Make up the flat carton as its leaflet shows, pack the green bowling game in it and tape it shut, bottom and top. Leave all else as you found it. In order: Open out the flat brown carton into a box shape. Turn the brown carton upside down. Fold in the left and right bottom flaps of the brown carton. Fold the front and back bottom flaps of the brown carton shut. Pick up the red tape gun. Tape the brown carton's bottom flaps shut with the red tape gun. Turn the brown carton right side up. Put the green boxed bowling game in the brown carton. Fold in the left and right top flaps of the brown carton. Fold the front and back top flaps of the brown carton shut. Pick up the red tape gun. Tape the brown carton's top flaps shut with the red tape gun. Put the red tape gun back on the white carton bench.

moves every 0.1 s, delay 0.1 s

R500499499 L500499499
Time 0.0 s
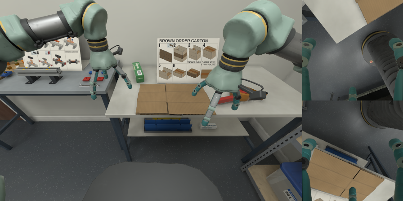C543 R556574320500600500400500503142t500418647i571541647m429541647e618537296 L460573349500600500600500497142t500582647i571459647m429459647e405526306

R500497499 L500497499
R500491499e499493501 L500491499e502493501
R500482499e499484501 L500483499e502485501
R499473499e499476501 L500473498e502476501
R499467498e498470501 L500467498e502471501
R499465498e498468501 L500465498e503469501
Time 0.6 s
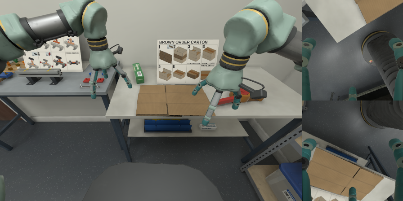C543 R556574320500600500400500503142t500418647i571541647m429541647e618536295 L460572349500600500600500497142t500582647i571459647m429459647e405525306

R500467499e499470501 L500467499e502470501
R500469499e499471501 L500469499e502471501
R500472499e499473501 L499471499e502473502
R500472499e499473501 L499472499e502474502
R500472499e499473501 L499471499e502473501
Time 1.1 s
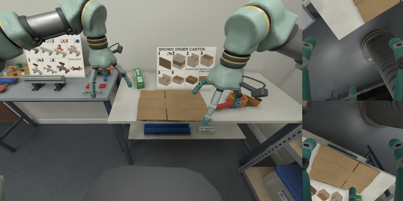C543 R556573320500600500400500503142t500418647i571541647m429541647e617536296 L460571349500600500600500497142t500582647i571459647m429459647e406524306

R500472498e499474501 L500472499e502474502
R500476498e500476501 L500476499e501476502
R500482498e500482501 L500483498e501482503
hold
hold
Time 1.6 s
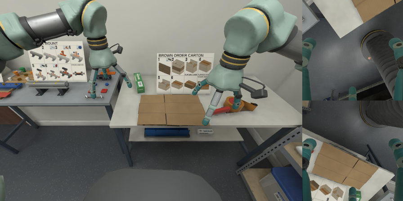C543 R556574320500600500400500503142t500418647i571541647m429541647e618536296 L460572349500600500600500497142t500582647i571459647m429459647e405525306

hold
L500498499
R499498499
hold
B501500501
B507500504
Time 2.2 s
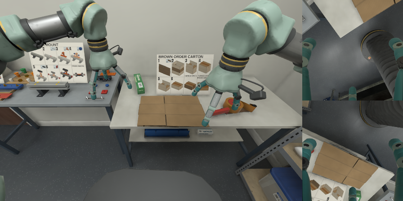C543 R556574320500600500400500503142t500418647i571541647m429541647e618537296 L460573349500600500600500497142t500582647i571459647m429459647e405526306

B518499511
R500500502 B529499519
B538498525
B541498527
B539499526
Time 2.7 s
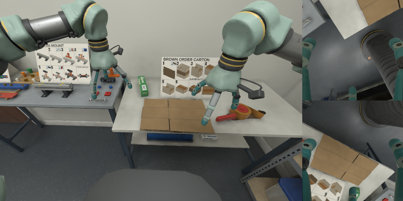C543 R556575322500600500400500503142t500418647i571541647m429541647e617537298 L460573350500600500600500497142t500582647i571459647m429459647e406526308

B532499521
B522499514
hold
hold
hold
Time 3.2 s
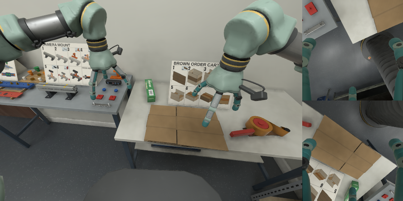C543 R556575319500600499400500503142t500418647i571541647m429541647e618537293 L460573347500600500600500497142t500582647i571459647m429459647e405525303

hold
hold
hold
hold
hold
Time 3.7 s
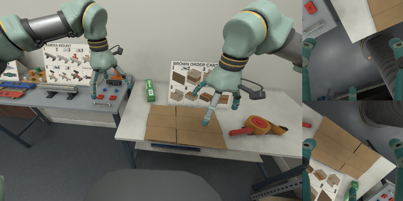C543 R556575321500600500400500503142t500418647i571541647m429541647e618537296 L460573349500600500600500497142t500582647i571459647m429459647e405526306

hold
L500498497
R500499499
R499501499499499501500
R498502498498498502500 L500500500
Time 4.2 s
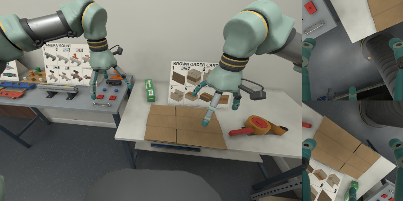C543 R556574320500600500400500503142t500418647i571541647m429541647e618537296 L460573349500600500600500497142t500582647i571459647m429459647e405525306

R497502496497496503500
R497503494496494504500
R496504492495493505500e502504499
R495505491494492507500e504507498
R493506490493491509500e505507497
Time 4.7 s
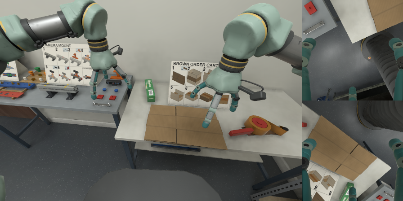C543 R555576319496600496400496498142t500418647i571541647m429541647e618539295 L460573349500600500600500497142t500582647i571459647m429459647e405526306

R492506489492489511500e506511497
R490506488492488513500e505510497
R489505487491488515500e505511497
R487504486491488517500e505513497
R486503485491487519500e508516495
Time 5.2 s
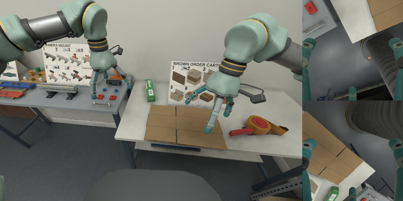C543 R551579315483597483403480484142t500418647i571541647m429541647e621542294 L460573349500600500600500497142t500582647i571459647m429459647e405526306

R485501485491487521500e507515495
R484499484491488524500e509517493
R483495485491489526500e508516493
R482492486491491529500e510518491
R481488489492492531500e509519491
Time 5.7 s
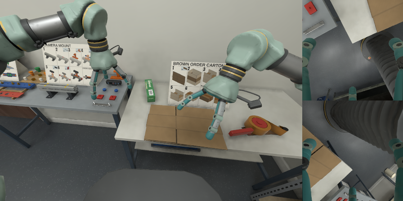C543 R545579309461586467417451473142t500418647i571541647m429541647e624548291 L460573349500600500600500497142t500582647i571459647m429459647e405526306

R481484492492495533500e510519491
R482480496493497535500e509520490
R484477500494501536500e510519488
R486473506495504537500e511520486
R489470512496508537500e511520485
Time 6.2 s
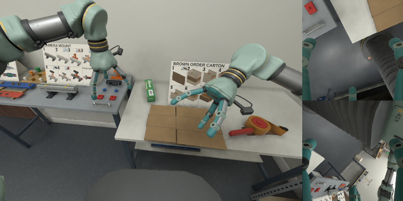C543 R536573306431557455449418475142t500418647i571541647m429541647e628556287 L460573349500600500600500497142t500582647i571459647m429459647e405526306

R494468519496512537500e511519484
R499468528496517537500e511518483
R505469536496521535500e511519482
R512471544496525533500e510518482
R520475550496529531500e510517481
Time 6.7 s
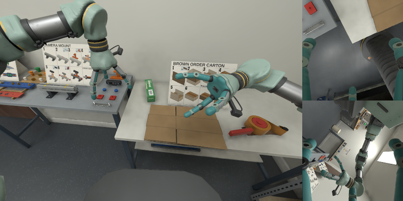C543 R533559314407513467492402484142t500418647i571541647m429541647e633562280 L460573349500600500600500497142t500582647i571459647m429459647e405526306

R529481556495532528500e510516480
R537489561494536524500e510515479
R546498566493539520500e510514478
R553506568493541516500e508512481
R559514570493543511500e507511482
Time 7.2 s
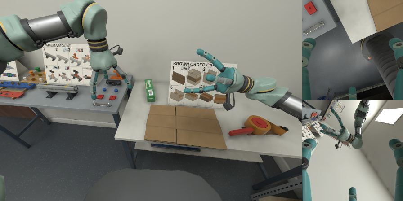C543 R542551335403478504521403487142t500418647i571541647m429541647e638568272 L460573349500600500600500497142t500582647i571459647m429459647e405526306

R564521570494545505500e505510486
R567527568494546498500e504510487
R569535564493545491500e502510491
R569541557491543485500e501508494
R568549548488539480500e500508496
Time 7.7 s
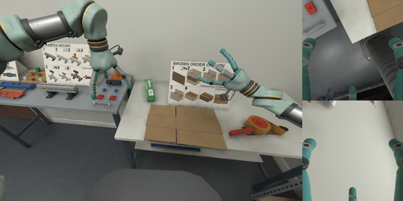C543 R570560368428473564519404480142t500418647i571541647m429541647e640572265 L460573349500600500600500497142t500582647i571459647m429459647e405526306

R565556537484534476500e500508496
R560562526480528475500e499508498
R554565515477521475500e499507498
R546564506475515476500e498507500
R537562498474508477500e497507503
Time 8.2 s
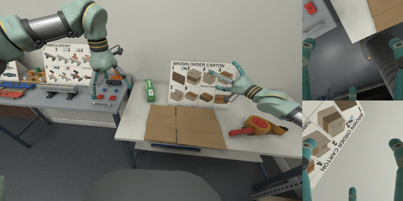C543 R597583385461507592483401500142t500418647i571541647m429541647e640574263 L460573349500600500600500497142t500582647i571459647m429459647e405526306

R529555493474503480500e496507505
R522548489474500483500e495506509
R515540487475497486500e494505511
R511533486476495489500e494502513
R507528485477493490500e493501514
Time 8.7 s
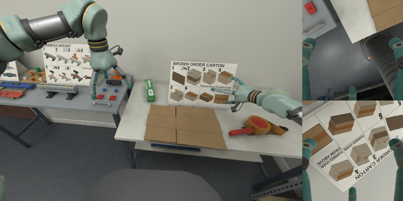C543 R610607383474547585458416534142t500418647i571541647m429541647e640577263 L460573349500600500600500497142t500582647i571459647m429459647e405526306

R504523483479492492500e493501515
R500519482480490493500e492502515
R499516480482489494500e493501514
R496512479483488495500e493501514
R495509479484487496500e493500513
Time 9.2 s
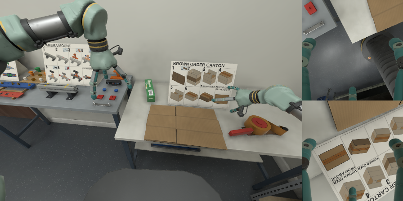C543 R612618376472571564445433550142t500418647i571541647m429541647e638577268 L460573349500600500600500497142t500582647i571459647m429459647e405526306

R494507479486486497500e493501514
R494504480487486498500e493500513
R494502481489486499500e493501512
R494500482490486499500e493501512
R494500482491487500500e493502512
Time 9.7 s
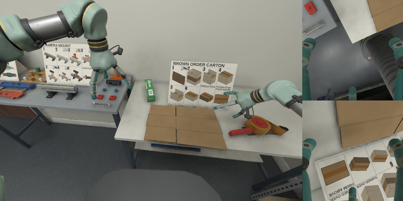C543 R610622368465583544433446550142t500418647i571541647m429541647e636576271 L460573349500600500600500497142t500582647i571459647m429459647e405526306

R495499484493487500500
R495498485494488500500
R495497487495489500500
R496497488495491500500
R497497490496492500500
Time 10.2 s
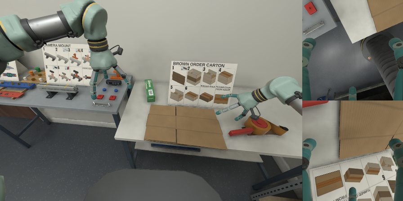C543 R608622361459587529425450543142t500418647i571541647m429541647e635576273 L460573349500600500600500497142t500582647i571459647m429459647e405526306

R497497491497493500500
R497497493498494500500
R498497495
hold
R499498498500499500500
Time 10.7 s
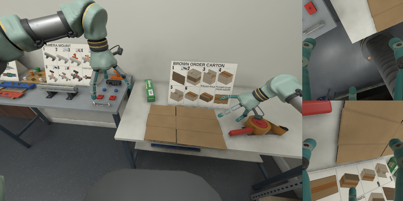C543 R607622358457588521421452538142t500418647i571541647m429541647e634575275 L460573349500600500600500497142t500582647i571459647m429459647e405526306

hold
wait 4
R498497498
hold
R498496498
hold
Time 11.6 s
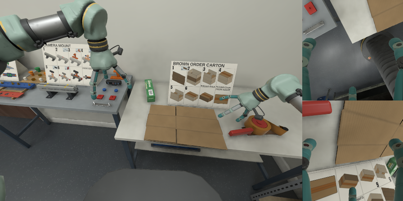C543 R607621357457588520421452537142t500418647i571541647m429541647e634575275 L460573349500600500600500497142t500582647i571459647m429459647e405526306

hold
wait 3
L501500498499500499500
L504502497499501497500
L507504496498501495500
L510506495497502493500e500508503
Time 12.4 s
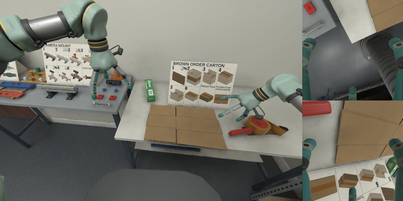C543 R607621357457588520421452537142t500418647i571541647m429541647e634575275 L461573349500600499600500497142t500582647i571459647m429459647e405526306

L513508494497502491500e500508503
L517509492496502489500e500508503
L521510490495502487500e498513503
L524510489494501485500e498516504
L528509488493501482500e498517504
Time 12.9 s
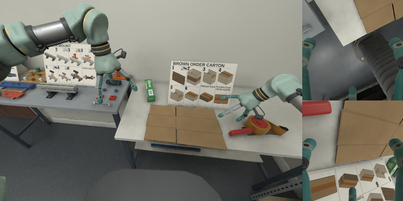C543 R607621357457588520421452537142t500418647i571541647m429541647e634575275 L467577346513599494599487494142t500582647i571459647m429459647e404529307

L531508486492500480500e497520504
L534506485490499478500e497522504
Re496504504 L536503484489498476500e496524503
L537499484488496474500e496525503
L539495484486494472500e495527502
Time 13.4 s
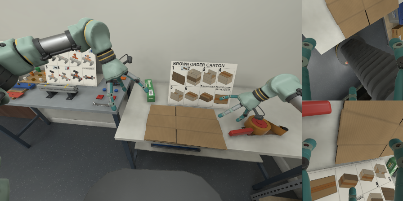C543 R607621357457588520421452537142t500418647i571541647m429541647e634575275 L481580341538591483592461497142t500582647i571459647m429459647e403537308

L539490485485492470500e494529501
L538485488483490469500e495530501
L536479492481487468500e493531499
L533475496478485468500e493533498
L529470502475482468500e494533498
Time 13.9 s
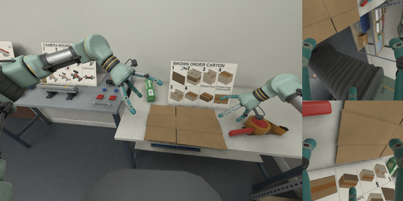C543 R607621357457588520421452537142t500418647i571541647m429541647e634576275 L498576336572564473569430518142t500582647i571459647m429459647e400547308

L523468509473480468500e493532496
L517468517470478469500e492533494
L509469526468476470500e494535494
L502472533465474471500e493536492
L496476540463473472500e493534491
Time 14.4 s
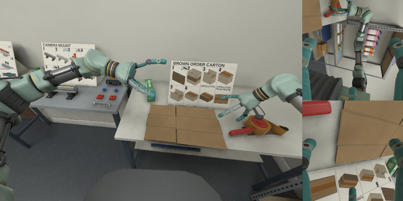C543 R607621357457588520421452537142t500418647i571541647m429541647e634576275 L508564339595523480531422554142t500582647i571459647m429459647e397559306

L491483546460472474500e496533492
L488489550459473476500e499530494
L488495552457474478500e502526496
L490502551456476480500
L492511549454477482500
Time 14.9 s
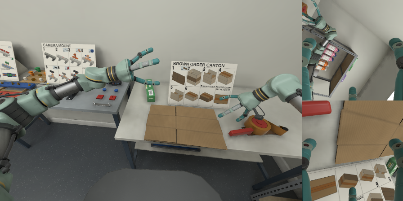C543 R607621357457588520421452537142t500418647i571541647m429541647e634576275 L506555360597483519476465590142t500582647i571459647m429459647e395571303

L494520544453479485500
L496530538453481487500
L497540531453483490500e514518504
L499549523454484493500e515519504
L500555516456485498500e515515505
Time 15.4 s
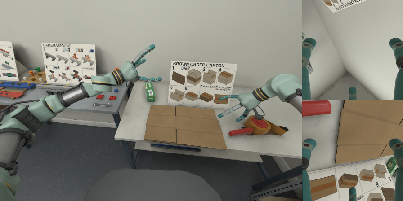C543 R607621357457588520421452537142t500418647i571541647m429541647e634576275 L503563379583489555450530581142t500582647i571459647m429459647e398578304

L501558510461487504500e516513506
L500557505467488509500e517510507
L499556502473489514500e518508508
L497553499478491518500e518506508
L495549497481493520500e518504509
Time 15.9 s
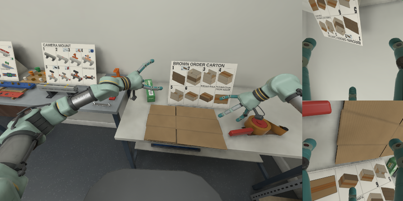C543 R607621357457588520421452537142t500418647i571541647m429541647e634576275 L503587384570524567436562545142t500582647i571459647m429459647e404584305

L493545495484494521500e518503509
L492541492485496521500e517503508
L492538490487497521500e518503508
L491534488488498520500e517503507
L491530487489499519500e517503507
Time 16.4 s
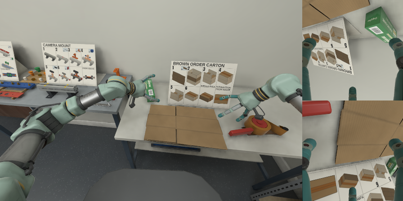C543 R607621357457588520421452537142t500418647i571541647m429541647e634576275 L500606382554556563417550526142t500582647i571459647m429459647e410586308

L490526487490499518500e516501507
L490523487490500517500e515502506
L490519487491501516500e514502505
L491516487492501514500e513502505
L492513488494501513500e512502504
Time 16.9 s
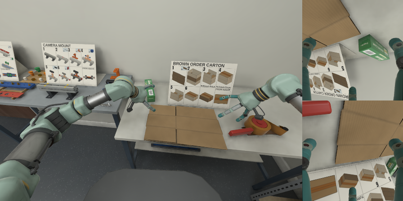C543 R607621357457588520421452537142t500418647i571541647m429541647e634576275 L496618377537576553407531520142t500582647i571459647m429459647e415587310

L492511490495501511500e511502504
L493509491495502510500e510501503
L494507492496502508500e509501503
L495505493497501507500e507501502
L496503495498501505500e506501502
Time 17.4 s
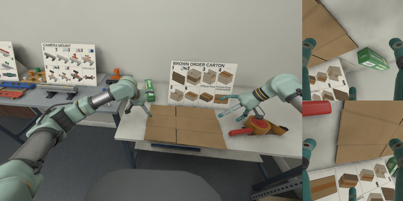C543 R607621357457588520421452537142t500418647i571541647m429541647e634576275 L493624374526585546404518520142t500582647i571459647m429459647e418588311

L497502496e505501502
L497500498499501502500e504501501
L498499498
hold
hold
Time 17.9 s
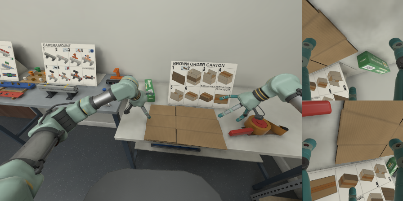C543 R607621357457588520421452537142t500418647i571541647m429541647e634576275 L492625372522587544403514521142t500582647i571459647m429459647e419588311

hold
hold
hold
L499497498
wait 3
R499499498t500501500i499500500m501500500 Lt500499500i499500500m501500500
R499502498t500505500i496498500m504498500 L498502499t500491500i492505500m508505500
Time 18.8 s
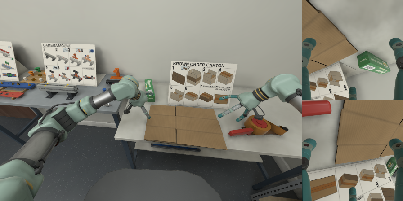C543 R607621357457588520421452537142t500418647i571541647m429541647e634576275 L492625372522587544403514521142t500582647i571459647m429459647e419588311

R499505498t500509500i492496500m508496500 L498505499t500494502i494503503m506504503
R499508499t500511500i490494500m510494500 L498509499t500483504i478513505m522513505
R499509499t500510500i491494500m509494500 L499510498t500497499i497502499m503502499
R499510499t500507500i491494500m509494500 L499510499t500494498i496502497m504502497
R499510499t500506500i491495500m509495500 L500509499500499500500t500498497i501500496m500500496
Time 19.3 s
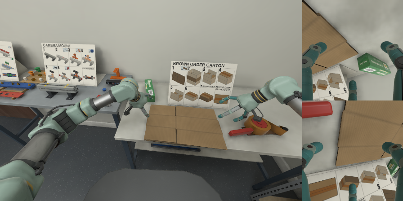C543 R607624357457588520421452537120t500432647i559534647m441534647e634577274 L492628372522587544403514521116t500569649i556468650m444468650e419589311

R499510499t500505500i491495500m509495500 L499509499t500493499i495503498m505503498
R498509499t500506500i491495500m509495500 L499510498t500492500i491505500m509505500
R498509498t500507500i491495500m509495500 L499510499t500490500i490506500m510506500
R498509498t500508500i490495500m510495500 L499510499t500492500i490506500m510506500
R499510498t500508500i490494500m510494500 L499510499t500494500i490506500m510506500
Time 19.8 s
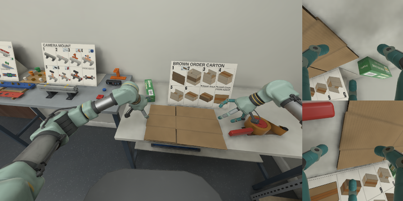C543 R607629357457588520421452537094t500441647i546526647m454526647e633579274 L492632372521587544403514520097t500558647i549472647m452472647e419592310

R499510499t500508500i490494500m510494500 L499510498t500502500i496502500m504502500
R499510499t500508500i490494500m510494500 L499510499t500501500i496502500m504502500
R499509499t500508500i489494500m511494500 L499509499t500498500i496502500m504502500
Rt500511500i495497500m505497500 L499506499t500495500
Rt500512500i495497500m505497500 Lt500495500i496503500m504502500
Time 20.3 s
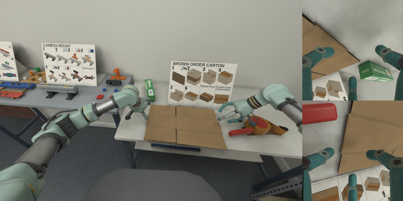C543 R607633357457588520420452537063t500453647i531518647m469518647e632582274 L492636372521587544403514520083t500555647i540477647m460477647e420594309

Rt500512500 Lt500495500i496503500m504503500
Rt500504499i492496498m508496498 Lt500495500i496503500m504503500
Rt500513495i480489492m520489492 Lt500495500i495502500m505503500
Rt500505499i495497499m505497499 Lt500495500i495502500m505502500
Rt500511497i491495496m509495496 Lt500495500i495502500m505502500
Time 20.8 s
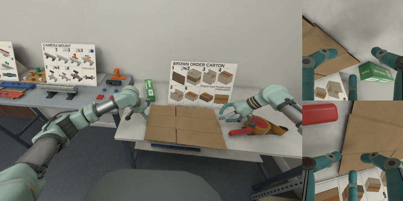C543 R607634357457588520421452537032t500470645i518511643m482511643e632582274 L492637372521587544403514520069t500548647i535480647m465481647e420595308

Rt500497503i511506504m489506504 Lt500495500i495503500m505503500
Rt500496502 Lt500495500i495503500m505503500
Lt500495500i495503500m505503500
Lt500494500i495503500m505503500
Lt500494500i495503500m505503500
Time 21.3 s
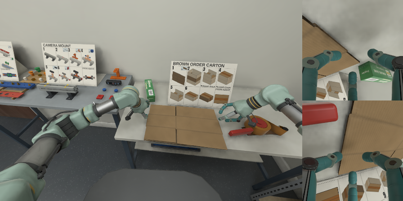C543 R607634357457588520421452537045t500469647i526515647m474515647e632582274 L492637372521587544403514520053t500540647i528484647m473484647e420595308

Lt500494500i495503500m505503500
Lt500494500i495503500m505503500
Lt500494500i495503500m505503500
Lt500494500i495503500m505503500
Lt500494500i495503500m505503500
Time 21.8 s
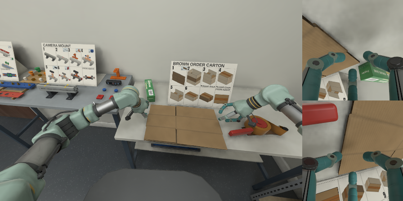C543 R607634357457588520421452537046t500468647i527516647m473516647e632582274 L492637372521587544403514520036t500531647i521488647m480488647e420595308

R499499499 Lt500494500i495503500m505503500
Lt500494500i495503500m505503500
Lt500494500i495503500m505503500
Lt500494500i495503500m505503500
Lt500494500i495503500m505503500
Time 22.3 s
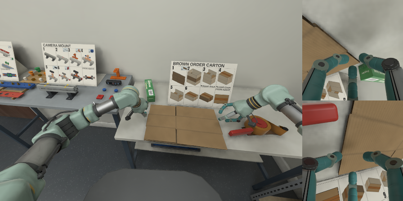C543 R607634357457588520421452537046t500468647i527516647m473516647e632582274 L492637372521587544403514520019t500522647i514492647m487492647e420595308

Lt500494499i495503499m505503499
Lt500494499i495503499m506503499
Lt500494500i495503500m505503500
Li496503500m504503500
Lt500496500i496502500m504502500
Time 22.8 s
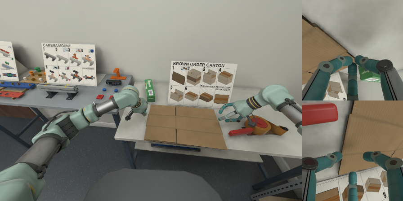C543 R607634357457588520421452537046t500468647i527516647m473516647e632582274 L492637372521587544403514520003t500513647i507496647m493496647e420595308

L499499499t500495500i496502499
R498506499 L500507499t500495500m503501499
R495517499 L500518498t500494500
R493526499 L502526497t500494497i490505495m509505495
R492528500 L502529497t500483489i477513483m523513483
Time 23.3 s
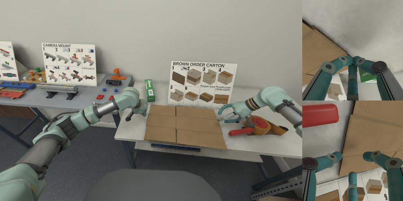C543 R606637357457588520421452537046t500468647i527516647m473516647e632583274 L492640372521587544403514520000t500508648i507496648m493496648e420596308

R492523500 L504523498t500476483i469518473m531518473
R492515500 L504516498t500468474i461523456m540522456
R490507500 L505507498i461522457m539522457
R488502501
R488497501 Lt500470476
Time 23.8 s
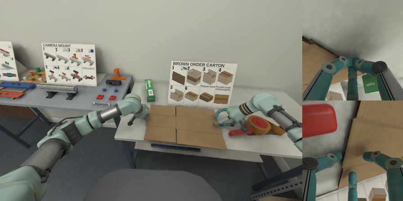C543 R603645358456588520421452537046t500468647i527516647m473516647e629588275 L494648372521587544403514520000t500505645i505497647m495497647e422601306

R489493500 L500499499
R491489500
R493485500
R493479500t500503499
R492473500t500505499
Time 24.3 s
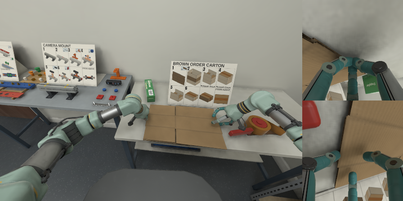C543 R601643358457588520420452537049t500465647i527516647m473516647e629587275 L494648372521587544403513520000t500505645i505497647m495497647e423601306

R488466500500501500500t500506499 L498499499500501497500
R484460501500504501500t500507499 L496499499499503494500
R484465501500505501500t500508498 L496500499499503493500
Rt500509498
R491489500t500510498 L501499498500502497500
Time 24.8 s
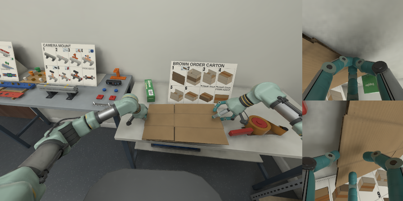C543 R597630359459588522421453540049t500464647i527516647m473516647e631582276 L492648372526586543404518522000t500506645i505498647m495498647e420601305

Rt500510498
Rt500511498 L503499498
R494498500 Lt500469476
R491494500500501501500t500511497 L502499498500501498500i461521458
R481480502500504501500t500511497 L499500498499503494500
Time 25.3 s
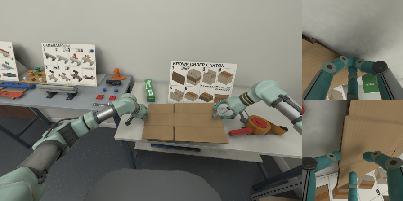C543 R597628359459588522422453541048t500467647i527516647m473516647e632581276 L492648372527586543405519523000t500506646i505498647m495498647e419601305

R470467504500507501500 L496500498499505490500
R458457506500509502500 L494500498498507487500
R449455507500510502500t500511497 L494500498498508486500
R443459508500511502500t500512497 L494500499498509485500
R444464508500511501500 L492500500499508486500
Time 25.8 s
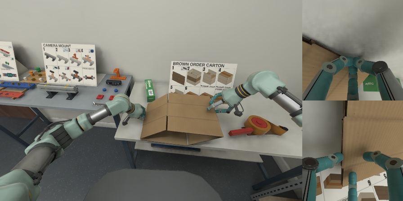C543 R586616361462589526426453549044t500473645i527516647m473516647e631576279 L490648372541583539410531530000t500506646i505498647m495498647e414602302

R440470507500511502500t500504500 L491499500499508486500
R438476508500510502500t500500501 L491499500499507488500
R440483508500510501500t500496502 L493499500499505491500
R444489507500509501500t500493503 L495499500
R450493506t500494502
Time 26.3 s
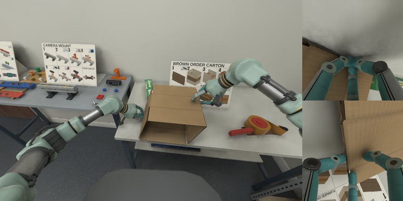C543 R564605364465588531434453559042t500476645i527516647m473516647e625571289 L487648372557575533419545537000t500506646i505498647m495498647e409603298

R459498504t500495501
R474503502t500496501m499500500
R487507500t500496501
R497507499
hold
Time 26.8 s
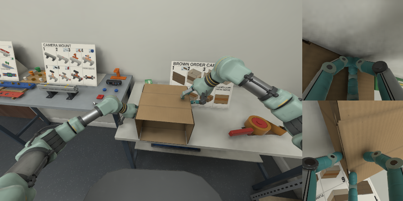C543 R552604366465588533437452561047t500468647i527516646m473517646e618571296 L487648372558575533419546537000t500506646i505498647m495498647e409603298

Rt500500499i501499500m499499500
Rt500501499i501498500m499498500
hold
Ri501497501m498497501
R499505500497500496500
R498505500494500493500m498497501
R497505501491500491500i501497501m498497501
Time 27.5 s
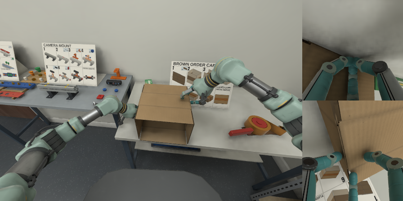C543 R552604366465587534438451561048t500468646i527517646m473517646e618571296 L487648372558575533419546537000t500506646i505498647m495498647e409603298

R496505501489500490500i501497501m498497501
R498506501491500491500 L494489493499499498500
Rm498497501 L485476484498497495500
R501507499496500496500 L480469473496491487500
Ri501497501 L480471463493485479500
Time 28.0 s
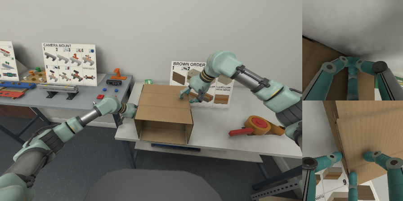C543 R551603367474593524433464565047t500468646i527516646m473516646e613565302 L486646371559574533420548536000t500506646i505498647m495498647e406603297

L485477456490480472500
L488479454488478468500
Rm497497501 L489480453488477466500
Ri502498501 L489481453488477465500
L492482453488478466500
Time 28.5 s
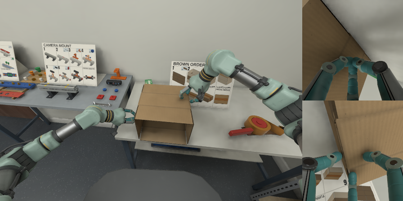C543 R551603367475594524433466565047t500468646i527515646m473515646e612565302 L480636355572555542436576510000t500506646i505498647m495498647e390606279

L495483455489479468500e488525437
L506486463491483475500e504533447
Ri503498502m498498502 L518490473495487483500
L528494484498489491500
L533497491499489496500
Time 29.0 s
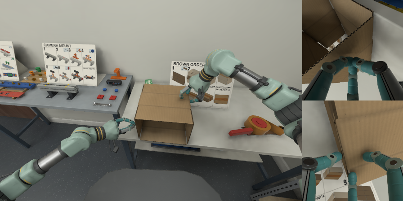C543 R551603367475594524433466565047t500468646i526516646m472515647e612565303 L479629340576532556471595485000t500506646i505498647m495498647e387616256

R501509499i504498501 L535498497500488499500
L536498501500487500500
L536499506500487500500
Ri505500501m498500500 L536499511500487500500
L533499515500487500500
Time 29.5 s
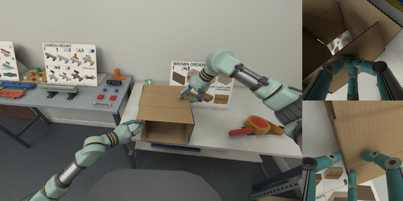C543 R552603367475594524433466565046t500468646i526514646m472515647e612565303 L492628339567530567477595481000t500506646i504498647m495498647e408634250

Ri505501501 L530499517500488500500
L525499518500489500500
Rt500500501i506501502 L520500519500490501500
Ri506500502 L515500519500493501500
Rm499500501 L511499518
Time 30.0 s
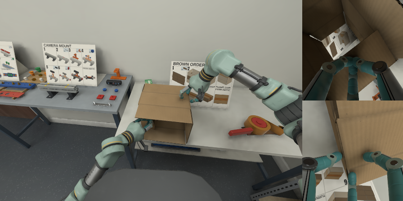C543 R551603367475594524433466566047t500468646i526516646m472515646e612565303 L501628345556530578481595477000t500506646i505498647m495498647e431643250

R499508498 L507499514500498500500
Rt500500499i507498502m499501501 L505499509
Rm499501502 L503500504
hold
Ri507496502m500502502
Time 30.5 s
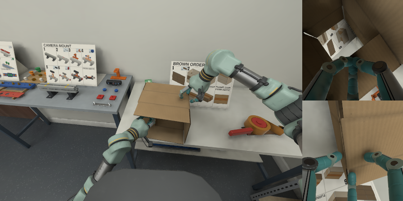C543 R552603367475594524433466566048t500468646i526518647m472515646e612565303 L504628350552530580482595476000t500506646i505498647m495498647e437643252

hold
Ri507495501 L498500497
R499507498 L486500485
R502503497i507494501 L472500474
R510493495m499503502 L459500471
R519483492501499499500 L453499473501501502500
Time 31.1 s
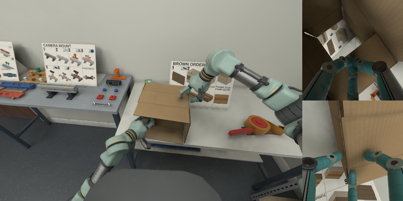C543 R551603367475594524433466566048t500468646i529518647m473515647e611565302 L500628346552530580482595476000t500506646i505498647m495498647e433643248

R528475487510497498500i503495500 L453499476506504506500
R534474483519496498500t500498500i499502499m498500499 L455500477512507511500t500470477i463521460m538521460
R539486480528494496500i496504499 L456501479518511516500t500480486i473515475m527515475
R538502480534493494500t500496500i499506499m497501498 L459500485522513519500t500496497i492504493m508504493
R533520482537492490500i500504499 L466498496525514523500t500513501i512492500m488492500
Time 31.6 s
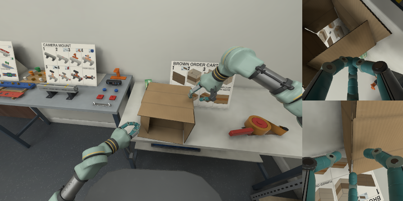C543 R562596363476590537430458558052t500467646i532514647m471517648e623564292 L483629336554527579471595487000t500506646i505498647m495498647e410637237

R526533485539491487500t500497500m498501499 L474496508527514525500t500506501i504497500m496497500
R517541488538490484500t500497500i502502500m497501500 L485494523529513526500t500510502i510494501m491494501
R509544490536490482500m498501500 L494493535529512527500t500513501i513492501m487492501
R502544491535489480500e501556456 L502492547530510529500t500507500i507496500m493496500
R495543492535488477500e490567457 L510491557530508532500t500511500i511494500m489494500
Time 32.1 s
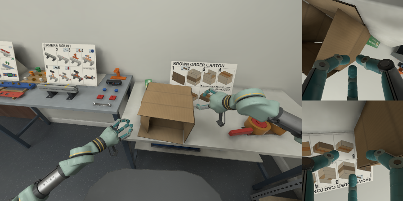C543 R573608359483565574417450524059t500462646i532519647m467519646e636580270 L473627341561518577443577527019t500518647i515491647m485491647e390623244

R490540492534487476500e482571457 L513492563530505533500t500515500i514492500m485492500
R485535492532487476500 L514493562527503532500t500515500i514492500m486492500
R483528492530488477500 L510496555523502530500
R479520493527488479500 L505499545520501527500
R481512494522490483500 L501501533515500522500
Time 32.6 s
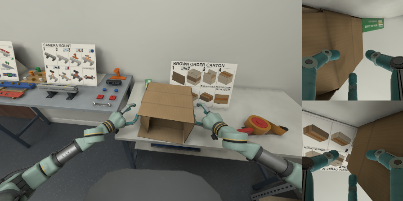C543 R569623357482532593404474490061t500461646i533519647m467519646e631604254 L478625364560515579422531554058t500538647i532481647m468482647e393618267

R486506496514493489500 L499501519509500514500
R493502497507497494500
hold
hold
hold
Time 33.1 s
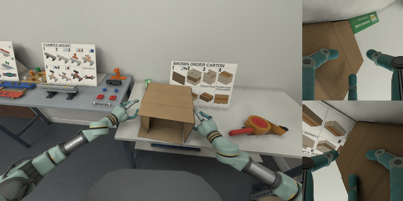C543 R564626356477516596403493478061t500461646i533519647m467519646e627611249 L478626373557516580418508557061t500538647i534480647m466481647e395615274

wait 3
R501498500
hold
hold
R500499499
hold
hold
R501499500 L507499499501500500500
R501499501501499500500 L513500499
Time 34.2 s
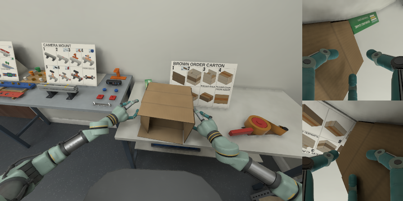C543 R564626356477516596403493478061t500461646i533519647m467519646e627611249 L478626373557516580418508557061t500538647i534480647m466481647e395615274

R499499502 L516500498
R495499502 L515499497
R491499502 L513499497
R490496501499500500500 L510497497499500500500
R492487501494500501500 L508487497494500500500
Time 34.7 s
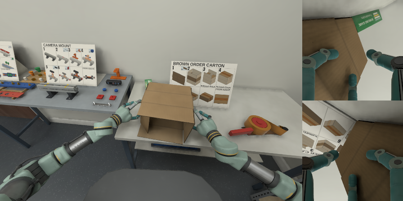C543 R564626357477515596403493477061t500461646i533519647m467519646e626612250 L482626372557516581418507557061t500539647i534481647m466481647e399618275

R495476500488500502500 L506476498488499501500
R497467500480499504500m499504500 L505465496481499503500i499496500
R498463498475498505500i501503500m499505501 L504462494475499504500e487447542
R498464496471498505500m499506501 L504462491471499505500m499497500
R498466494470497505500i501505500m499507501 L504465489469499505500i499494500m499496500
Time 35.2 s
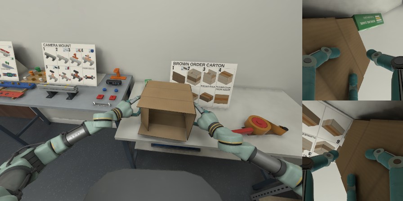C543 R563618358476531592403486479059t500461646i533516646m467516646e631602258 L484618372555530578417514554060t500539647i535485646m467483647e396607284

R499470493469497505500 L504468487469499505500i498493501
R499473493469497505500i501506500m499508500 L503472485469498505500
R499477492469497505500 L504476484469498505500i498492501m499495501
R498481492469496505500i501506500m499507500 L504480483469498505500i498491500m499495500
R498485492469496505500m499507500 L504485483469498504500
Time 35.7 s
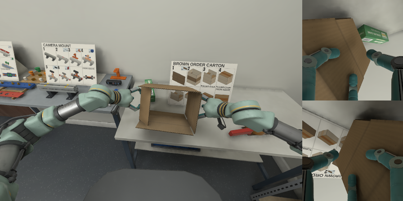C543 R563608355470563572405472486060t500461646i533518646m467518647e635582270 L484608368550563560414528543060t500539647i534484647m466482646e395586298

R497490492469496505500i501506501 L504489483468497504500i498491500m500495500
R497494492469497504500 L504494484468497504500i498491500
R496499493469497504500i502505501 L505498485468497504500i498491500m500495501
R496503494469497504500m499507501 L505503486469497503500i498490500m501495501
R496508494469497504500 L505508487469497503500m501495501
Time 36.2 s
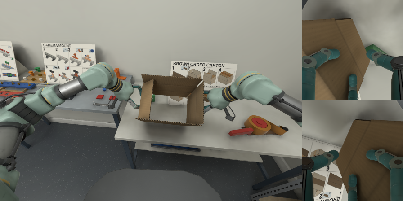C543 R564606352464585539407462496061t500461646i533519647m467519646e633571279 L484606361544585530411537526061t500539647i533482647m466481646e400571307

R496513495469497504500 L505513488469498502500
R495517496470497503500 L505517490469498502500i499490500
R495521497472498503500 L505520493472498502500
R496522498477499502500i501506500 L504521495476499502500i499490500m501494500
R503517497484499502500 L502516496484499501500
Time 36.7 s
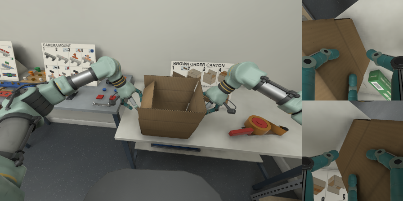C543 R565612349459591501409459510061t500461646i534519647m467519647e625568289 L484612357540591494409541507061t500539647i533482647m466481647e409566312

R510510496i501506501m499508500 L500508497i499489500
R510504496i502506501 L499502497
hold
Ri501499500m499503500 Lm500502500
Ri500496499m500501500 L500499499i499496500m499504500
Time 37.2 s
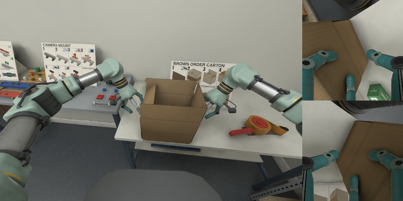C543 R567617348457590488410459515066t500461646i534525647m465524647e623568291 L484617355539590482408540501064t500539647i532475647m467476647e413567314

Ri499495499 Lm499505500
Rm501499500 Li499498500
Rm501499500 Li499499500
R504494498502500503500m500497500 Li500500499
R511485498505502511500t500507499i491495498m508493498 L501498499i500501500
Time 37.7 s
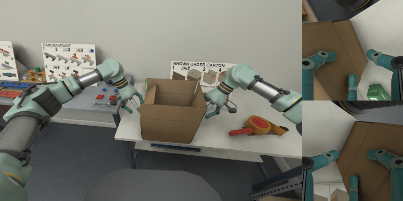C543 R568617348458590488410459515064t500461646i534520646m466522647e623568291 L484617355540590482408540501063t500539647i532474647m466481647e413567314

R516475499508503518500t500517495i480488493m520487493 L502498499i501502500
R516467500511503522500t500528490i467481484m533480484 L503498498i502506501
R508462502513503523500t500531486i465479478m535479478 L504499498i502506500
R497461505514503523500t500489505i513507506m488507506 L503499498i501504500
R487467507511503520500 L502499499
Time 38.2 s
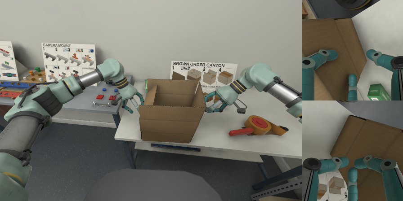C543 R571609349442581497419442513012t500483640i510506637m489506638e630570283 L485617355540590482408540500062t500539647i533478647m466481647e413567315

R480478506507502513500i523515512
R478488504
R480494502 L499499499
R484497500
R484498500
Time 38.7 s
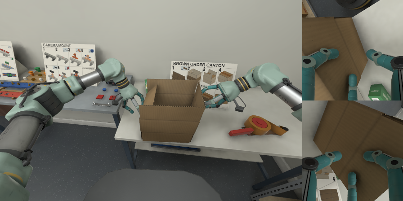C543 R565599352426567507433426507049t500467647i528516647m471515646e631572281 L486617355539590482408540500062t500539647i534482646m466481647e414567315

R484500499
R482502500m500504501 Li498496501
R481504500i502503501
R479507500i503504502m501506501 Li498494501m501498500
R478509500499499494500i503505502 Li498494500m501497500
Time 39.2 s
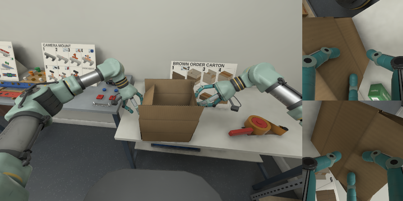C543 R561599352426567508434426507048t500467647i527514645m470513646e629573283 L485616356540590482408540501060t500539647i535484647m466483647e413567315

R480508499498499485500i504505502m501507501 Li497493500m501496500
R481507499497499476500i504506502m501507501 Li497493500m501496500
R483507499497499471500 Li497492500m501495500
R486508500497500472500 L499498499i497491500
R493508500498500478500i506506503 L494494499m501495500
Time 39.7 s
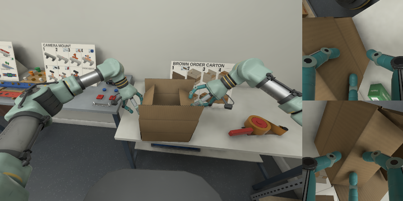C543 R556601353440580506421439508049t500467647i527515645m473519646e625568289 L485617356540590482409540501061t500539647i534483647m466482647e413567315

R499507499 L485488501498496500500t500505500i503489500m496493500
Ri506504503m499499500 L473481504496488500500i505490500
R500506498500500496500 L465474504494480499500t500507500i508493499m493498500
Ri505500502 L464466502492472499500t500513500i513498500m488497500
Rm499497500 L475456493489466499500t500507500i508503500m493499500
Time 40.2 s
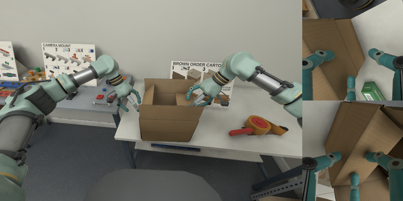C543 R555603353455589504411454509054t500467647i529521647m472522647e621564294 L478612357542589483409540490074t500543647i536471647m463475647e408564313

Ri504498501m499496500 L492445483486461500500t500512500i512499500m489495500
Ri504497501m499496500 L516439472484457503500t500505500i505500500m495498500
Ri504497501m499495500 L539437463483455506500t500512500i511495500m489494500
Ri504496501m498495500 L558444458482454509500t500517500i515492500m485492500
Rm498495500 L569454457483455511500t500525500i521488500m479488500
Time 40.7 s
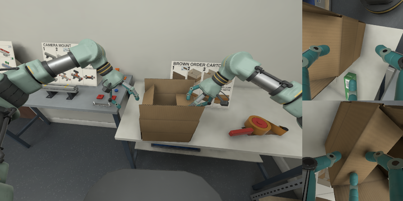C543 R555602353455589504411455509052t500467647i529520647m472519647e622564294 L478592351547588491427533439099t500558647i550471647m450471647e400550308

Ri504496501m498495500 L573468461484457512500t500516500
L572481468486461513500t500509499
Ri504495501m499495500 L567493475488465512500t500503499
Ri504495500 L560502481490469511500t500502499
L549511487493477507500
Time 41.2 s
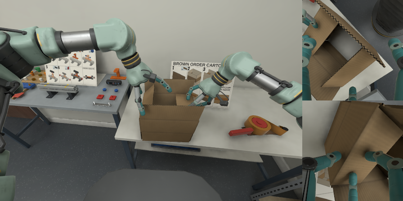C543 R554602353455589505411455509052t500467647i529519647m471518647e621564294 L505579337536593496470507405142t500581647i571459647m429459647e419526313

Ri504494500m498495500 L537521491495486500500
L527529495498493499500
Ri503494500 L521533496500498505500
L517536497501500512500
Ri502494500 L514538497502500515500
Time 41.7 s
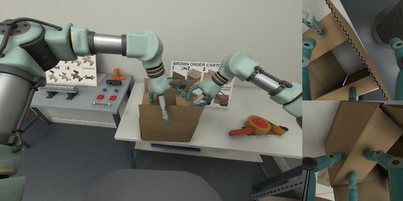C543 R554602353455589505411455509052t500467647i530518647m471516646e621564294 L520588334531595497490500400142t500582646i571459647m429458647e435524317

L511538498502500518500
L508537498502500521500m500501500
L505530499502500520500
Ri501494500 L502519499
L500509499501500506500m501502500
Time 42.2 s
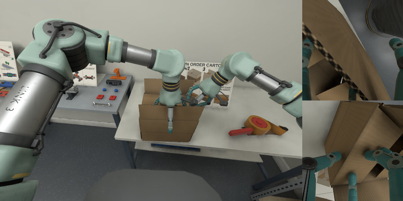C543 R554603353455589505411455509052t500467647i530517647m471516646e621564294 L524602333505600499490500400142t500582646i571459647m428458646e455524318

L498504499
Ri499498500m500499500 Lm502502501
Rm501499500 Lm502502501
R503498499t500501500i497498500m502500500 Li499500500m502502502
R512487497i497499500
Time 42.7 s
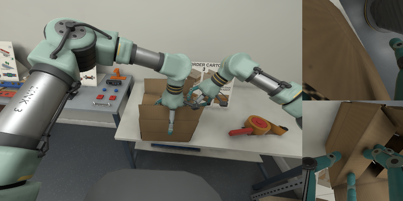C543 R554603353456590504411456509051t500467647i531513647m470514647e621564294 L524604333500600501490501400142t500582646i572459647m428458646e459524318

R520473497500500500500t500505500i494499500m505499500 Lm503502502
R518456500500500504500t500506500i493499500m506499500
R510445504501500507500t500509500i490498500m509497500 Lm503502501
R501439509501500510500t500513500i488495500m511495500
R494438515501500511500t500506500i494498500m505498500
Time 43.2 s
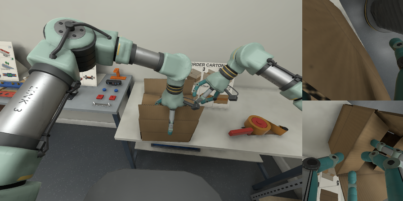C543 R560593353453588504412453509038t500473647i524512647m476513647e623558292 L524604333500600501490501400142t500582646i572459646m428459646e458524318

R486444527501500509500t500506500i494497500m505498500
R479454540501500507500t500506500i494497500m505498500 Li498500501m504503502
R471468553
R467480561t500506499i494497499m505497499
R467493558t500506499i494497499m505497499
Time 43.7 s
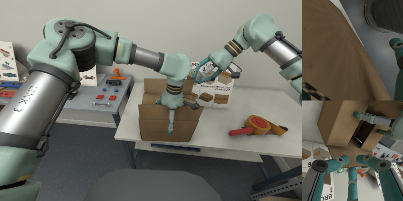C543 R554572365443582505418443508016t500485647i513508647m485509647e613549301 L524604334500600501490501400142t500582646i572459646m428459646e458524318

R470502551t500506500i494497500m505497500
R474509543i495497500
R475517532t500504500i495497500m504498500 Li497499501
R475526522t500504500m505497500
R476535507
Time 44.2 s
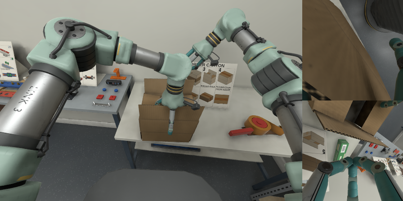C543 R544572384442582505419442508002t500492647i507504647m491506647e586543315 L524604333500600501490501400142t500582646i572459646m429459646e459524317

R478538493m505497499
R484528476t500510495i487492492m511494493
R490515462500499500500t500518489i478487484m520488485 Lm504503502
R494506454500498500500t500526482i469481472m529483474
R495504453500496500500t500533474i461477458m537478461
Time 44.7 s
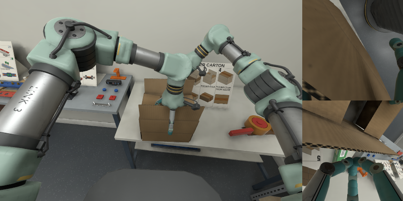C543 R536584383443582506418443508000t500494647i505504648m494504647e590553314 L524604333500600501490501401142t500582646i572459647m429459646e459524317

R495509457497496500500t500533474i461477457m537478460 Li497499500
R495513461495496500500 Lm505502502
R495517467492497500500 Li497499500m505500501
R495519473491498500500t500532474 Lm503498501
R495519480491498500500
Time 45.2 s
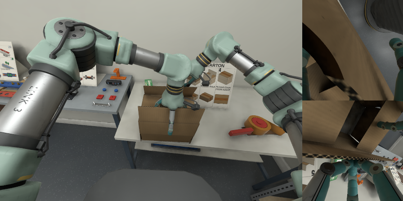C543 R534588367443582500418443507000t500496646i504504647m494503646e602558308 L524604333500600501490501400142t500582646i570459646m430462648e459524317

R496518486492498499500 L498499500i498500501m502498500
R496518490493498499500 L496484498m501498500
R496518493494499499500 L493464496t500499501i497502501m503500500
R497517495494499499500 L486448497t500491503i488508504m509505503
R498517496 L479442499t500479505i474516506m523514505
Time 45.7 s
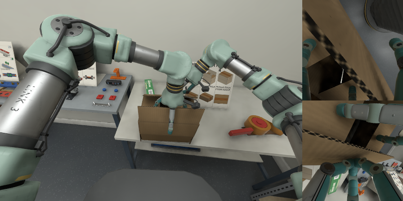C543 R533594361443582491418444511000t500497645i504505647m494504646e603561308 L524600333500600501490501400142t500582646i569459647m432460648e458521317

R498516496496499498500 L474441501t500466504i458525502m541524503
R498515497 L473444502t500505497i507497496m493496496
R499512498497499499500 L480458502t500510497i511494497m489494497
R499508498498500499500 Lt500511496i513493496m488494495
L495490500t500491498i500500497m501501496
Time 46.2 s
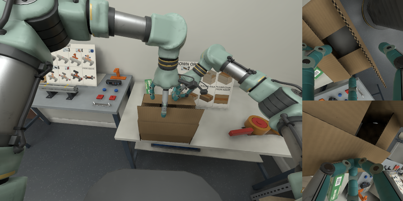C543 R533599360444582486417446513000t500497645i504505647m494504646e602563308 L515579333500600500490500400112t500569649i553470650m447469651e449508311

Rt500530476 Lt500498498i505497497m496498497
Lt500507499i512493499m488493499
Li511494499m489493499
hold
hold
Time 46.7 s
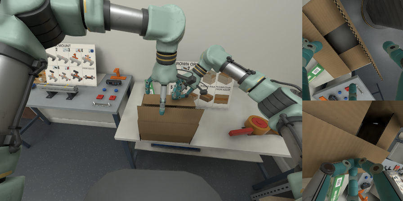C543 R533599360444582486417446514000t500497645i504505647m494504646e601563308 L514577333500600500490500400129t500573647i563464647m437464647e448507310

Lm499500500
hold
R499504498 L499498495502502498500t500493500i495502500m504503500
R499504497 L500497487506505494500t500494500
R499505495 L500495480509509490500t500489500i489506500m510506500
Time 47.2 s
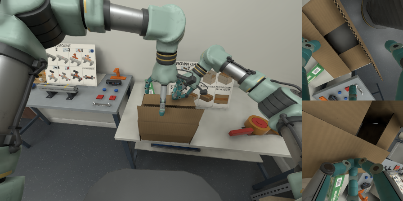C543 R533599360444582486417446514000t500497645i504505647m494504646e601563308 L514577333500600500490500401131t500573647i564463647m436463647e448507310

R499505494500501499500 L501494475511511488500t500492500i490506500m510506500
R499505494 L501493473512512487500t500493500i490506500m510506500
R499504494 L502493473512512487500t500495500i490506500m510506500
R499504494499501500500 L502493473512512486500t500495500i490506500m510506500
R499504494 L502494473512512486500t500494500i490506500m510506500
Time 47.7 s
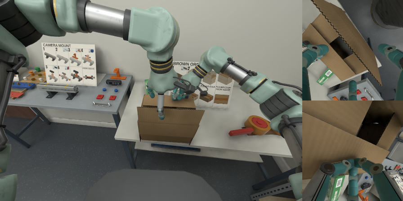C543 R533599359444582487417446515000t500497645i504505647m494504646e603563307 L516575325516598514478517404101t500561647i549471647m450471647e438506308

R499505494 L502494473512513486500t500493500i490506500m510506500
R499504495500501499500 L502494473512513487500t500492500i490506500m510506500
R499505495 L503499476511512488500t500491500i490506500m511506500
R500504495500501499500 L505508480510510490500t500491500i490506500m511506500
L508521487507507492500t500489500i490506500m511506500
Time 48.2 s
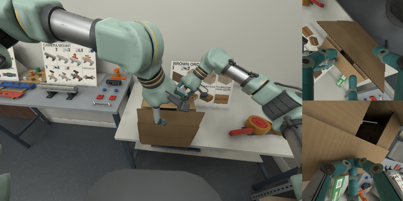C543 R533600357444582488418446516000t500497645i504505647m494504646e605564306 L518573315536590525467538413071t500550647i535480647m465480647e428507307

R500504497 L511532496t500488500i490506500m511506500
L511533507500502498500t500488500i496503500m505503500
L508523517498501499500t500487500i495503500m505503500
L503513527495500500500t500493500i499501500m501501500
L499508535492500500500t500492497i486508495m512507495
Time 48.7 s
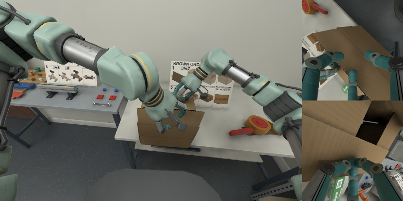C543 R533600357444582488418446516000t500497645i504505647m494504646e605564306 L522583315544586527464544418040t500532647i524487647m479487646e429516312

L497511538488500501500t500482492i474515486m523514487e490531510
L496515538486500500500t500476488i469518480m527517481e491535511
L496520533486500500500t500484493i482510488m514510490e494536511
L495524528486500500500t500511507i514489508m479488511
L494527523486500501500i514488508m474485512
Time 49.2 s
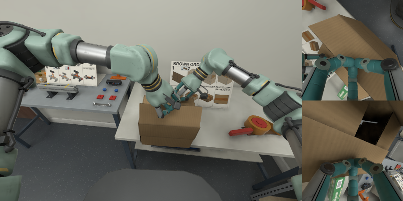C543 R533600357444582488418446516000t500497645i504505647m494504646e605564307 L521586329543589516464533413000t500511639i508500639m497499637e426526316

L493525521487500501500t500512506m471483512
L493523519488500501500t500503501m475487507
L493521518490500500500m479489505
L494517515493500500500
L496511509t500501500i500499500
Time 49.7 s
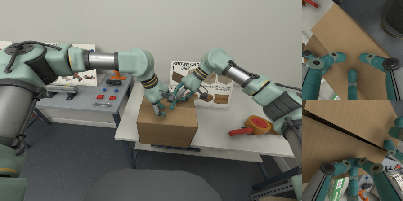C543 R533600357444582488418446516000t500497645i504505647m494504646e605564306 L519596336542591501464518408034t500523646i521489646m476485648e426536318

Lm492497501
Lm495499501
Lm496500501
L499502500m497501501
R501500499 L498500499m498502501
R507488502 L494487493m500503501
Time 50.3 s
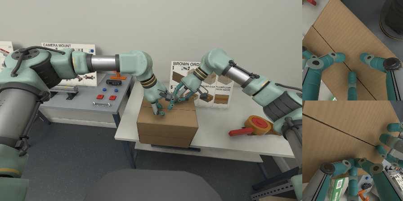C543 R533600356444582488418446516000t500497645i504505647m494504646e605564306 L518598339542591498464515408038t500524646i521488647m472483648e426539319

R514473506 L489472487m500503500
R520460509 L485459482m501504500
R521453510t500531475 L482454479m501504500
R521451509 L481452478m501503500
R522454509501499500500 L482453480m502502499
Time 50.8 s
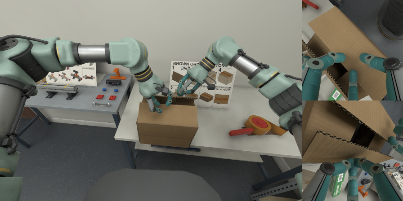C543 R539589359444582488417446516000t500496646i504505647m494504646e606558306 L513587334542591498464515408035t500524646i521488647m475488648e422532316

R531472505505493498500 L487465485m503500499
R542494499511485496500t500531476i463476458m537478461
R553513494516478494500t500523483i470480471m529482473 Lm502499499
R561524491520472492500t500508494i488490489m513492490
R569533488522467489500t500488501i510503499m492504500
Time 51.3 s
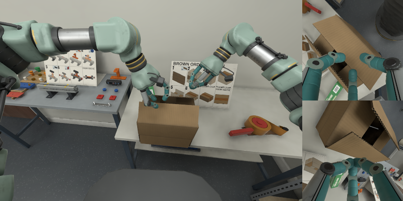C543 R555583360449585489414449497000t500495646i504504647m494504646e609552304 L510576330542591498464515408033t500524646i521488647m478488647e417524311

R575540485523462487500t500495500i504501499m497502500
R582548481523456484500t500489501i510505500m491506501
R586553478522451482500t500496501i505503501m496503501
R589556474520447481500t500488500i511506500m490506500
R589556472517445481500t500497500i504502500m497502500
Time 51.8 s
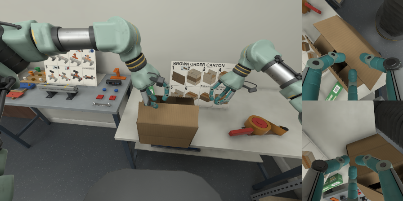C543 R586601355471596495426475437015t500484647i513508646m487508646e621563294 L510576329542591498464514408033t500524646i521488647m479488646e417524311

R587553470513446483500t500490500i509505500m491505500
R583548470509449485500t500487500i512507500m488507500
R576541470506453488500e514534465
R569534472504458490500
R561528474503464492500
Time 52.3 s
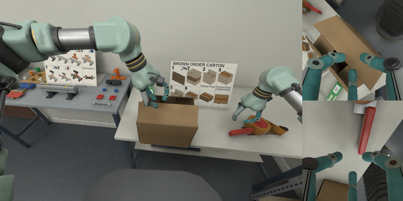C543 R617620345492600499477497403044t500469647i526515646m475515646e631578278 L509576330542591498464514408033t500524646i521488647m479488646e417524311

R553522477502470494500
R537514483501479496500
hold
hold
hold
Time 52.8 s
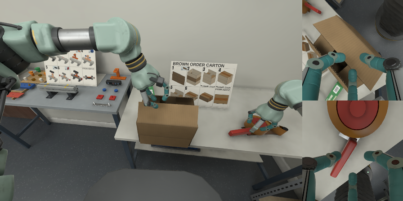C543 R637630338500600500516500401051t500467647i529517646m472517646e634584269 L509576330542591498464514408033t500524646i521488647m479488646e416524312

hold
hold
R497514500
R495529500
R493539500
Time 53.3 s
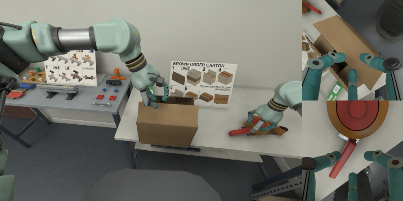C543 R638632338500600500516500401051t500467647i529517646m471517646e635585268 L509576330542591498464514408033t500524646i521488647m479488646e417524312

R494538500
R496529500
R497520499
R498511499
Rt500504500i497498500m503498500
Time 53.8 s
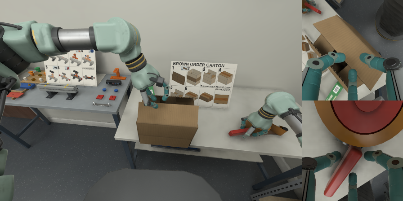C543 R636645338500600500517500401051t500467647i529517646m471517646e631592268 L509576330542591498464514408033t500524646i521488647m479488646e417524311

Rt500505500i496498500
Rt500505500m503498500
Rt500505500i496498500m503498500
Rt500501500i496498501m503498501
Rm503498501
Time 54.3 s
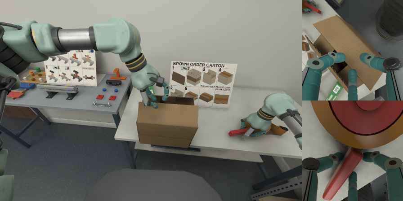C543 R636646338500600500517500401041t500472647i525514646m475514646e631593268 L509576330542591498464514408033t500524646i521488647m479488646e417524311

Rt500499500i496498500m504498500
Ri495497500m505497500
Ri495497500m505497500
Ri495497500m505497500
Ri495497500m505497500
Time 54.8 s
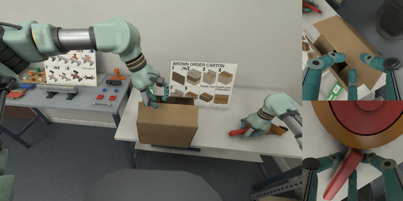C543 R636646338500600500517500401033t500472647i519511647m480511647e631593268 L509576330542591498464514408033t500524646i521488647m479488646e417524312

Ri495497500m505497500
Ri495497500m505497500
Ri495497500m505497500
Ri499499499m506497499
Rm506496499
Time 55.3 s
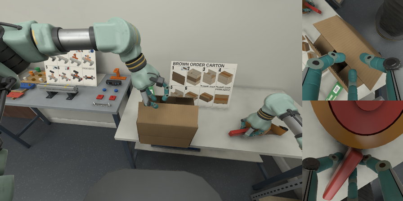C543 R636646338500600500517500401023t500471647i513508648m487508647e631593268 L509576330542591498464514408033t500524646i521488647m479488646e417524312

Rt500514495i484490490m515491490
Rt500527488i470482477m527483478
Rt500536479i463478465m534479465
Ri469479469m529479469
Ri468479468m531479467
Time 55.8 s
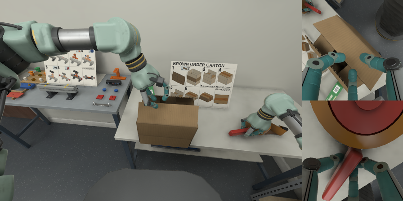C543 R636646338500600500517500401012t500474646i505506644m495506644e631593268 L509577330542591498464514408033t500524646i521488647m479488646e417524311

Rt500533481m531479467
hold
R498496498i469479467
hold
R498496498
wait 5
R499496500501501500500
R500492503505503503500
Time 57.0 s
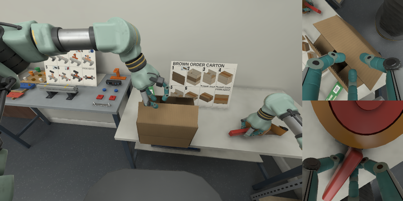C543 R636646338500600500517500401011t500474646i505506644m495506644e631593267 L509576330542591498464514408033t500524646i521488647m479488646e416524311

R501486507510507506500
R504479512516511510500
R506474514522515512500
R509469515527518514500e510505472
R511468514531521514500
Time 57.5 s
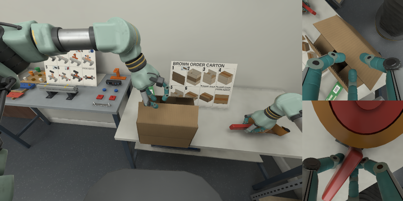C543 R637640342490598517503518402011t500474646i505506644m495506644e633592264 L509576330542591498464514408033t500524646i521488647m479488646e416524311

R513468512533522513500
R513469508535523511500
R513471505537523509500e496530450
R511474502538523507500e484543452
R509478499538523505500e470557458
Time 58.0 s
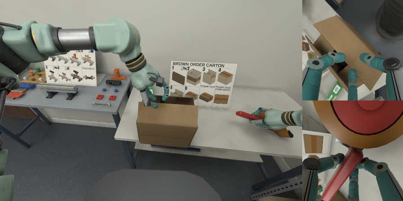C543 R641629349487578562470556423011t500474646i505506644m495506644e637597246 L509576330542591498464514408033t500524646i521488647m479488646e416524312

R509481496538523503500e456565465
R506485493538523501500e441571473
R504488492537523498500e429571483
R501492492535522496500e427563490
R499494493530519495500e436548494
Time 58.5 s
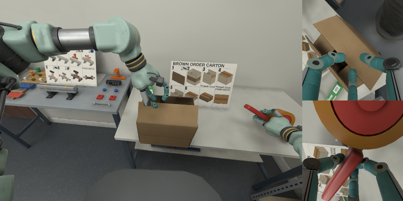C543 R645622349510537593451583472011t500475646i504506644m495506644e620622232 L509576330542591498464514408033t500524646i521488647m479488646e416524312

R498491494521513496500e459528496
R498485496e484510498
R498474498e504498501
R498467499502501499500e512493505
R498471500
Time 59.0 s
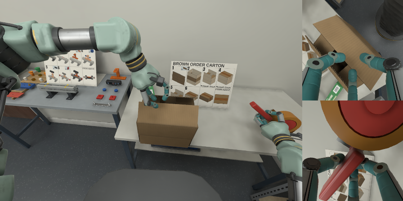C543 R646616347524515596452588499012t500475645i503507643m494506644e605633230 L510576330542591498464514408033t500524646i521488647m479488646e417524312

R499480500i471478468
hold
hold
hold
Ri474477470
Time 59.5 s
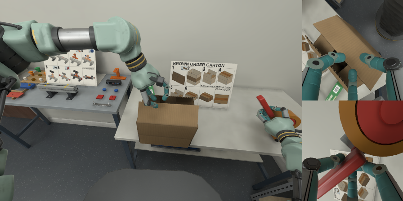C543 R646610347524514596452588500013t500475645i500508642m491505645e608631231 L509576330542591498464514408033t500524646i521488647m479488646e417524312

L496496500501499498500t500506500i505497500m495497500
R498497498 L492490502503496495500
L486488506506492490500t500508500i507496500m493496500
R498497498i474477469 L480491511508488486500t500513500i512493500m488493500
L475501513509486483500t500507500i506496500m494496500
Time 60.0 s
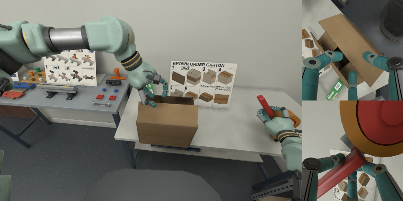C543 R645610347524514596452588500013t500475645i499507642m491505645e608631231 L507574331547588503470520407046t500532647i527484647m473484646e413524310

L471512514508484482500t500512500i511494500m489494500
L470517511507484483500t500516500i515492500m486492500
Rt500532482 L471518506506486485500t500523500i521488500m480488500
L476513501504489489500t500526500i523486500m477487500
Lt500523500i520488500m479488500
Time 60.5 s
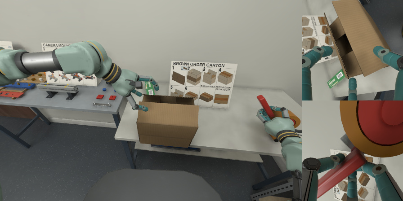C543 R646610347524514596452588499013t500475645i499507642m491505645e608631230 L497578337563574523495533406095t500557647i548472647m452472647e395536303

L492503498501497496500
Li506497499
hold
L499499499500500500500t500499500
R499497499i474477468 Lt500499500
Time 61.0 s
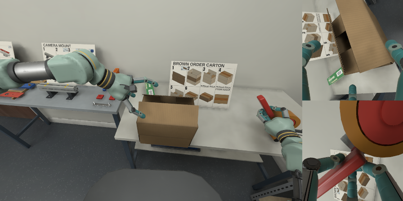C543 R646610347524514596452588500013t500475645i499507642m491505645e608631231 L495580337565571527501535406133t500575647i564463647m435463647e389540299

R499492499e500495502 L499493498e502494501
R499484499e500486502 L499485498e501486501
R499473499e501477502 L499475499e501477501
R499466498m536480465e501471503 L499469499e501472501
R499465498e501470503 L499467499e501470501
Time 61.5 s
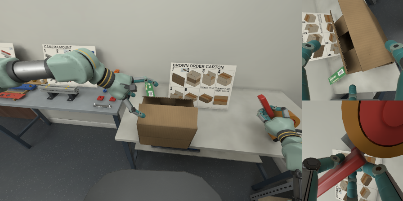C543 R646610347524514596452588500013t500475645i499507642m490505645e608632231 L495579337565571527500535406133t500574647i564463647m435463647e389541299

R499468499e500471502 L499470498e501472501
R499477499e499475501 L499477498e501478501
hold
L499495499
hold
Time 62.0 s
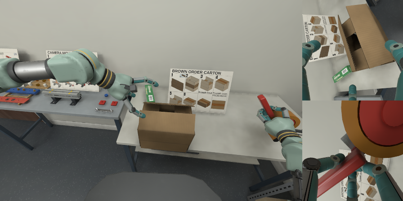C543 R646611347524514596452588500013t500475645i499507642m490505645e608632231 L495580337565571527500535406133t500574647i564463647m435463647e389540299

hold
hold
hold
Ri475476467 B500502497
B498510487
B495521472
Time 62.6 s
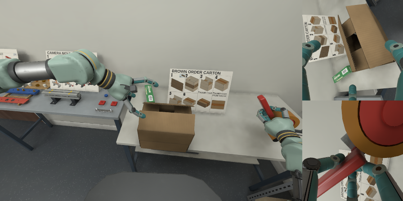C543 R645611347524514596452588500013t500475645i499507642m490504645e608631231 L495580337565571527500535406133t500574647i564463647m435463647e389540299

R495495498500500498500 B493533457
B492543444
B491550434
R497496499t500532483 B490555428
B489557426
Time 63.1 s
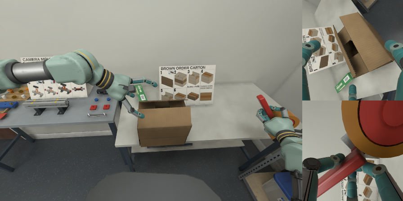C543 R645610347524514596452588500013t500475645i499507642m490504645e610632235 L494580337565571527501535406133t500574647i564463647m435463647e389540297

B490555427
B491551433
B492544442
B493535453
B495524467
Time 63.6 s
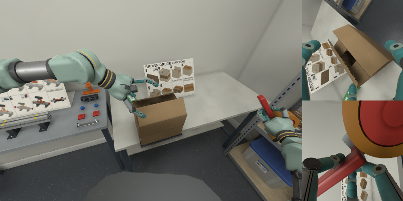C543 R646610348524514596452588500013t500475646i499507642m490504645e611631233 L495580337565571527501535406133t500574647i564463647m435463647e391540298

B497513484
hold
hold
hold
hold
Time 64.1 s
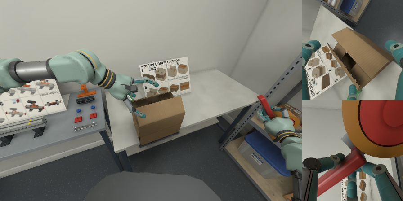C543 R646611347525514596452588500013t500475646i499507642m490504645e608631231 L495580337565571526500535406133t500574647i564463647m435463647e389540299

Ri475476467
hold
hold
hold
hold
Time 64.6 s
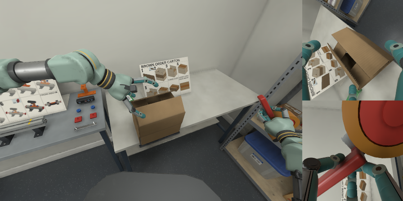C543 R646610347525514596452588500013t500475646i499507642m490504645e608631231 L495580337565571527500535406133t500574647i564463647m435463647e390540299

Ri475475466
hold
hold
R489494506499499508500t500532483 L499500502
R479492515499497517500 L500501507
R468489524499496527500e494501536 L500502512501501500500
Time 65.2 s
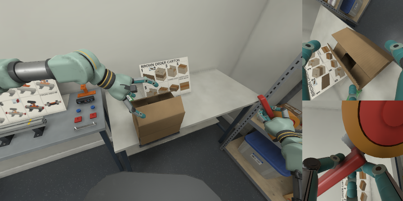C543 R645610347524514596451587499013t500474646i499507642m490504645e608631231 L495580337565571527500535406133t500574647i564463647m435463647e390540299

R462488529499495533500e493499542 L500502515
R456486534498494539500e491497548 L501502517
R452484538498493543500e491494552 L501502518502501499500
R447483541498492548500e488492555 L501503519
R442483545498492552500i475478471e484491557 L501504521502501499500
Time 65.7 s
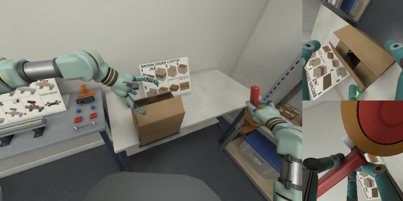C543 R630607359508524597417556494013t500474646i499507642m490504645e605631246 L496581343565571526499536407133t500574647i564463647m435463647e392542301

R440483547497491555500e479490557 L501504523
R439483548497491556500e474490555 L500505523
R441483546498491554500i475478470e471490551 L500507521
R444484543498492551500e468491546 L500509518
R449485539498493546500e467492540 L500511514500499500500
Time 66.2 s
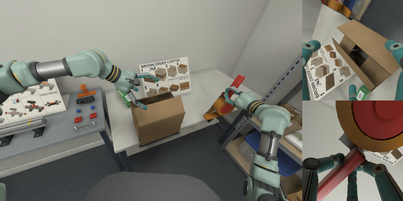C543 R607602378479522595403485482012t500474646i500506642m491504645e597628267 L496584352566570527499537407133t500574647i564463647m435463647e394545304

R454486535498494542500e467492536 L501512509499499501500
R459488530498494537500e469492530 L500512506
R465490526499495532500i473479469m534480466 L501511503499499501500
R476492517499497522500 L500508501
Ri472479469
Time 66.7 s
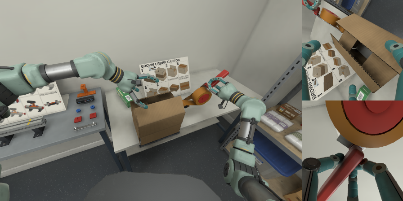C543 R588597392462508592428435476011t500474646i502506643m493505645e584625280 L497589357565571527499536407133t500574647i564463647m435463647e397547306

R495496502
hold
R499497498500500501500
hold
hold
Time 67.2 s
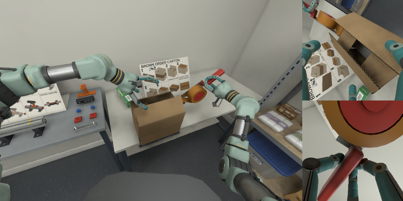C543 R585596394460504592436428475011t500474646i502506643m493505644e582624283 L497590357565571527500536407133t500574647i564463647m435463647e397548306

R498499498501499499500 L498510498t500495500i495503500m503502500
R496499497501498497500 L497522498t500491500i492505500m507504500
R495500496501498495500 L496532497t500489500i489506500m509505500
R494500495501498494500 L495535497500500499500t500492499i489506500m509505499
R493500495501498494500 L495535496t500494499i490506500m509505499
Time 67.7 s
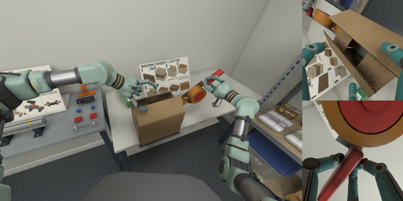C543 R584597394459505591434430473011t500474646i502506643m493505644e582625282 L496597357565571527500535406114t500565647i555468647m443467647e397551306

R493500495501498494500 L495534496t500496500i495503500m509505500
R492499495 L496531497t500495500i496502500m504503500
R493499496500499499500 L498528498t500494500m503504500
R494498497495500510500 L499521499t500491501i481511498m516513499
R497497499491500522500 Lt500477498i464521491m533523491
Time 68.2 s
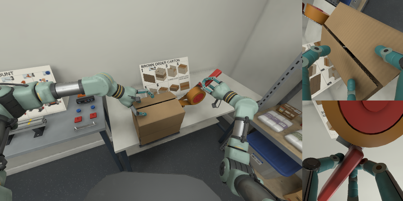C543 R581597393457506590430434471011t500474646i502506643m493505644e582625282 L495608357566570527500536407091t500554646i547473646m456471646e395559305

R499496499487500532500e494498505 Lt500470494i461523486m537526487
R500496499486500537500e493498506 Lt500477495i481511494m519515494
R501495499485500538500i468480467e493498506 Lt500498500i506497504m494499504
R501494499486500537500m527479469e495497505 Lt500514504i521488509m478489509
R501489499489500527500i463482465m523480472e498495506 Lt500518505i522487508m475488509
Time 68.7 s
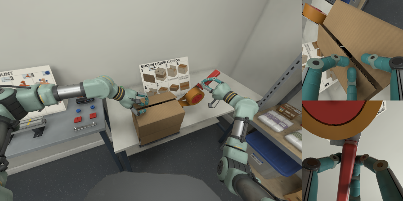C543 R581597392455504589464408486014t500473647i511502645m504505640e580625282 L495611357566570527500535406026t500528642i517490641m487490639e395561305

R500484499t500535481m519480477 Lt500517503i517490503m479490505
R499479499t500536480m516481479 L500502498t500513501i511493501m483492503
R498477499 Lt500510501i508495500m486494502
R498476499m515481480 Lt500509501i506496500m488495502
R498475499500500500500 Lt500509501i505497500m489496501
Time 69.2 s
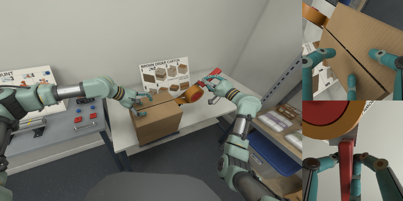C543 R581592393455502589480402493017t500471647i513500645m506504639e581624284 L494610357566570527500535406067t500542645i538478646m468479645e395561305

R499475499504500491500 Li504498500m489496501
R497473498509500479500e506490509
R488466494513500469500m516480479e505490509 Lt500507501
R475455489515500464500t500536480e502489511 Li502499501m490498502
R463445484515500463500m516479479e500487514
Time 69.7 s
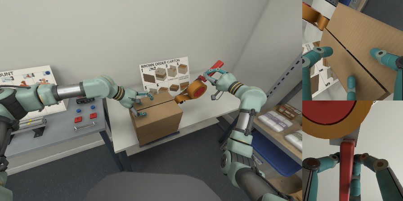C543 R579581392456504590459410484016t500472647i512500645m505505640e584621287 L495610357566570527500536407077t500546646i543475646m464476645e395561305

R459443482515500464500e499485516 Li501499500m491498501
R468457486511500473500t500536479m515479479
R481474491
Li501500500
Rm516478479 Lt500506500m492499501
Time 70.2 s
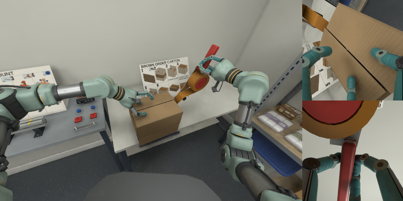C543 R568565387458507590429436472014t500472647i511501645m504505640e584616291 L495610357566570527500536407080t500547646i545474647m463475646e396561305

hold
R499498499
R488496495503499494500
R468492487507500483500m515477479
R449488479511500473500e482504503
R438485474514500466500e477504505
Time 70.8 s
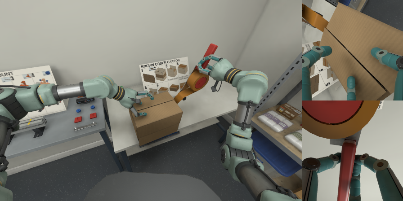C543 R564564386458507590425441469014t500472647i511501645m504505640e583616291 L495610357566570527500536407081t500547646i545474647m463475646e395561305

R434488472514500464500e474504505
R433494472514500464500e473506502
R434502472514500466500e472509498
R436509473513499468500m522480473e471513494
R439514474511499473500
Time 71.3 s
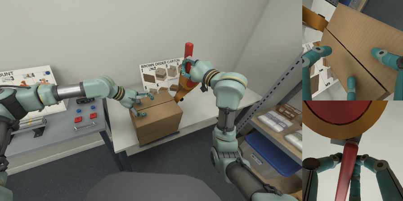C543 R540562376462509592408488463013t500473646i510502645m503506640e574619292 L495610357566570527500536407081t500547646i545474647m463475646e396561305

R443517475509499478500
R448518477507499483500
R453520479506500486500t501534481
R458516482504500490500i462482464m521479474
R462511484
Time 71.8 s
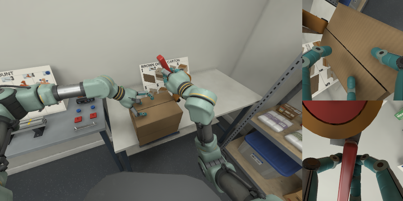C543 R519568367464508593409519463014t500474646i511502646m504506640e562625287 L495610357566570527500535407081t500548646i545474647m462474646e396561305

R466504485501499498500
R468501486m519479476e469504493
R469500487e468503493
R470500487e468502493
R476500489e476501495 L497494497
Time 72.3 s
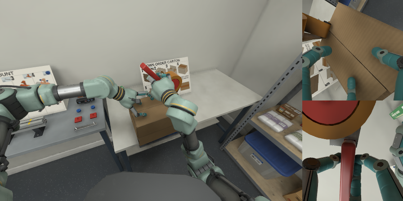C543 R504571361464508593411528463015t500473646i512502646m505506640e552627284 L495610357566570527500535406084t500549646i545474647m460473647e396561305

R485499493e485501497 L492480495
R494499496t501534480i460484463e493500498 L483471497502504503500
Re498500499 L474470504506511507500t500502501i501499500m497499500
L465476509511519512500
L460480513513525516500t500501500
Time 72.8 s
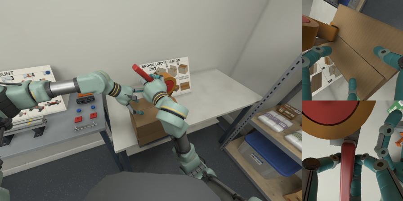C543 R498571358464508593411528463015t500473646i512502646m505506640e546628282 L490604356565572526496537407089t500553646i546474647m455474647e393557303

L456479514515529519500t500497500i496503500m504503500
L454474514517533521500t500484498i481511497m519512497
L453469511519537524500t500493500i494504500m506504500
L453463508521541526500t500495500i496502500m504502500
L456457503523544528500t500493501i497502501m503502501
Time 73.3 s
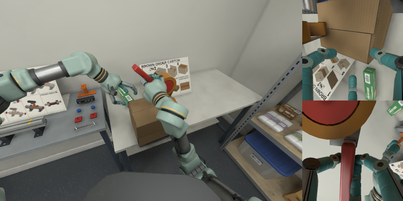C543 R498571358464508593411528463015t500473646i512502645m505506640e546628282 L474597361556581519457547423070t500545646i537479646m463479646e391551301

L460450498524546530500t500488500i493504500m504502500
L466444492524547531500t500488500i490506500m510506500
L473439485523547531500t500487500i490506500m511506500
L480435479522546530500t500488500i490506500m511506500
L487432474521543527500t500488500i490506500m511506500
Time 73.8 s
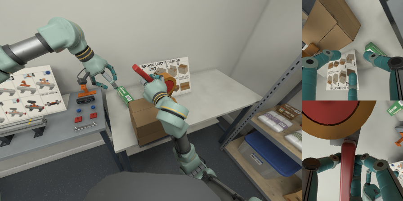C543 R498571358464508593411528463015t500473646i512502646m505506640e546628282 L456578361530593520406533487048t500531647i528484646m472484647e391539299

L492431471519540525500t500494500i496502500m505503500
L495432470517536522500t500495500i496502500m505503500
L493436472514531518500t500495500i496502500m505503500
Rt501534481i459484462m518478476 L488442477512527515500t500495500
R497500498 L486455484509521511500t500495500i496502500m505503500
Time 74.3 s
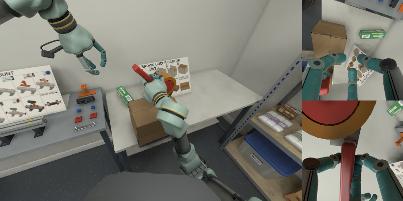C543 R498571358464508593411528463015t500473646i512502646m505506640e546628282 L451551351513593534410497544025t500518647i519489647m482490647e391524294

R490500495 L490471491t500495500i496502500m505503500
R487500494 Lt500495500i496502500m505503500
R490499495 Lt500495500i495503500m505503500
L500498499t500495500i495503500m505503500
Lt500494500i495503500m505503500
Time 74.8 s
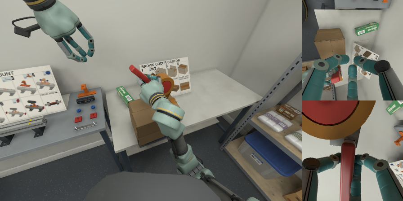C543 R494571357464508593411528463015t500473646i512502645m505506640e543628282 L447540348511592539420485559010t500510647i513492647m489494647e390519290

Li495503500m506503500
Li495503499m505503499
Li495503499
Lt500493497i493504496m508506495
Rt501534481i459485462 L502499498t500483490i481511487m521513485
Rt501534481 L503499498t500473481i470518473m533519470
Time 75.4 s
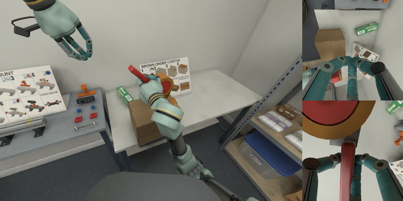C543 R494571357464508593411528463015t500473646i512502646m505506640e543628281 L447540348511592538420485558000t500506648i507496647m493496648e390519290

Rt501534481 Lt500466473i463522461m539523457
Rt501534481 Lt500467473
Rt501534481i458485461
Rt501534481m517477477 Lt500468474
Rt501534481
Rt501534481 B500501500
Rt501534481i458486461 B497507500
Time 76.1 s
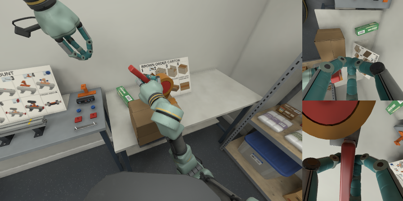C543 R494571357464508593411528463015t500473646i512502645m505506640e543628281 L447540347511592538420485558000t500504646i505496646m496495647e390519290

Rt501534481 B491519500
Rt501534481 B485533500
Rt502534481 B480544500
Rt502534481 B478550500
Rt502534481 B477552499
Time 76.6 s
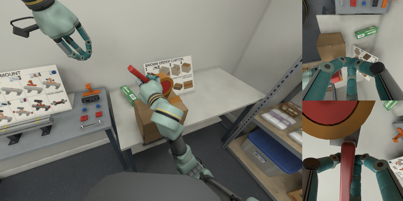C543 R493571356464508593411528463015t500473646i511502645m505506640e540628280 L446540347510592538420485558000t500504646i505496646m496495647e386519289

Rt502534481 B479548499
Rt502534481 B482539500
Rt502534481 B488527500
Rt502534481 L510498501 B494513500
Rt502534481i458486460
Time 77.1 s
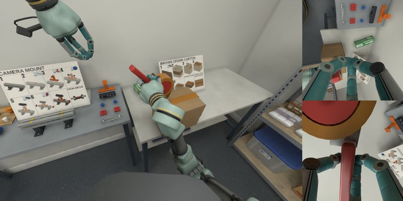C543 R495571358464508593411528464015t500473646i511502646m504506640e546628282 L448540348511592539420485558000t500504646i505496646m496495647e393519292

Rt502534481
Rt502534481
Rt502534481
Rt502534481
Rt502534481
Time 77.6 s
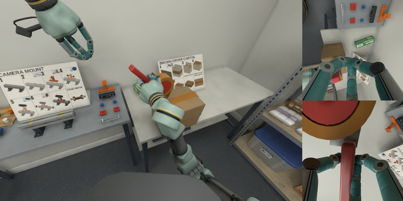C543 R494571357464508593411528464015t500473646i511502645m504506640e542628281 L447540348511592538420485558000t500504646i505496646m496495647e389519290

Rt502534481
Rt502534481
Rt502534481
Rt502534481m517476476
Rt502534481
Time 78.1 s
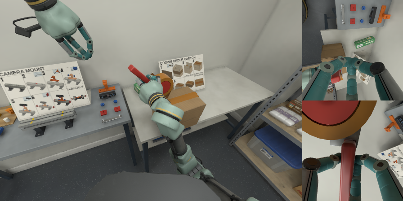C543 R494571357464508593411528463015t500473646i511502645m504506640e543628282 L447540348511592538420485558000t500504646i505496646m496495647e390519291

Rt502534482
Rt502534482
R499498498500499500500t502534482m517476477
R492498495t502534482
R485498492500498500500t502534481
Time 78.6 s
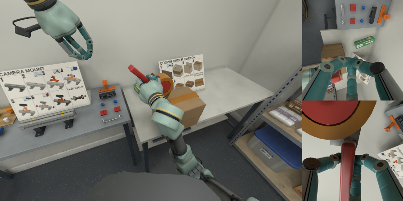C543 R494571357464508593411528463015t500473646i511502645m504506640e543628282 L447540348511592538420485558000t500504646i505496646m496495647e390519291

R480499490t502534481
R480499490500498501500t502534481 L507497498500498499500
Rt502534481 L522495499499492497500
R494498496t502534481 L539494500498486495500
Rt501534481i462482464m515477479 L554495501497481494500
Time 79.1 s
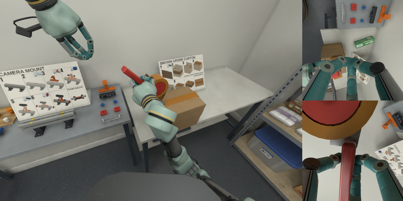C543 R487571354462508592412529462014t500473646i511502645m504506640e539627281 L449540348511592538419486557000t500504646i505496646m496495647e391518291

Rt501534481 L563497501497479493500
Rt502534481i461483463m516477478 L570502501496476492500
Rt502534481 L575508501496474492500
Rt502534481 L581516501496471491500
Rt502534481 L587524502496469491500
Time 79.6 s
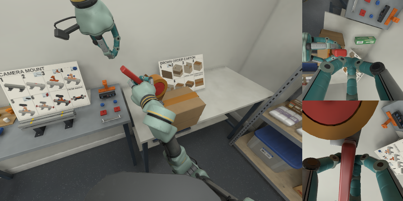C543 R487571354462508592412529461014t500473646i511502645m504506640e538627280 L472540349509593537405497531000t500504646i505496646m496495647e408508298

Rt502534481 L591534503497468490500
Rt502534481 L591544504498468490500
Rt502534481 L587554506499468490500
Rt502534481 L581561509499469491500
Rt502534481 L573567512500471491500
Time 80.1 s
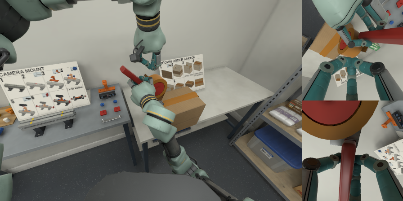C543 R486571354462508592412529461014t500473646i511502646m504506640e538627280 L507554351504593535401509488000t500504646i505496646m496495647e438504307

Rt502534481 L563569515501474492500
Rt502534481 L552569517502477492500
Rt502534481 L542566519502480493500
Rt502534481 L533561520502482494500
Rt502534481 L525556521502485495500
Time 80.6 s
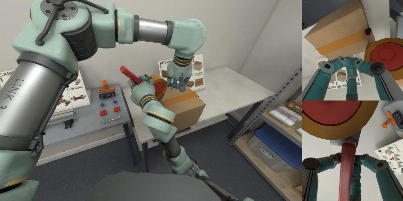C543 R486571354462508592412529461014t500473646i511502646m504506640e537627280 L531581357501593537413519454000t500504646i505496646m496495647e464516314

Rt502534481 L518552521502487495500
R499500498502500496500t502534481 L512544519502490496500
R498502498507500484500t502534481 L507532512
R494507496512500472500t502534481 L503520506
R488514494516500464500t502534481i462482464m516477479 L500513501
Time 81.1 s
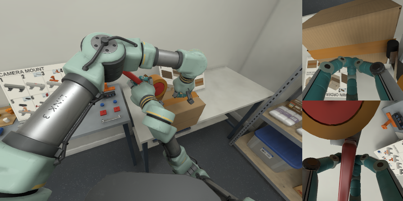C543 R486572354462508592414534462014t500473646i511502646m504506640e539627281 L539601365500592538424525440000t500504646i505496646m496495647e475531316

R482522490517500460500t501534481m523479473 L499512499
R478527489518500459500t501534481 L499512498501500500500
R476530488518500459500t501533481 L499513498
R475531488518500459500t501533481 L499513498
R477533489518499459500t501533481 L499513498
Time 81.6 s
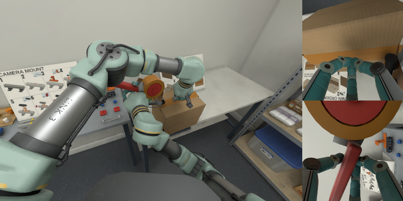C543 R481579351466506594439575473012t500474646i508504646m501507641e549626285 L539606366500592539424525440000t500504646i505496646m496495647e476535317

R480534490517499459500t501533482 L499512499
R484536492517499461500t501533482 L500511499
R486537493516500462500t501532482 L500511499
R487537493516500463500t501532482 L500510498
R488537493515500464500t501532482 L500510498
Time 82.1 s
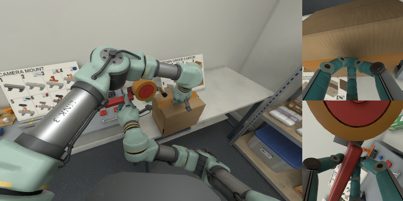C543 R472595348467501594493600496012t500475646i508505646m501507641e555623289 L539612366500592539424525440000t500504646i505496646m496495647e476538318

R486533493514500468500t501532482 L499508498
R482526491510500476500t501532482
R479520490507500483500t501532482
R481519491505500488500t501532482
R485523493504500490500t501532482
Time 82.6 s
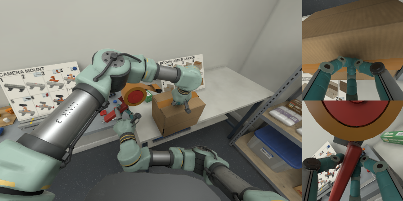C543 R466607345467498594531594513012t500475646i508505646m501507641e554621291 L539614366500592540424526440000t500503646i505495646m496495647e476540318

R490526495504500491500t501532482
R493525496503500492500t501532482
R496517497t501532482
R498508498t501532482
Rt501532482
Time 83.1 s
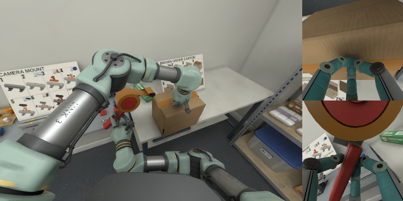C543 R462617343467497594541589517012t500475646i508505646m501507641e551623289 L539614366500592540425526440000t500503646i505495646m496495647e476540318

Rt501532482
Rt501532482
Rt501532482
Rt501532482
R501499500t501532482
Rt501532482
Rt501532482
Rt501532482
Rt501532482
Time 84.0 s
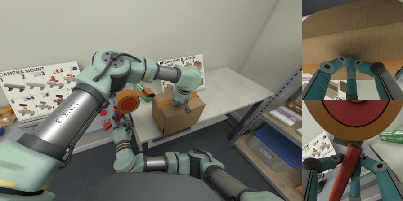C543 R462618343467497594542589517012t500475646i508505646m501507641e551623289 L539614366500592540425526440000t500503646i505495646m496495647e476540318

Rt501532482
Rt501532482
R501499499t501532482
R500502498498500505500t501532482
R498506497495501513500t501532482
R497510496493502519500t501532482
R496511496492502522500t501532482
R497512496492502522500t501532482e492511485
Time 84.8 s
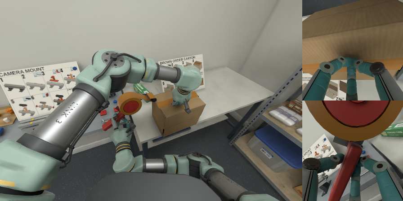C543 R461621343468498595529595512012t500475646i508505646m501507641e550625286 L539614366500592540425526440000t500503646i505495646m496495647e476540318

R498511497492502521500t501532482e493509486
R502508499494502516500t501532482e498506491
R507504501496501510500t501532482
R511501503t501532482
R513501504t501532482
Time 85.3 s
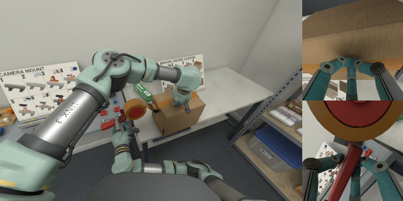C543 R462625342471500596505600502012t500475646i508505646m501507641e548629281 L539614366500592540425526440000t500503646i505495646m496495647e476540318

R510505503t501532482
R507510503t501532482
R504512501500501500500t501532482
R503510501499501503500t501532482
R502506500497501506500t501532482
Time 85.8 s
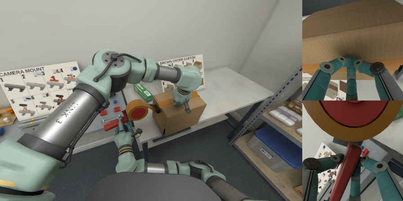C543 R464628343471500596504600501012t500475646i508505646m501507641e551630281 L540614366500592540425526440000t500503645i505495646m496495647e477540318

R502503500496500508500t501532482
R502501501496500509500t501532482
R503500501496500509500t501532482
R498497499497500509500t501532482
R492493496497500508500t501532482
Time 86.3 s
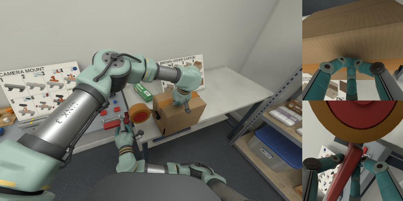C543 R464630344471502596492600496012t500475646i507505646m500507641e551631279 L539614366500592540425526440000t500503645i505495646m496495647e476540318

R487485494497500509500t501532482
R486478493496500510500t501532482
R488471494495500512500t501532482
R490469494494500513500t501532482
R492474496495500510500t501532482
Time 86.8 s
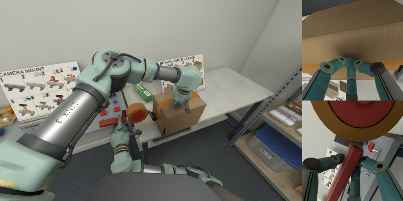C543 R460624342471503596477597490012t500475646i508505646m500507641e547632276 L539614366500592540425526440000t500503645i505495646m496495647e476540318

R495484497498500506500t501532482e493498502
Rt501532482e498498504
R500496499t501532482
Rt501532482
Rt501532482
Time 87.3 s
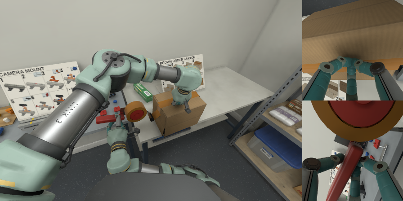C543 R459619341470504595469594486012t500475646i508505646m500507641e544632276 L539614366500592540425526440000t500503645i505495646m496495647e476540318

Rt501532482e501496505
R499498499t501532482e503491514
Rt501532482e504485523
Rt501532482e505481529
R498493498500500498500t501532482e502479528
R494479496501500496500t501532482e493481522
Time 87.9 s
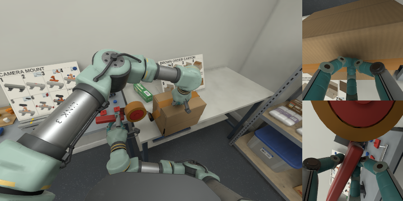C543 R458619341470504595469594486012t500475646i508505646m500507641e545628281 L539614366500592540425526440000t500503645i505495646m496495647e476540318

R488465494502500495500t501532482e484484515 L500500498
R484454492502500494500t501532482e476485511 L499492498
R481449491502501493500t501532482e471484509 L499481498
R481446491503501493500t501532482e469479512 L500466499
R482450491503501493500t501532482e471479511 L500460499
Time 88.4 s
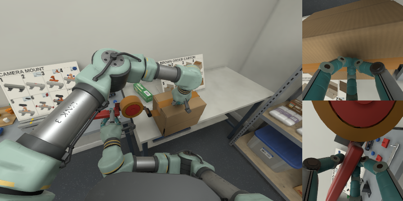C543 R454607339471504596473596488012t500475646i508505646m500507641e539622287 L539613366500592539424525440000t500503646i505496646m496495647e476539318

R488465493t501532482e481484509 L500470498
R494481495t501532482e491491506 L500483498
Rt501532482
Rt501532482
Rt501532482
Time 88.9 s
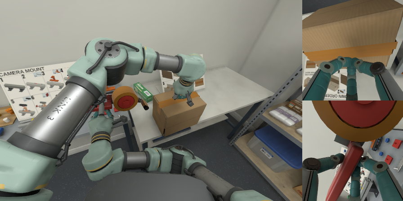C543 R450594337472504596478597490012t500475646i508505646m500507641e531617289 L539603366500592539424526440000t500503646i505496646m496495647e476533317

R501498499t501532482 L499497498
R512495501500502498500t501532482 L493485500501502500500
R526492505500505496500t501532482 L486469504501504499500
R540490509500507494500t501532482 L478455507502506499500
R549489512499509493500t501532482 L474447508502507498500t500469475
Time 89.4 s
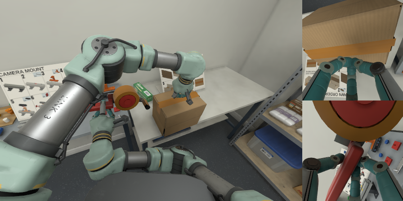C543 R452593337473504596479597490012t500475646i508505646m500507641e532617289 L538600367501592540424526441000t500503646i505496646m496495647e474531317

R556489515499510493500t501532482 L469441507503509498500t500474480i469519470m532521467
R562490517499511493500t501532482 L464436506503511498500t500488492i483511488m517512486
R568492520500511493500t501532482e541503507 L455432503504514497500t500508500i504499499m495500498
R574493523500512493500t501532482e547501508 L445429500505517497500t500505501i502500501m497500500
R580495526500512494500t501532482e555499508 L432435491507521495500t500511501i508495501m491496500
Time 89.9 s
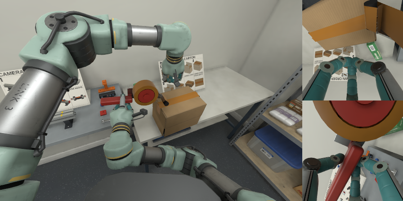C543 R475590344486508599485598490012t500475646i508505646m500507641e543620290 L525577370508590543417530452000t500506646i506496646m494496647e456520316

R585496529500513495500t501532482e561497506 L420446480509525495500t500507501i505497501m495497501
R590498531500513497500t501532482e567495503 L411469465510527494500t500511500i509494500m490495500
R592500532500512499500t501532482e571492500 L407492452511528494500t500505500i504498500m496498500
R592502532500511502500t501532482e574489497 L408515443511526494500t500507500i508496500m492496500
R592503532500511504500t501532482e574485494 L412529439510523494500t500503500i503499500m498498500
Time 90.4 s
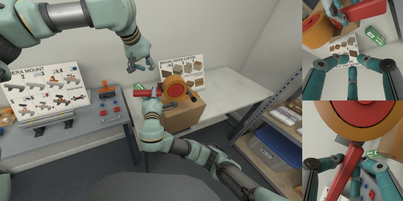C543 R509590356503509600488599492012t500475646i508505646m500507641e567620292 L495559362530583547410540485020t500519647i515491646m484491646e413518307

R589504532500510506500t501532482 L417535440509520495500t500509500i509495500m491495500
R586504531499509508500t501532482 L422536442509518496500t500515500i514492500m486492500
R580504529499508509500t501532482 L427532446508515497500t500516500i515491500m485492500
R575504526499507510500t501532482 L431527451507513497500
R568504523499506511500t501532482 L436520457506511498500i505497500m495497500
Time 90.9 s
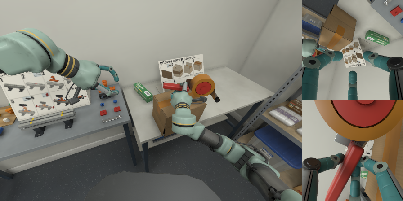C543 R543593370515511598478597492012t500475646i508506646m500507641e594614288 L463570340549574547413547517051t500535647i529484647m471484647e373542279

R562504521498505512500t501532482 L440514462506510498500
R556503519498505513500t501532482 L444507467506509498500
R551502517497505513500t501532482 L447503471505508498500
R537500512498504509500t501532482 L461499480504506499500
R522499506t501532482 L477498488
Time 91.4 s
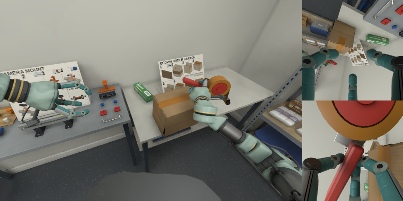C543 R568595380520517597460591492012t500475646i508506646m500507641e609608283 L438576325557568546418547532062t500539647i534481647m466481647e360552246

R509498502t501532482
Rt501532482 L498499498
Rt501532482
R501498498500500499500t501532482 L501499498
Rt501532482
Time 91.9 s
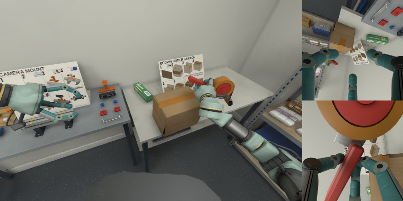C543 R573596382521519596455589492012t500475646i508506646m500507641e612607282 L433576322559567545419547536062t500539647i534481647m466481647e359553239

Rt501532482
Rt501532482
Rt501532482 L500499498
Rt501532482
Rt501532482
R500497499t501532482
Rt501532482
Rt501532482
Rt501532482 B501499500
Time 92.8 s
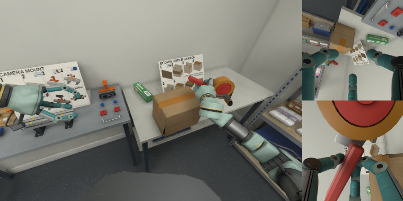C543 R573596382521519596455589492012t500475646i508506646m500507641e612607282 L432576322559567545419547536062t500539647i534481647m466481647e359553239

Rt501532482 B505495500
Rt501532482 B512488500
Rt501532482 B519480500
Rt501532482 B526473500
Rt501532482 B532467500
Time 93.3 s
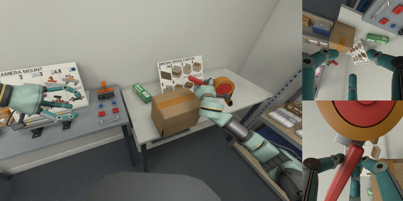C543 R574595382521519596455589492012t500475646i508506646m500507641e614607284 L433576323559567545419547536062t500539647i534481647m466481647e361553241

Rt501532482 B537462500
Rt501532482 B541457500
Rt501532482 B545453501
Rt501532482 B548451501
Rt501532482 B549450500
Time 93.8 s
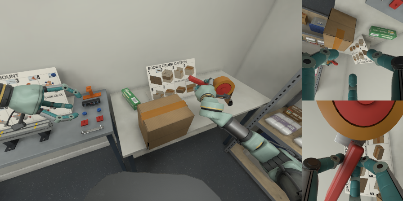C543 R574595382521519596455589492012t500475646i508506646m500507641e612606282 L433576322559567545419547535062t500539647i534481647m466481647e360553239

Rt501532482 B549449500
Rt501532482 B549449500
Rt501532482 B547451500
Rt501532482 B544454500
R500497497t501532482 B541458500
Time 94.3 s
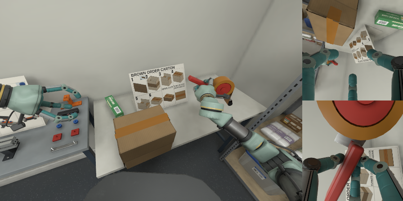C543 R573596382521519596455589492012t500475646i508506646m500507641e614606284 L432576322559567545419547535062t500539647i534481647m466481647e361553241

Rt501532482 B536463500
Rt501532482 B530468500
Rt501532482 B524475500
Rt501532482 B518482500
Rt501532482 B511489500
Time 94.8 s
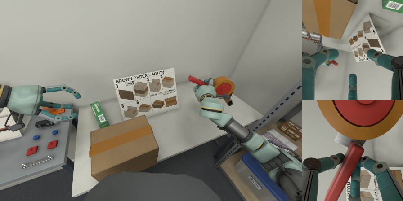C543 R573596381521519596455589492012t500475646i508506646m500507641e611606281 L432576321559567545419547535062t500539647i534481647m466481647e358553237

Rt501532482
Rt501532482
Rt501532482
Rt501532482
Rt501532482
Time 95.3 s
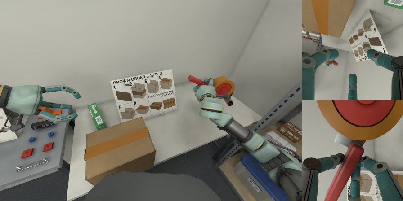C543 R573595381521519596455589492012t500475646i508506646m500507641e612607282 L432576322559567545419547536062t500539647i534481647m466481647e359553238

Rt501532482
Rt501532482
Rt501532482
Rt501532482
Rt501532482
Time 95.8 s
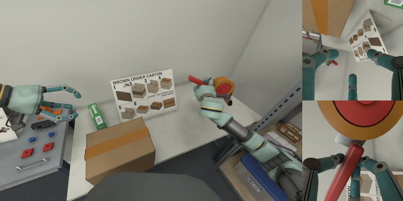C543 R573596382521519596455589492012t500475646i508506646m500507641e612606282 L432576322559567545419547535062t500539647i534481647m466481647e359553238

Rt501532482
Rt501532482
Rt501532482
Rt501532482
R500513498t501532482
R500533497t501532482
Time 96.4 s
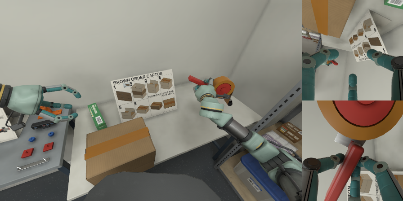C543 R573596382521519596455589492012t500475646i508506646m500507641e612606282 L432576322559567545419547535062t500539647i534481647m466481647e359553239

R500553496500501500500t501532482 L500498498
R500563496t501532482
R500566496t501532482 L500498498500501500500
R500566496500500500500t501532482
R500551496t501532482
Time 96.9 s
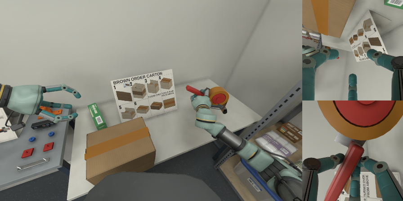C543 R573615381522519596454589492012t500475646i508506646m500507641e610613276 L432576322559567545419547536062t500539647i534481647m466481647e359553239

R500531496t501532482
Rt501532482
Rt501532482
Rt501532482 L501499498
Rt501532482
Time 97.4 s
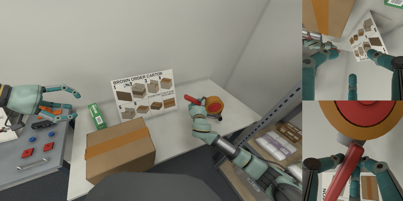C543 R573628380521519596453588492012t500475646i508506646m500507642e608618272 L432576322559567545420547536062t500539647i534481647m466481647e359553239

Rt501532482
Rt501532482
R501497499t501532482
Rt501532482
Rt501532482
Rt501532482
Rt501532482
Rt501532482
Rt501532482
R501502499500501498500t501532482
R501513499499501496500t501532482
R501523498498499495500t501532482
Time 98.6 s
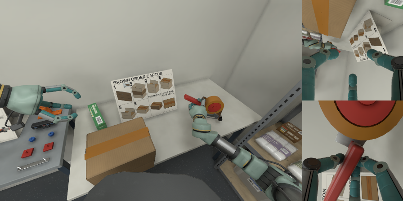C543 R573628380521520596453588492012t500475646i508506646m500507642e608618272 L432576322559567545420547536062t500539647i534481647m466481647e359553238

R501527497494495495500t501532482
R503523496489489496500t501532482
R504514494482481497500t501532482 L501498498
R505507492475473498500t501532482
R505503490471469498500t501532482
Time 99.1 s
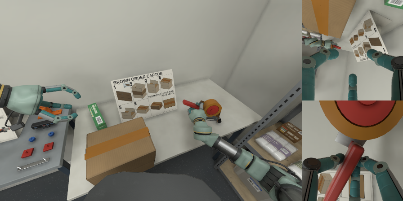C543 R573638380514528595459589479012t500475646i508506646m500507642e612615272 L432576322559567545420547536062t500539647i534481647m466481647e359553238

R504503488469468498500t501532482
R502504487470469497500t501532482
R501506487471471496500t501532482e519426527
R500507486472473493500t501532482e507431531
R500509485472475490500t501532482e496440534
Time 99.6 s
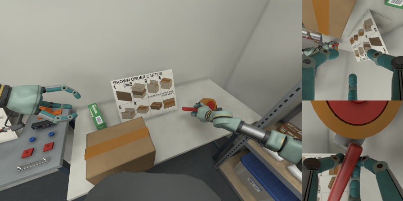C543 R572642376479563574481572433012t500475646i509505646m501507641e628588278 L432576322559567545420547536062t500539647i534481647m466481647e359553238

R500512482472475486500t501532482
R499515478471474483500t501532482
R499518474471472480500
R499520471472472478500
R500521470475473478500
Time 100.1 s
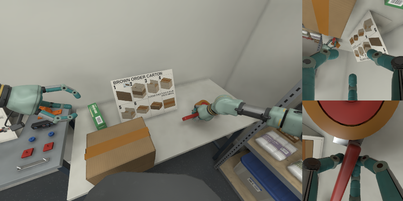C543 R573649368476590536520541411012t500474646i509504646m501507641e623570291 L432576322559567545420547536062t500539647i534481647m466481647e359553238

R502519472479477480500t501533481
R503517475483481483500t501533481
R504513480488485486500t501533481
R504509485492489489500t501533481
Rt501533481
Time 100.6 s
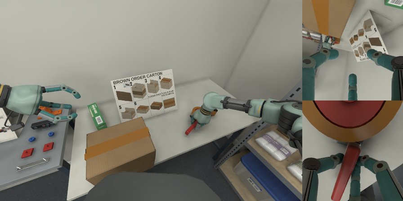C543 R574658356496600504554506416012t500474646i509504646m501506641e613569301 L432576321559567545420547536062t500539647i534481647m466481647e359553238

R502501495
R501499497499499500500t501532482
Rt501532482
Rt501532482
R500499499500500501500
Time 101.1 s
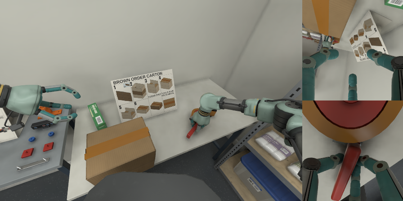C543 R575659355501600500559499419012t500475646i509504646m501507641e611569302 L432576321559567545420547536062t500539647i534481647m466481647e359553238

R500499499
hold
R501499498500500501500t501527486i469483472m521483478
Rt500511496i486492492m509492493
Rt500499500i501500500m499500500
R500499499t500498500i501501500m498501500
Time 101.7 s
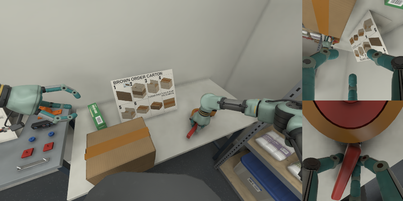C543 R575659354500600500559500419014t500474646i510505646m501507641e611569302 L432576322559567545420547536062t500539647i534481647m466481647e359553238

Rt500497499i502502499m497501500
Rt500497499i502502499m496501500
Rt500488500i515509499m480508503
Ri516510500m476510504
Rt500494501m474508505
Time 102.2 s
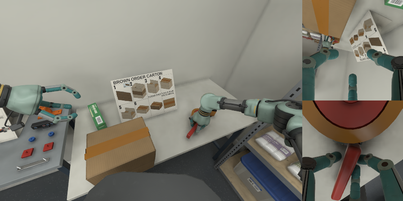C543 R575659355500600500559500419032t500465646i518510646m491512643e611570302 L432576322559567545420547536062t500539647i534481647m466481647e359553238

Rt500502501m485503503
R501497499t500505500
R501484499t500505500
R501467499
R501453499e507470499
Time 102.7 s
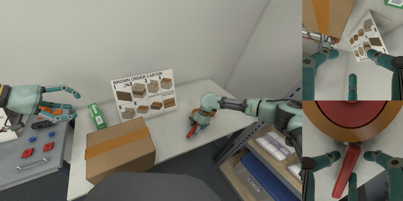C543 R575657354500600500559500419051t500466646i529516646m471517647e611569302 L432576322559567545420547536062t500539647i534481647m466481647e359553238

R501448498
R501460498
R501476498
R501490499
hold
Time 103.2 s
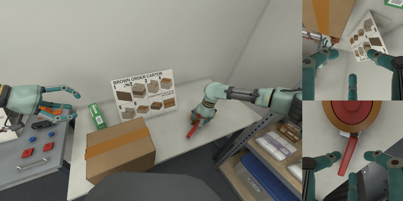C543 R575642355500600500559500419051t500466646i529516646m471517647e614559301 L432576322559567545420547536062t500539647i534481647m466481647e359553238

hold
hold
R506493496499505508500
R512488493498510516500
R518484491497515523500
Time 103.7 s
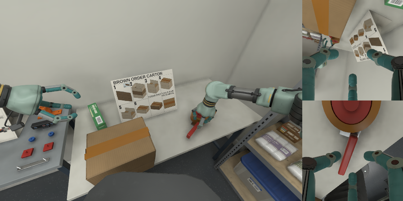C543 R575641354497600499557501418051t500466646i529516646m471517647e615558300 L432576322559567545420547536062t500539647i534481647m466481647e359553238

R522483490496518528500t500499500i502501500m498501500
R524482491495521531500
R526482492495525534500t500497500i503502500m497501500e531521462
R528483492495529537500e530532457
R530485490495532539500t500497500i502502500m498502500e528541452
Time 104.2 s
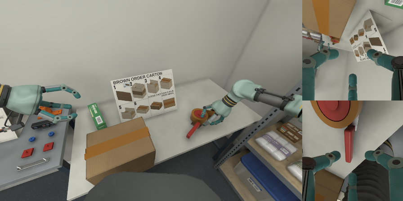C543 R582634351458591500529513405055t500465646i531518646m469518647e628562288 L432576322559567545420547536062t500539647i534481647m466481647e359553238

R532487488497535540500e527544444
R532487487498537540500t500497500i502501500m498502500e525539437
R531488485501537537500t500498500e523531436
R527489483503535533500
R523490483504531528500e516515441
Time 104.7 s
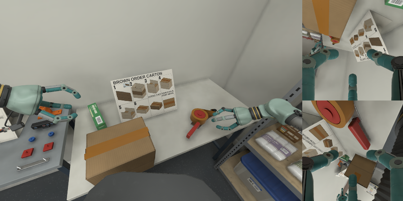C543 R593629348423558527475511404061t500461646i533519646m467520647e639577266 L432576322559567545420547536062t500539647i534481647m466481647e359553238

R518491484504526522500e510517448
R515493485504521518500e504523453
R512493485504518516500e499528456
R512493483505517515500e496529455
R513492481505518515500e493531452
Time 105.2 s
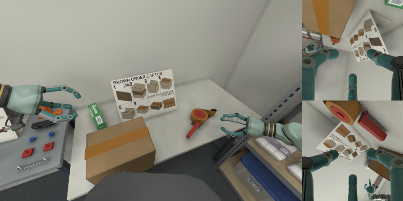C543 R600625343423533555443503418062t500461646i534519646m466520647e643584245 L432576322559567545420547536062t500539647i534481647m466481647e359553239

R514491478506518516500e489533450
R515489474507519517500e483537445
R516487471508519517500e477540444
R513489476506515512500e480531456
R509493485504509507500
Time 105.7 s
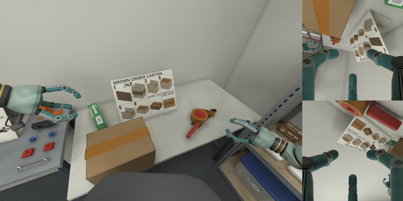C543 R605621335435512575424495435062t500461646i534519646m466520647e639597224 L432576322559567545420547536062t500539647i534481647m466481647e359553239

hold
hold
hold
hold
B498502504
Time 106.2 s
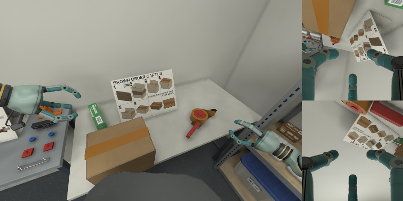C543 R607620333438508578421493439062t500461646i534519646m466520647e636602218 L432576322559567545420547536062t500539647i534481647m466481647e359553239

B493506514
B486512530
B479518545
B473523557
B468527566
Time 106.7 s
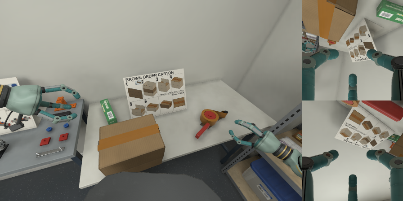C543 R606620332438507578421493439062t500461646i534519646m466520647e636602215 L432576321559567544419547536062t500539647i534481647m466481647e359553242

B465529572
B464529574
B465527572
B468525565
B473522555
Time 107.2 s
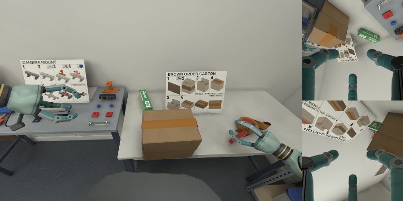C543 R607620332438508578421493439062t500461646i534519646m466520647e637602217 L433576322559567545420547536062t500539647i534481647m466481647e360553239

B480517543
B487511529
hold
hold
hold
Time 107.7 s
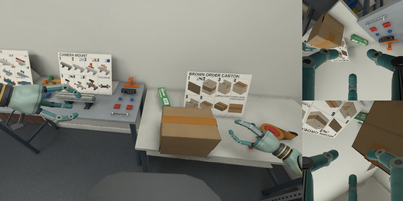C543 R608620333438508578421493439062t500461646i534519646m466520647e637603219 L433576323560567545420547536062t500539647i534481647m466481647e360553241

R498502500 L512509507503502500500 B500500501
R493501498e496507500 L521519511506505500500
R490502498e493511500 L532529516510508500500
R490504500e492513501 L541534520512510501500
R490506502e491513502 L550541525514512501500
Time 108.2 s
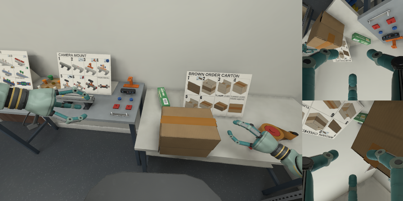C543 R605621333438508578421493439062t500461646i534519646m466520647e635604218 L439582327562564546422544544062t500539647i534481647m466481647e359553244

R489508502e490514502 L558546527516513500500
R487509501e489515502 L565551526519514499500
R486509501e489515502 L569554523521514497500
R486508500e489515502 L568551517521512496500
R487508500e490514503 L564547512520509495500
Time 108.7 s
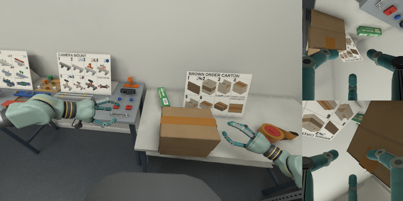C543 R600625334438508578421493439062t500461646i534519646m466520647e631610218 L463602337570553548431531566062t500539647i534481647m466481647e364560265

R487508500e490513503 L560542508520506494500
R488507500e491512503 L557540504520503492500
R489506501e491511503 L555538502520499491500
R490505501e491511503 L554537499520495490500
R490505501e490511503 L554536498520491490500
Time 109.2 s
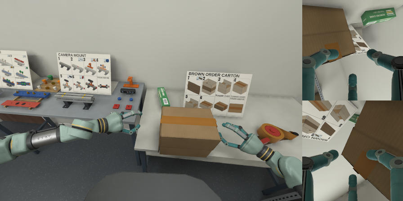C543 R596628334438508578421493439062t500461646i534519646m466520647e627615218 L487618341578533554439518577062t500539647i534481647m466481647e377587277

R490505500e489512503 L551534495520488490500
R491505500e489511503 L545530494519486490500
Re492508502 L530522495514489493500
L515513497508492496500
R498500499
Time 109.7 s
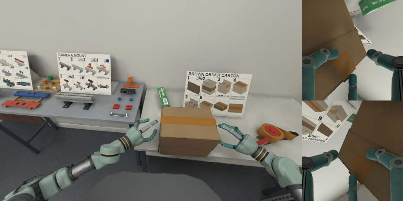C543 R592631335438507578421493439062t500461646i534519646m466520647e622619219 L505629340572509569431507572062t500539647i534481647m466481647e402626263

L500501500
hold
hold
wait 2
R498498498 L498498499
hold
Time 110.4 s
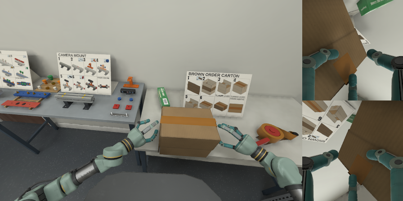C543 R592631335438508578421493439062t500461646i534519646m466520647e622620219 L506630340570508571429506570062t500539647i534481647m466481647e406631259

L498499500
hold
hold
hold
R494498497498501500500 L501498498499501500500
R489497495497502500500e499500495 L504498497497501500500
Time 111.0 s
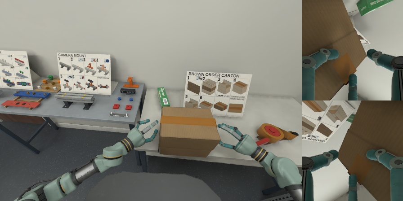C543 R592631335438508578421493439062t500461646i534519646m466520647e622620218 L505630340570508571429507570062t500539647i534481647m466481647e406630259

R485496495e497503495 L508498497
R484495497498501500500e496503497 L510497497497501500500e507501508
R489489499494500501500 L509490499493501501500e503495516
R494482501488500501500 L505482500488500501500e496485528
R497476501480500502500 L503475501480500501500i500498500e492475541
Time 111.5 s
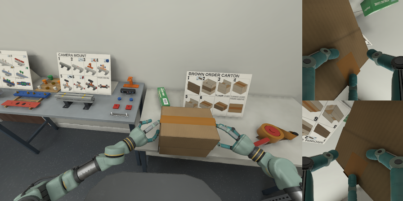C543 R588629334440512579420489441061t500461646i534518646m467518646e622619217 L508629340571512569430510570061t500539647i534483646m467482646e407630262

R497474502475500502500i500502500 L503475500475500502500m499497500
R498476502471499502500i500503501m499503501 L503476501471501502500i500496501
R499479502470499502500i500504501m498504501 L503480500470501502500m499496501
R500484502469500502500i500505501m498505501 L504484501469501502500i499494501m499495501
R501488501469500502500i500506501m498506501 L504488501469501503500m499494501
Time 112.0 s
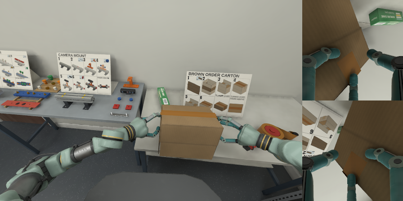C543 R587622335438536570421468447060t500461646i534516646m467516646e643589226 L509622341570537561429532563060t500539647i534484646m467484646e404619279

R502493501469501502500i500507501m498507501 L505492501469501503500i500492501m498493501
R503497502469501502500i500508501m498508501 L505497502469501502500
R503502503469501502500i500508501m498509501 L506501502469500502500i500491501m498492501
R502506504469500502500i501509501 L506506503469500502500
R501511505469500503500m498508501 L506510503468500502500i500491501m499492502
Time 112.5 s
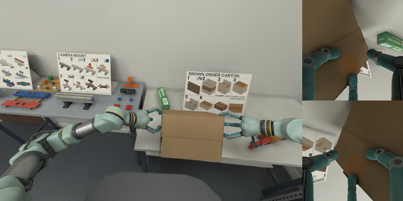C543 R589621336438560550422447466061t500461646i533518646m466518646e647575238 L510621342569560540428552545061t500539647i533482646m466482646e405605294

R499515505469500503500m498508501 L505515504468500502500m499493501
R498520505469500503500i501508501 L505519503468500502500m499493501
R497523505469499503500i502507501 L505523503469501502500
R497528504469499502500i502507501m498507501 L505527503469501502500i501492501
R497531504470499502500i502507501 L505530503470500501500i502492500
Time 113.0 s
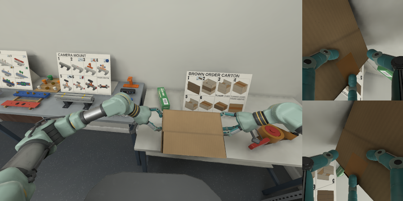C543 R591629337435573521424435492062t500461646i533520647m466520646e642582252 L511629343566574511426564520062t500539647i533480647m466480647e409596303

R496533504472500502500 L505532502472500501500i502493500
R497531503477500502500i503507501 L504531501477500501500
R501522501485500501500 L498522500484500501500
R507512498494499501500 L492511499494500500500
R508504496508499499500i504505501 L490503497508500499500
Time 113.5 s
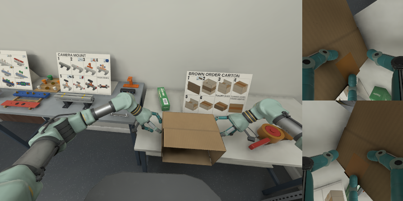C543 R592641337433575497426434513064t500461646i533523647m466523647e633588267 L511641343565575487424565499063t500539647i533478646m466479647e417597306

R506499493521500498500i503502500m499501500 L490499495522500498500i502497501m499497501
R504496492532500497500i500496499m501496499 L493497494532500497500i500504500m500503500e476520475
R501495492538500497500i498494499m501494499 L496496493538500497500i500506500m501505499
R500495493540500496500 L498496493540500496500m501505499
R500495494541500496500m501497500 L498496493541500496500i499503500
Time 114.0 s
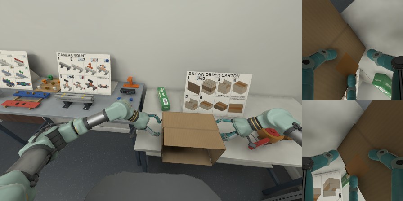C543 R594642336435573521424435491065t500461646i535522647m465521647e638589256 L508642343567574511426564521065t500539647i535478647m466478647e410602300

R499496494542500497500e510501450 L498496494541500496500
R499496494542500497500e504509452 L498496494541500496500
R499497494542501497500i500499500 L498496494542499496500
R499497495542501497500 L498496494542499496500
R500498494541501497500 L498497494542499496500
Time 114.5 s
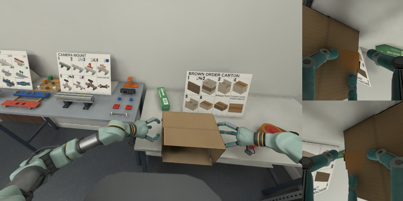C543 R594640336437553557422453458063t500461646i534520647m466520647e642590236 L508640342570553548429547552063t500539647i534480647m466480647e405616284

R501498494541501496500 L498498494542500496500
R502499494541501496500 L498499495542500497500
R502499494540501496500e421584479 L498499495540500497500
R501500495530501498500e434563491 L498500495529499498500
R500500497517501499500e457537498 L498500496517499499500
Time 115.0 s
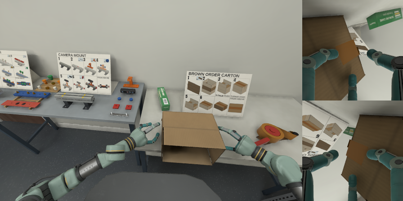C543 R595638335439517577421485441063t500461646i534520647m466520647e624618220 L508638341572517568430515570063t500539647i534480647m466480647e407630263

R499500498
hold
hold
hold
R495498500 L504499499
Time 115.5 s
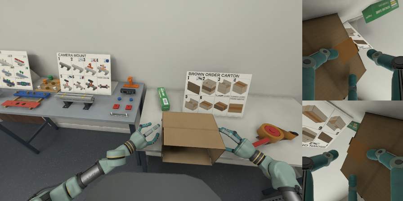C543 R595639334439509579420491440063t500461646i534520647m466520647e613627219 L508639341571510570430508571063t500539647i534480647m466480647e411634256

R491498501e494505503 L508499499
R488498502e490508504 L512499498
R488497502499499500500e491507504 L513497499499500500500
R491491502494499500500 L509492500494500500500
R495485503488500500500 L505485502488500500500
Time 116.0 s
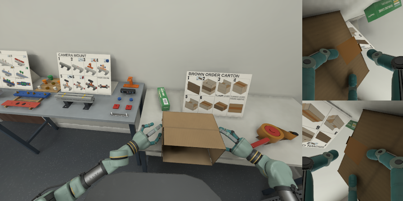C543 R592639335439510579421491440062t500461646i534518646m466520647e611629220 L511639341571510570430508570062t500539647i534480647m466482646e414635256

R497481504480500501500 L503481503480500501500
R498481504475500502500i499504500 L503481504475500502500m499496501e492478544
R499483505471500503500i499505500 L503483504471500502500e495475548
R499486506470500503500m499502500 L503487504470501503500m499495501e498473549
R500490506469500503500i499507501m499503500 L503490505469501503500i500497500m499494501
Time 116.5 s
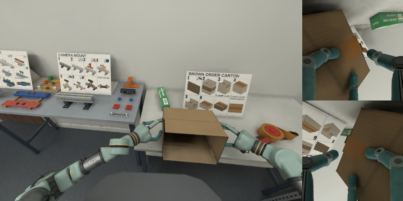C543 R591633337439531573421473445061t500461646i534516646m467518646e626616223 L512633343570531564429527565061t500539647i534482647m467484646e411629269

R500493506469500502500 L504493505469501503500m499493501
R501496506469500502500i499508502m499504501 L504497505468501502500
R502499507469500502500i499509502 L505500506469501502500i500496500m499492501
R502503507469501502500i499510501 L505503506468501502500m499491501
R502506507469501502500i499510501m499504501 L505506506469501502500i500495500m499490501
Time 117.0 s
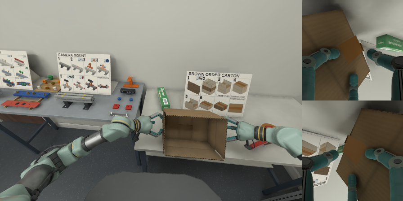C543 R592633339437556554422451461061t500461646i534517647m466518646e640595236 L513633345569556546428549549061t500539647i534482646m466484646e411618286

R501510507469501502500i499510501m499504501 L505510506468501503500
R500513507469501503500i500510501 L505513506469501502500m499490501
R499516507469501503500 L505516506469501502500m499490501
R499519508469500503500i500510500m499503500 L505519506469501502500
R498522507469500503500 L505522505469501502500m499490501
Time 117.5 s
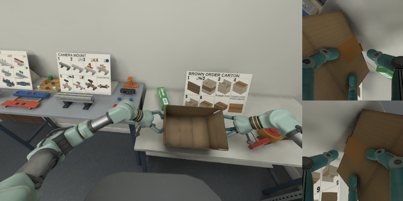C543 R594639341436572527424437486062t500461646i533518647m466520647e638592253 L514639347567572518426563525062t500539647i533480646m466482646e415607298

R498524507469500503500 L505524505469501502500
R497526506472500502500 L504525503472501502500
R497525505477500502500 L503524502476501501500i501498501m499490500
R503517502484501501500i501509501m499502500 L496517500484501501500
R508509499m499501500 L490509499i502499501m500490500
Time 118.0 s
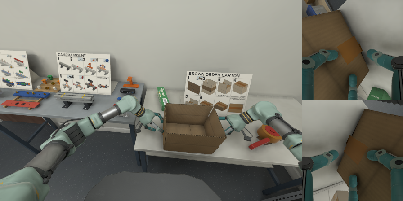C543 R595649343433574499426434510063t500461646i533521646m466521647e628593272 L514649349565575489424565500063t500539647i533479646m465481647e424603305

R509503498m500499500 L490503498i501500501
R506500497m501498500 L492501498i500502500
Ri501496500m501498500 L496499499500500500500m500503501
Ri500492500 L497499499i499502499m500507500
Lm501508500
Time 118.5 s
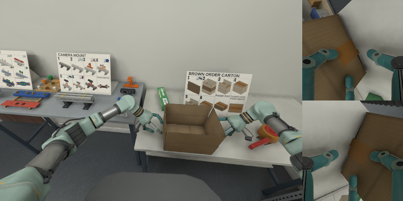C543 R598651343433574495426434514066t500461646i535526647m466520647e625593277 L512651349565575486424565497066t500539647i534479647m465473647e425603306

Ri499495499
R507490498 L491491500m501503500
R520476496 L478477501
R526469496 L466465503500497503500t500503500i503499500m498499500
R520473496 L460460505499493509500
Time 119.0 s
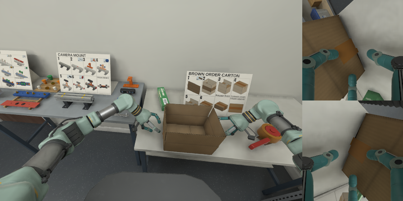C543 R601648342433574495426434514062t500461646i534519646m466520647e626592276 L509648349565575486424565497062t500539647i533480646m466480647e423602305

R509480497 L457457506498487515500t500507500i507496500m493496500
R502484498 L452454508498482522500t500514500i513492500m487493500
R500484499 L446448511498478527500t500506500i506496500m494497500
R499483499 L440442512497475531500t500511500i510494500m490495500
R499483498 L437440513497474532500t500504500i504498500m496498500
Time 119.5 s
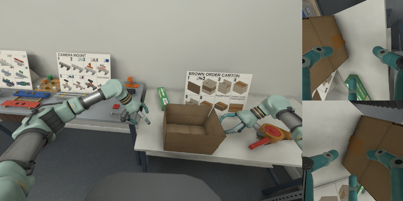C543 R605640342433574495426434514062t500461646i534519646m466520647e629587276 L490630353546589495413544479085t500551647i544474647m456475647e410585308

R499483498 L438441513497474532500t500512500i511494500m489494500
R499485498 L443446512497476529500t500517500i516491500m484491500
R499486499 L450453510498479526500t500519500i517490500m483490500
R499489499 L462464507498484520500m488493499
L477478504t500506499
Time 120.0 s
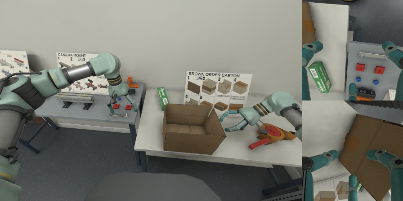C543 R606635342433574495426434514062t500461646i534519646m466520647e630585275 L466610358509600501415508449129t500573647i563464647m438464647e406556312

hold
hold
L498498499
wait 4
L499500499
hold
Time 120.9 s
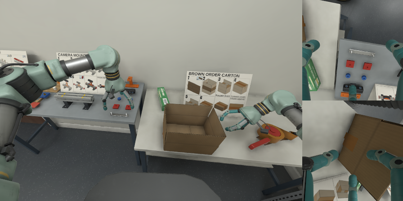C543 R606634342433574495426434514062t500461646i534519646m466520647e631584275 L462606359501600500417501444135t500576646i565462647m434462647e407550313

hold
hold
hold
B501500496
B507499486
B514498470
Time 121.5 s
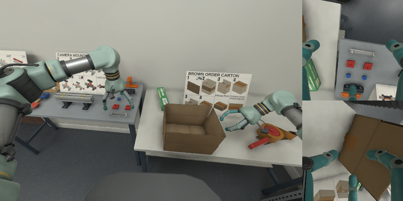C543 R606633342433574495426434514062t500461646i534519646m466520647e631584276 L462606359501600500417501444135t500576646i565462647m434462647e407550312

R500500501 B521497455
B527496443
B532495434
B535494428
B536494426
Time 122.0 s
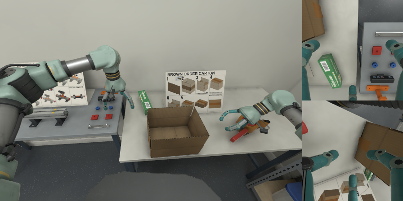C543 R606634342433574495426435514062t500461646i534519646m466520647e629584277 L463607359501600500417501444135t500576646i565462647m434462647e406550308

B534494428
B531494433
B527495443
B521497456
B514498471
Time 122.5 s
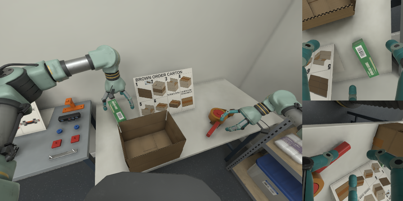C543 R605634341433574495426434514062t500461646i534519646m466520647e629584275 L462607358501600500417501444135t500576646i565462647m434462647e405550309

B506499486
hold
hold
hold
hold
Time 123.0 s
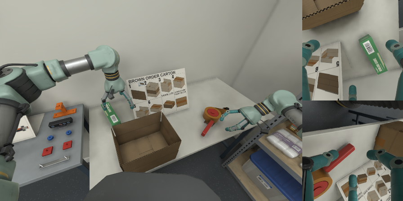C543 R605633342433574495426434514062t500461646i534519646m466520647e631584275 L462606358501600500417501444135t500576646i565462647m434462647e407550313

hold
L490512510
R499498498 L480524519
L467540532
L460551541
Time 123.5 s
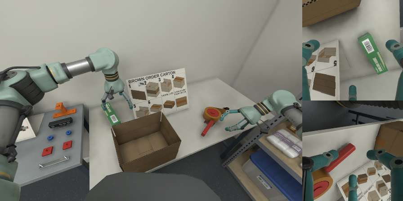C543 R605634342433574495426434514062t500461646i534519646m466520647e630584275 L459611362501600500417501444136t500576646i565462647m434462647e407552313

L456559547
L455561549
L458556544501500501500
L464547536
L476531522
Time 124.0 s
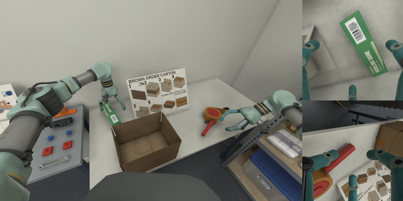C543 R606634342433574495426434514062t500461646i534519646m466520647e631584275 L444631379501600499417501444136t500576646i565462647m434462647e414567315

L486516511
L494504503
hold
hold
hold
L499512497500499500500
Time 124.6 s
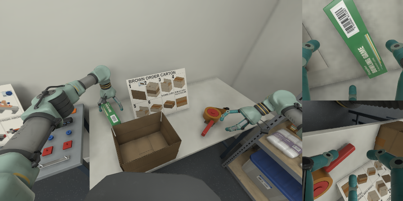C543 R606634342433574495426434514062t500461646i534519646m466520647e631584275 L438639385501600500417501444136t500576646i565462647m434462647e421572317

L500525496
L500536495
L499538495501499500500
L499534495
L499527496501499500500
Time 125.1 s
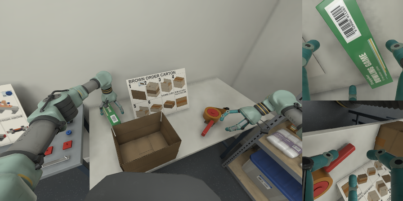C543 R606634342433574495426434514062t500461646i534519646m466520647e631584275 L438649385501600500418500443136t500576646i565462647m434462647e423577316

L499519497
L500513497
L500507497
L500503497t500494500i497502500m504502500
Li496502500
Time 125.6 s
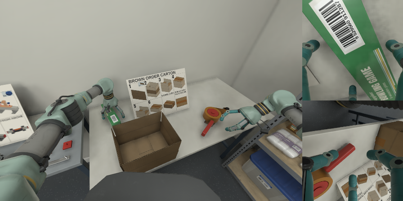C543 R606634342433574495426434514062t500461646i534519646m466520647e631584275 L438657384500600500418501443136t500576646i565462647m434462647e426581316

Lt500495500i496502500m504502500
Lt500498500i497502500m504502500
Lt500499500i497502500m504502500
Lt500499500i497502500m504502500
Lt500498500i497502500m504503500
Lt500497500i496502500m504503500
Lt500497500i496502500m504503500
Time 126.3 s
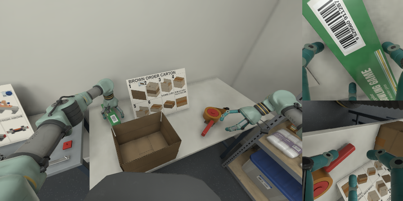C543 R606634342433574495426434514062t500461646i534519646m466520647e631584275 L438658384500600501418501442118t500568647i558466647m443467647e426582316

Lt500497500i496502500m504502500
Lt500497500i496502500m505502500
Lt500497500i496502500m505502500
Lt500496500i496502500m505503500
Lt500496500i496503500m504503500
Lt500496500i496503500m504503500
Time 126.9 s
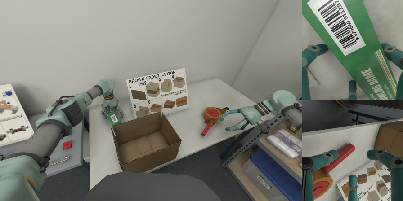C543 R606634342433574495426434514062t500461646i534519646m466520647e631584275 L438658384500600501418501442104t500563647i552470647m450471646e426582316

Lt500501500i496503500m504503500
Li496502500m505502500
Li496502500m505502500
Li496502500m505502500
Li496502500m504503500
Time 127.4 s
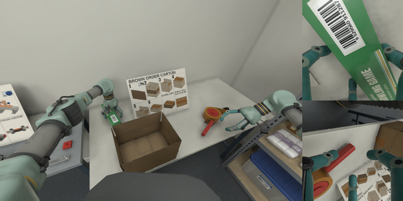C543 R606634342433574495426434514062t500461646i534519646m466520647e631584275 L438658384500600501418501442095t500563647i546473647m457475646e426582316

Li496502500m504503500
Li496503500m504503500
Li496503500m504502500
Li496503500m504502500
Li496502500m504502500
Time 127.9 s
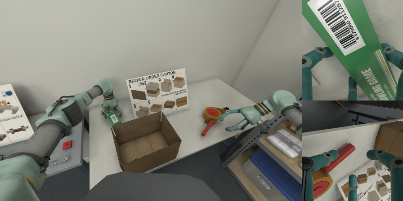C543 R606634342433574495426434514062t500461646i534519646m466520647e631584275 L438658384500600501418501442086t500563647i541477647m462478647e426582316

Li495502500m504502500
Li495502500m504503500
Li495503500m504503500
Li496503500m504503500
Li495503500m504502500
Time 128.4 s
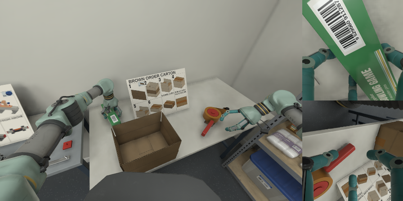C543 R606634342433574495426434514062t500461646i534519646m466520647e631584275 L438658384500600501418501442078t500563647i534480647m468482647e426582316

Li495503500m504502500
Li495503500m504502500
Li495503500m504502500
Li495503500m504502500
Li495503500m504502500
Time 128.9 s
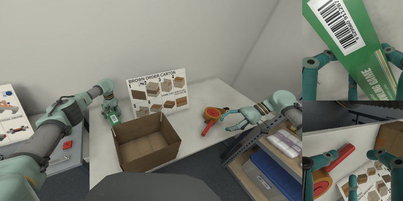C543 R606634342433574495426434514062t500461646i534519646m466520647e631584275 L438658384500600501418501442068t500563647i528484647m473485647e426582316

Li495503500m504502500
Li495503500m504502500
Li495503500m504502500
Li495503500m504502500
Li495503500m504503500
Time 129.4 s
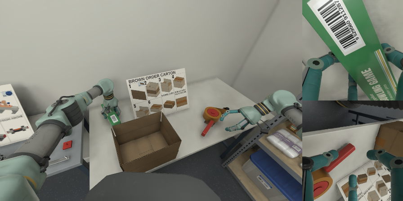C543 R606634342433574495426434514062t500461646i534519646m466520647e631584275 L438658384500600501418501442058t500563647i521488647m479488647e426582316

Li495503500m504503500
Li495503500m504503500
Li499500499m505503500
Lm505503500
Li501500499m505503499
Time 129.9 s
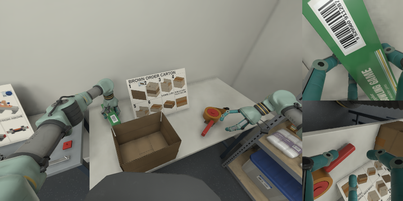C543 R606634342433574495426434514062t500461646i534519646m466520647e631584275 L438658384501600501418501442051t500563646i515491647m484491647e426582316

Lm506504499
Lm506504499
hold
Lm506505499
Lm506505499
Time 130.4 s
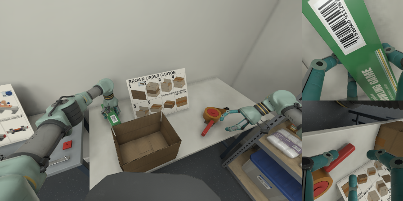C543 R606634342433574495426434514062t500461646i534519646m466520647e631584275 L438658384500600501418501442048t500564646i516491646m489492648e426582316

L499498497m506506499
L499497496t500487500i493504497m509507494
Lt500472498i478513486m524516481
Lt500458493i466520472m535523464
Lt500455491i468521470m534526461
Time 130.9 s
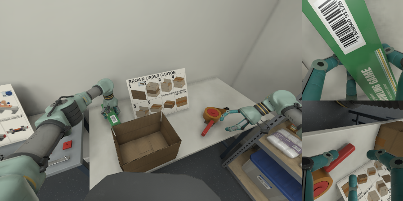C543 R606634342433574495426434514062t500461646i534519646m466520647e631584275 L438658384500600501418501442040t500561646i511492644m496492647e425582315

Li471521472m531527463
Lt500457491m530527464
Li470521471
L500494498
L499488497
L499476497m529528464
L499461497
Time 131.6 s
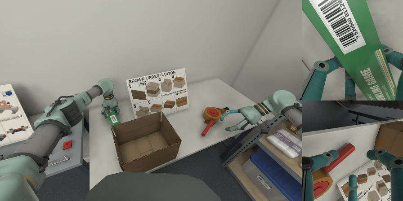C543 R606634342433574495426434514062t500461646i534519646m466520647e631584275 L438657384501600501418501442037t500559646i508492643m498491645e425581315

L504451496500497500500
L514449493499491499500e491474503
L525450489499484498500t500458491m529529465e494473505
L534451487498479498500e500473505
L542449485498476497500e503470506
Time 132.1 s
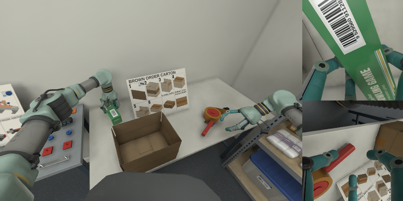C543 R606633342433574495426434514062t500461646i534519646m466520647e631584275 L442641383502600501423502436037t500559646i508492643m498492645e418573315

L550445484498473497500
L558442482498471497500
L566439481498470498500m528529465
L573439479498471499500
L578441477498474500500
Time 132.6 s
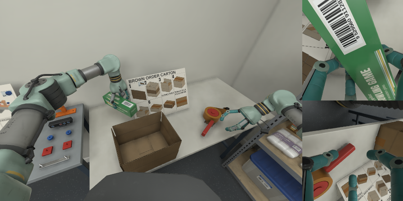C543 R606633342433574495426434514062t500461646i534519646m466520647e631584275 L459622378505600500447503415036t500559646i507492643m498492645e420559318

L579446474498478501500m528530466
L577451472499482502500
L571458471500486502500
L564465471500489503500
L556471471500492503500
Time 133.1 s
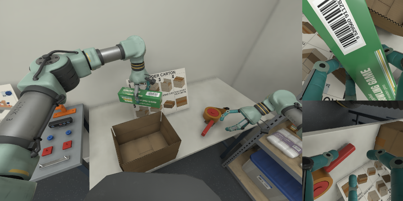C543 R605633342433574495426434514062t500461646i534519646m466520647e631584275 L493600368504600500479501402036t500559646i507492643m497492645e437542321

L549476472500495503500m527530467
L537482477500497502500
L522489484
hold
hold
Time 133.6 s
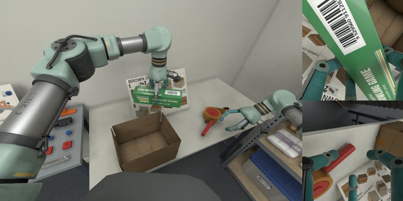C543 R605633342433574495426434514062t500461646i534519646m466520647e630584275 L511591359500600501486501401036t500559646i507492643m497492645e451534321

L499497498
hold
Lm526530468
hold
L499497499
L499498500
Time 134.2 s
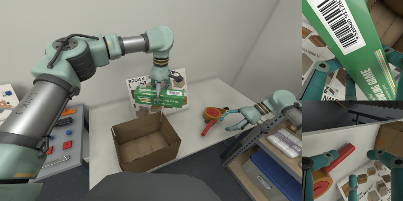C543 R605633342433574495426434514062t500461646i534519646m466520647e631584275 L512591358500600501486501401036t500559646i507492643m497492646e452533320

hold
Lm525531469
hold
hold
B498499503
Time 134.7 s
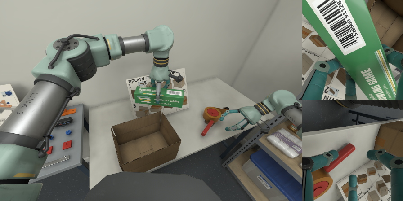C543 R605633342433574495426434514062t500461646i534519646m466520647e631584275 L513591359500600501486501401036t500559646i507492643m497492646e452533320

L498497498 B494494513
B487488528
B480481544
B474476556
B470472565
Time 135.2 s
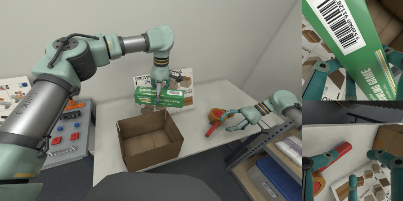C543 R606633341433574495426434514062t500461646i534519646m466520647e631584272 L513591358500600500486500401036t500559646i506492643m497492646e454533321

Lm524531470 B468469571
B467467574
B467467574
B469469570
B472472563
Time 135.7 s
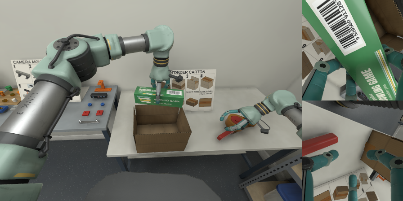C543 R605633342433574495426434514062t500461646i534519646m466520647e630584274 L513591359500600501486501401036t500560646i506492643m497493646e454533324

R498498499 B476477553
B482483540
B489490525
Lt500458491m523531471
hold
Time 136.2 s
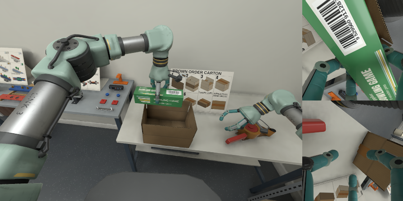C543 R605633343433574495426434514062t500461646i534519646m466520647e630584276 L512591360500600501486501401036t500560646i506492643m496493646e451534322

hold
hold
hold
hold
hold
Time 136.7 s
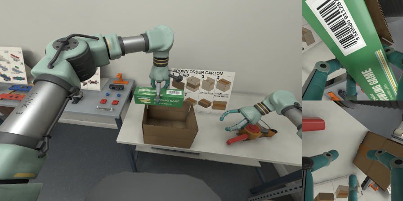C543 R605633342433574495426434514062t500461646i534519646m466520647e631584274 L513591359500600501486501401035t500560645i505493642m496493646e452533320

hold
hold
R488493502505497501500t500505500i496498500m504497500 L504502499
R477488505511493502500t500509500i493496500m508495500 L510505498i473519473m523531472
R465482509517488503500t500512500i490494500m511494500 L518510496
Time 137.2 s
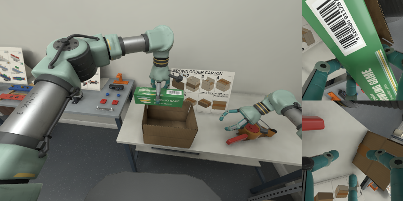C543 R604633342433574496426434512058t500463646i532519646m467519647e631584274 L513592359500600501486501401035t500560645i505493642m496493646e452533320

R456478512522485504500t500505500i496498500m505497500 L522514496
R450476515525483505500t500505500i496498500m505497500 L525517496t500456492m534524462
R448475515525482505500t500505500i496498500m505497500 L525518498
R452477514523484505500 L523516498
R460480511519487504500t500505500i496498500m505497499 L519513497
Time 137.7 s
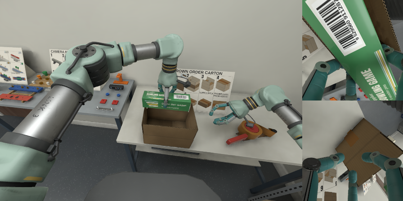C543 R586625348429570503431431476037t500475646i524514646m477513647e629588275 L522598358500600500486500401036t500559646i505492643m496492646e461538321

R473486507513491503500t500505500i496498500m505497499 L512507497
Rt500505500i496498500m505497500
R493495500503498501500t500505500i496497500
R497497499t500505500i496497500m504498500
Rt500505500i496497500m505497500 L499498498
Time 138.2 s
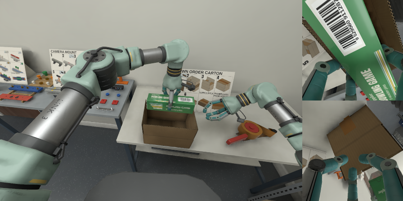C543 R578621351426567505437434460023t500482646i518511646m484510647e626590277 L527601358500600501486501401036t500559646i505492643m496492646e466540320

Rt500505500i496498500
Rt500505500i496498500m504497500
Rt500505500i496498500m505497500
Rt500505500i496498500m505497500 L498498498
Rt500505500i496497500m505497500
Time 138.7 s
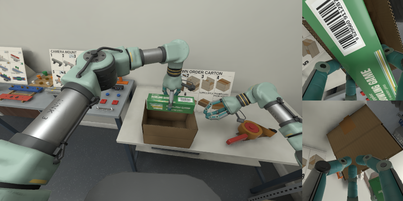C543 R578621351426567506437434460009t500490647i513508647m490506647e626590277 L527601358500600501486501401036t500559646i505492643m496492646e466541320

Rt500505500i496497500m505497500
Rt500504500i496497500m505497500
Ri495498500
Ri495497500
Rt500503498i498499498m504497497 Lm532526462
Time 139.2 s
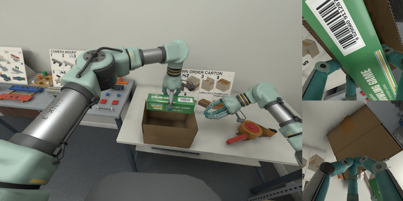C543 R578621351426567506437434460000t500493648i508505647m493504649e626590277 L527602358500600501486501401036t500559646i505492643m496492646e466541320

Rt500513493i486492491m516490489 L498509499
Rt500523485i475486479m528484477 L498529499500499500500
Rt500534473i462478460m540477456 L498548498
L499560498
Ri464479462m538476457 L499564498
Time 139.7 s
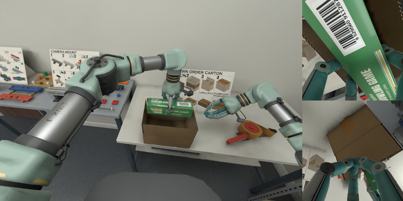C543 R578621351426567506437434460000t500496646i506504646m496504647e626590277 L527611358500600501487500401036t500559646i505492643m496492646e466545321

L500565498
L499565498
L499565498
L499561498
L499554498
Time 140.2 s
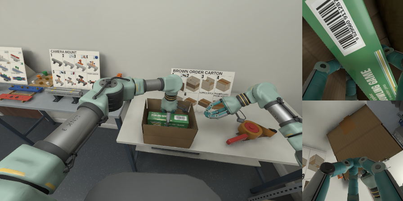C543 R578621351426567506437434460000t500496646i506504646m496504647e626590277 L527638358500600500487500401036t500559646i505492643m496492646e468563321

L499544498
L498534498
L498522498
L499511498
L499504498t500478499i485512488m519515484
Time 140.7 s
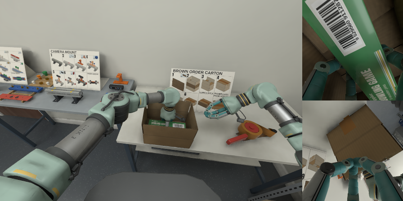C543 R578621351426567506437434460000t500496646i506504646m496504647e626590277 L527654358500600501487500401036t500559646i505492643m496492646e471575318

L499500498t500500501i499500500m501500500
Lt500501500i501499500m499499500
Lt500502500i502499500m498499500
Lt500503500i503499500m498499499
Lt500506500i512495501m490497499
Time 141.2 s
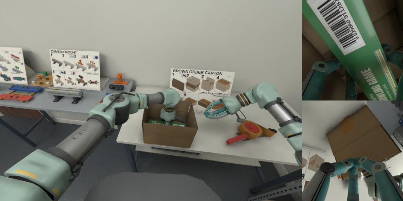C543 R578621351426567506437434460000t500496646i506504646m496504647e626590277 L527655358500600501487501401042t500562646i508490643m494490647e472576318

Lt500514500i528487503m475489500
Lt500520499i540481503m461482500
Lt500514500i539481502m456479500
Li527487500
Lt500500501i514493499
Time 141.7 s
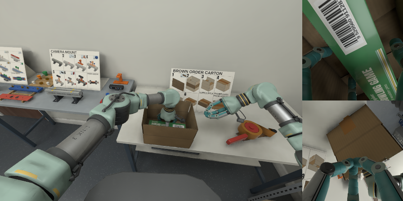C543 R578621351426567506437434460000t500496646i506504646m496504647e626590277 L527656358500600500487500401114t500583645i549471647m453472648e472577318

hold
Lt500498501m498499500
Lt500496500
Lt500494500i501500500
Lt500493500
Lt500493500
Lt500494500
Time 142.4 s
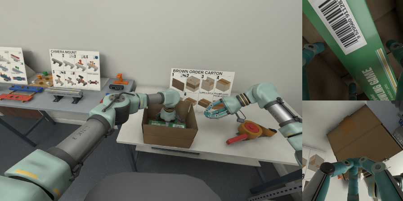C543 R578621351426567506437434460000t500496646i506504646m496504647e626590277 L527656358500600500487500401123t500575647i558467647m442466647e472577318

L499495498t500494500
L499477498t500495500
L499456499t500497500
L498439499e491460509
L498432498
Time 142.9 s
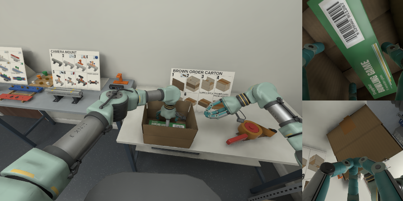C543 R578621351426567506437434460000t500496646i506504646m496504647e626590277 L527648358500600501487501401118t500567647i558467647m442466647e470573319

L498429498
L499429498500499500500
L499429498
L497432497t500502500i502499500m498499500
R495499499 L485447491500501500500
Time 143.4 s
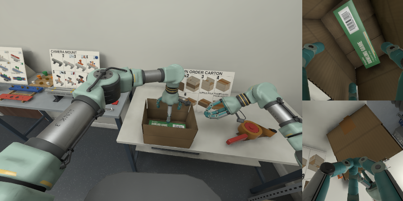C543 R578621351426567506437434460000t500496646i506504646m496504647e626590277 L527621358500600501488501401118t500567647i558467647m442466647e466555321

R491500500 L471464483500502499500t500504500i504498500m496498500
R486501501 L454478473499502496500t500508500i507496500m493496500
R482502502 L441485466498501493500t500503500i503498500m497498500
R480503502 L435494459497500487500t500509500i508495500m492496500
R480503502500499500500 L438503456496500481500t500508500i507496500m493496500
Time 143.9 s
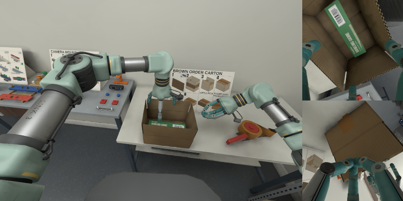C543 R574622352426567505437434460000t500496646i506504646m496504647e625591278 L513608350505600501486502401132t500574647i564463647m436463647e449544322

R482503501 L457517459495499477500m494497500
R484502502 L479526467495499476500
R479501502500500499500 L503523478496499480500
R473500503 L518513487498499486500
R468500504500500497500 L526504493499500490500
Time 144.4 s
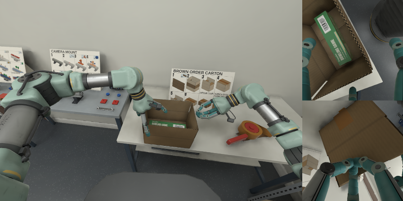C543 R567623353426567505437434459000t500496646i506504646m496504647e623593280 L503615337533594496488500401142t500582647i571459647m429459647e418556317

R468501504500500496500 L528501494499500493500
R467503504500500495500 L526503495499500493500
R467506503500500494500 L524507495499500493500
R467510503500500494500 L522511496499500494500m505501502
R470513503500500495500 L521516496m508501503
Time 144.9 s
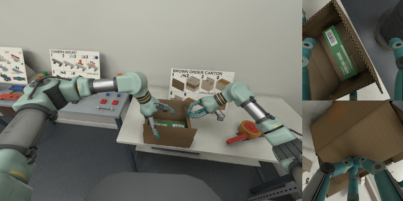C543 R556625354430571505434437459000t500496646i506503646m496504647e617595285 L512616336541591496488501401142t500582647i571459647m423458644e420561318

R474516502500500495500 L520521496499501499500m509502504
R479517501500500495500 L519525496500501504500m509503504
R483518500500500495500 L517529496500500510500m509504504
R486519499499500495500 L515532496501500515500
R490519499499500496500 L513534496502500520500m507505503
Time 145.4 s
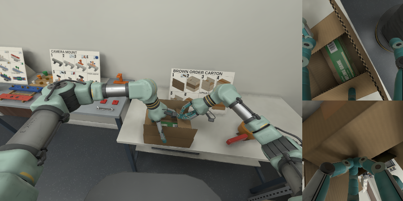C543 R547631356436576505429443459000t500496646i506504646m496504647e612597288 L521625335537593496488501401142t500582647i571459647m429456646e429565320

R492519499500500496500 L511536496503500524500
R495516498 L508536496503500526500m505506503
R497512498 L506533497503500524500m505507502
R499508498 L502524498502500517500
Rt500531475 L500513498m504507502
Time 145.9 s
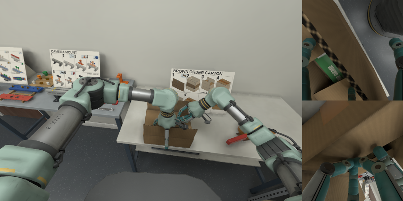C543 R545637356438579505427445459000t500496646i506504646m496505647e609600289 L524639334506600500488501401142t500582647i571459647m430458647e451563323

hold
Li499500500m503505502
hold
Lm502505502
Li498501501m501504502
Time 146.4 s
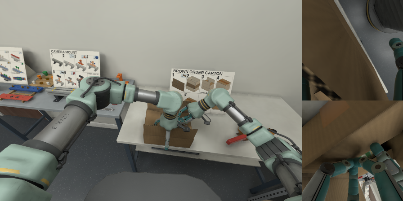C543 R545638356439579504427445460000t500496646i506504646m496505647e609600289 L525640334501600501487501401142t500582647i572459646m431460647e457562323

hold
Li498501501m501504501
Lm500504501
Li498501501
Lm500503500
Li497501501
Lm499503500
hold
R505491498499500500500 Li497501502m499502500
R517478496499501500500
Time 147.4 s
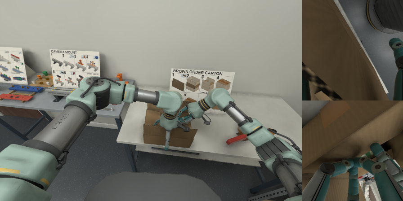C543 R545638356439579504427445460000t500496646i506504646m496505647e609600289 L525640334501600501487501401142t500582647i571458646m430460647e457563323

R526463495495507500500 Li497502502
R529452496490517499500 L497503498499499502500m498502500
R527445499484526499500
R525442502481532499500
R517445511481531499500 L497503499
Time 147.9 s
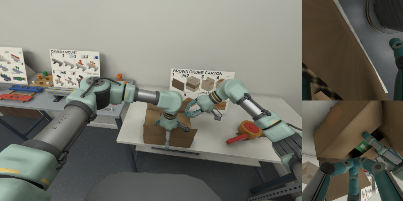C543 R555623355440580507421442480000t500496646i506504646m496505647e617591288 L525640334501600501487501401142t500582647i571458647m429460647e457562323

R506452526485525499500 Li497502501m499501499
R492463543490516500500
R480474557
R473486564498504500500 Li497502501
R470498563 Lm499500500
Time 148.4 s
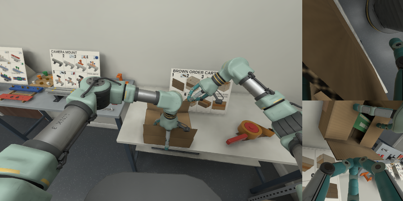C543 R555607369443581509419442512000t500496646i506504646m496505647e614577297 L525640335501600501488501401142t500582647i571459647m429460646e457562323

R470509556 Li497502501
R471521541500500499500
R473530525
R475537507 Li497503502
R479536490
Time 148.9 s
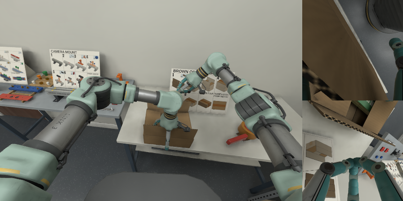C543 R544613388443582508419442513000t500496646i506504646m496505647e589572312 L525640334501600501488501401142t500582647i571459646m429460647e457562322

R484524473
R488512460501499500500 Li496503502m498499500
R491505454501498500500
R492506455500497500500
R492510458497497501500
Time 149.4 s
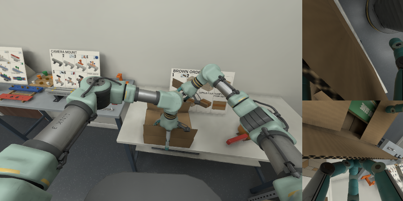C543 R539621377444582509419443512000t500496646i505504646m496505647e595582307 L525640334501600501488501401142t500582647i571459647m428459647e457562322

R492514462494497501500
R492517468492497501500
R493518475491497500500 Lm500499499
R495517482492498500500 Lm500498499
R495517486493498500500 L496497498i497501501
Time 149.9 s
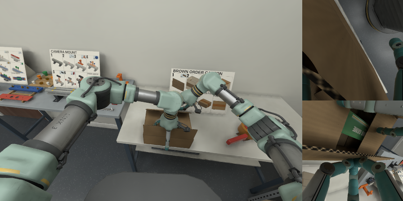C543 R537627365443582501419443514000t500496646i506504646m496505647e602587301 L525640334501600501488501401142t500582647i571460647m428460647e457562322

R496517490493499500500 L494478497
R496516492494499500500 L490459496t500496500i496501500m503501500
R497516494495499499500 L483446499t500490503i487507504m513508505e483466502
R497515495496499499500 L477442501t500480505i475514506m527516507e476462500
R497514496496499499500 L473443504t500467504i459524502m543525503e474464499
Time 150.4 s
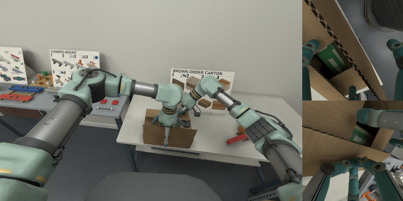C543 R536632361443582494419444518000t500497645i506504646m496505647e600589301 L522629333500600500488500401133t500576648i563464649m435462649e454555323

R497514497 L474449504t500503497i505497496m495497496
L482463503t500512496i516490495m484491495
L490480501t500512495i520488494m481489494
Lt500507497i512493496m489493496
Lt500503499i506497498m494497498
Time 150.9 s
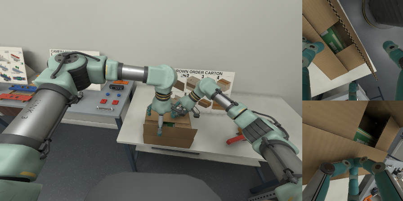C543 R536635361443582492418445519000t500497645i506504646m496505647e599590302 L515613335500600500488500401121t500570647i559466648m441466648e446543322

hold
hold
hold
L500497492504504496500t500492500i495503500m504502500
R499503497 L501495485507508491500t500489500i492505500m508504500
L502494479510511488500t500488500i489506500m510506500
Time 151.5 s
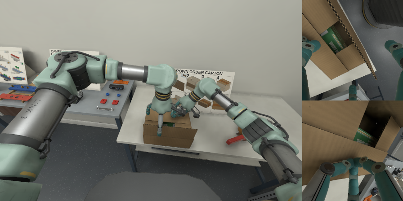C543 R536635361443582492418445519000t500497645i506504646m496505647e599590302 L514613335500600500488500401132t500574647i564463647m436463647e446542322

R499504497 L503494477512512486500i490506500m510506500
L503494476512513486500t500496500i489506500m510506500
L504494476512513486500t500497500i489506500m510506500
R499504498 L503494476512513486500t500495500i489506500m510506500
R499505498 L504493476512513486500t500493500i489506500m510506500
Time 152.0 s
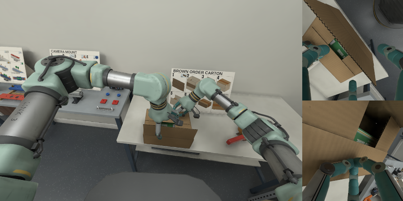C543 R536635361443582492419445518000t500497645i506504646m496505647e599591302 L517611327519597515473519406098t500560647i548473647m451472647e436546322

L503494476512512487500t500492500i490506500m510506500
R499505497 L504495477511512487500t500491500i490506500m510506500
Ri464478462 L506503480510511488500t500492500i490506500m511506500
L508513485508509490500t500489500i490506500m511506500
L511527493t500488500i490506500m511506500
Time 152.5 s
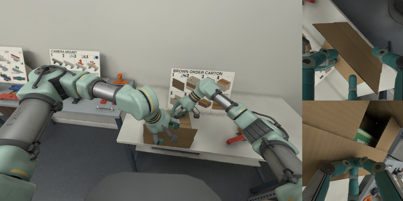C543 R536636361443582492419445518000t500497645i506505646m496505647e599591302 L519609319537590524464538415071t500550647i534480647m464480647e429553321

L512535501t500488500i494503500m510506500
L510529513499501499500t500487500i496503500m505503500
L506518522497501500500t500487500i497502500m504502500
R499505497t500530476 L501508531494500500500t500495499i493504498m506504498
L498506536491500500500t500487495i480511491m520511491e492507497
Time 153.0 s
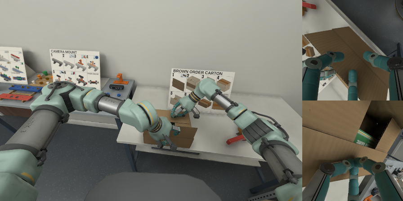C543 R536636361443582492419445518000t500497645i506504646m496505647e599591302 L523619319545586526461544419041t500532647i524487647m477487647e429566320

L497509537489500501500t500478489i471517482m528515482e493510497
L496514536487500501500t500482492i479512487m519509488e498511498
L496518532487500501500t500507504i514492507m481487509
L495521528487500501500m476482511
L494522524487500501500m473480512
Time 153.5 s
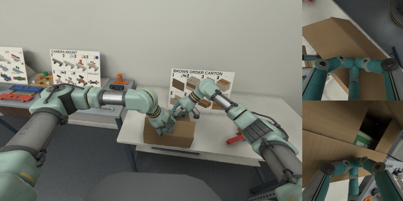C543 R536636361443582492419445518000t500497645i506504646m496505647e599591302 L523624334543589513461531413001t500514641i508498640m496501637e427568320

L493522522488500501500m474483508
R500503499499500499500 L494522519490500501500t500501500m479486505
L494521517491500501500t500499500m480488505
L496516512t500500501m482491504
Lt500500501m487495502
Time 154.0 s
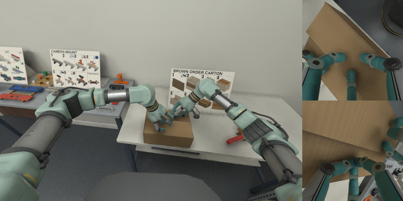C543 R536636361443582491418445519000t500497645i506504646m496505647e599591302 L521632342542591499460517410036t500524646i521488647m475482647e430573319

Lt500501500m490498502
Lm490498502
Lm491499503
Lm492500503
R503495501 L496496496m492501503
R510482504 L491482490m492502503
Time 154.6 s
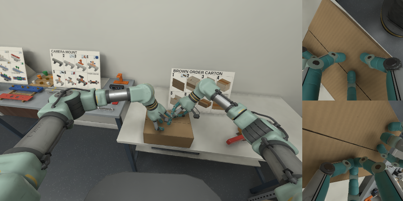C543 R536636361443582491418445519000t500497645i506504646m496505647e599591302 L521634344542591497460515409037t500525647i521488647m475483647e431574320

R517467507 L486468484m493503502
R521457509 L482457480m496504501
R522452509 L481453478m499504500
R521450509 L480451478m501503500
R525458506502495500500 L484459482m503502499
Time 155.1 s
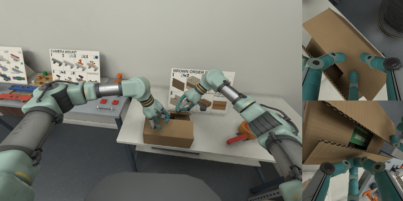C543 R543623364444582491418446519000t500496646i506504646m496505647e602583303 L515621337542591497461515409038t500525647i521488647m471487649e424566318

R532474501505488498500 L489473488m507501498
R540489495508479497500t500529478i466480466m535477462 Lm507500498
R547500491510473496500t500516489i479487483m522485481
R554505487512468495500t500496499i499499498m500498496
R561509483514464494500t500490501i507503501m492503500
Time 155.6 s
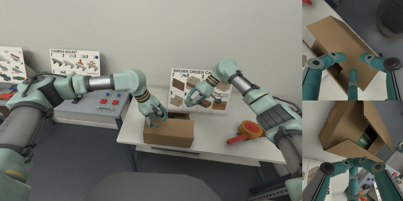C543 R558616364449585486415448496000t500495646i506504646m495504647e605576304 L512612334542591496460514409033t500525647i521488647m478488647e419558318

R568513478516460493500m492503500
R574518473517456492500t500488501i510506501m489506501
R580522469518452492500t500493500i506504500m493504500
R584526465518449491500t500488500i510507500m489506500
R584529464518448490500t500495500i505503500m495503500
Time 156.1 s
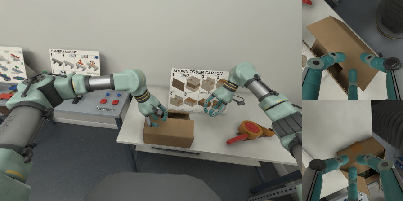C543 R587623355467592482430463439021t500481646i516509646m484509646e614577297 L512612334542591496460514409033t500525647i521488647m478488647e419558318

R582530463517448490500t500489500i511506500m490506500
R576530465516450490500t500495500i506503500m495503500
R569528468514453491500t500492500i508505500m492504500
R560525473513456492500e511531464
R551522478511460493500e506529469
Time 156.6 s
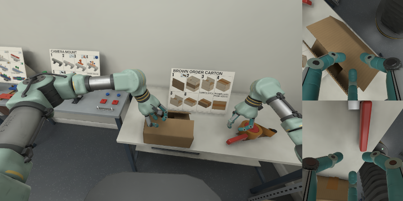C543 R618635342489599489484487402045t500469647i527515646m474515647e626587280 L512612334542591496460514409033t500525647i521488647m478488647e419558318

R543518482510464494500e502526474
R536515486509468494500 L499499499
R526510490507475496500
R515506494504484497500
hold
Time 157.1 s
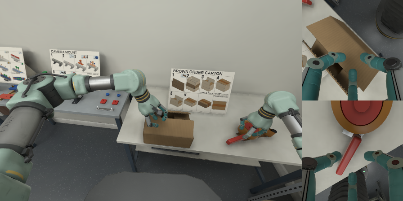C543 R635643337499600499528499404050t500467647i529517646m471516647e628597268 L512613334542591496460514409033t500525647i521488647m479488647e419558318

hold
R499498499
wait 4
R498497499
hold
hold
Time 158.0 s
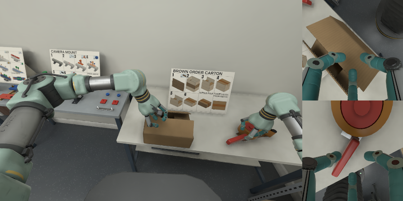C543 R636643336500600500532500405050t500467647i529517646m471516647e628598267 L512613334542591496460514409033t500525647i521488647m479488647e419558318

hold
R499514498
R499529497
R498540497
R499538497
R499530498
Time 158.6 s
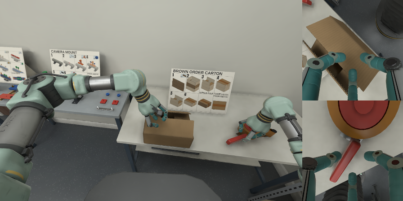C543 R635650336499600500532500405050t500467647i529517646m471516647e626601267 L512613334542591496460514409033t500525647i521488647m478488647e419558318

R499521498
R499511498
Rt500504500i497498500m504498500
Rt500505500i496498500
Rt500505500m505498500
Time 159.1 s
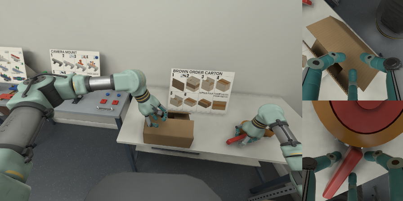C543 R636659336500600500532500405050t500467647i529517646m471516647e624605266 L512613334542591496460514409033t500525647i521488647m479488647e419558318

Rt500505500i496498500m505498500
Rt500499500i497498500m504497500
Rt500499500i497498500m504497500
Rt500498500i497498500m504497500
Ri497498500m505498500
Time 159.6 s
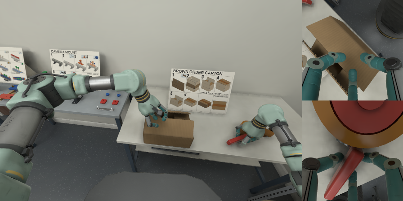C543 R636660336500600500532500405038t500471647i523514646m478512647e624605266 L512613334542591496460514409033t500525647i521488647m478488647e419558318

Ri497498501m505498500
Ri497498501m505497500
Ri496498500m504497500
Ri495497500m505497500
Ri495497500m505497500
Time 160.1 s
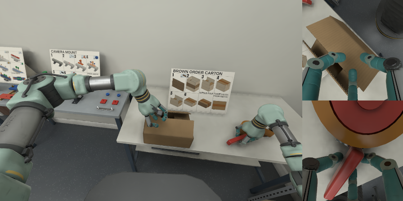C543 R636659336500600500532500405031t500471647i519511647m484509647e624605266 L512613334542591496460514409033t500525647i521488647m478488647e419558318

Ri495497500m505497500
Ri495497500m506496500
Ri495497500m506496499
Ri495497500m501499499
Ri494497500
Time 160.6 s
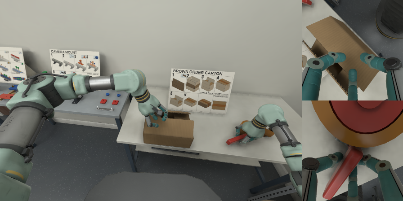C543 R636659336500600500532500405021t500470647i512507647m490506648e624605266 L512613334542591496460514409033t500525647i521488647m479488647e419558318

Ri494496499
Ri494496499
Rt500514495i484490489m516490490
Rt500527488i471482474m530482476
Rt500536480i465478459m537478462
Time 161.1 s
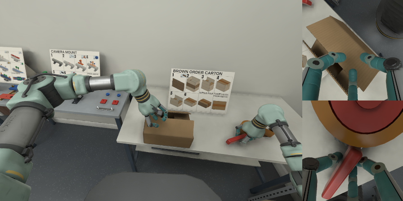C543 R636659336500600500532500405015t500471647i505505647m492505646e624605266 L512613334542591496460514409033t500525647i521488647m478488647e419558318

Ri466479462m535479464
Ri466479462
hold
hold
R499495502503502501500
R499491506507506504500
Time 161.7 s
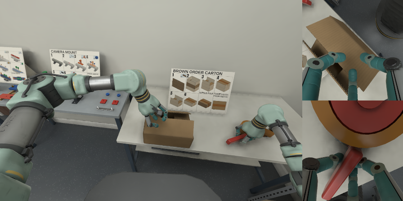C543 R635660336500600500532500405011t500473646i504504646m494504645e624606266 L512613334542591496460514409033t500525647i521488647m478488647e419558318

R500486512513511508500e501503495
R501481518519516511500e501506490
R503477521525520513500
R504475522530522513500
R505474521533524512500
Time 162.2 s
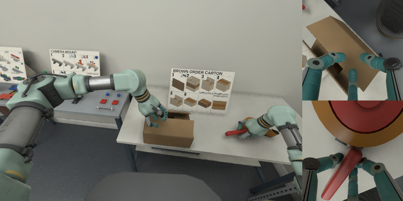C543 R636654343489597522513523404011t500473646i504504646m495504645e625607263 L512613334542591496460514409033t500525647i521488647m478488647e419558318

R506476520535525510500
R506478518536526508500e479537467
R506481515537526506500e468544469
R506484512538526504500
R506487510538526501500e456544471
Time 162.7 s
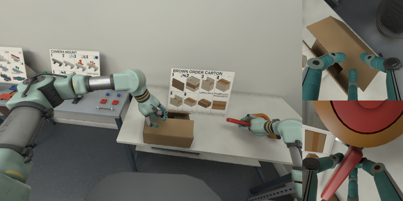C543 R638646353493574567477564427011t500473646i504504646m494504645e621618250 L512612334542591496460514409033t500525647i521488647m479488647e418558318

R505489509537526498500e457539472
R503492508537526495500e455534478
R500494508536525493500e449533487
R497496508533523491500e442531500
R495494507526518492500e448524508
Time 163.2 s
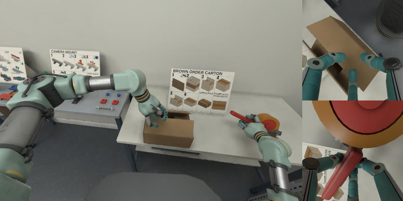C543 R642642357524533591462590477011t500473646i504505646m495505645e604633239 L512613334542591496460514409033t500525647i521488647m478488647e419558318

R494490505517511494500e466514509
R495481502e488505506
R497469500t500533482e506497503
R498468499e512495502
R498475499e511495502
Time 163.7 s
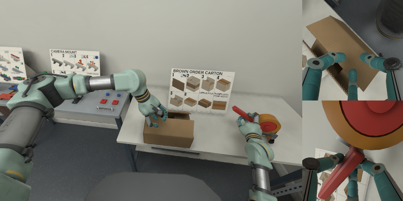C543 R641635359537514592465594500011t500474645i503506645m493504645e592639240 L512613334542591496460514409033t500525647i521488647m479488647e419558318

Re506497503
hold
Rm537479463
hold
R499497499499500498500
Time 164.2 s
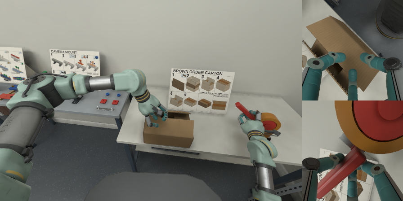C543 R641632359537514592465594500012t500474645i501506645m492504645e595638240 L512613334542591496460514409033t500525647i521488647m478488647e419558318

hold
L495492504501498498500t500507500i507496500m494496499
L489482513503493494500
L481469525505488490500t500507500i506496500m494496500
L474458535507483486500t500511500i510494500m489494500
L469450543508481484500t500506500i506496500m494496500
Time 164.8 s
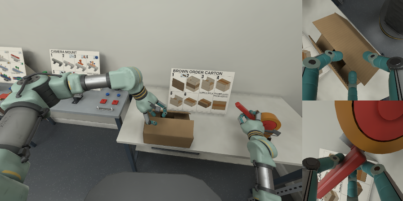C543 R641632359537514592466594499012t500474645i501506645m492504645e594638240 L509608338546589501466518408046t500532647i527485647m473485646e415557316

L467446546509479482500t500512500i511493500m488493500
L469448545508480483500t500517500i515491500m485491500
L472453540508482485500t500524500i521488500m479488500
L479464530506486489500t500525500i524486500m476487500
L487478517504491493500t500521500i520489500m480489500
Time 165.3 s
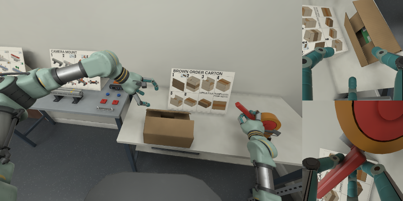C543 R641631359537514592466594499012t500474645i501506645m492504645e595638240 L499589356561576524497532405089t500553647i545474647m455474647e401555309

Li512493499
Lt500506499m495497499
hold
hold
hold
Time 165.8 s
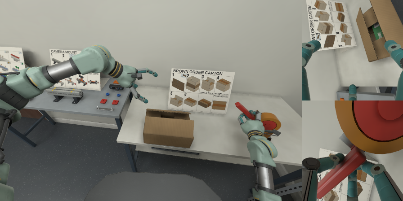C543 R641632359537514592466594499012t500474645i501506645m492504645e595638240 L496584361563571531506535407132t500574647i564463647m436463647e398554307

B500501499
B499506493
B498515480
B497526465
B497537452
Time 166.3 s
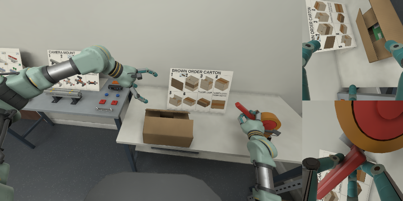C543 R640632359537514592465594499012t500474645i501506645m492504645e593638240 L495584361563571531506535407132t500574646i564463647m436463646e396554307

B497546441
B496552433
B496556427
B496558424
B497558423
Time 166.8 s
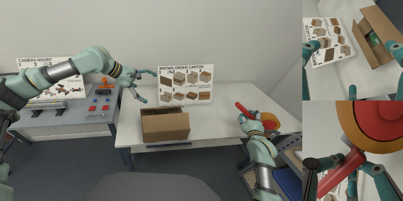C543 R641631359537514592466594499012t500474645i501506645m492504645e595638240 L495584361563571531507535407132t500574646i564463647m436463646e398554308

B497556427
B497551434
B496544443
B497535454
B498525467
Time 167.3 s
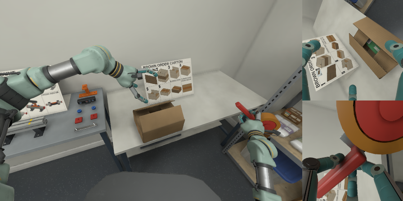C543 R641631359537514592466594499012t500474645i501506645m492504646e596638240 L496584361563571531507535407132t500574646i564463647m436463646e399554308

R503499499 B499513482
hold
hold
hold
hold
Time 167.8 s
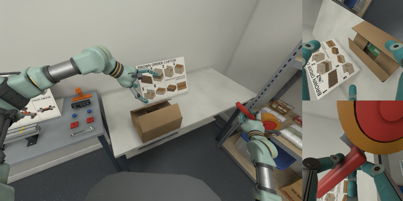C543 R641631359537514592466594499012t500474645i500507645m491504646e596638240 L496584361563571531506535407132t500574646i564463647m436463646e399554308

hold
hold
hold
hold
hold
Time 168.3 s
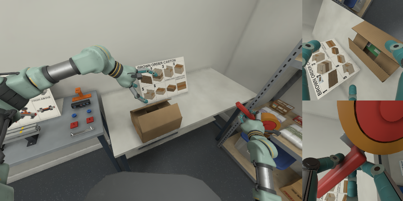C543 R641631359537514592466594499012t500474645i500507645m491504646e595638240 L496584361563571531507535407132t500574646i564463647m436463646e398554307

R500500499 L499501498
R499506498e500508502 L499507498e501509501
R498515498e500517502 L498516498e501519501
R498525498e499526502 L499526499e502528501
R499531499e499529502 L499532499e501533501
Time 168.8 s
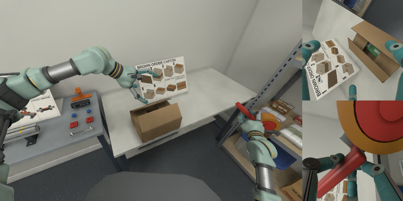C543 R641632359537514592466594499012t500474645i500507645m491504646e595638240 L495584361563571531506536407132t500574646i564463646m436463646e398555307

R500530500e500529503 L499531499e501532501
R500528499e500528503 L499529499e501531501
R499525499e500528503 L499526498e501529501
R499520499e501527503 L499522498e502527501
R499513499e501523503 L499515498e502520501
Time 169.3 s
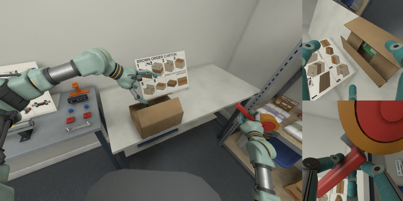C543 R641633359537514592466594499012t500474645i500507645m491504646e595638240 L495585361563571531506535407132t500574646i564463646m436463646e398555307

R499505499
hold
hold
hold
hold
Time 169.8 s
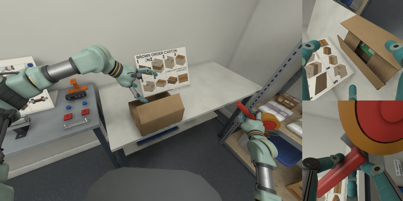C543 R641631359537514592466594499012t500474645i500507645m491504646e595638240 L495583361563571531506535407132t500574646i564463646m436463646e398554307

R498497499499500500500 L499500499
R491492502497498508500 L499501499
R483484505496497516500 L499502499
R476476508494495525500 L499503499
R472470511492495530500e509489530 L499504498
R468465513491495536500e510485539 L499505498
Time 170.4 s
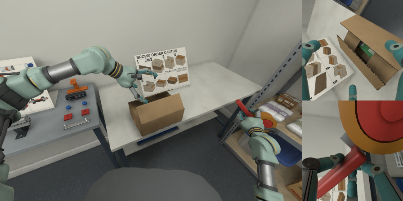C543 R637628361532522592452588495012t500474645i500507645m491504646e596637242 L495584361563571531506535407132t500574646i564463646m436463646e398555307

R464460516491495540500e510481549 L500506498
R460455519491495545500e511475556 L500507499
R457452522491496549500e511470560 L500507499
R454449527492497553500e506467562 L499507498
R452450531494498555500e499468560 L499508498
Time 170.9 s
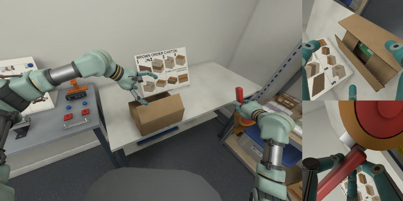C543 R622615367506544590413547483012t500474645i501506645m492504646e600629260 L496587361563571531506535407132t500574646i564463646m436463646e398556307

R450455536497498556500e487473556 L499508498
R449462541500499555500e476479550 L499508498
R450473544503499553500e464487543 L500507498
R452482546505499549500e456492537 L500507498
R455493546507499544500 L500506498
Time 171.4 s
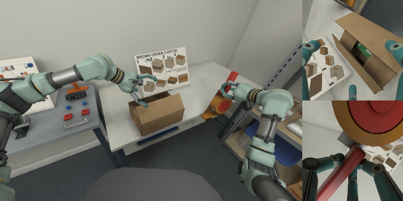C543 R602599382471538588406474480011t500474645i502506645m493504645e595620281 L496590360563571531506535407132t500574646i564463646m436463646e398558307

R458502545507499539500 L500505498
R462509543508499535500 L500504498
R466514539507499530500 L500504499
R477512527505500521500
R487507514
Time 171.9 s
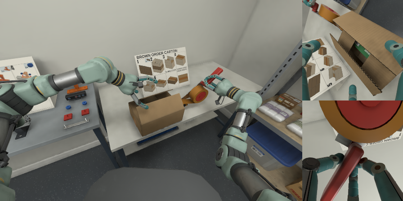C543 R586599400455509589433431473011t500474645i504505646m495505645e578618291 L496593360563571531506535407132t500574646i564463646m436463646e398560307

hold
hold
Rm533478464
R500498499500500501500
hold
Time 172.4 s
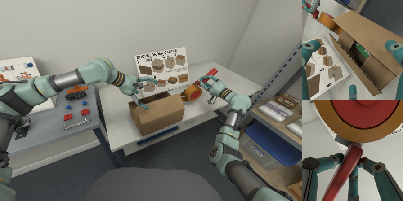C543 R582601404455503589440425472011t500474645i505505646m496505645e575618292 L496594360563571531506535407132t500574646i564463646m436463646e398560307

hold
hold
hold
R500497498
R501497498500500501500 L500498498
hold
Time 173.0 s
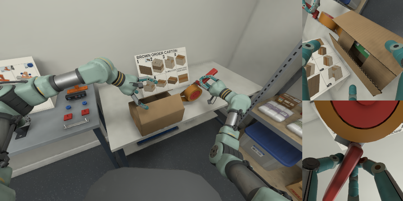C543 R582601404455503589440425472011t500474646i505505646m496505645e575618292 L496594360563571531506535407132t500574646i564463646m436463646e398560307

hold
hold
hold
Le501494501
Le500483501
Re501498502 Le500475501
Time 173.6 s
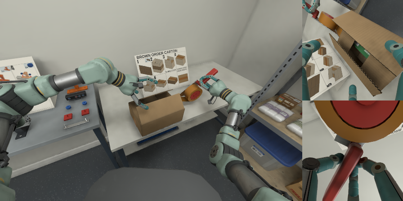C543 R583601404455502589440425472011t500474646i505505646m496505645e575618292 L496594360563571531506535407132t500574646i564463646m436463646e398560307

Le500472500
Le503471501
Le502476500
hold
hold
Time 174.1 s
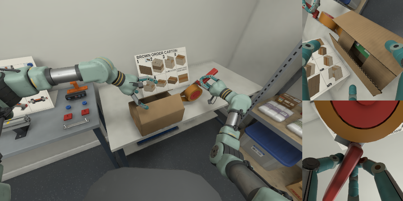C543 R583601404455502589440425472011t500474646i505505646m496505645e575618292 L496593360563571531507536407132t500574646i564463646m436463646e398549306

hold
hold
R499497497499499500500 L499510498t500496500i498501500m503501500
R498498496499498500500 L498522498t500489500i492505500m508505500
R497498495498497499500 L497532498t500487500i489506500m511506500
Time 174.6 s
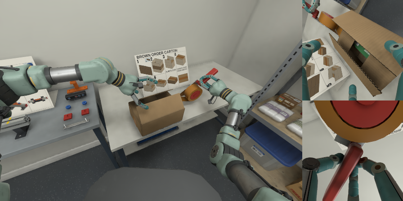C543 R583600404454503589440425472011t500474646i505505646m496505645e575617292 L496594360563571531506535407129t500572646i563464647m437464646e398547306

R497499495497496499500e503494503 L496536498500501500500i490506500m511506500
R497498495497496499500 L496536498t500495500i489506500m510506500
R497498495 L496535497500501501500t500497500i495503500m505503500
R495499495498498500500 L497532498t500496500i496503500m504503500
R494499496498499502500 L497529498i499500500m500503500
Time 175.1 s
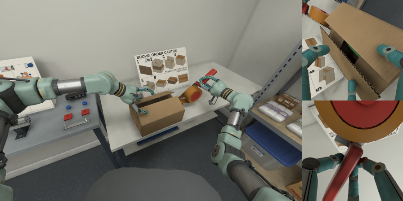C543 R581601403450506587440425471011t500474646i505505646m496505645e576617293 L495608360564571531506535407098t500558646i549472647m453470646e397556306

R494498497495499510500 L498521498t500492501i480512498m517514498
R497497498491500519500 Lt500478497i462521490m533523491
R499496499488500526500 L500509498t500471494i459524486m537526487
R500496499486500530500 Lt500477495i481511493m517515494
R501496499485500531500m530478466 Lt500499500i506497504m493499504
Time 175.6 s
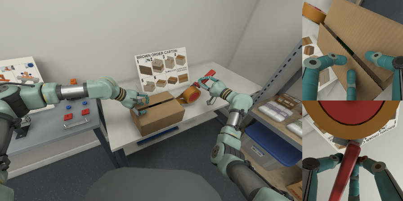C543 R580601402449505586456413479011t500473646i508503646m500505643e576617293 L494614360563571530505535406024t500530642i513492637m488490637e397559306

R501495499486500530500i460480460 Lt500514504i522488509m477490510
R501490499490500522500m523479472 Lt500519505i522487508m475488509
R499484499m520480475e499493507 Lt500517504i517490504m478490506
R498479499497499507500t500536480i455485459m517481477e499492508 Lt500514502i511493501m483492503
R497476499 Lt500511502i508495501m485494503
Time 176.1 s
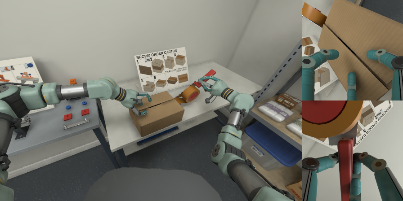C543 R581599402448502585483402492018t500471647i514499647m507504640e576617293 L494614360563571531505536407059t500539645i535480646m472482644e397560306

R497476499m516480478
R497475498500499500500 Lt500509501i504498500m488496502
R497474498504499490500 Lt500509501i503498500m488496502
R494471497510500479500 Lt500509501i503498500
R483461492515500469500i454486458m516479478 Li503499500m488496501
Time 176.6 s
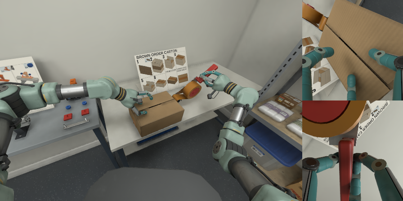C543 R581591402448503585481402491018t500471647i513499647m507504640e577614295 L494613360563571531505536407070t500543646i542476647m468478645e397559306

R472451486518500464500e493495506 Lt500509500i502499500
R460441481518500462500e489494507 Li502499500m488497501
R456440479518500463500e488492509
R466454483513500473500e492493508 Lt500508501
R480473489t501535481i456483458m518477476
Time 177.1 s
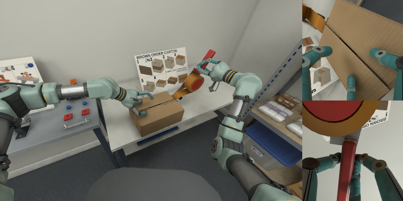C543 R568571397451508587436429470015t500472646i512501647m505505641e575613297 L495613361564571531505536407077t500545646i545474647m465476645e397560307

R492488495503499494500
hold
hold
R500498499
R489496494503500494500
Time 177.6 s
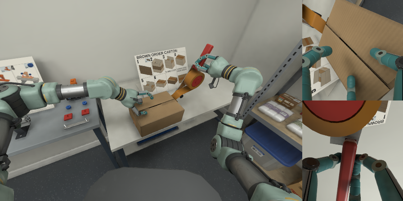C543 R565567395451508587430436466014t500472646i511501647m504505641e575611298 L495613361564571531505536407077t500545646i545474647m465476646e397559307

R470492485508500483500 Lm489498501
R451488476513500473500t501534481i456483457e478511495
R439485470516500468500e472512495
R434488468516500466500e470512494
R434494468516500466500t501534481i456483456m518476476e470514491
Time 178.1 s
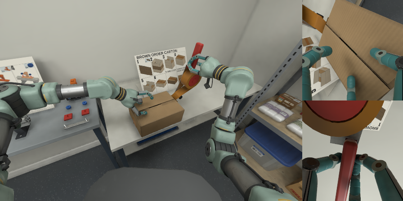C543 R551564388453510588416463460014t500472646i511501647m504505641e570614297 L495613361564571531505536407077t500545646i545474647m465476646e397559307

R435502468516500467500t501534482i456483457m524479471e470516487
R437509469515500469500e470519483
R439514470513499473500e470520480
R443517472511499478500
R448519474508499483500
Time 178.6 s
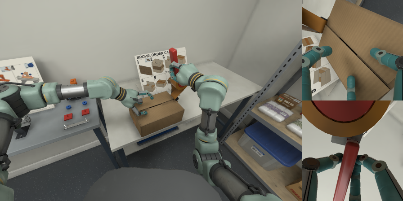C543 R526567376458511590410509457014t500473646i511502647m504506641e558621291 L495613361564571531506536407078t500546646i545474647m465475646e398560307

R453521477507500487500
R459518479505500491500
R464511482e474510482
R467504483501499498500t501533482i455483455m521478472
R468500484e475502492
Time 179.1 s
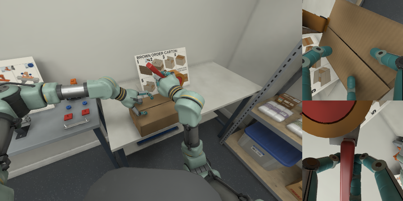C543 R510574369460510591413527459016t500472646i512501647m506505641e548628282 L495613361564571531506536407078t500546646i545474647m463475646e398560307

R470501485e484500496
R471501486e488500497
R477500488e490499498 L497497497
R485499492e492499498 L491483494
Re496499499 L481474496501503503500
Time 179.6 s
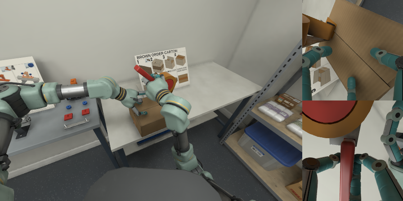C543 R498574363460510591413528458016t500472646i512501647m506505641e541629280 L494613361563571531506535407082t500547646i545474647m459474646e398560307

R498499498 L469471501505508506500t500504500
Rt501533482i454485455m520478473 L458474507508513509500t500502500i502499500m498499500
Rt501533481 L451477510511518512500
Rt501533481 L445474511513522515500t500499500i498501500m502501500
Rt501533482i454485454 L441469510515527519500t500489499i486508498m514508498
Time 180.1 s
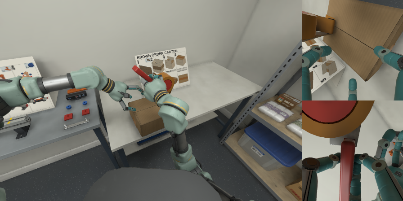C543 R497574362459510591413528458016t500472646i512501647m506505641e541629279 L480604362560575528489543410090t500553647i546473647m454474647e391554302

Rt501533482 L440461505517531522500t500497500i497502500m503502500
Rt501533482 L443454499519535525500t500491500i493504500m507504500
Rt501533482m520477473 L450445491520538527500t500488501i491505501m510505501
Rt501533482 L459438483521540529500t500488500m510506500
Rt501533482 L471432474521541530500t500488500i490506500m510506500e497457487
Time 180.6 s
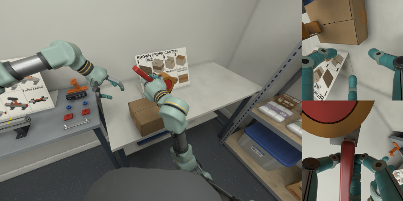C543 R497574362459510591414528458015t500472646i512501647m505505641e541629279 L457588363546585524439550439063t500539647i534480647m466480647e385546295

Rt501533482i453485454 L483428466520541530500t500487500i489506500m510506500e500454487
Rt502533482 L493427460519540528500t500495500i495503500m504502500
Rt502533482 L502428457517539526500t500494500i495503500m504502500
Rt502533482 L507433457515536523500t500494500i495503500m504502500
Rt502533482i453486453 L508440461513533521500t500494500
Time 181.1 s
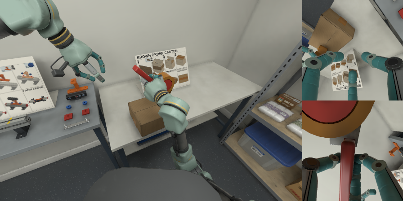C543 R497574362459510591414528458015t500472646i512501647m505505641e541629280 L450563351528592528406532489040t500528647i524486647m475486647e384529290

Rt502533482m519477473 L504450468511530518500t500494500i495503500m504503500
Rt502533482 L496461477509528515500t500494500i495503500m504503500
R494499496t502533482e499499501 L493473485506522511500t500494500i495503500m504503500
R482499490t502533482e497498501 L494484492t500494500i495503500m505502500
R477499488t502533482e493498500 L497493496502506503500t500494500i495503500m505502500
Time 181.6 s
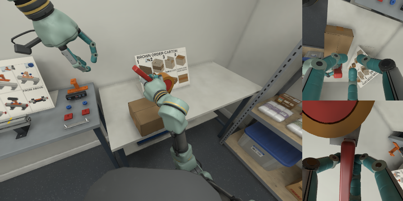C543 R497574362459510591414528458015t500473646i512501647m505505641e541628280 L450544340518593532406507532024t500518647i517490647m481489647e386518286

R482499490t502533482m519476473e493498499 Lt500494500i495503500m505502500
Rt502533483e494499499 Lt500494500i495503500m505503500
Rt502533483 Lt500494500i495503500m505503500
Rt502533483 Lt500494500i495503500m505503500
Rt502533483 Lt500495500i494503500m505503500
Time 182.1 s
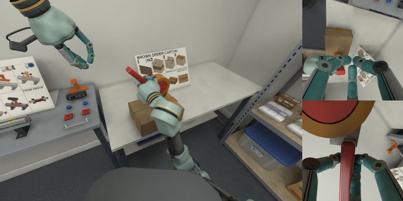C543 R491574359459510591414528458015t500473646i512501647m505505641e539628280 L449543339518593533407504537007t500509647i510494647m488493647e386518285

Rt502533482 Li495503499m505503499
Rt502533482 L501498499t500498499m505503500
Rt502533482i453486452 Lt500497498i496503498m505503499 B498504500
Rt502532482 Lt500488493i484510490m513508492 B493514500
Rt502532482 Lt500478486i473516478m525514480 B485528500
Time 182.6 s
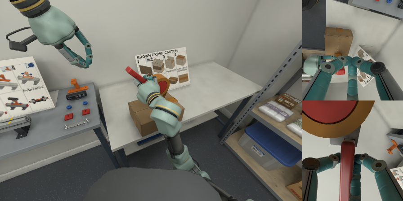C543 R490574359459510591413528458015t500472646i512501647m505505641e539628279 L449543339517593533407504537000t500506648i507496648m493496648e385518285

Rt502533483 Lt500468475i462523460m535521463 B479540500
Rt502533483i452487452m519475474 Lt500467473i461523457m536521460 B475547500
Rt502532483 Li462523458m535521461 B475548500
Rt502532483 Lt500468474m535521462 B478542499
Rt502532483 B484530499
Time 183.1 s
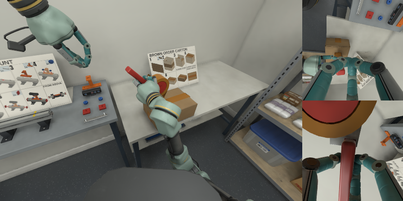C543 R490574359459510591414528458015t500473646i511501647m505505641e543628281 L449543339518593533407505537000t500504646i505496647m495496646e389518287

Rt502532483m519475473 B492515500
Rt502532483
Rt502532483
Rt502532483
Rt502532483 L495499496500500500500
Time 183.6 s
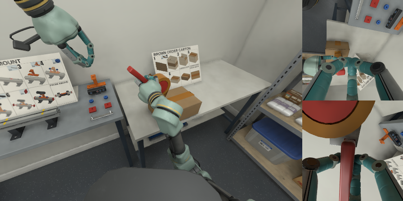C543 R492574360459510591413527458015t500472646i511501647m505505641e540628280 L451543340517593533407504537000t500504646i505496647m495496646e387517286

Rt502532483
Rt502532483i452487451
Rt502532483
Rt502532483
Rt502532483
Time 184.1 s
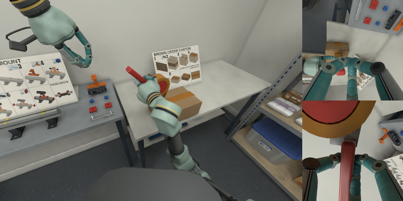C543 R491574359459510591414528458015t500473646i511501647m505505641e540628280 L449543339517593533407504537000t500504646i505496647m495496646e386518285

Rt502532483
Rt502532483
Rt502532483
Rt502532484
R499498497500499500500t502532484
R493498492t502532484
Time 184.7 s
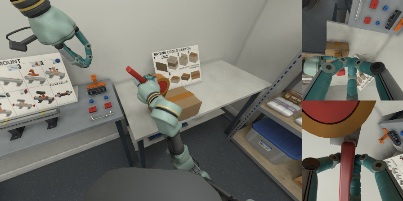C543 R491574359459510591414528458014t500473646i511502647m505505641e539628280 L449543339517593533407504537000t500504646i505496647m495496646e386518285

R487498487500498500500t502532484e500500501
R482499483500498501500t502532484e500499501
R483499484500498501500t502532484m519474473e500499501 L507498499500499501500
R488499488t502532484 L524497502499495502500
Rt502532484 L543498505497491504500
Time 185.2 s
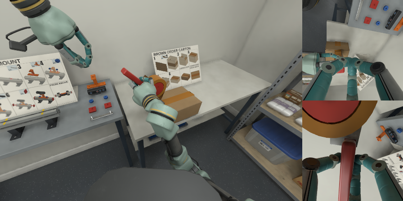C543 R486574355457509590415529457014t500473646i511502647m504505641e539628280 L450543339517593533407504537000t500504646i505496647m495496646e386517285

Rt502532484 L559500508497488505500
Rt502532484i452487450 L569505509497486506500
Rt502532484 L577511510498484506500
Rt502531484 L583519512498482506500
Rt502533481i459481459m517476476 L589529514500479504500
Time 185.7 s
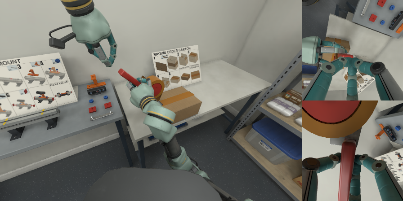C543 R484574354457509590415529456014t500473646i511502647m504505641e539628280 L470544342506595531403499522000t500504646i505496647m495496646e406506296

Rt502533481 L592539517501477502500
Rt502533482i457482458m518476475 L593549520504474498500
Rt502533482 L590558523505472495500
Rt502533482 L583566526507471492500
Rt502533482 L574570527507470490500
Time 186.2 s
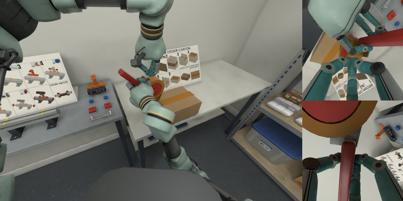C543 R484574354457509590415529456015t500472646i511501647m504505641e538628279 L505560350494595531401497490000t500504646i505496647m495496646e443504308

Rt502533482 L562572529508471488500
Rt502533482 L550570529507473487500
Rt502533482 L539567528507476486500
Rt502533482 L529562527506478487500
Rt502533482 L521557525505480488500
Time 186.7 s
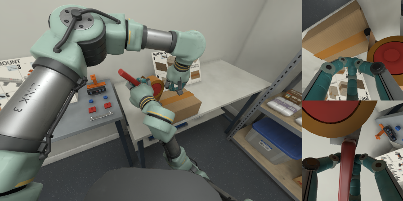C543 R484574354457509590415529456015t500472646i511501647m504505641e538628279 L529588362494593537412513453000t500504646i505496647m495496646e468520315

R499500499502500496500t502533482 L514548522504484490500
R498502498508500485500t502533482 L508534514503490493500
R495507496514500473500t502533482 L503521507
R488514493518500465500t502533482i457482457 L500514502
R482522490519500462500t502533482m525479470e525499508 L499512500
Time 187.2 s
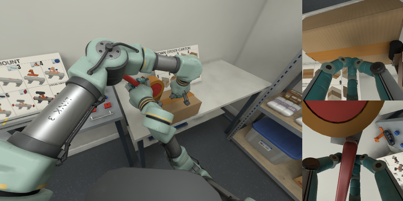C543 R483575353458509590420542458013t500473646i510502647m503505641e541628281 L536606370497591540426525438000t500504646i505496647m495496646e475534317

R478527487520500460500i460480460e521500504 L499513499
R476530486520499460500t501533482i461479460e519500504 L499513498
R476531486521499459500t501533482e518497507 L499513498
R477533487520499460500t501533482e518495510 L499513498
R481535489520500461500t501533482e518493511 L500512498
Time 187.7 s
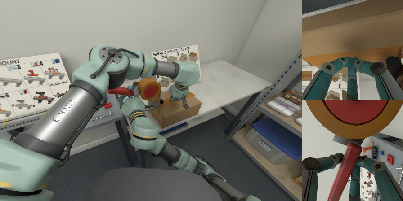C543 R475586349462506592454586476012t500473646i508504647m501506642e549628283 L536611370497591541426526438000t500504646i505496647m495496646e476537318

R484536491519500462500t501533482i461479459e517492511 L500511498
R487538492519500463500t501533482e516492511 L500510499
R488538492518499464500t501532482e513492510 L500510499
R488538492518499465500t501532482e509492510 L499510499
R486534492516500469500t501532482e503493508 L499508498
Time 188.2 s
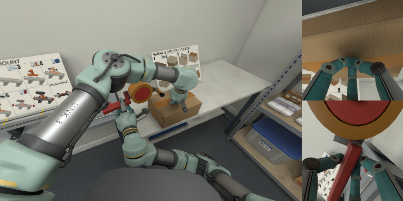C543 R469601346463500593503600501012t500474646i508504647m501506642e555626286 L536616370497591541426526438000t500504646i505496647m495496646e476541318

R482526490512500477500t501532482e493496505 L499507498
R480520490508500484500t501532482e487498501
R482520491505500489500t502531483i459480457e487501498 L499507499t500469475
R486523493504500491500t502531483e490502497
R490527494504500491500t501532482i461478459e494503497
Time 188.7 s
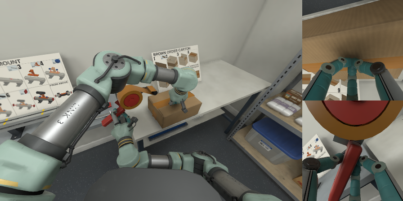C543 R463611343463497593532593516012t500474646i508504647m501506642e553625288 L536617370498591541426526438000t500503646i504495647m495496646e476541319

R493525496504499492500t501532482e496502497
R496517497t501532482e498501499
Rt502531483i459480457e499500500
Rt502531483
Rt501532482i461478459
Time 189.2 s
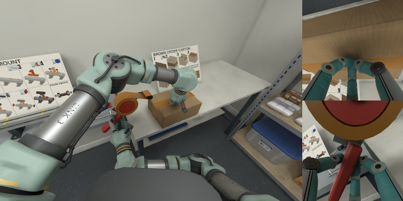C543 R459621341462496592540589521012t500474646i508504647m501507642e551626286 L536617371498591541426526438000t500503646i504495647m495496646e476541319

R501499500t501532482m527477469
Rt501532482
R499502501498501505500t502531483i459480457
R497506502494502512500t502531483
R495510502491502518500t501532482i461478459
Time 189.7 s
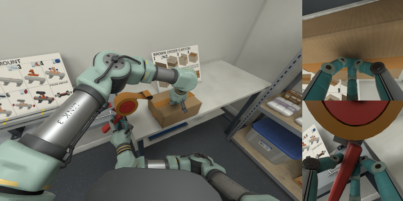C543 R459621341462496592540589520012t500474646i508504647m501506642e552626286 L536617371498591541426526438000t500503646i504495647m495496646e476541319

R494512502490502521500t501532482
R494512502490502521500t501532482
R496511502491502519500t502531483i459480457
R501508503493502514500t502531483
R506504504496501508500t501532482i461478459
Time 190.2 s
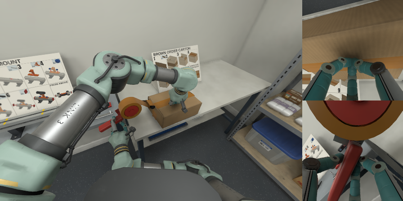C543 R457626342465499594515599507012t500474646i508504647m501507642e547630280 L536617371498591541426526438000t500503646i504495647m495496646e476541319

R510501505t501532482
R512500505
R511505505
R510511505e507499503
R507512504500501501500e504500501
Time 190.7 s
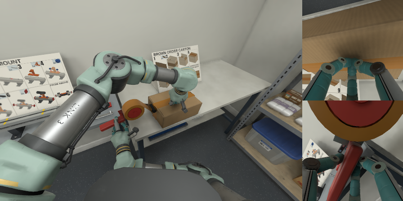C543 R459628344465500594507600503012t500474645i508504647m501507642e549631279 L536617371498591541426527438000t500503645i504494647m494495646e477542319

R505509503498501504500e502500499
R505504503497501507500t501532483e501501497
R505502503496501509500t502531484i459480457e501502497
R506501503495501510500t502531484e501503497
R506501503495501510500t502531484e502503497
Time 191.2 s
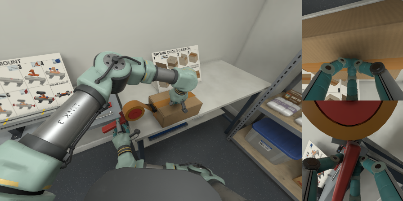C543 R460632344465500594501600500012t500474645i508504647m502507642e550631278 L536617371498591542426527438000t500502645i504494647m494495646e477542319

R502498501495501509500t502530484i459480456e498502496
R496495498496501508500t501531483i462478459
R488486493496500509500t501531483m529476468
R486479493495501510500t501531483i463477459
R488473494495501512500t501531483
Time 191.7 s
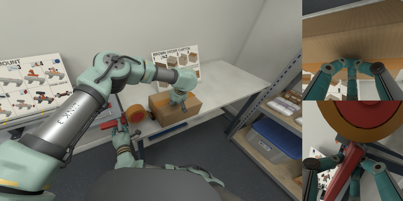C543 R459631344466502594487599494011t500475645i507505647m500507643e547633276 L536617371498591541426526438000t500502645i504494647m494495646e476542319

R490469495494500513500t501531483e488497503
R493475496496500510500t501531483e492496506
Rt501531483e496496507
Rt501531483
R500496499500500500500t501531483
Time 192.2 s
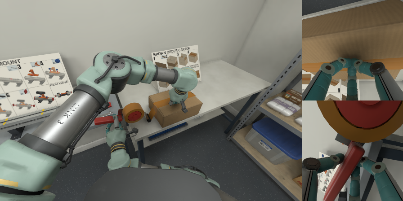C543 R455622342466503594472595486011t500474645i507505647m500507643e543632276 L536617371498591542426526438000t500502645i504494647m494495646e476542319

Rt501531483
Rt501531483
Rt501531483
Rt501531483
Rt501531483
R500500500t501531483
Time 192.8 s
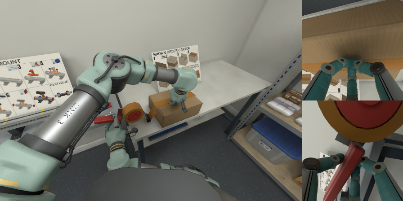C543 R455621342466503594471595486011t500474645i507505647m500507643e543632276 L536617371498591542426526438000t500502645i504494647m494495646e476541319

R499500501t501531483
Rt501531483
Rt501531483
Rt501531483
Rt501531483
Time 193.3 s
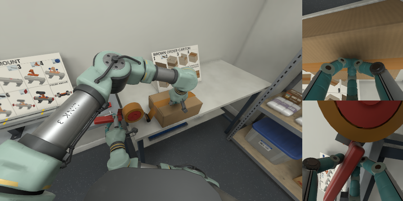C543 R455622342466503594471595486011t500474645i507505647m500507643e543632276 L536617371498591542426527438000t500502645i504494647m494495646e476541319

Rt501531483
Rt501531483
Rt501531483e503494510
Rt501531483e504490516
R499493499501500498500t501531483e502487520
R493479498502500496500t501531483e494486517
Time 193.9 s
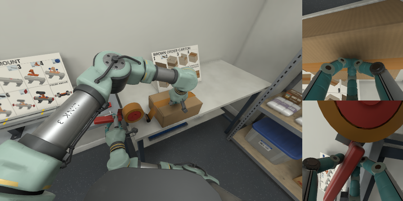C543 R455621342466503594471595486011t500474645i507505647m500507643e543631278 L536617371498591542426527438000t500502645i504494647m494495646e476542319

R487465496503501493500t501531483e484486514 L499503498
R483454495504501491500t501531483e476485512 L499495498
R481449494504501490500t501531483e472484511 L499484498
R480446494504501490500t501531483e470481512 L499469498
R482450493504501491500t501531483e472478514 L499461498
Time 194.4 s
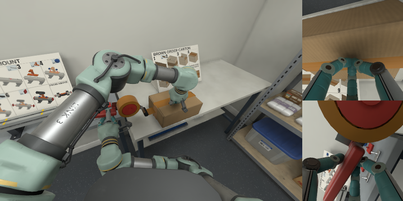C543 R450608340467503594479597490011t500474645i507505647m500507643e537625282 L536615370497591541426526438000t500503646i504495647m494495646e476541318

R488465494t501531483e482482512 L500469498
R494481496t501531483e491489508
Rt501531483e498495505 L500493499
Rt501531483
Rt501531483
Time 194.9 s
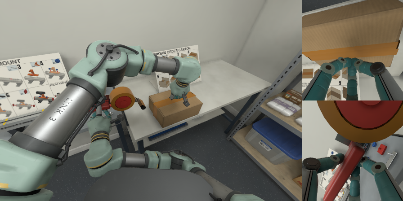C543 R446597339468502595484598492011t500474645i507505647m500507643e530620286 L536607370497591541426526438000t500503646i504495647m494495646e475535318

Rt501531483
Rt501531483
Rt501531483
R500497498t501531483
Rt501531483
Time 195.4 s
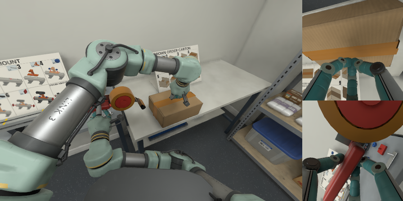C543 R446597339468502595484598492011t500474645i507505647m499507643e530620286 L536606370497591541426526438000t500503646i504495647m494495646e475534317

Rt501531483
Rt501531483
Rt501531483
Rt501531483
R502498499t501531483 L500498498
R512495503500503497500t501531483 L497488490501501500500
R527490510500506496500t501531483 L492475480502503499500
R541487515499509495500t501531483 L487463471503505499500
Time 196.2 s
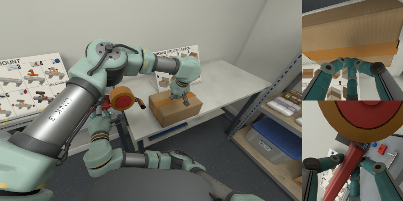C543 R446597339468502595484598492011t500474645i507505647m499507643e530620286 L536606370497591541426526438000t500503646i504495647m494495646e475534317

R550486519499511494500t501531483 L484456465504506499500
R557487521499512494500t501531483 L479452461504507499500t500475481i468522468m531519470
R564488523499514493500t501531483 L475447458505508499500t500489493i483513487m517511488
R572490526499515493500t501531483e534502508 L468443456505510498500t500507500i504501498m497500499
R578493528499516494500t501531483e539502508 L461439454506512498500t500504501i503500500m498500501
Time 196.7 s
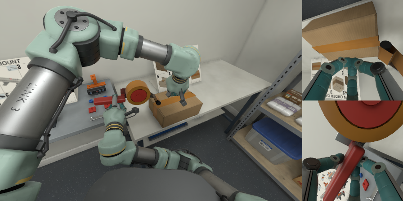C543 R466593347482506598490599492011t500474645i507505647m500507643e538622287 L529590357502589546422530446000t500504646i505495647m494496646e462517314

R585496530500516495500t501531483e547502507 L449437454507514498500t500511501i509496500m492495501
R590500532500517496500t501531483e553502505 L438437455508516498500t500505501i503498501m497498501
R595505533500517497500t501531483e558501503 L424443460509519498500t500511500i509495500m491495500
R597508534500517499500t501531483e562498501 L413451467510522498500t500505500i504498500m496498500
R598510535500516501500t501531483 L404465476510524497500t500508500i508495500m492495500
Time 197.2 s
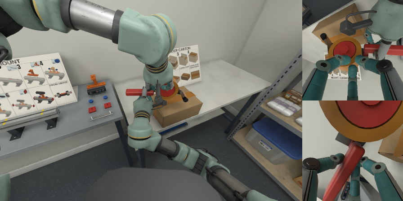C543 R500593360505508600493599492011t500475645i507505647m499507643e556623289 L509566340515583553414538466012t500515647i512493647m488493647e432500303

R597511535500515503500t501531483 L399477484510525497500t500503500i503498500m498498500
R593512535499513505500t501531483 L398489489509525497500t500508500i508495500m492495500
R589512533499512506500t501531483 L401497491509524497500t500515500i514492500m486492500
R583511532499510507500t500532482 L408501489508522497500t500517500i516491500m484491500
R578510530500509507500 L416503487507521497500
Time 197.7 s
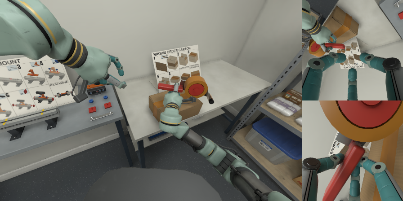C543 R538598375523510597486599493011t500474645i507505647m499507643e580621287 L472556333537575555410544501037t500527647i522487647m478487647e383520282

R571508528500508507500 L426503484506519498500i506497500
R565506526500507507500e534482500 L434503482505517498500
R558504525499506507500 L442501478504515498500
R552503523499505506500 L448499476503514498500
R539501516499504504500 L463498480502510498500
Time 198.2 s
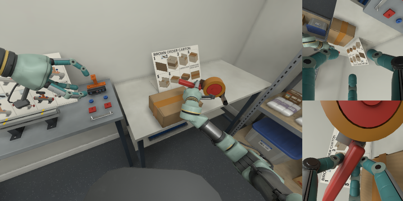C543 R566602387532514594475597495011t500475645i507505647m500507643e596616286 L442558327554569549416547527062t500539647i533481647m466480647e362543254

R523500509499502502500 L479498487
L492498493501503500500
hold
hold
hold
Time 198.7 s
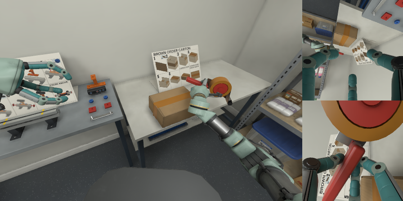C543 R575603392534516592470595494011t500475645i507505647m500507643e600613286 L432557322559567545419547536062t500539647i533481647m466480647e360549245

B501499500
B507494501
B516487502
R503500501499500499500 L504499502 B525479503
B533472504
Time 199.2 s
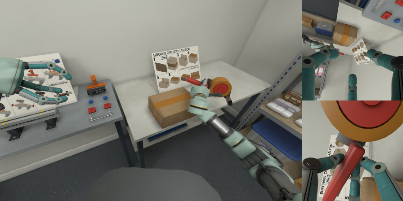C543 R576602392535516592470595495011t500475645i507505647m500507643e601613288 L433557323559566545420547536062t500539647i534481647m466480647e361549247

B541466505
B547462506
B550459506
B551457506
L500498497 B551457506
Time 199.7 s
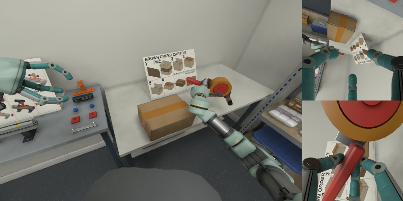C543 R576603392535517592470595494011t500475645i507505647m499507643e600612286 L433558323559567545419547536062t500539647i533481647m466480647e360549245

B550458506
B547461506
B541466505
B534472504
B526478503
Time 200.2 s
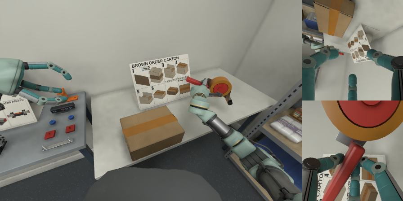C543 R575604391534517592469595494011t500475645i507505647m499507643e599612285 L432557322559567545419547536062t500539647i533481647m466480647e359549244

B517485502
B508493501
hold
hold
hold
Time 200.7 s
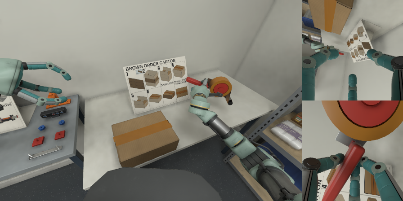C543 R575603391534517592469595494011t500475645i507505647m499507643e599613285 L432557321559567545419547536062t500539647i533481647m466480647e359549244

hold
hold
hold
hold
hold
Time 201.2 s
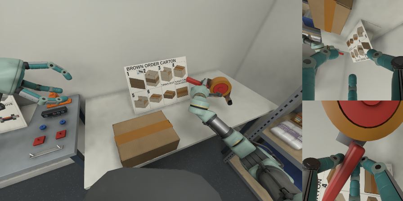C543 R575603392534517592470595494011t500475645i507505647m499507643e600613286 L432557322559567545419547536062t500539647i533481647m466480647e360549245

hold
hold
hold
R520508499
R538518499500500500500 L501498498
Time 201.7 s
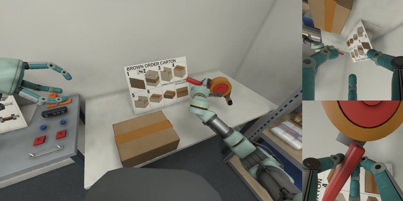C543 R575603392535517592470595494011t500475645i507505647m499507643e600613286 L432557322559567545419547536062t500539647i533481647m466480647e360549245

R556528498500501500500
R558529498 L501497498500499501500
R544521498
hold
L500498499500500500500
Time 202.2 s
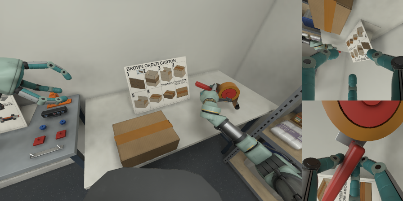C543 R593613392535517592469595494011t500475645i507505647m499507643e610611279 L432557322558567545419547535062t500539647i533481647m466480647e360549245

R502499499500500499500
hold
hold
R501497498
hold
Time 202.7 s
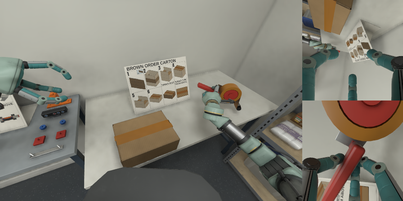C543 R595614392535517592468595494011t500475645i507505647m499507643e612610278 L432557322558567545419547535062t500539647i534481647m466480647e360549245

hold
L501499498
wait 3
R500510500500501498500
R500522500499501498500
R500529499495498498500
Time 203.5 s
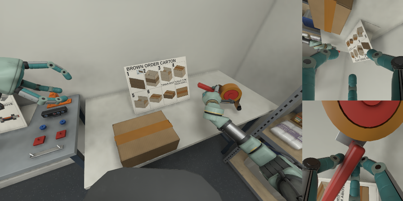C543 R595614392535517592468595495011t500475645i507505647m499507643e612611278 L432557322558567545419547535062t500539647i533481647m466480647e360549245

R502525496491493499500
R504515492483484501500
R505506487476477503500
R504501484470472504500
R503500482467470503500e547425501
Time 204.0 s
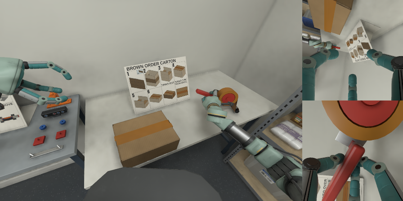C543 R595624391526528592469593481011t500475645i507505647m499507643e618606275 L432557322559567545419547535062t500539647i533481647m466480647e360549245

R503502481468470502500e536427505
R503503482469472501500e523437509 L500499500
R503505481469473499500
R501506480467474495500
R499509477466473492500
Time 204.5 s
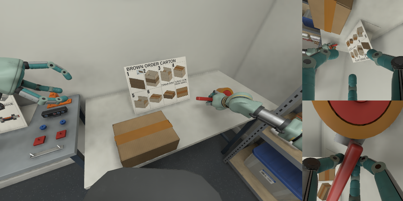C543 R595628384490568572486571431012t500474645i508504647m501506642e631581277 L432557322558567545419547535062t500539647i533481647m466480647e360549245

R497512474465472488500
R497514471466472486500
R498515470468473484500
R500515471472475484500
R501514474476479485500
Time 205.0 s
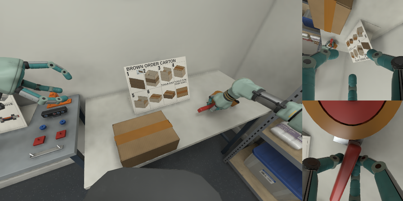C543 R595634373485595529525532409012t500474646i509504647m502506642e625572289 L432557322558567545419547535062t500539647i533481647m466480647e360548245

R502512478481483487500
R502509482486487489500
R502506487491491492500i460480458
hold
R501500496
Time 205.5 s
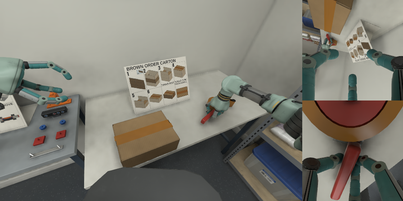C543 R596640364499600501549502413012t500474646i509504647m502506642e618570296 L433557322558567545419547535062t500539647i533481647m466480647e360548245

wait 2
Rt500531483i461480462m526480471
R500500498500500501500t500516493i478489485m514488488
Rt500499500i499500500m500499500
Rt500498500i501501500m499501500
Rt500498500i502501500m497501500
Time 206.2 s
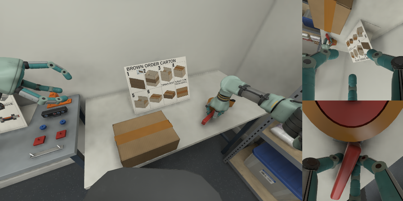C543 R597640363501600500551500414014t500473646i510504648m502506642e618570296 L432557322559567545419547535062t500539647i533481647m466480647e360549245

Rt500498500i502502499m496501500
Rt500492500i509506498m485506502
R501499499t500485500i517511498m476510503
Rt500489500m476508503
Rt500497501i510507500m483505503
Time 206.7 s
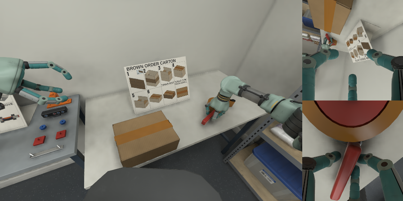C543 R596640363500600500551500414033t500463646i519510647m489512644e618571296 L433557322558567545419547535062t500539647i533481647m466480647e360548245

Rt500504500
Rt500506500
Rt500507500m498500500
hold
Rm499500500
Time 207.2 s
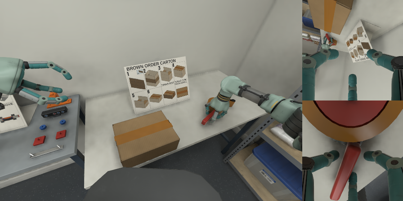C543 R597640363500600500551500414052t500464646i528516647m472517647e618571296 L433557322558567545419547535062t500539647i533481647m466480647e360549245

R500488499
R500472499
R500456499
R500448498
R500455498
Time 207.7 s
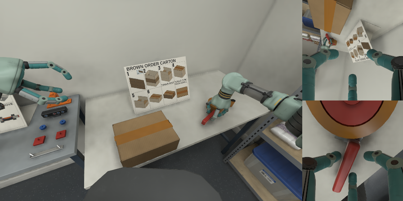C543 R596634363500600500551500414050t500467647i528516647m471517646e619567296 L432557322558567545419547535062t500539647i533481647m466480647e360549245

R501471499
R500486499
hold
hold
hold
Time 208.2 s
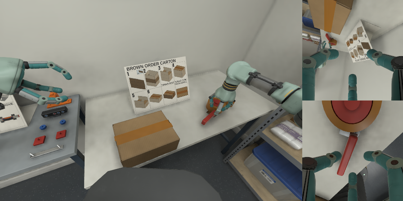C543 R597623363500600500551500414050t500467647i528516647m471517646e620562296 L432557322558567545419547535062t500539647i533481647m466480647e360549245

R500483486
R499466473
R499452462e524470476 Le500500502
R499448457
R499447456
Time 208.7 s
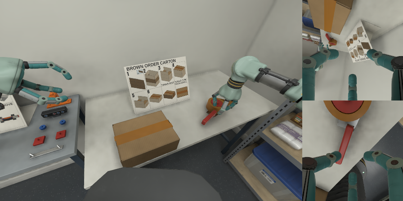C543 R596613356500600501551500414050t500467647i528516647m471517646e624557292 L433557322559567545419547535062t500539647i533481647m466480647e360548245

R499450458
R499463470
R500479482
hold
hold
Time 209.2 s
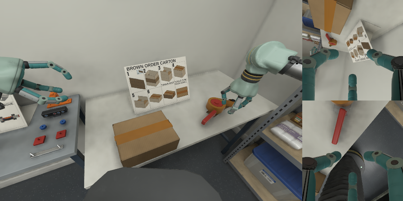C543 R596598344500600501551500414050t500467647i528516647m471517647e632547283 L432557323559567545419547535062t500539647i533481647m466480647e360549246

hold
hold
hold
hold
hold
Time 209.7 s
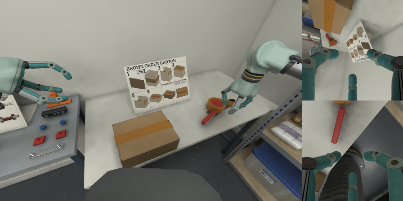C543 R596598343500600500551500414050t500467647i528516647m471517647e632546283 L433557323558567545419547535062t500539647i533481647m466480647e360548246

hold
hold
hold
hold
hold
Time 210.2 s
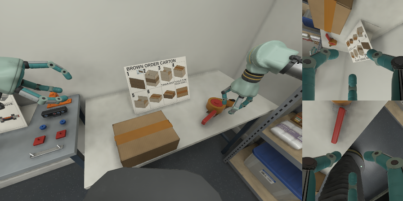C543 R596598343500600500551500414050t500467647i528516647m471517647e632546283 L433557323558567545419547535062t500539647i533481647m466480647e360548246

done
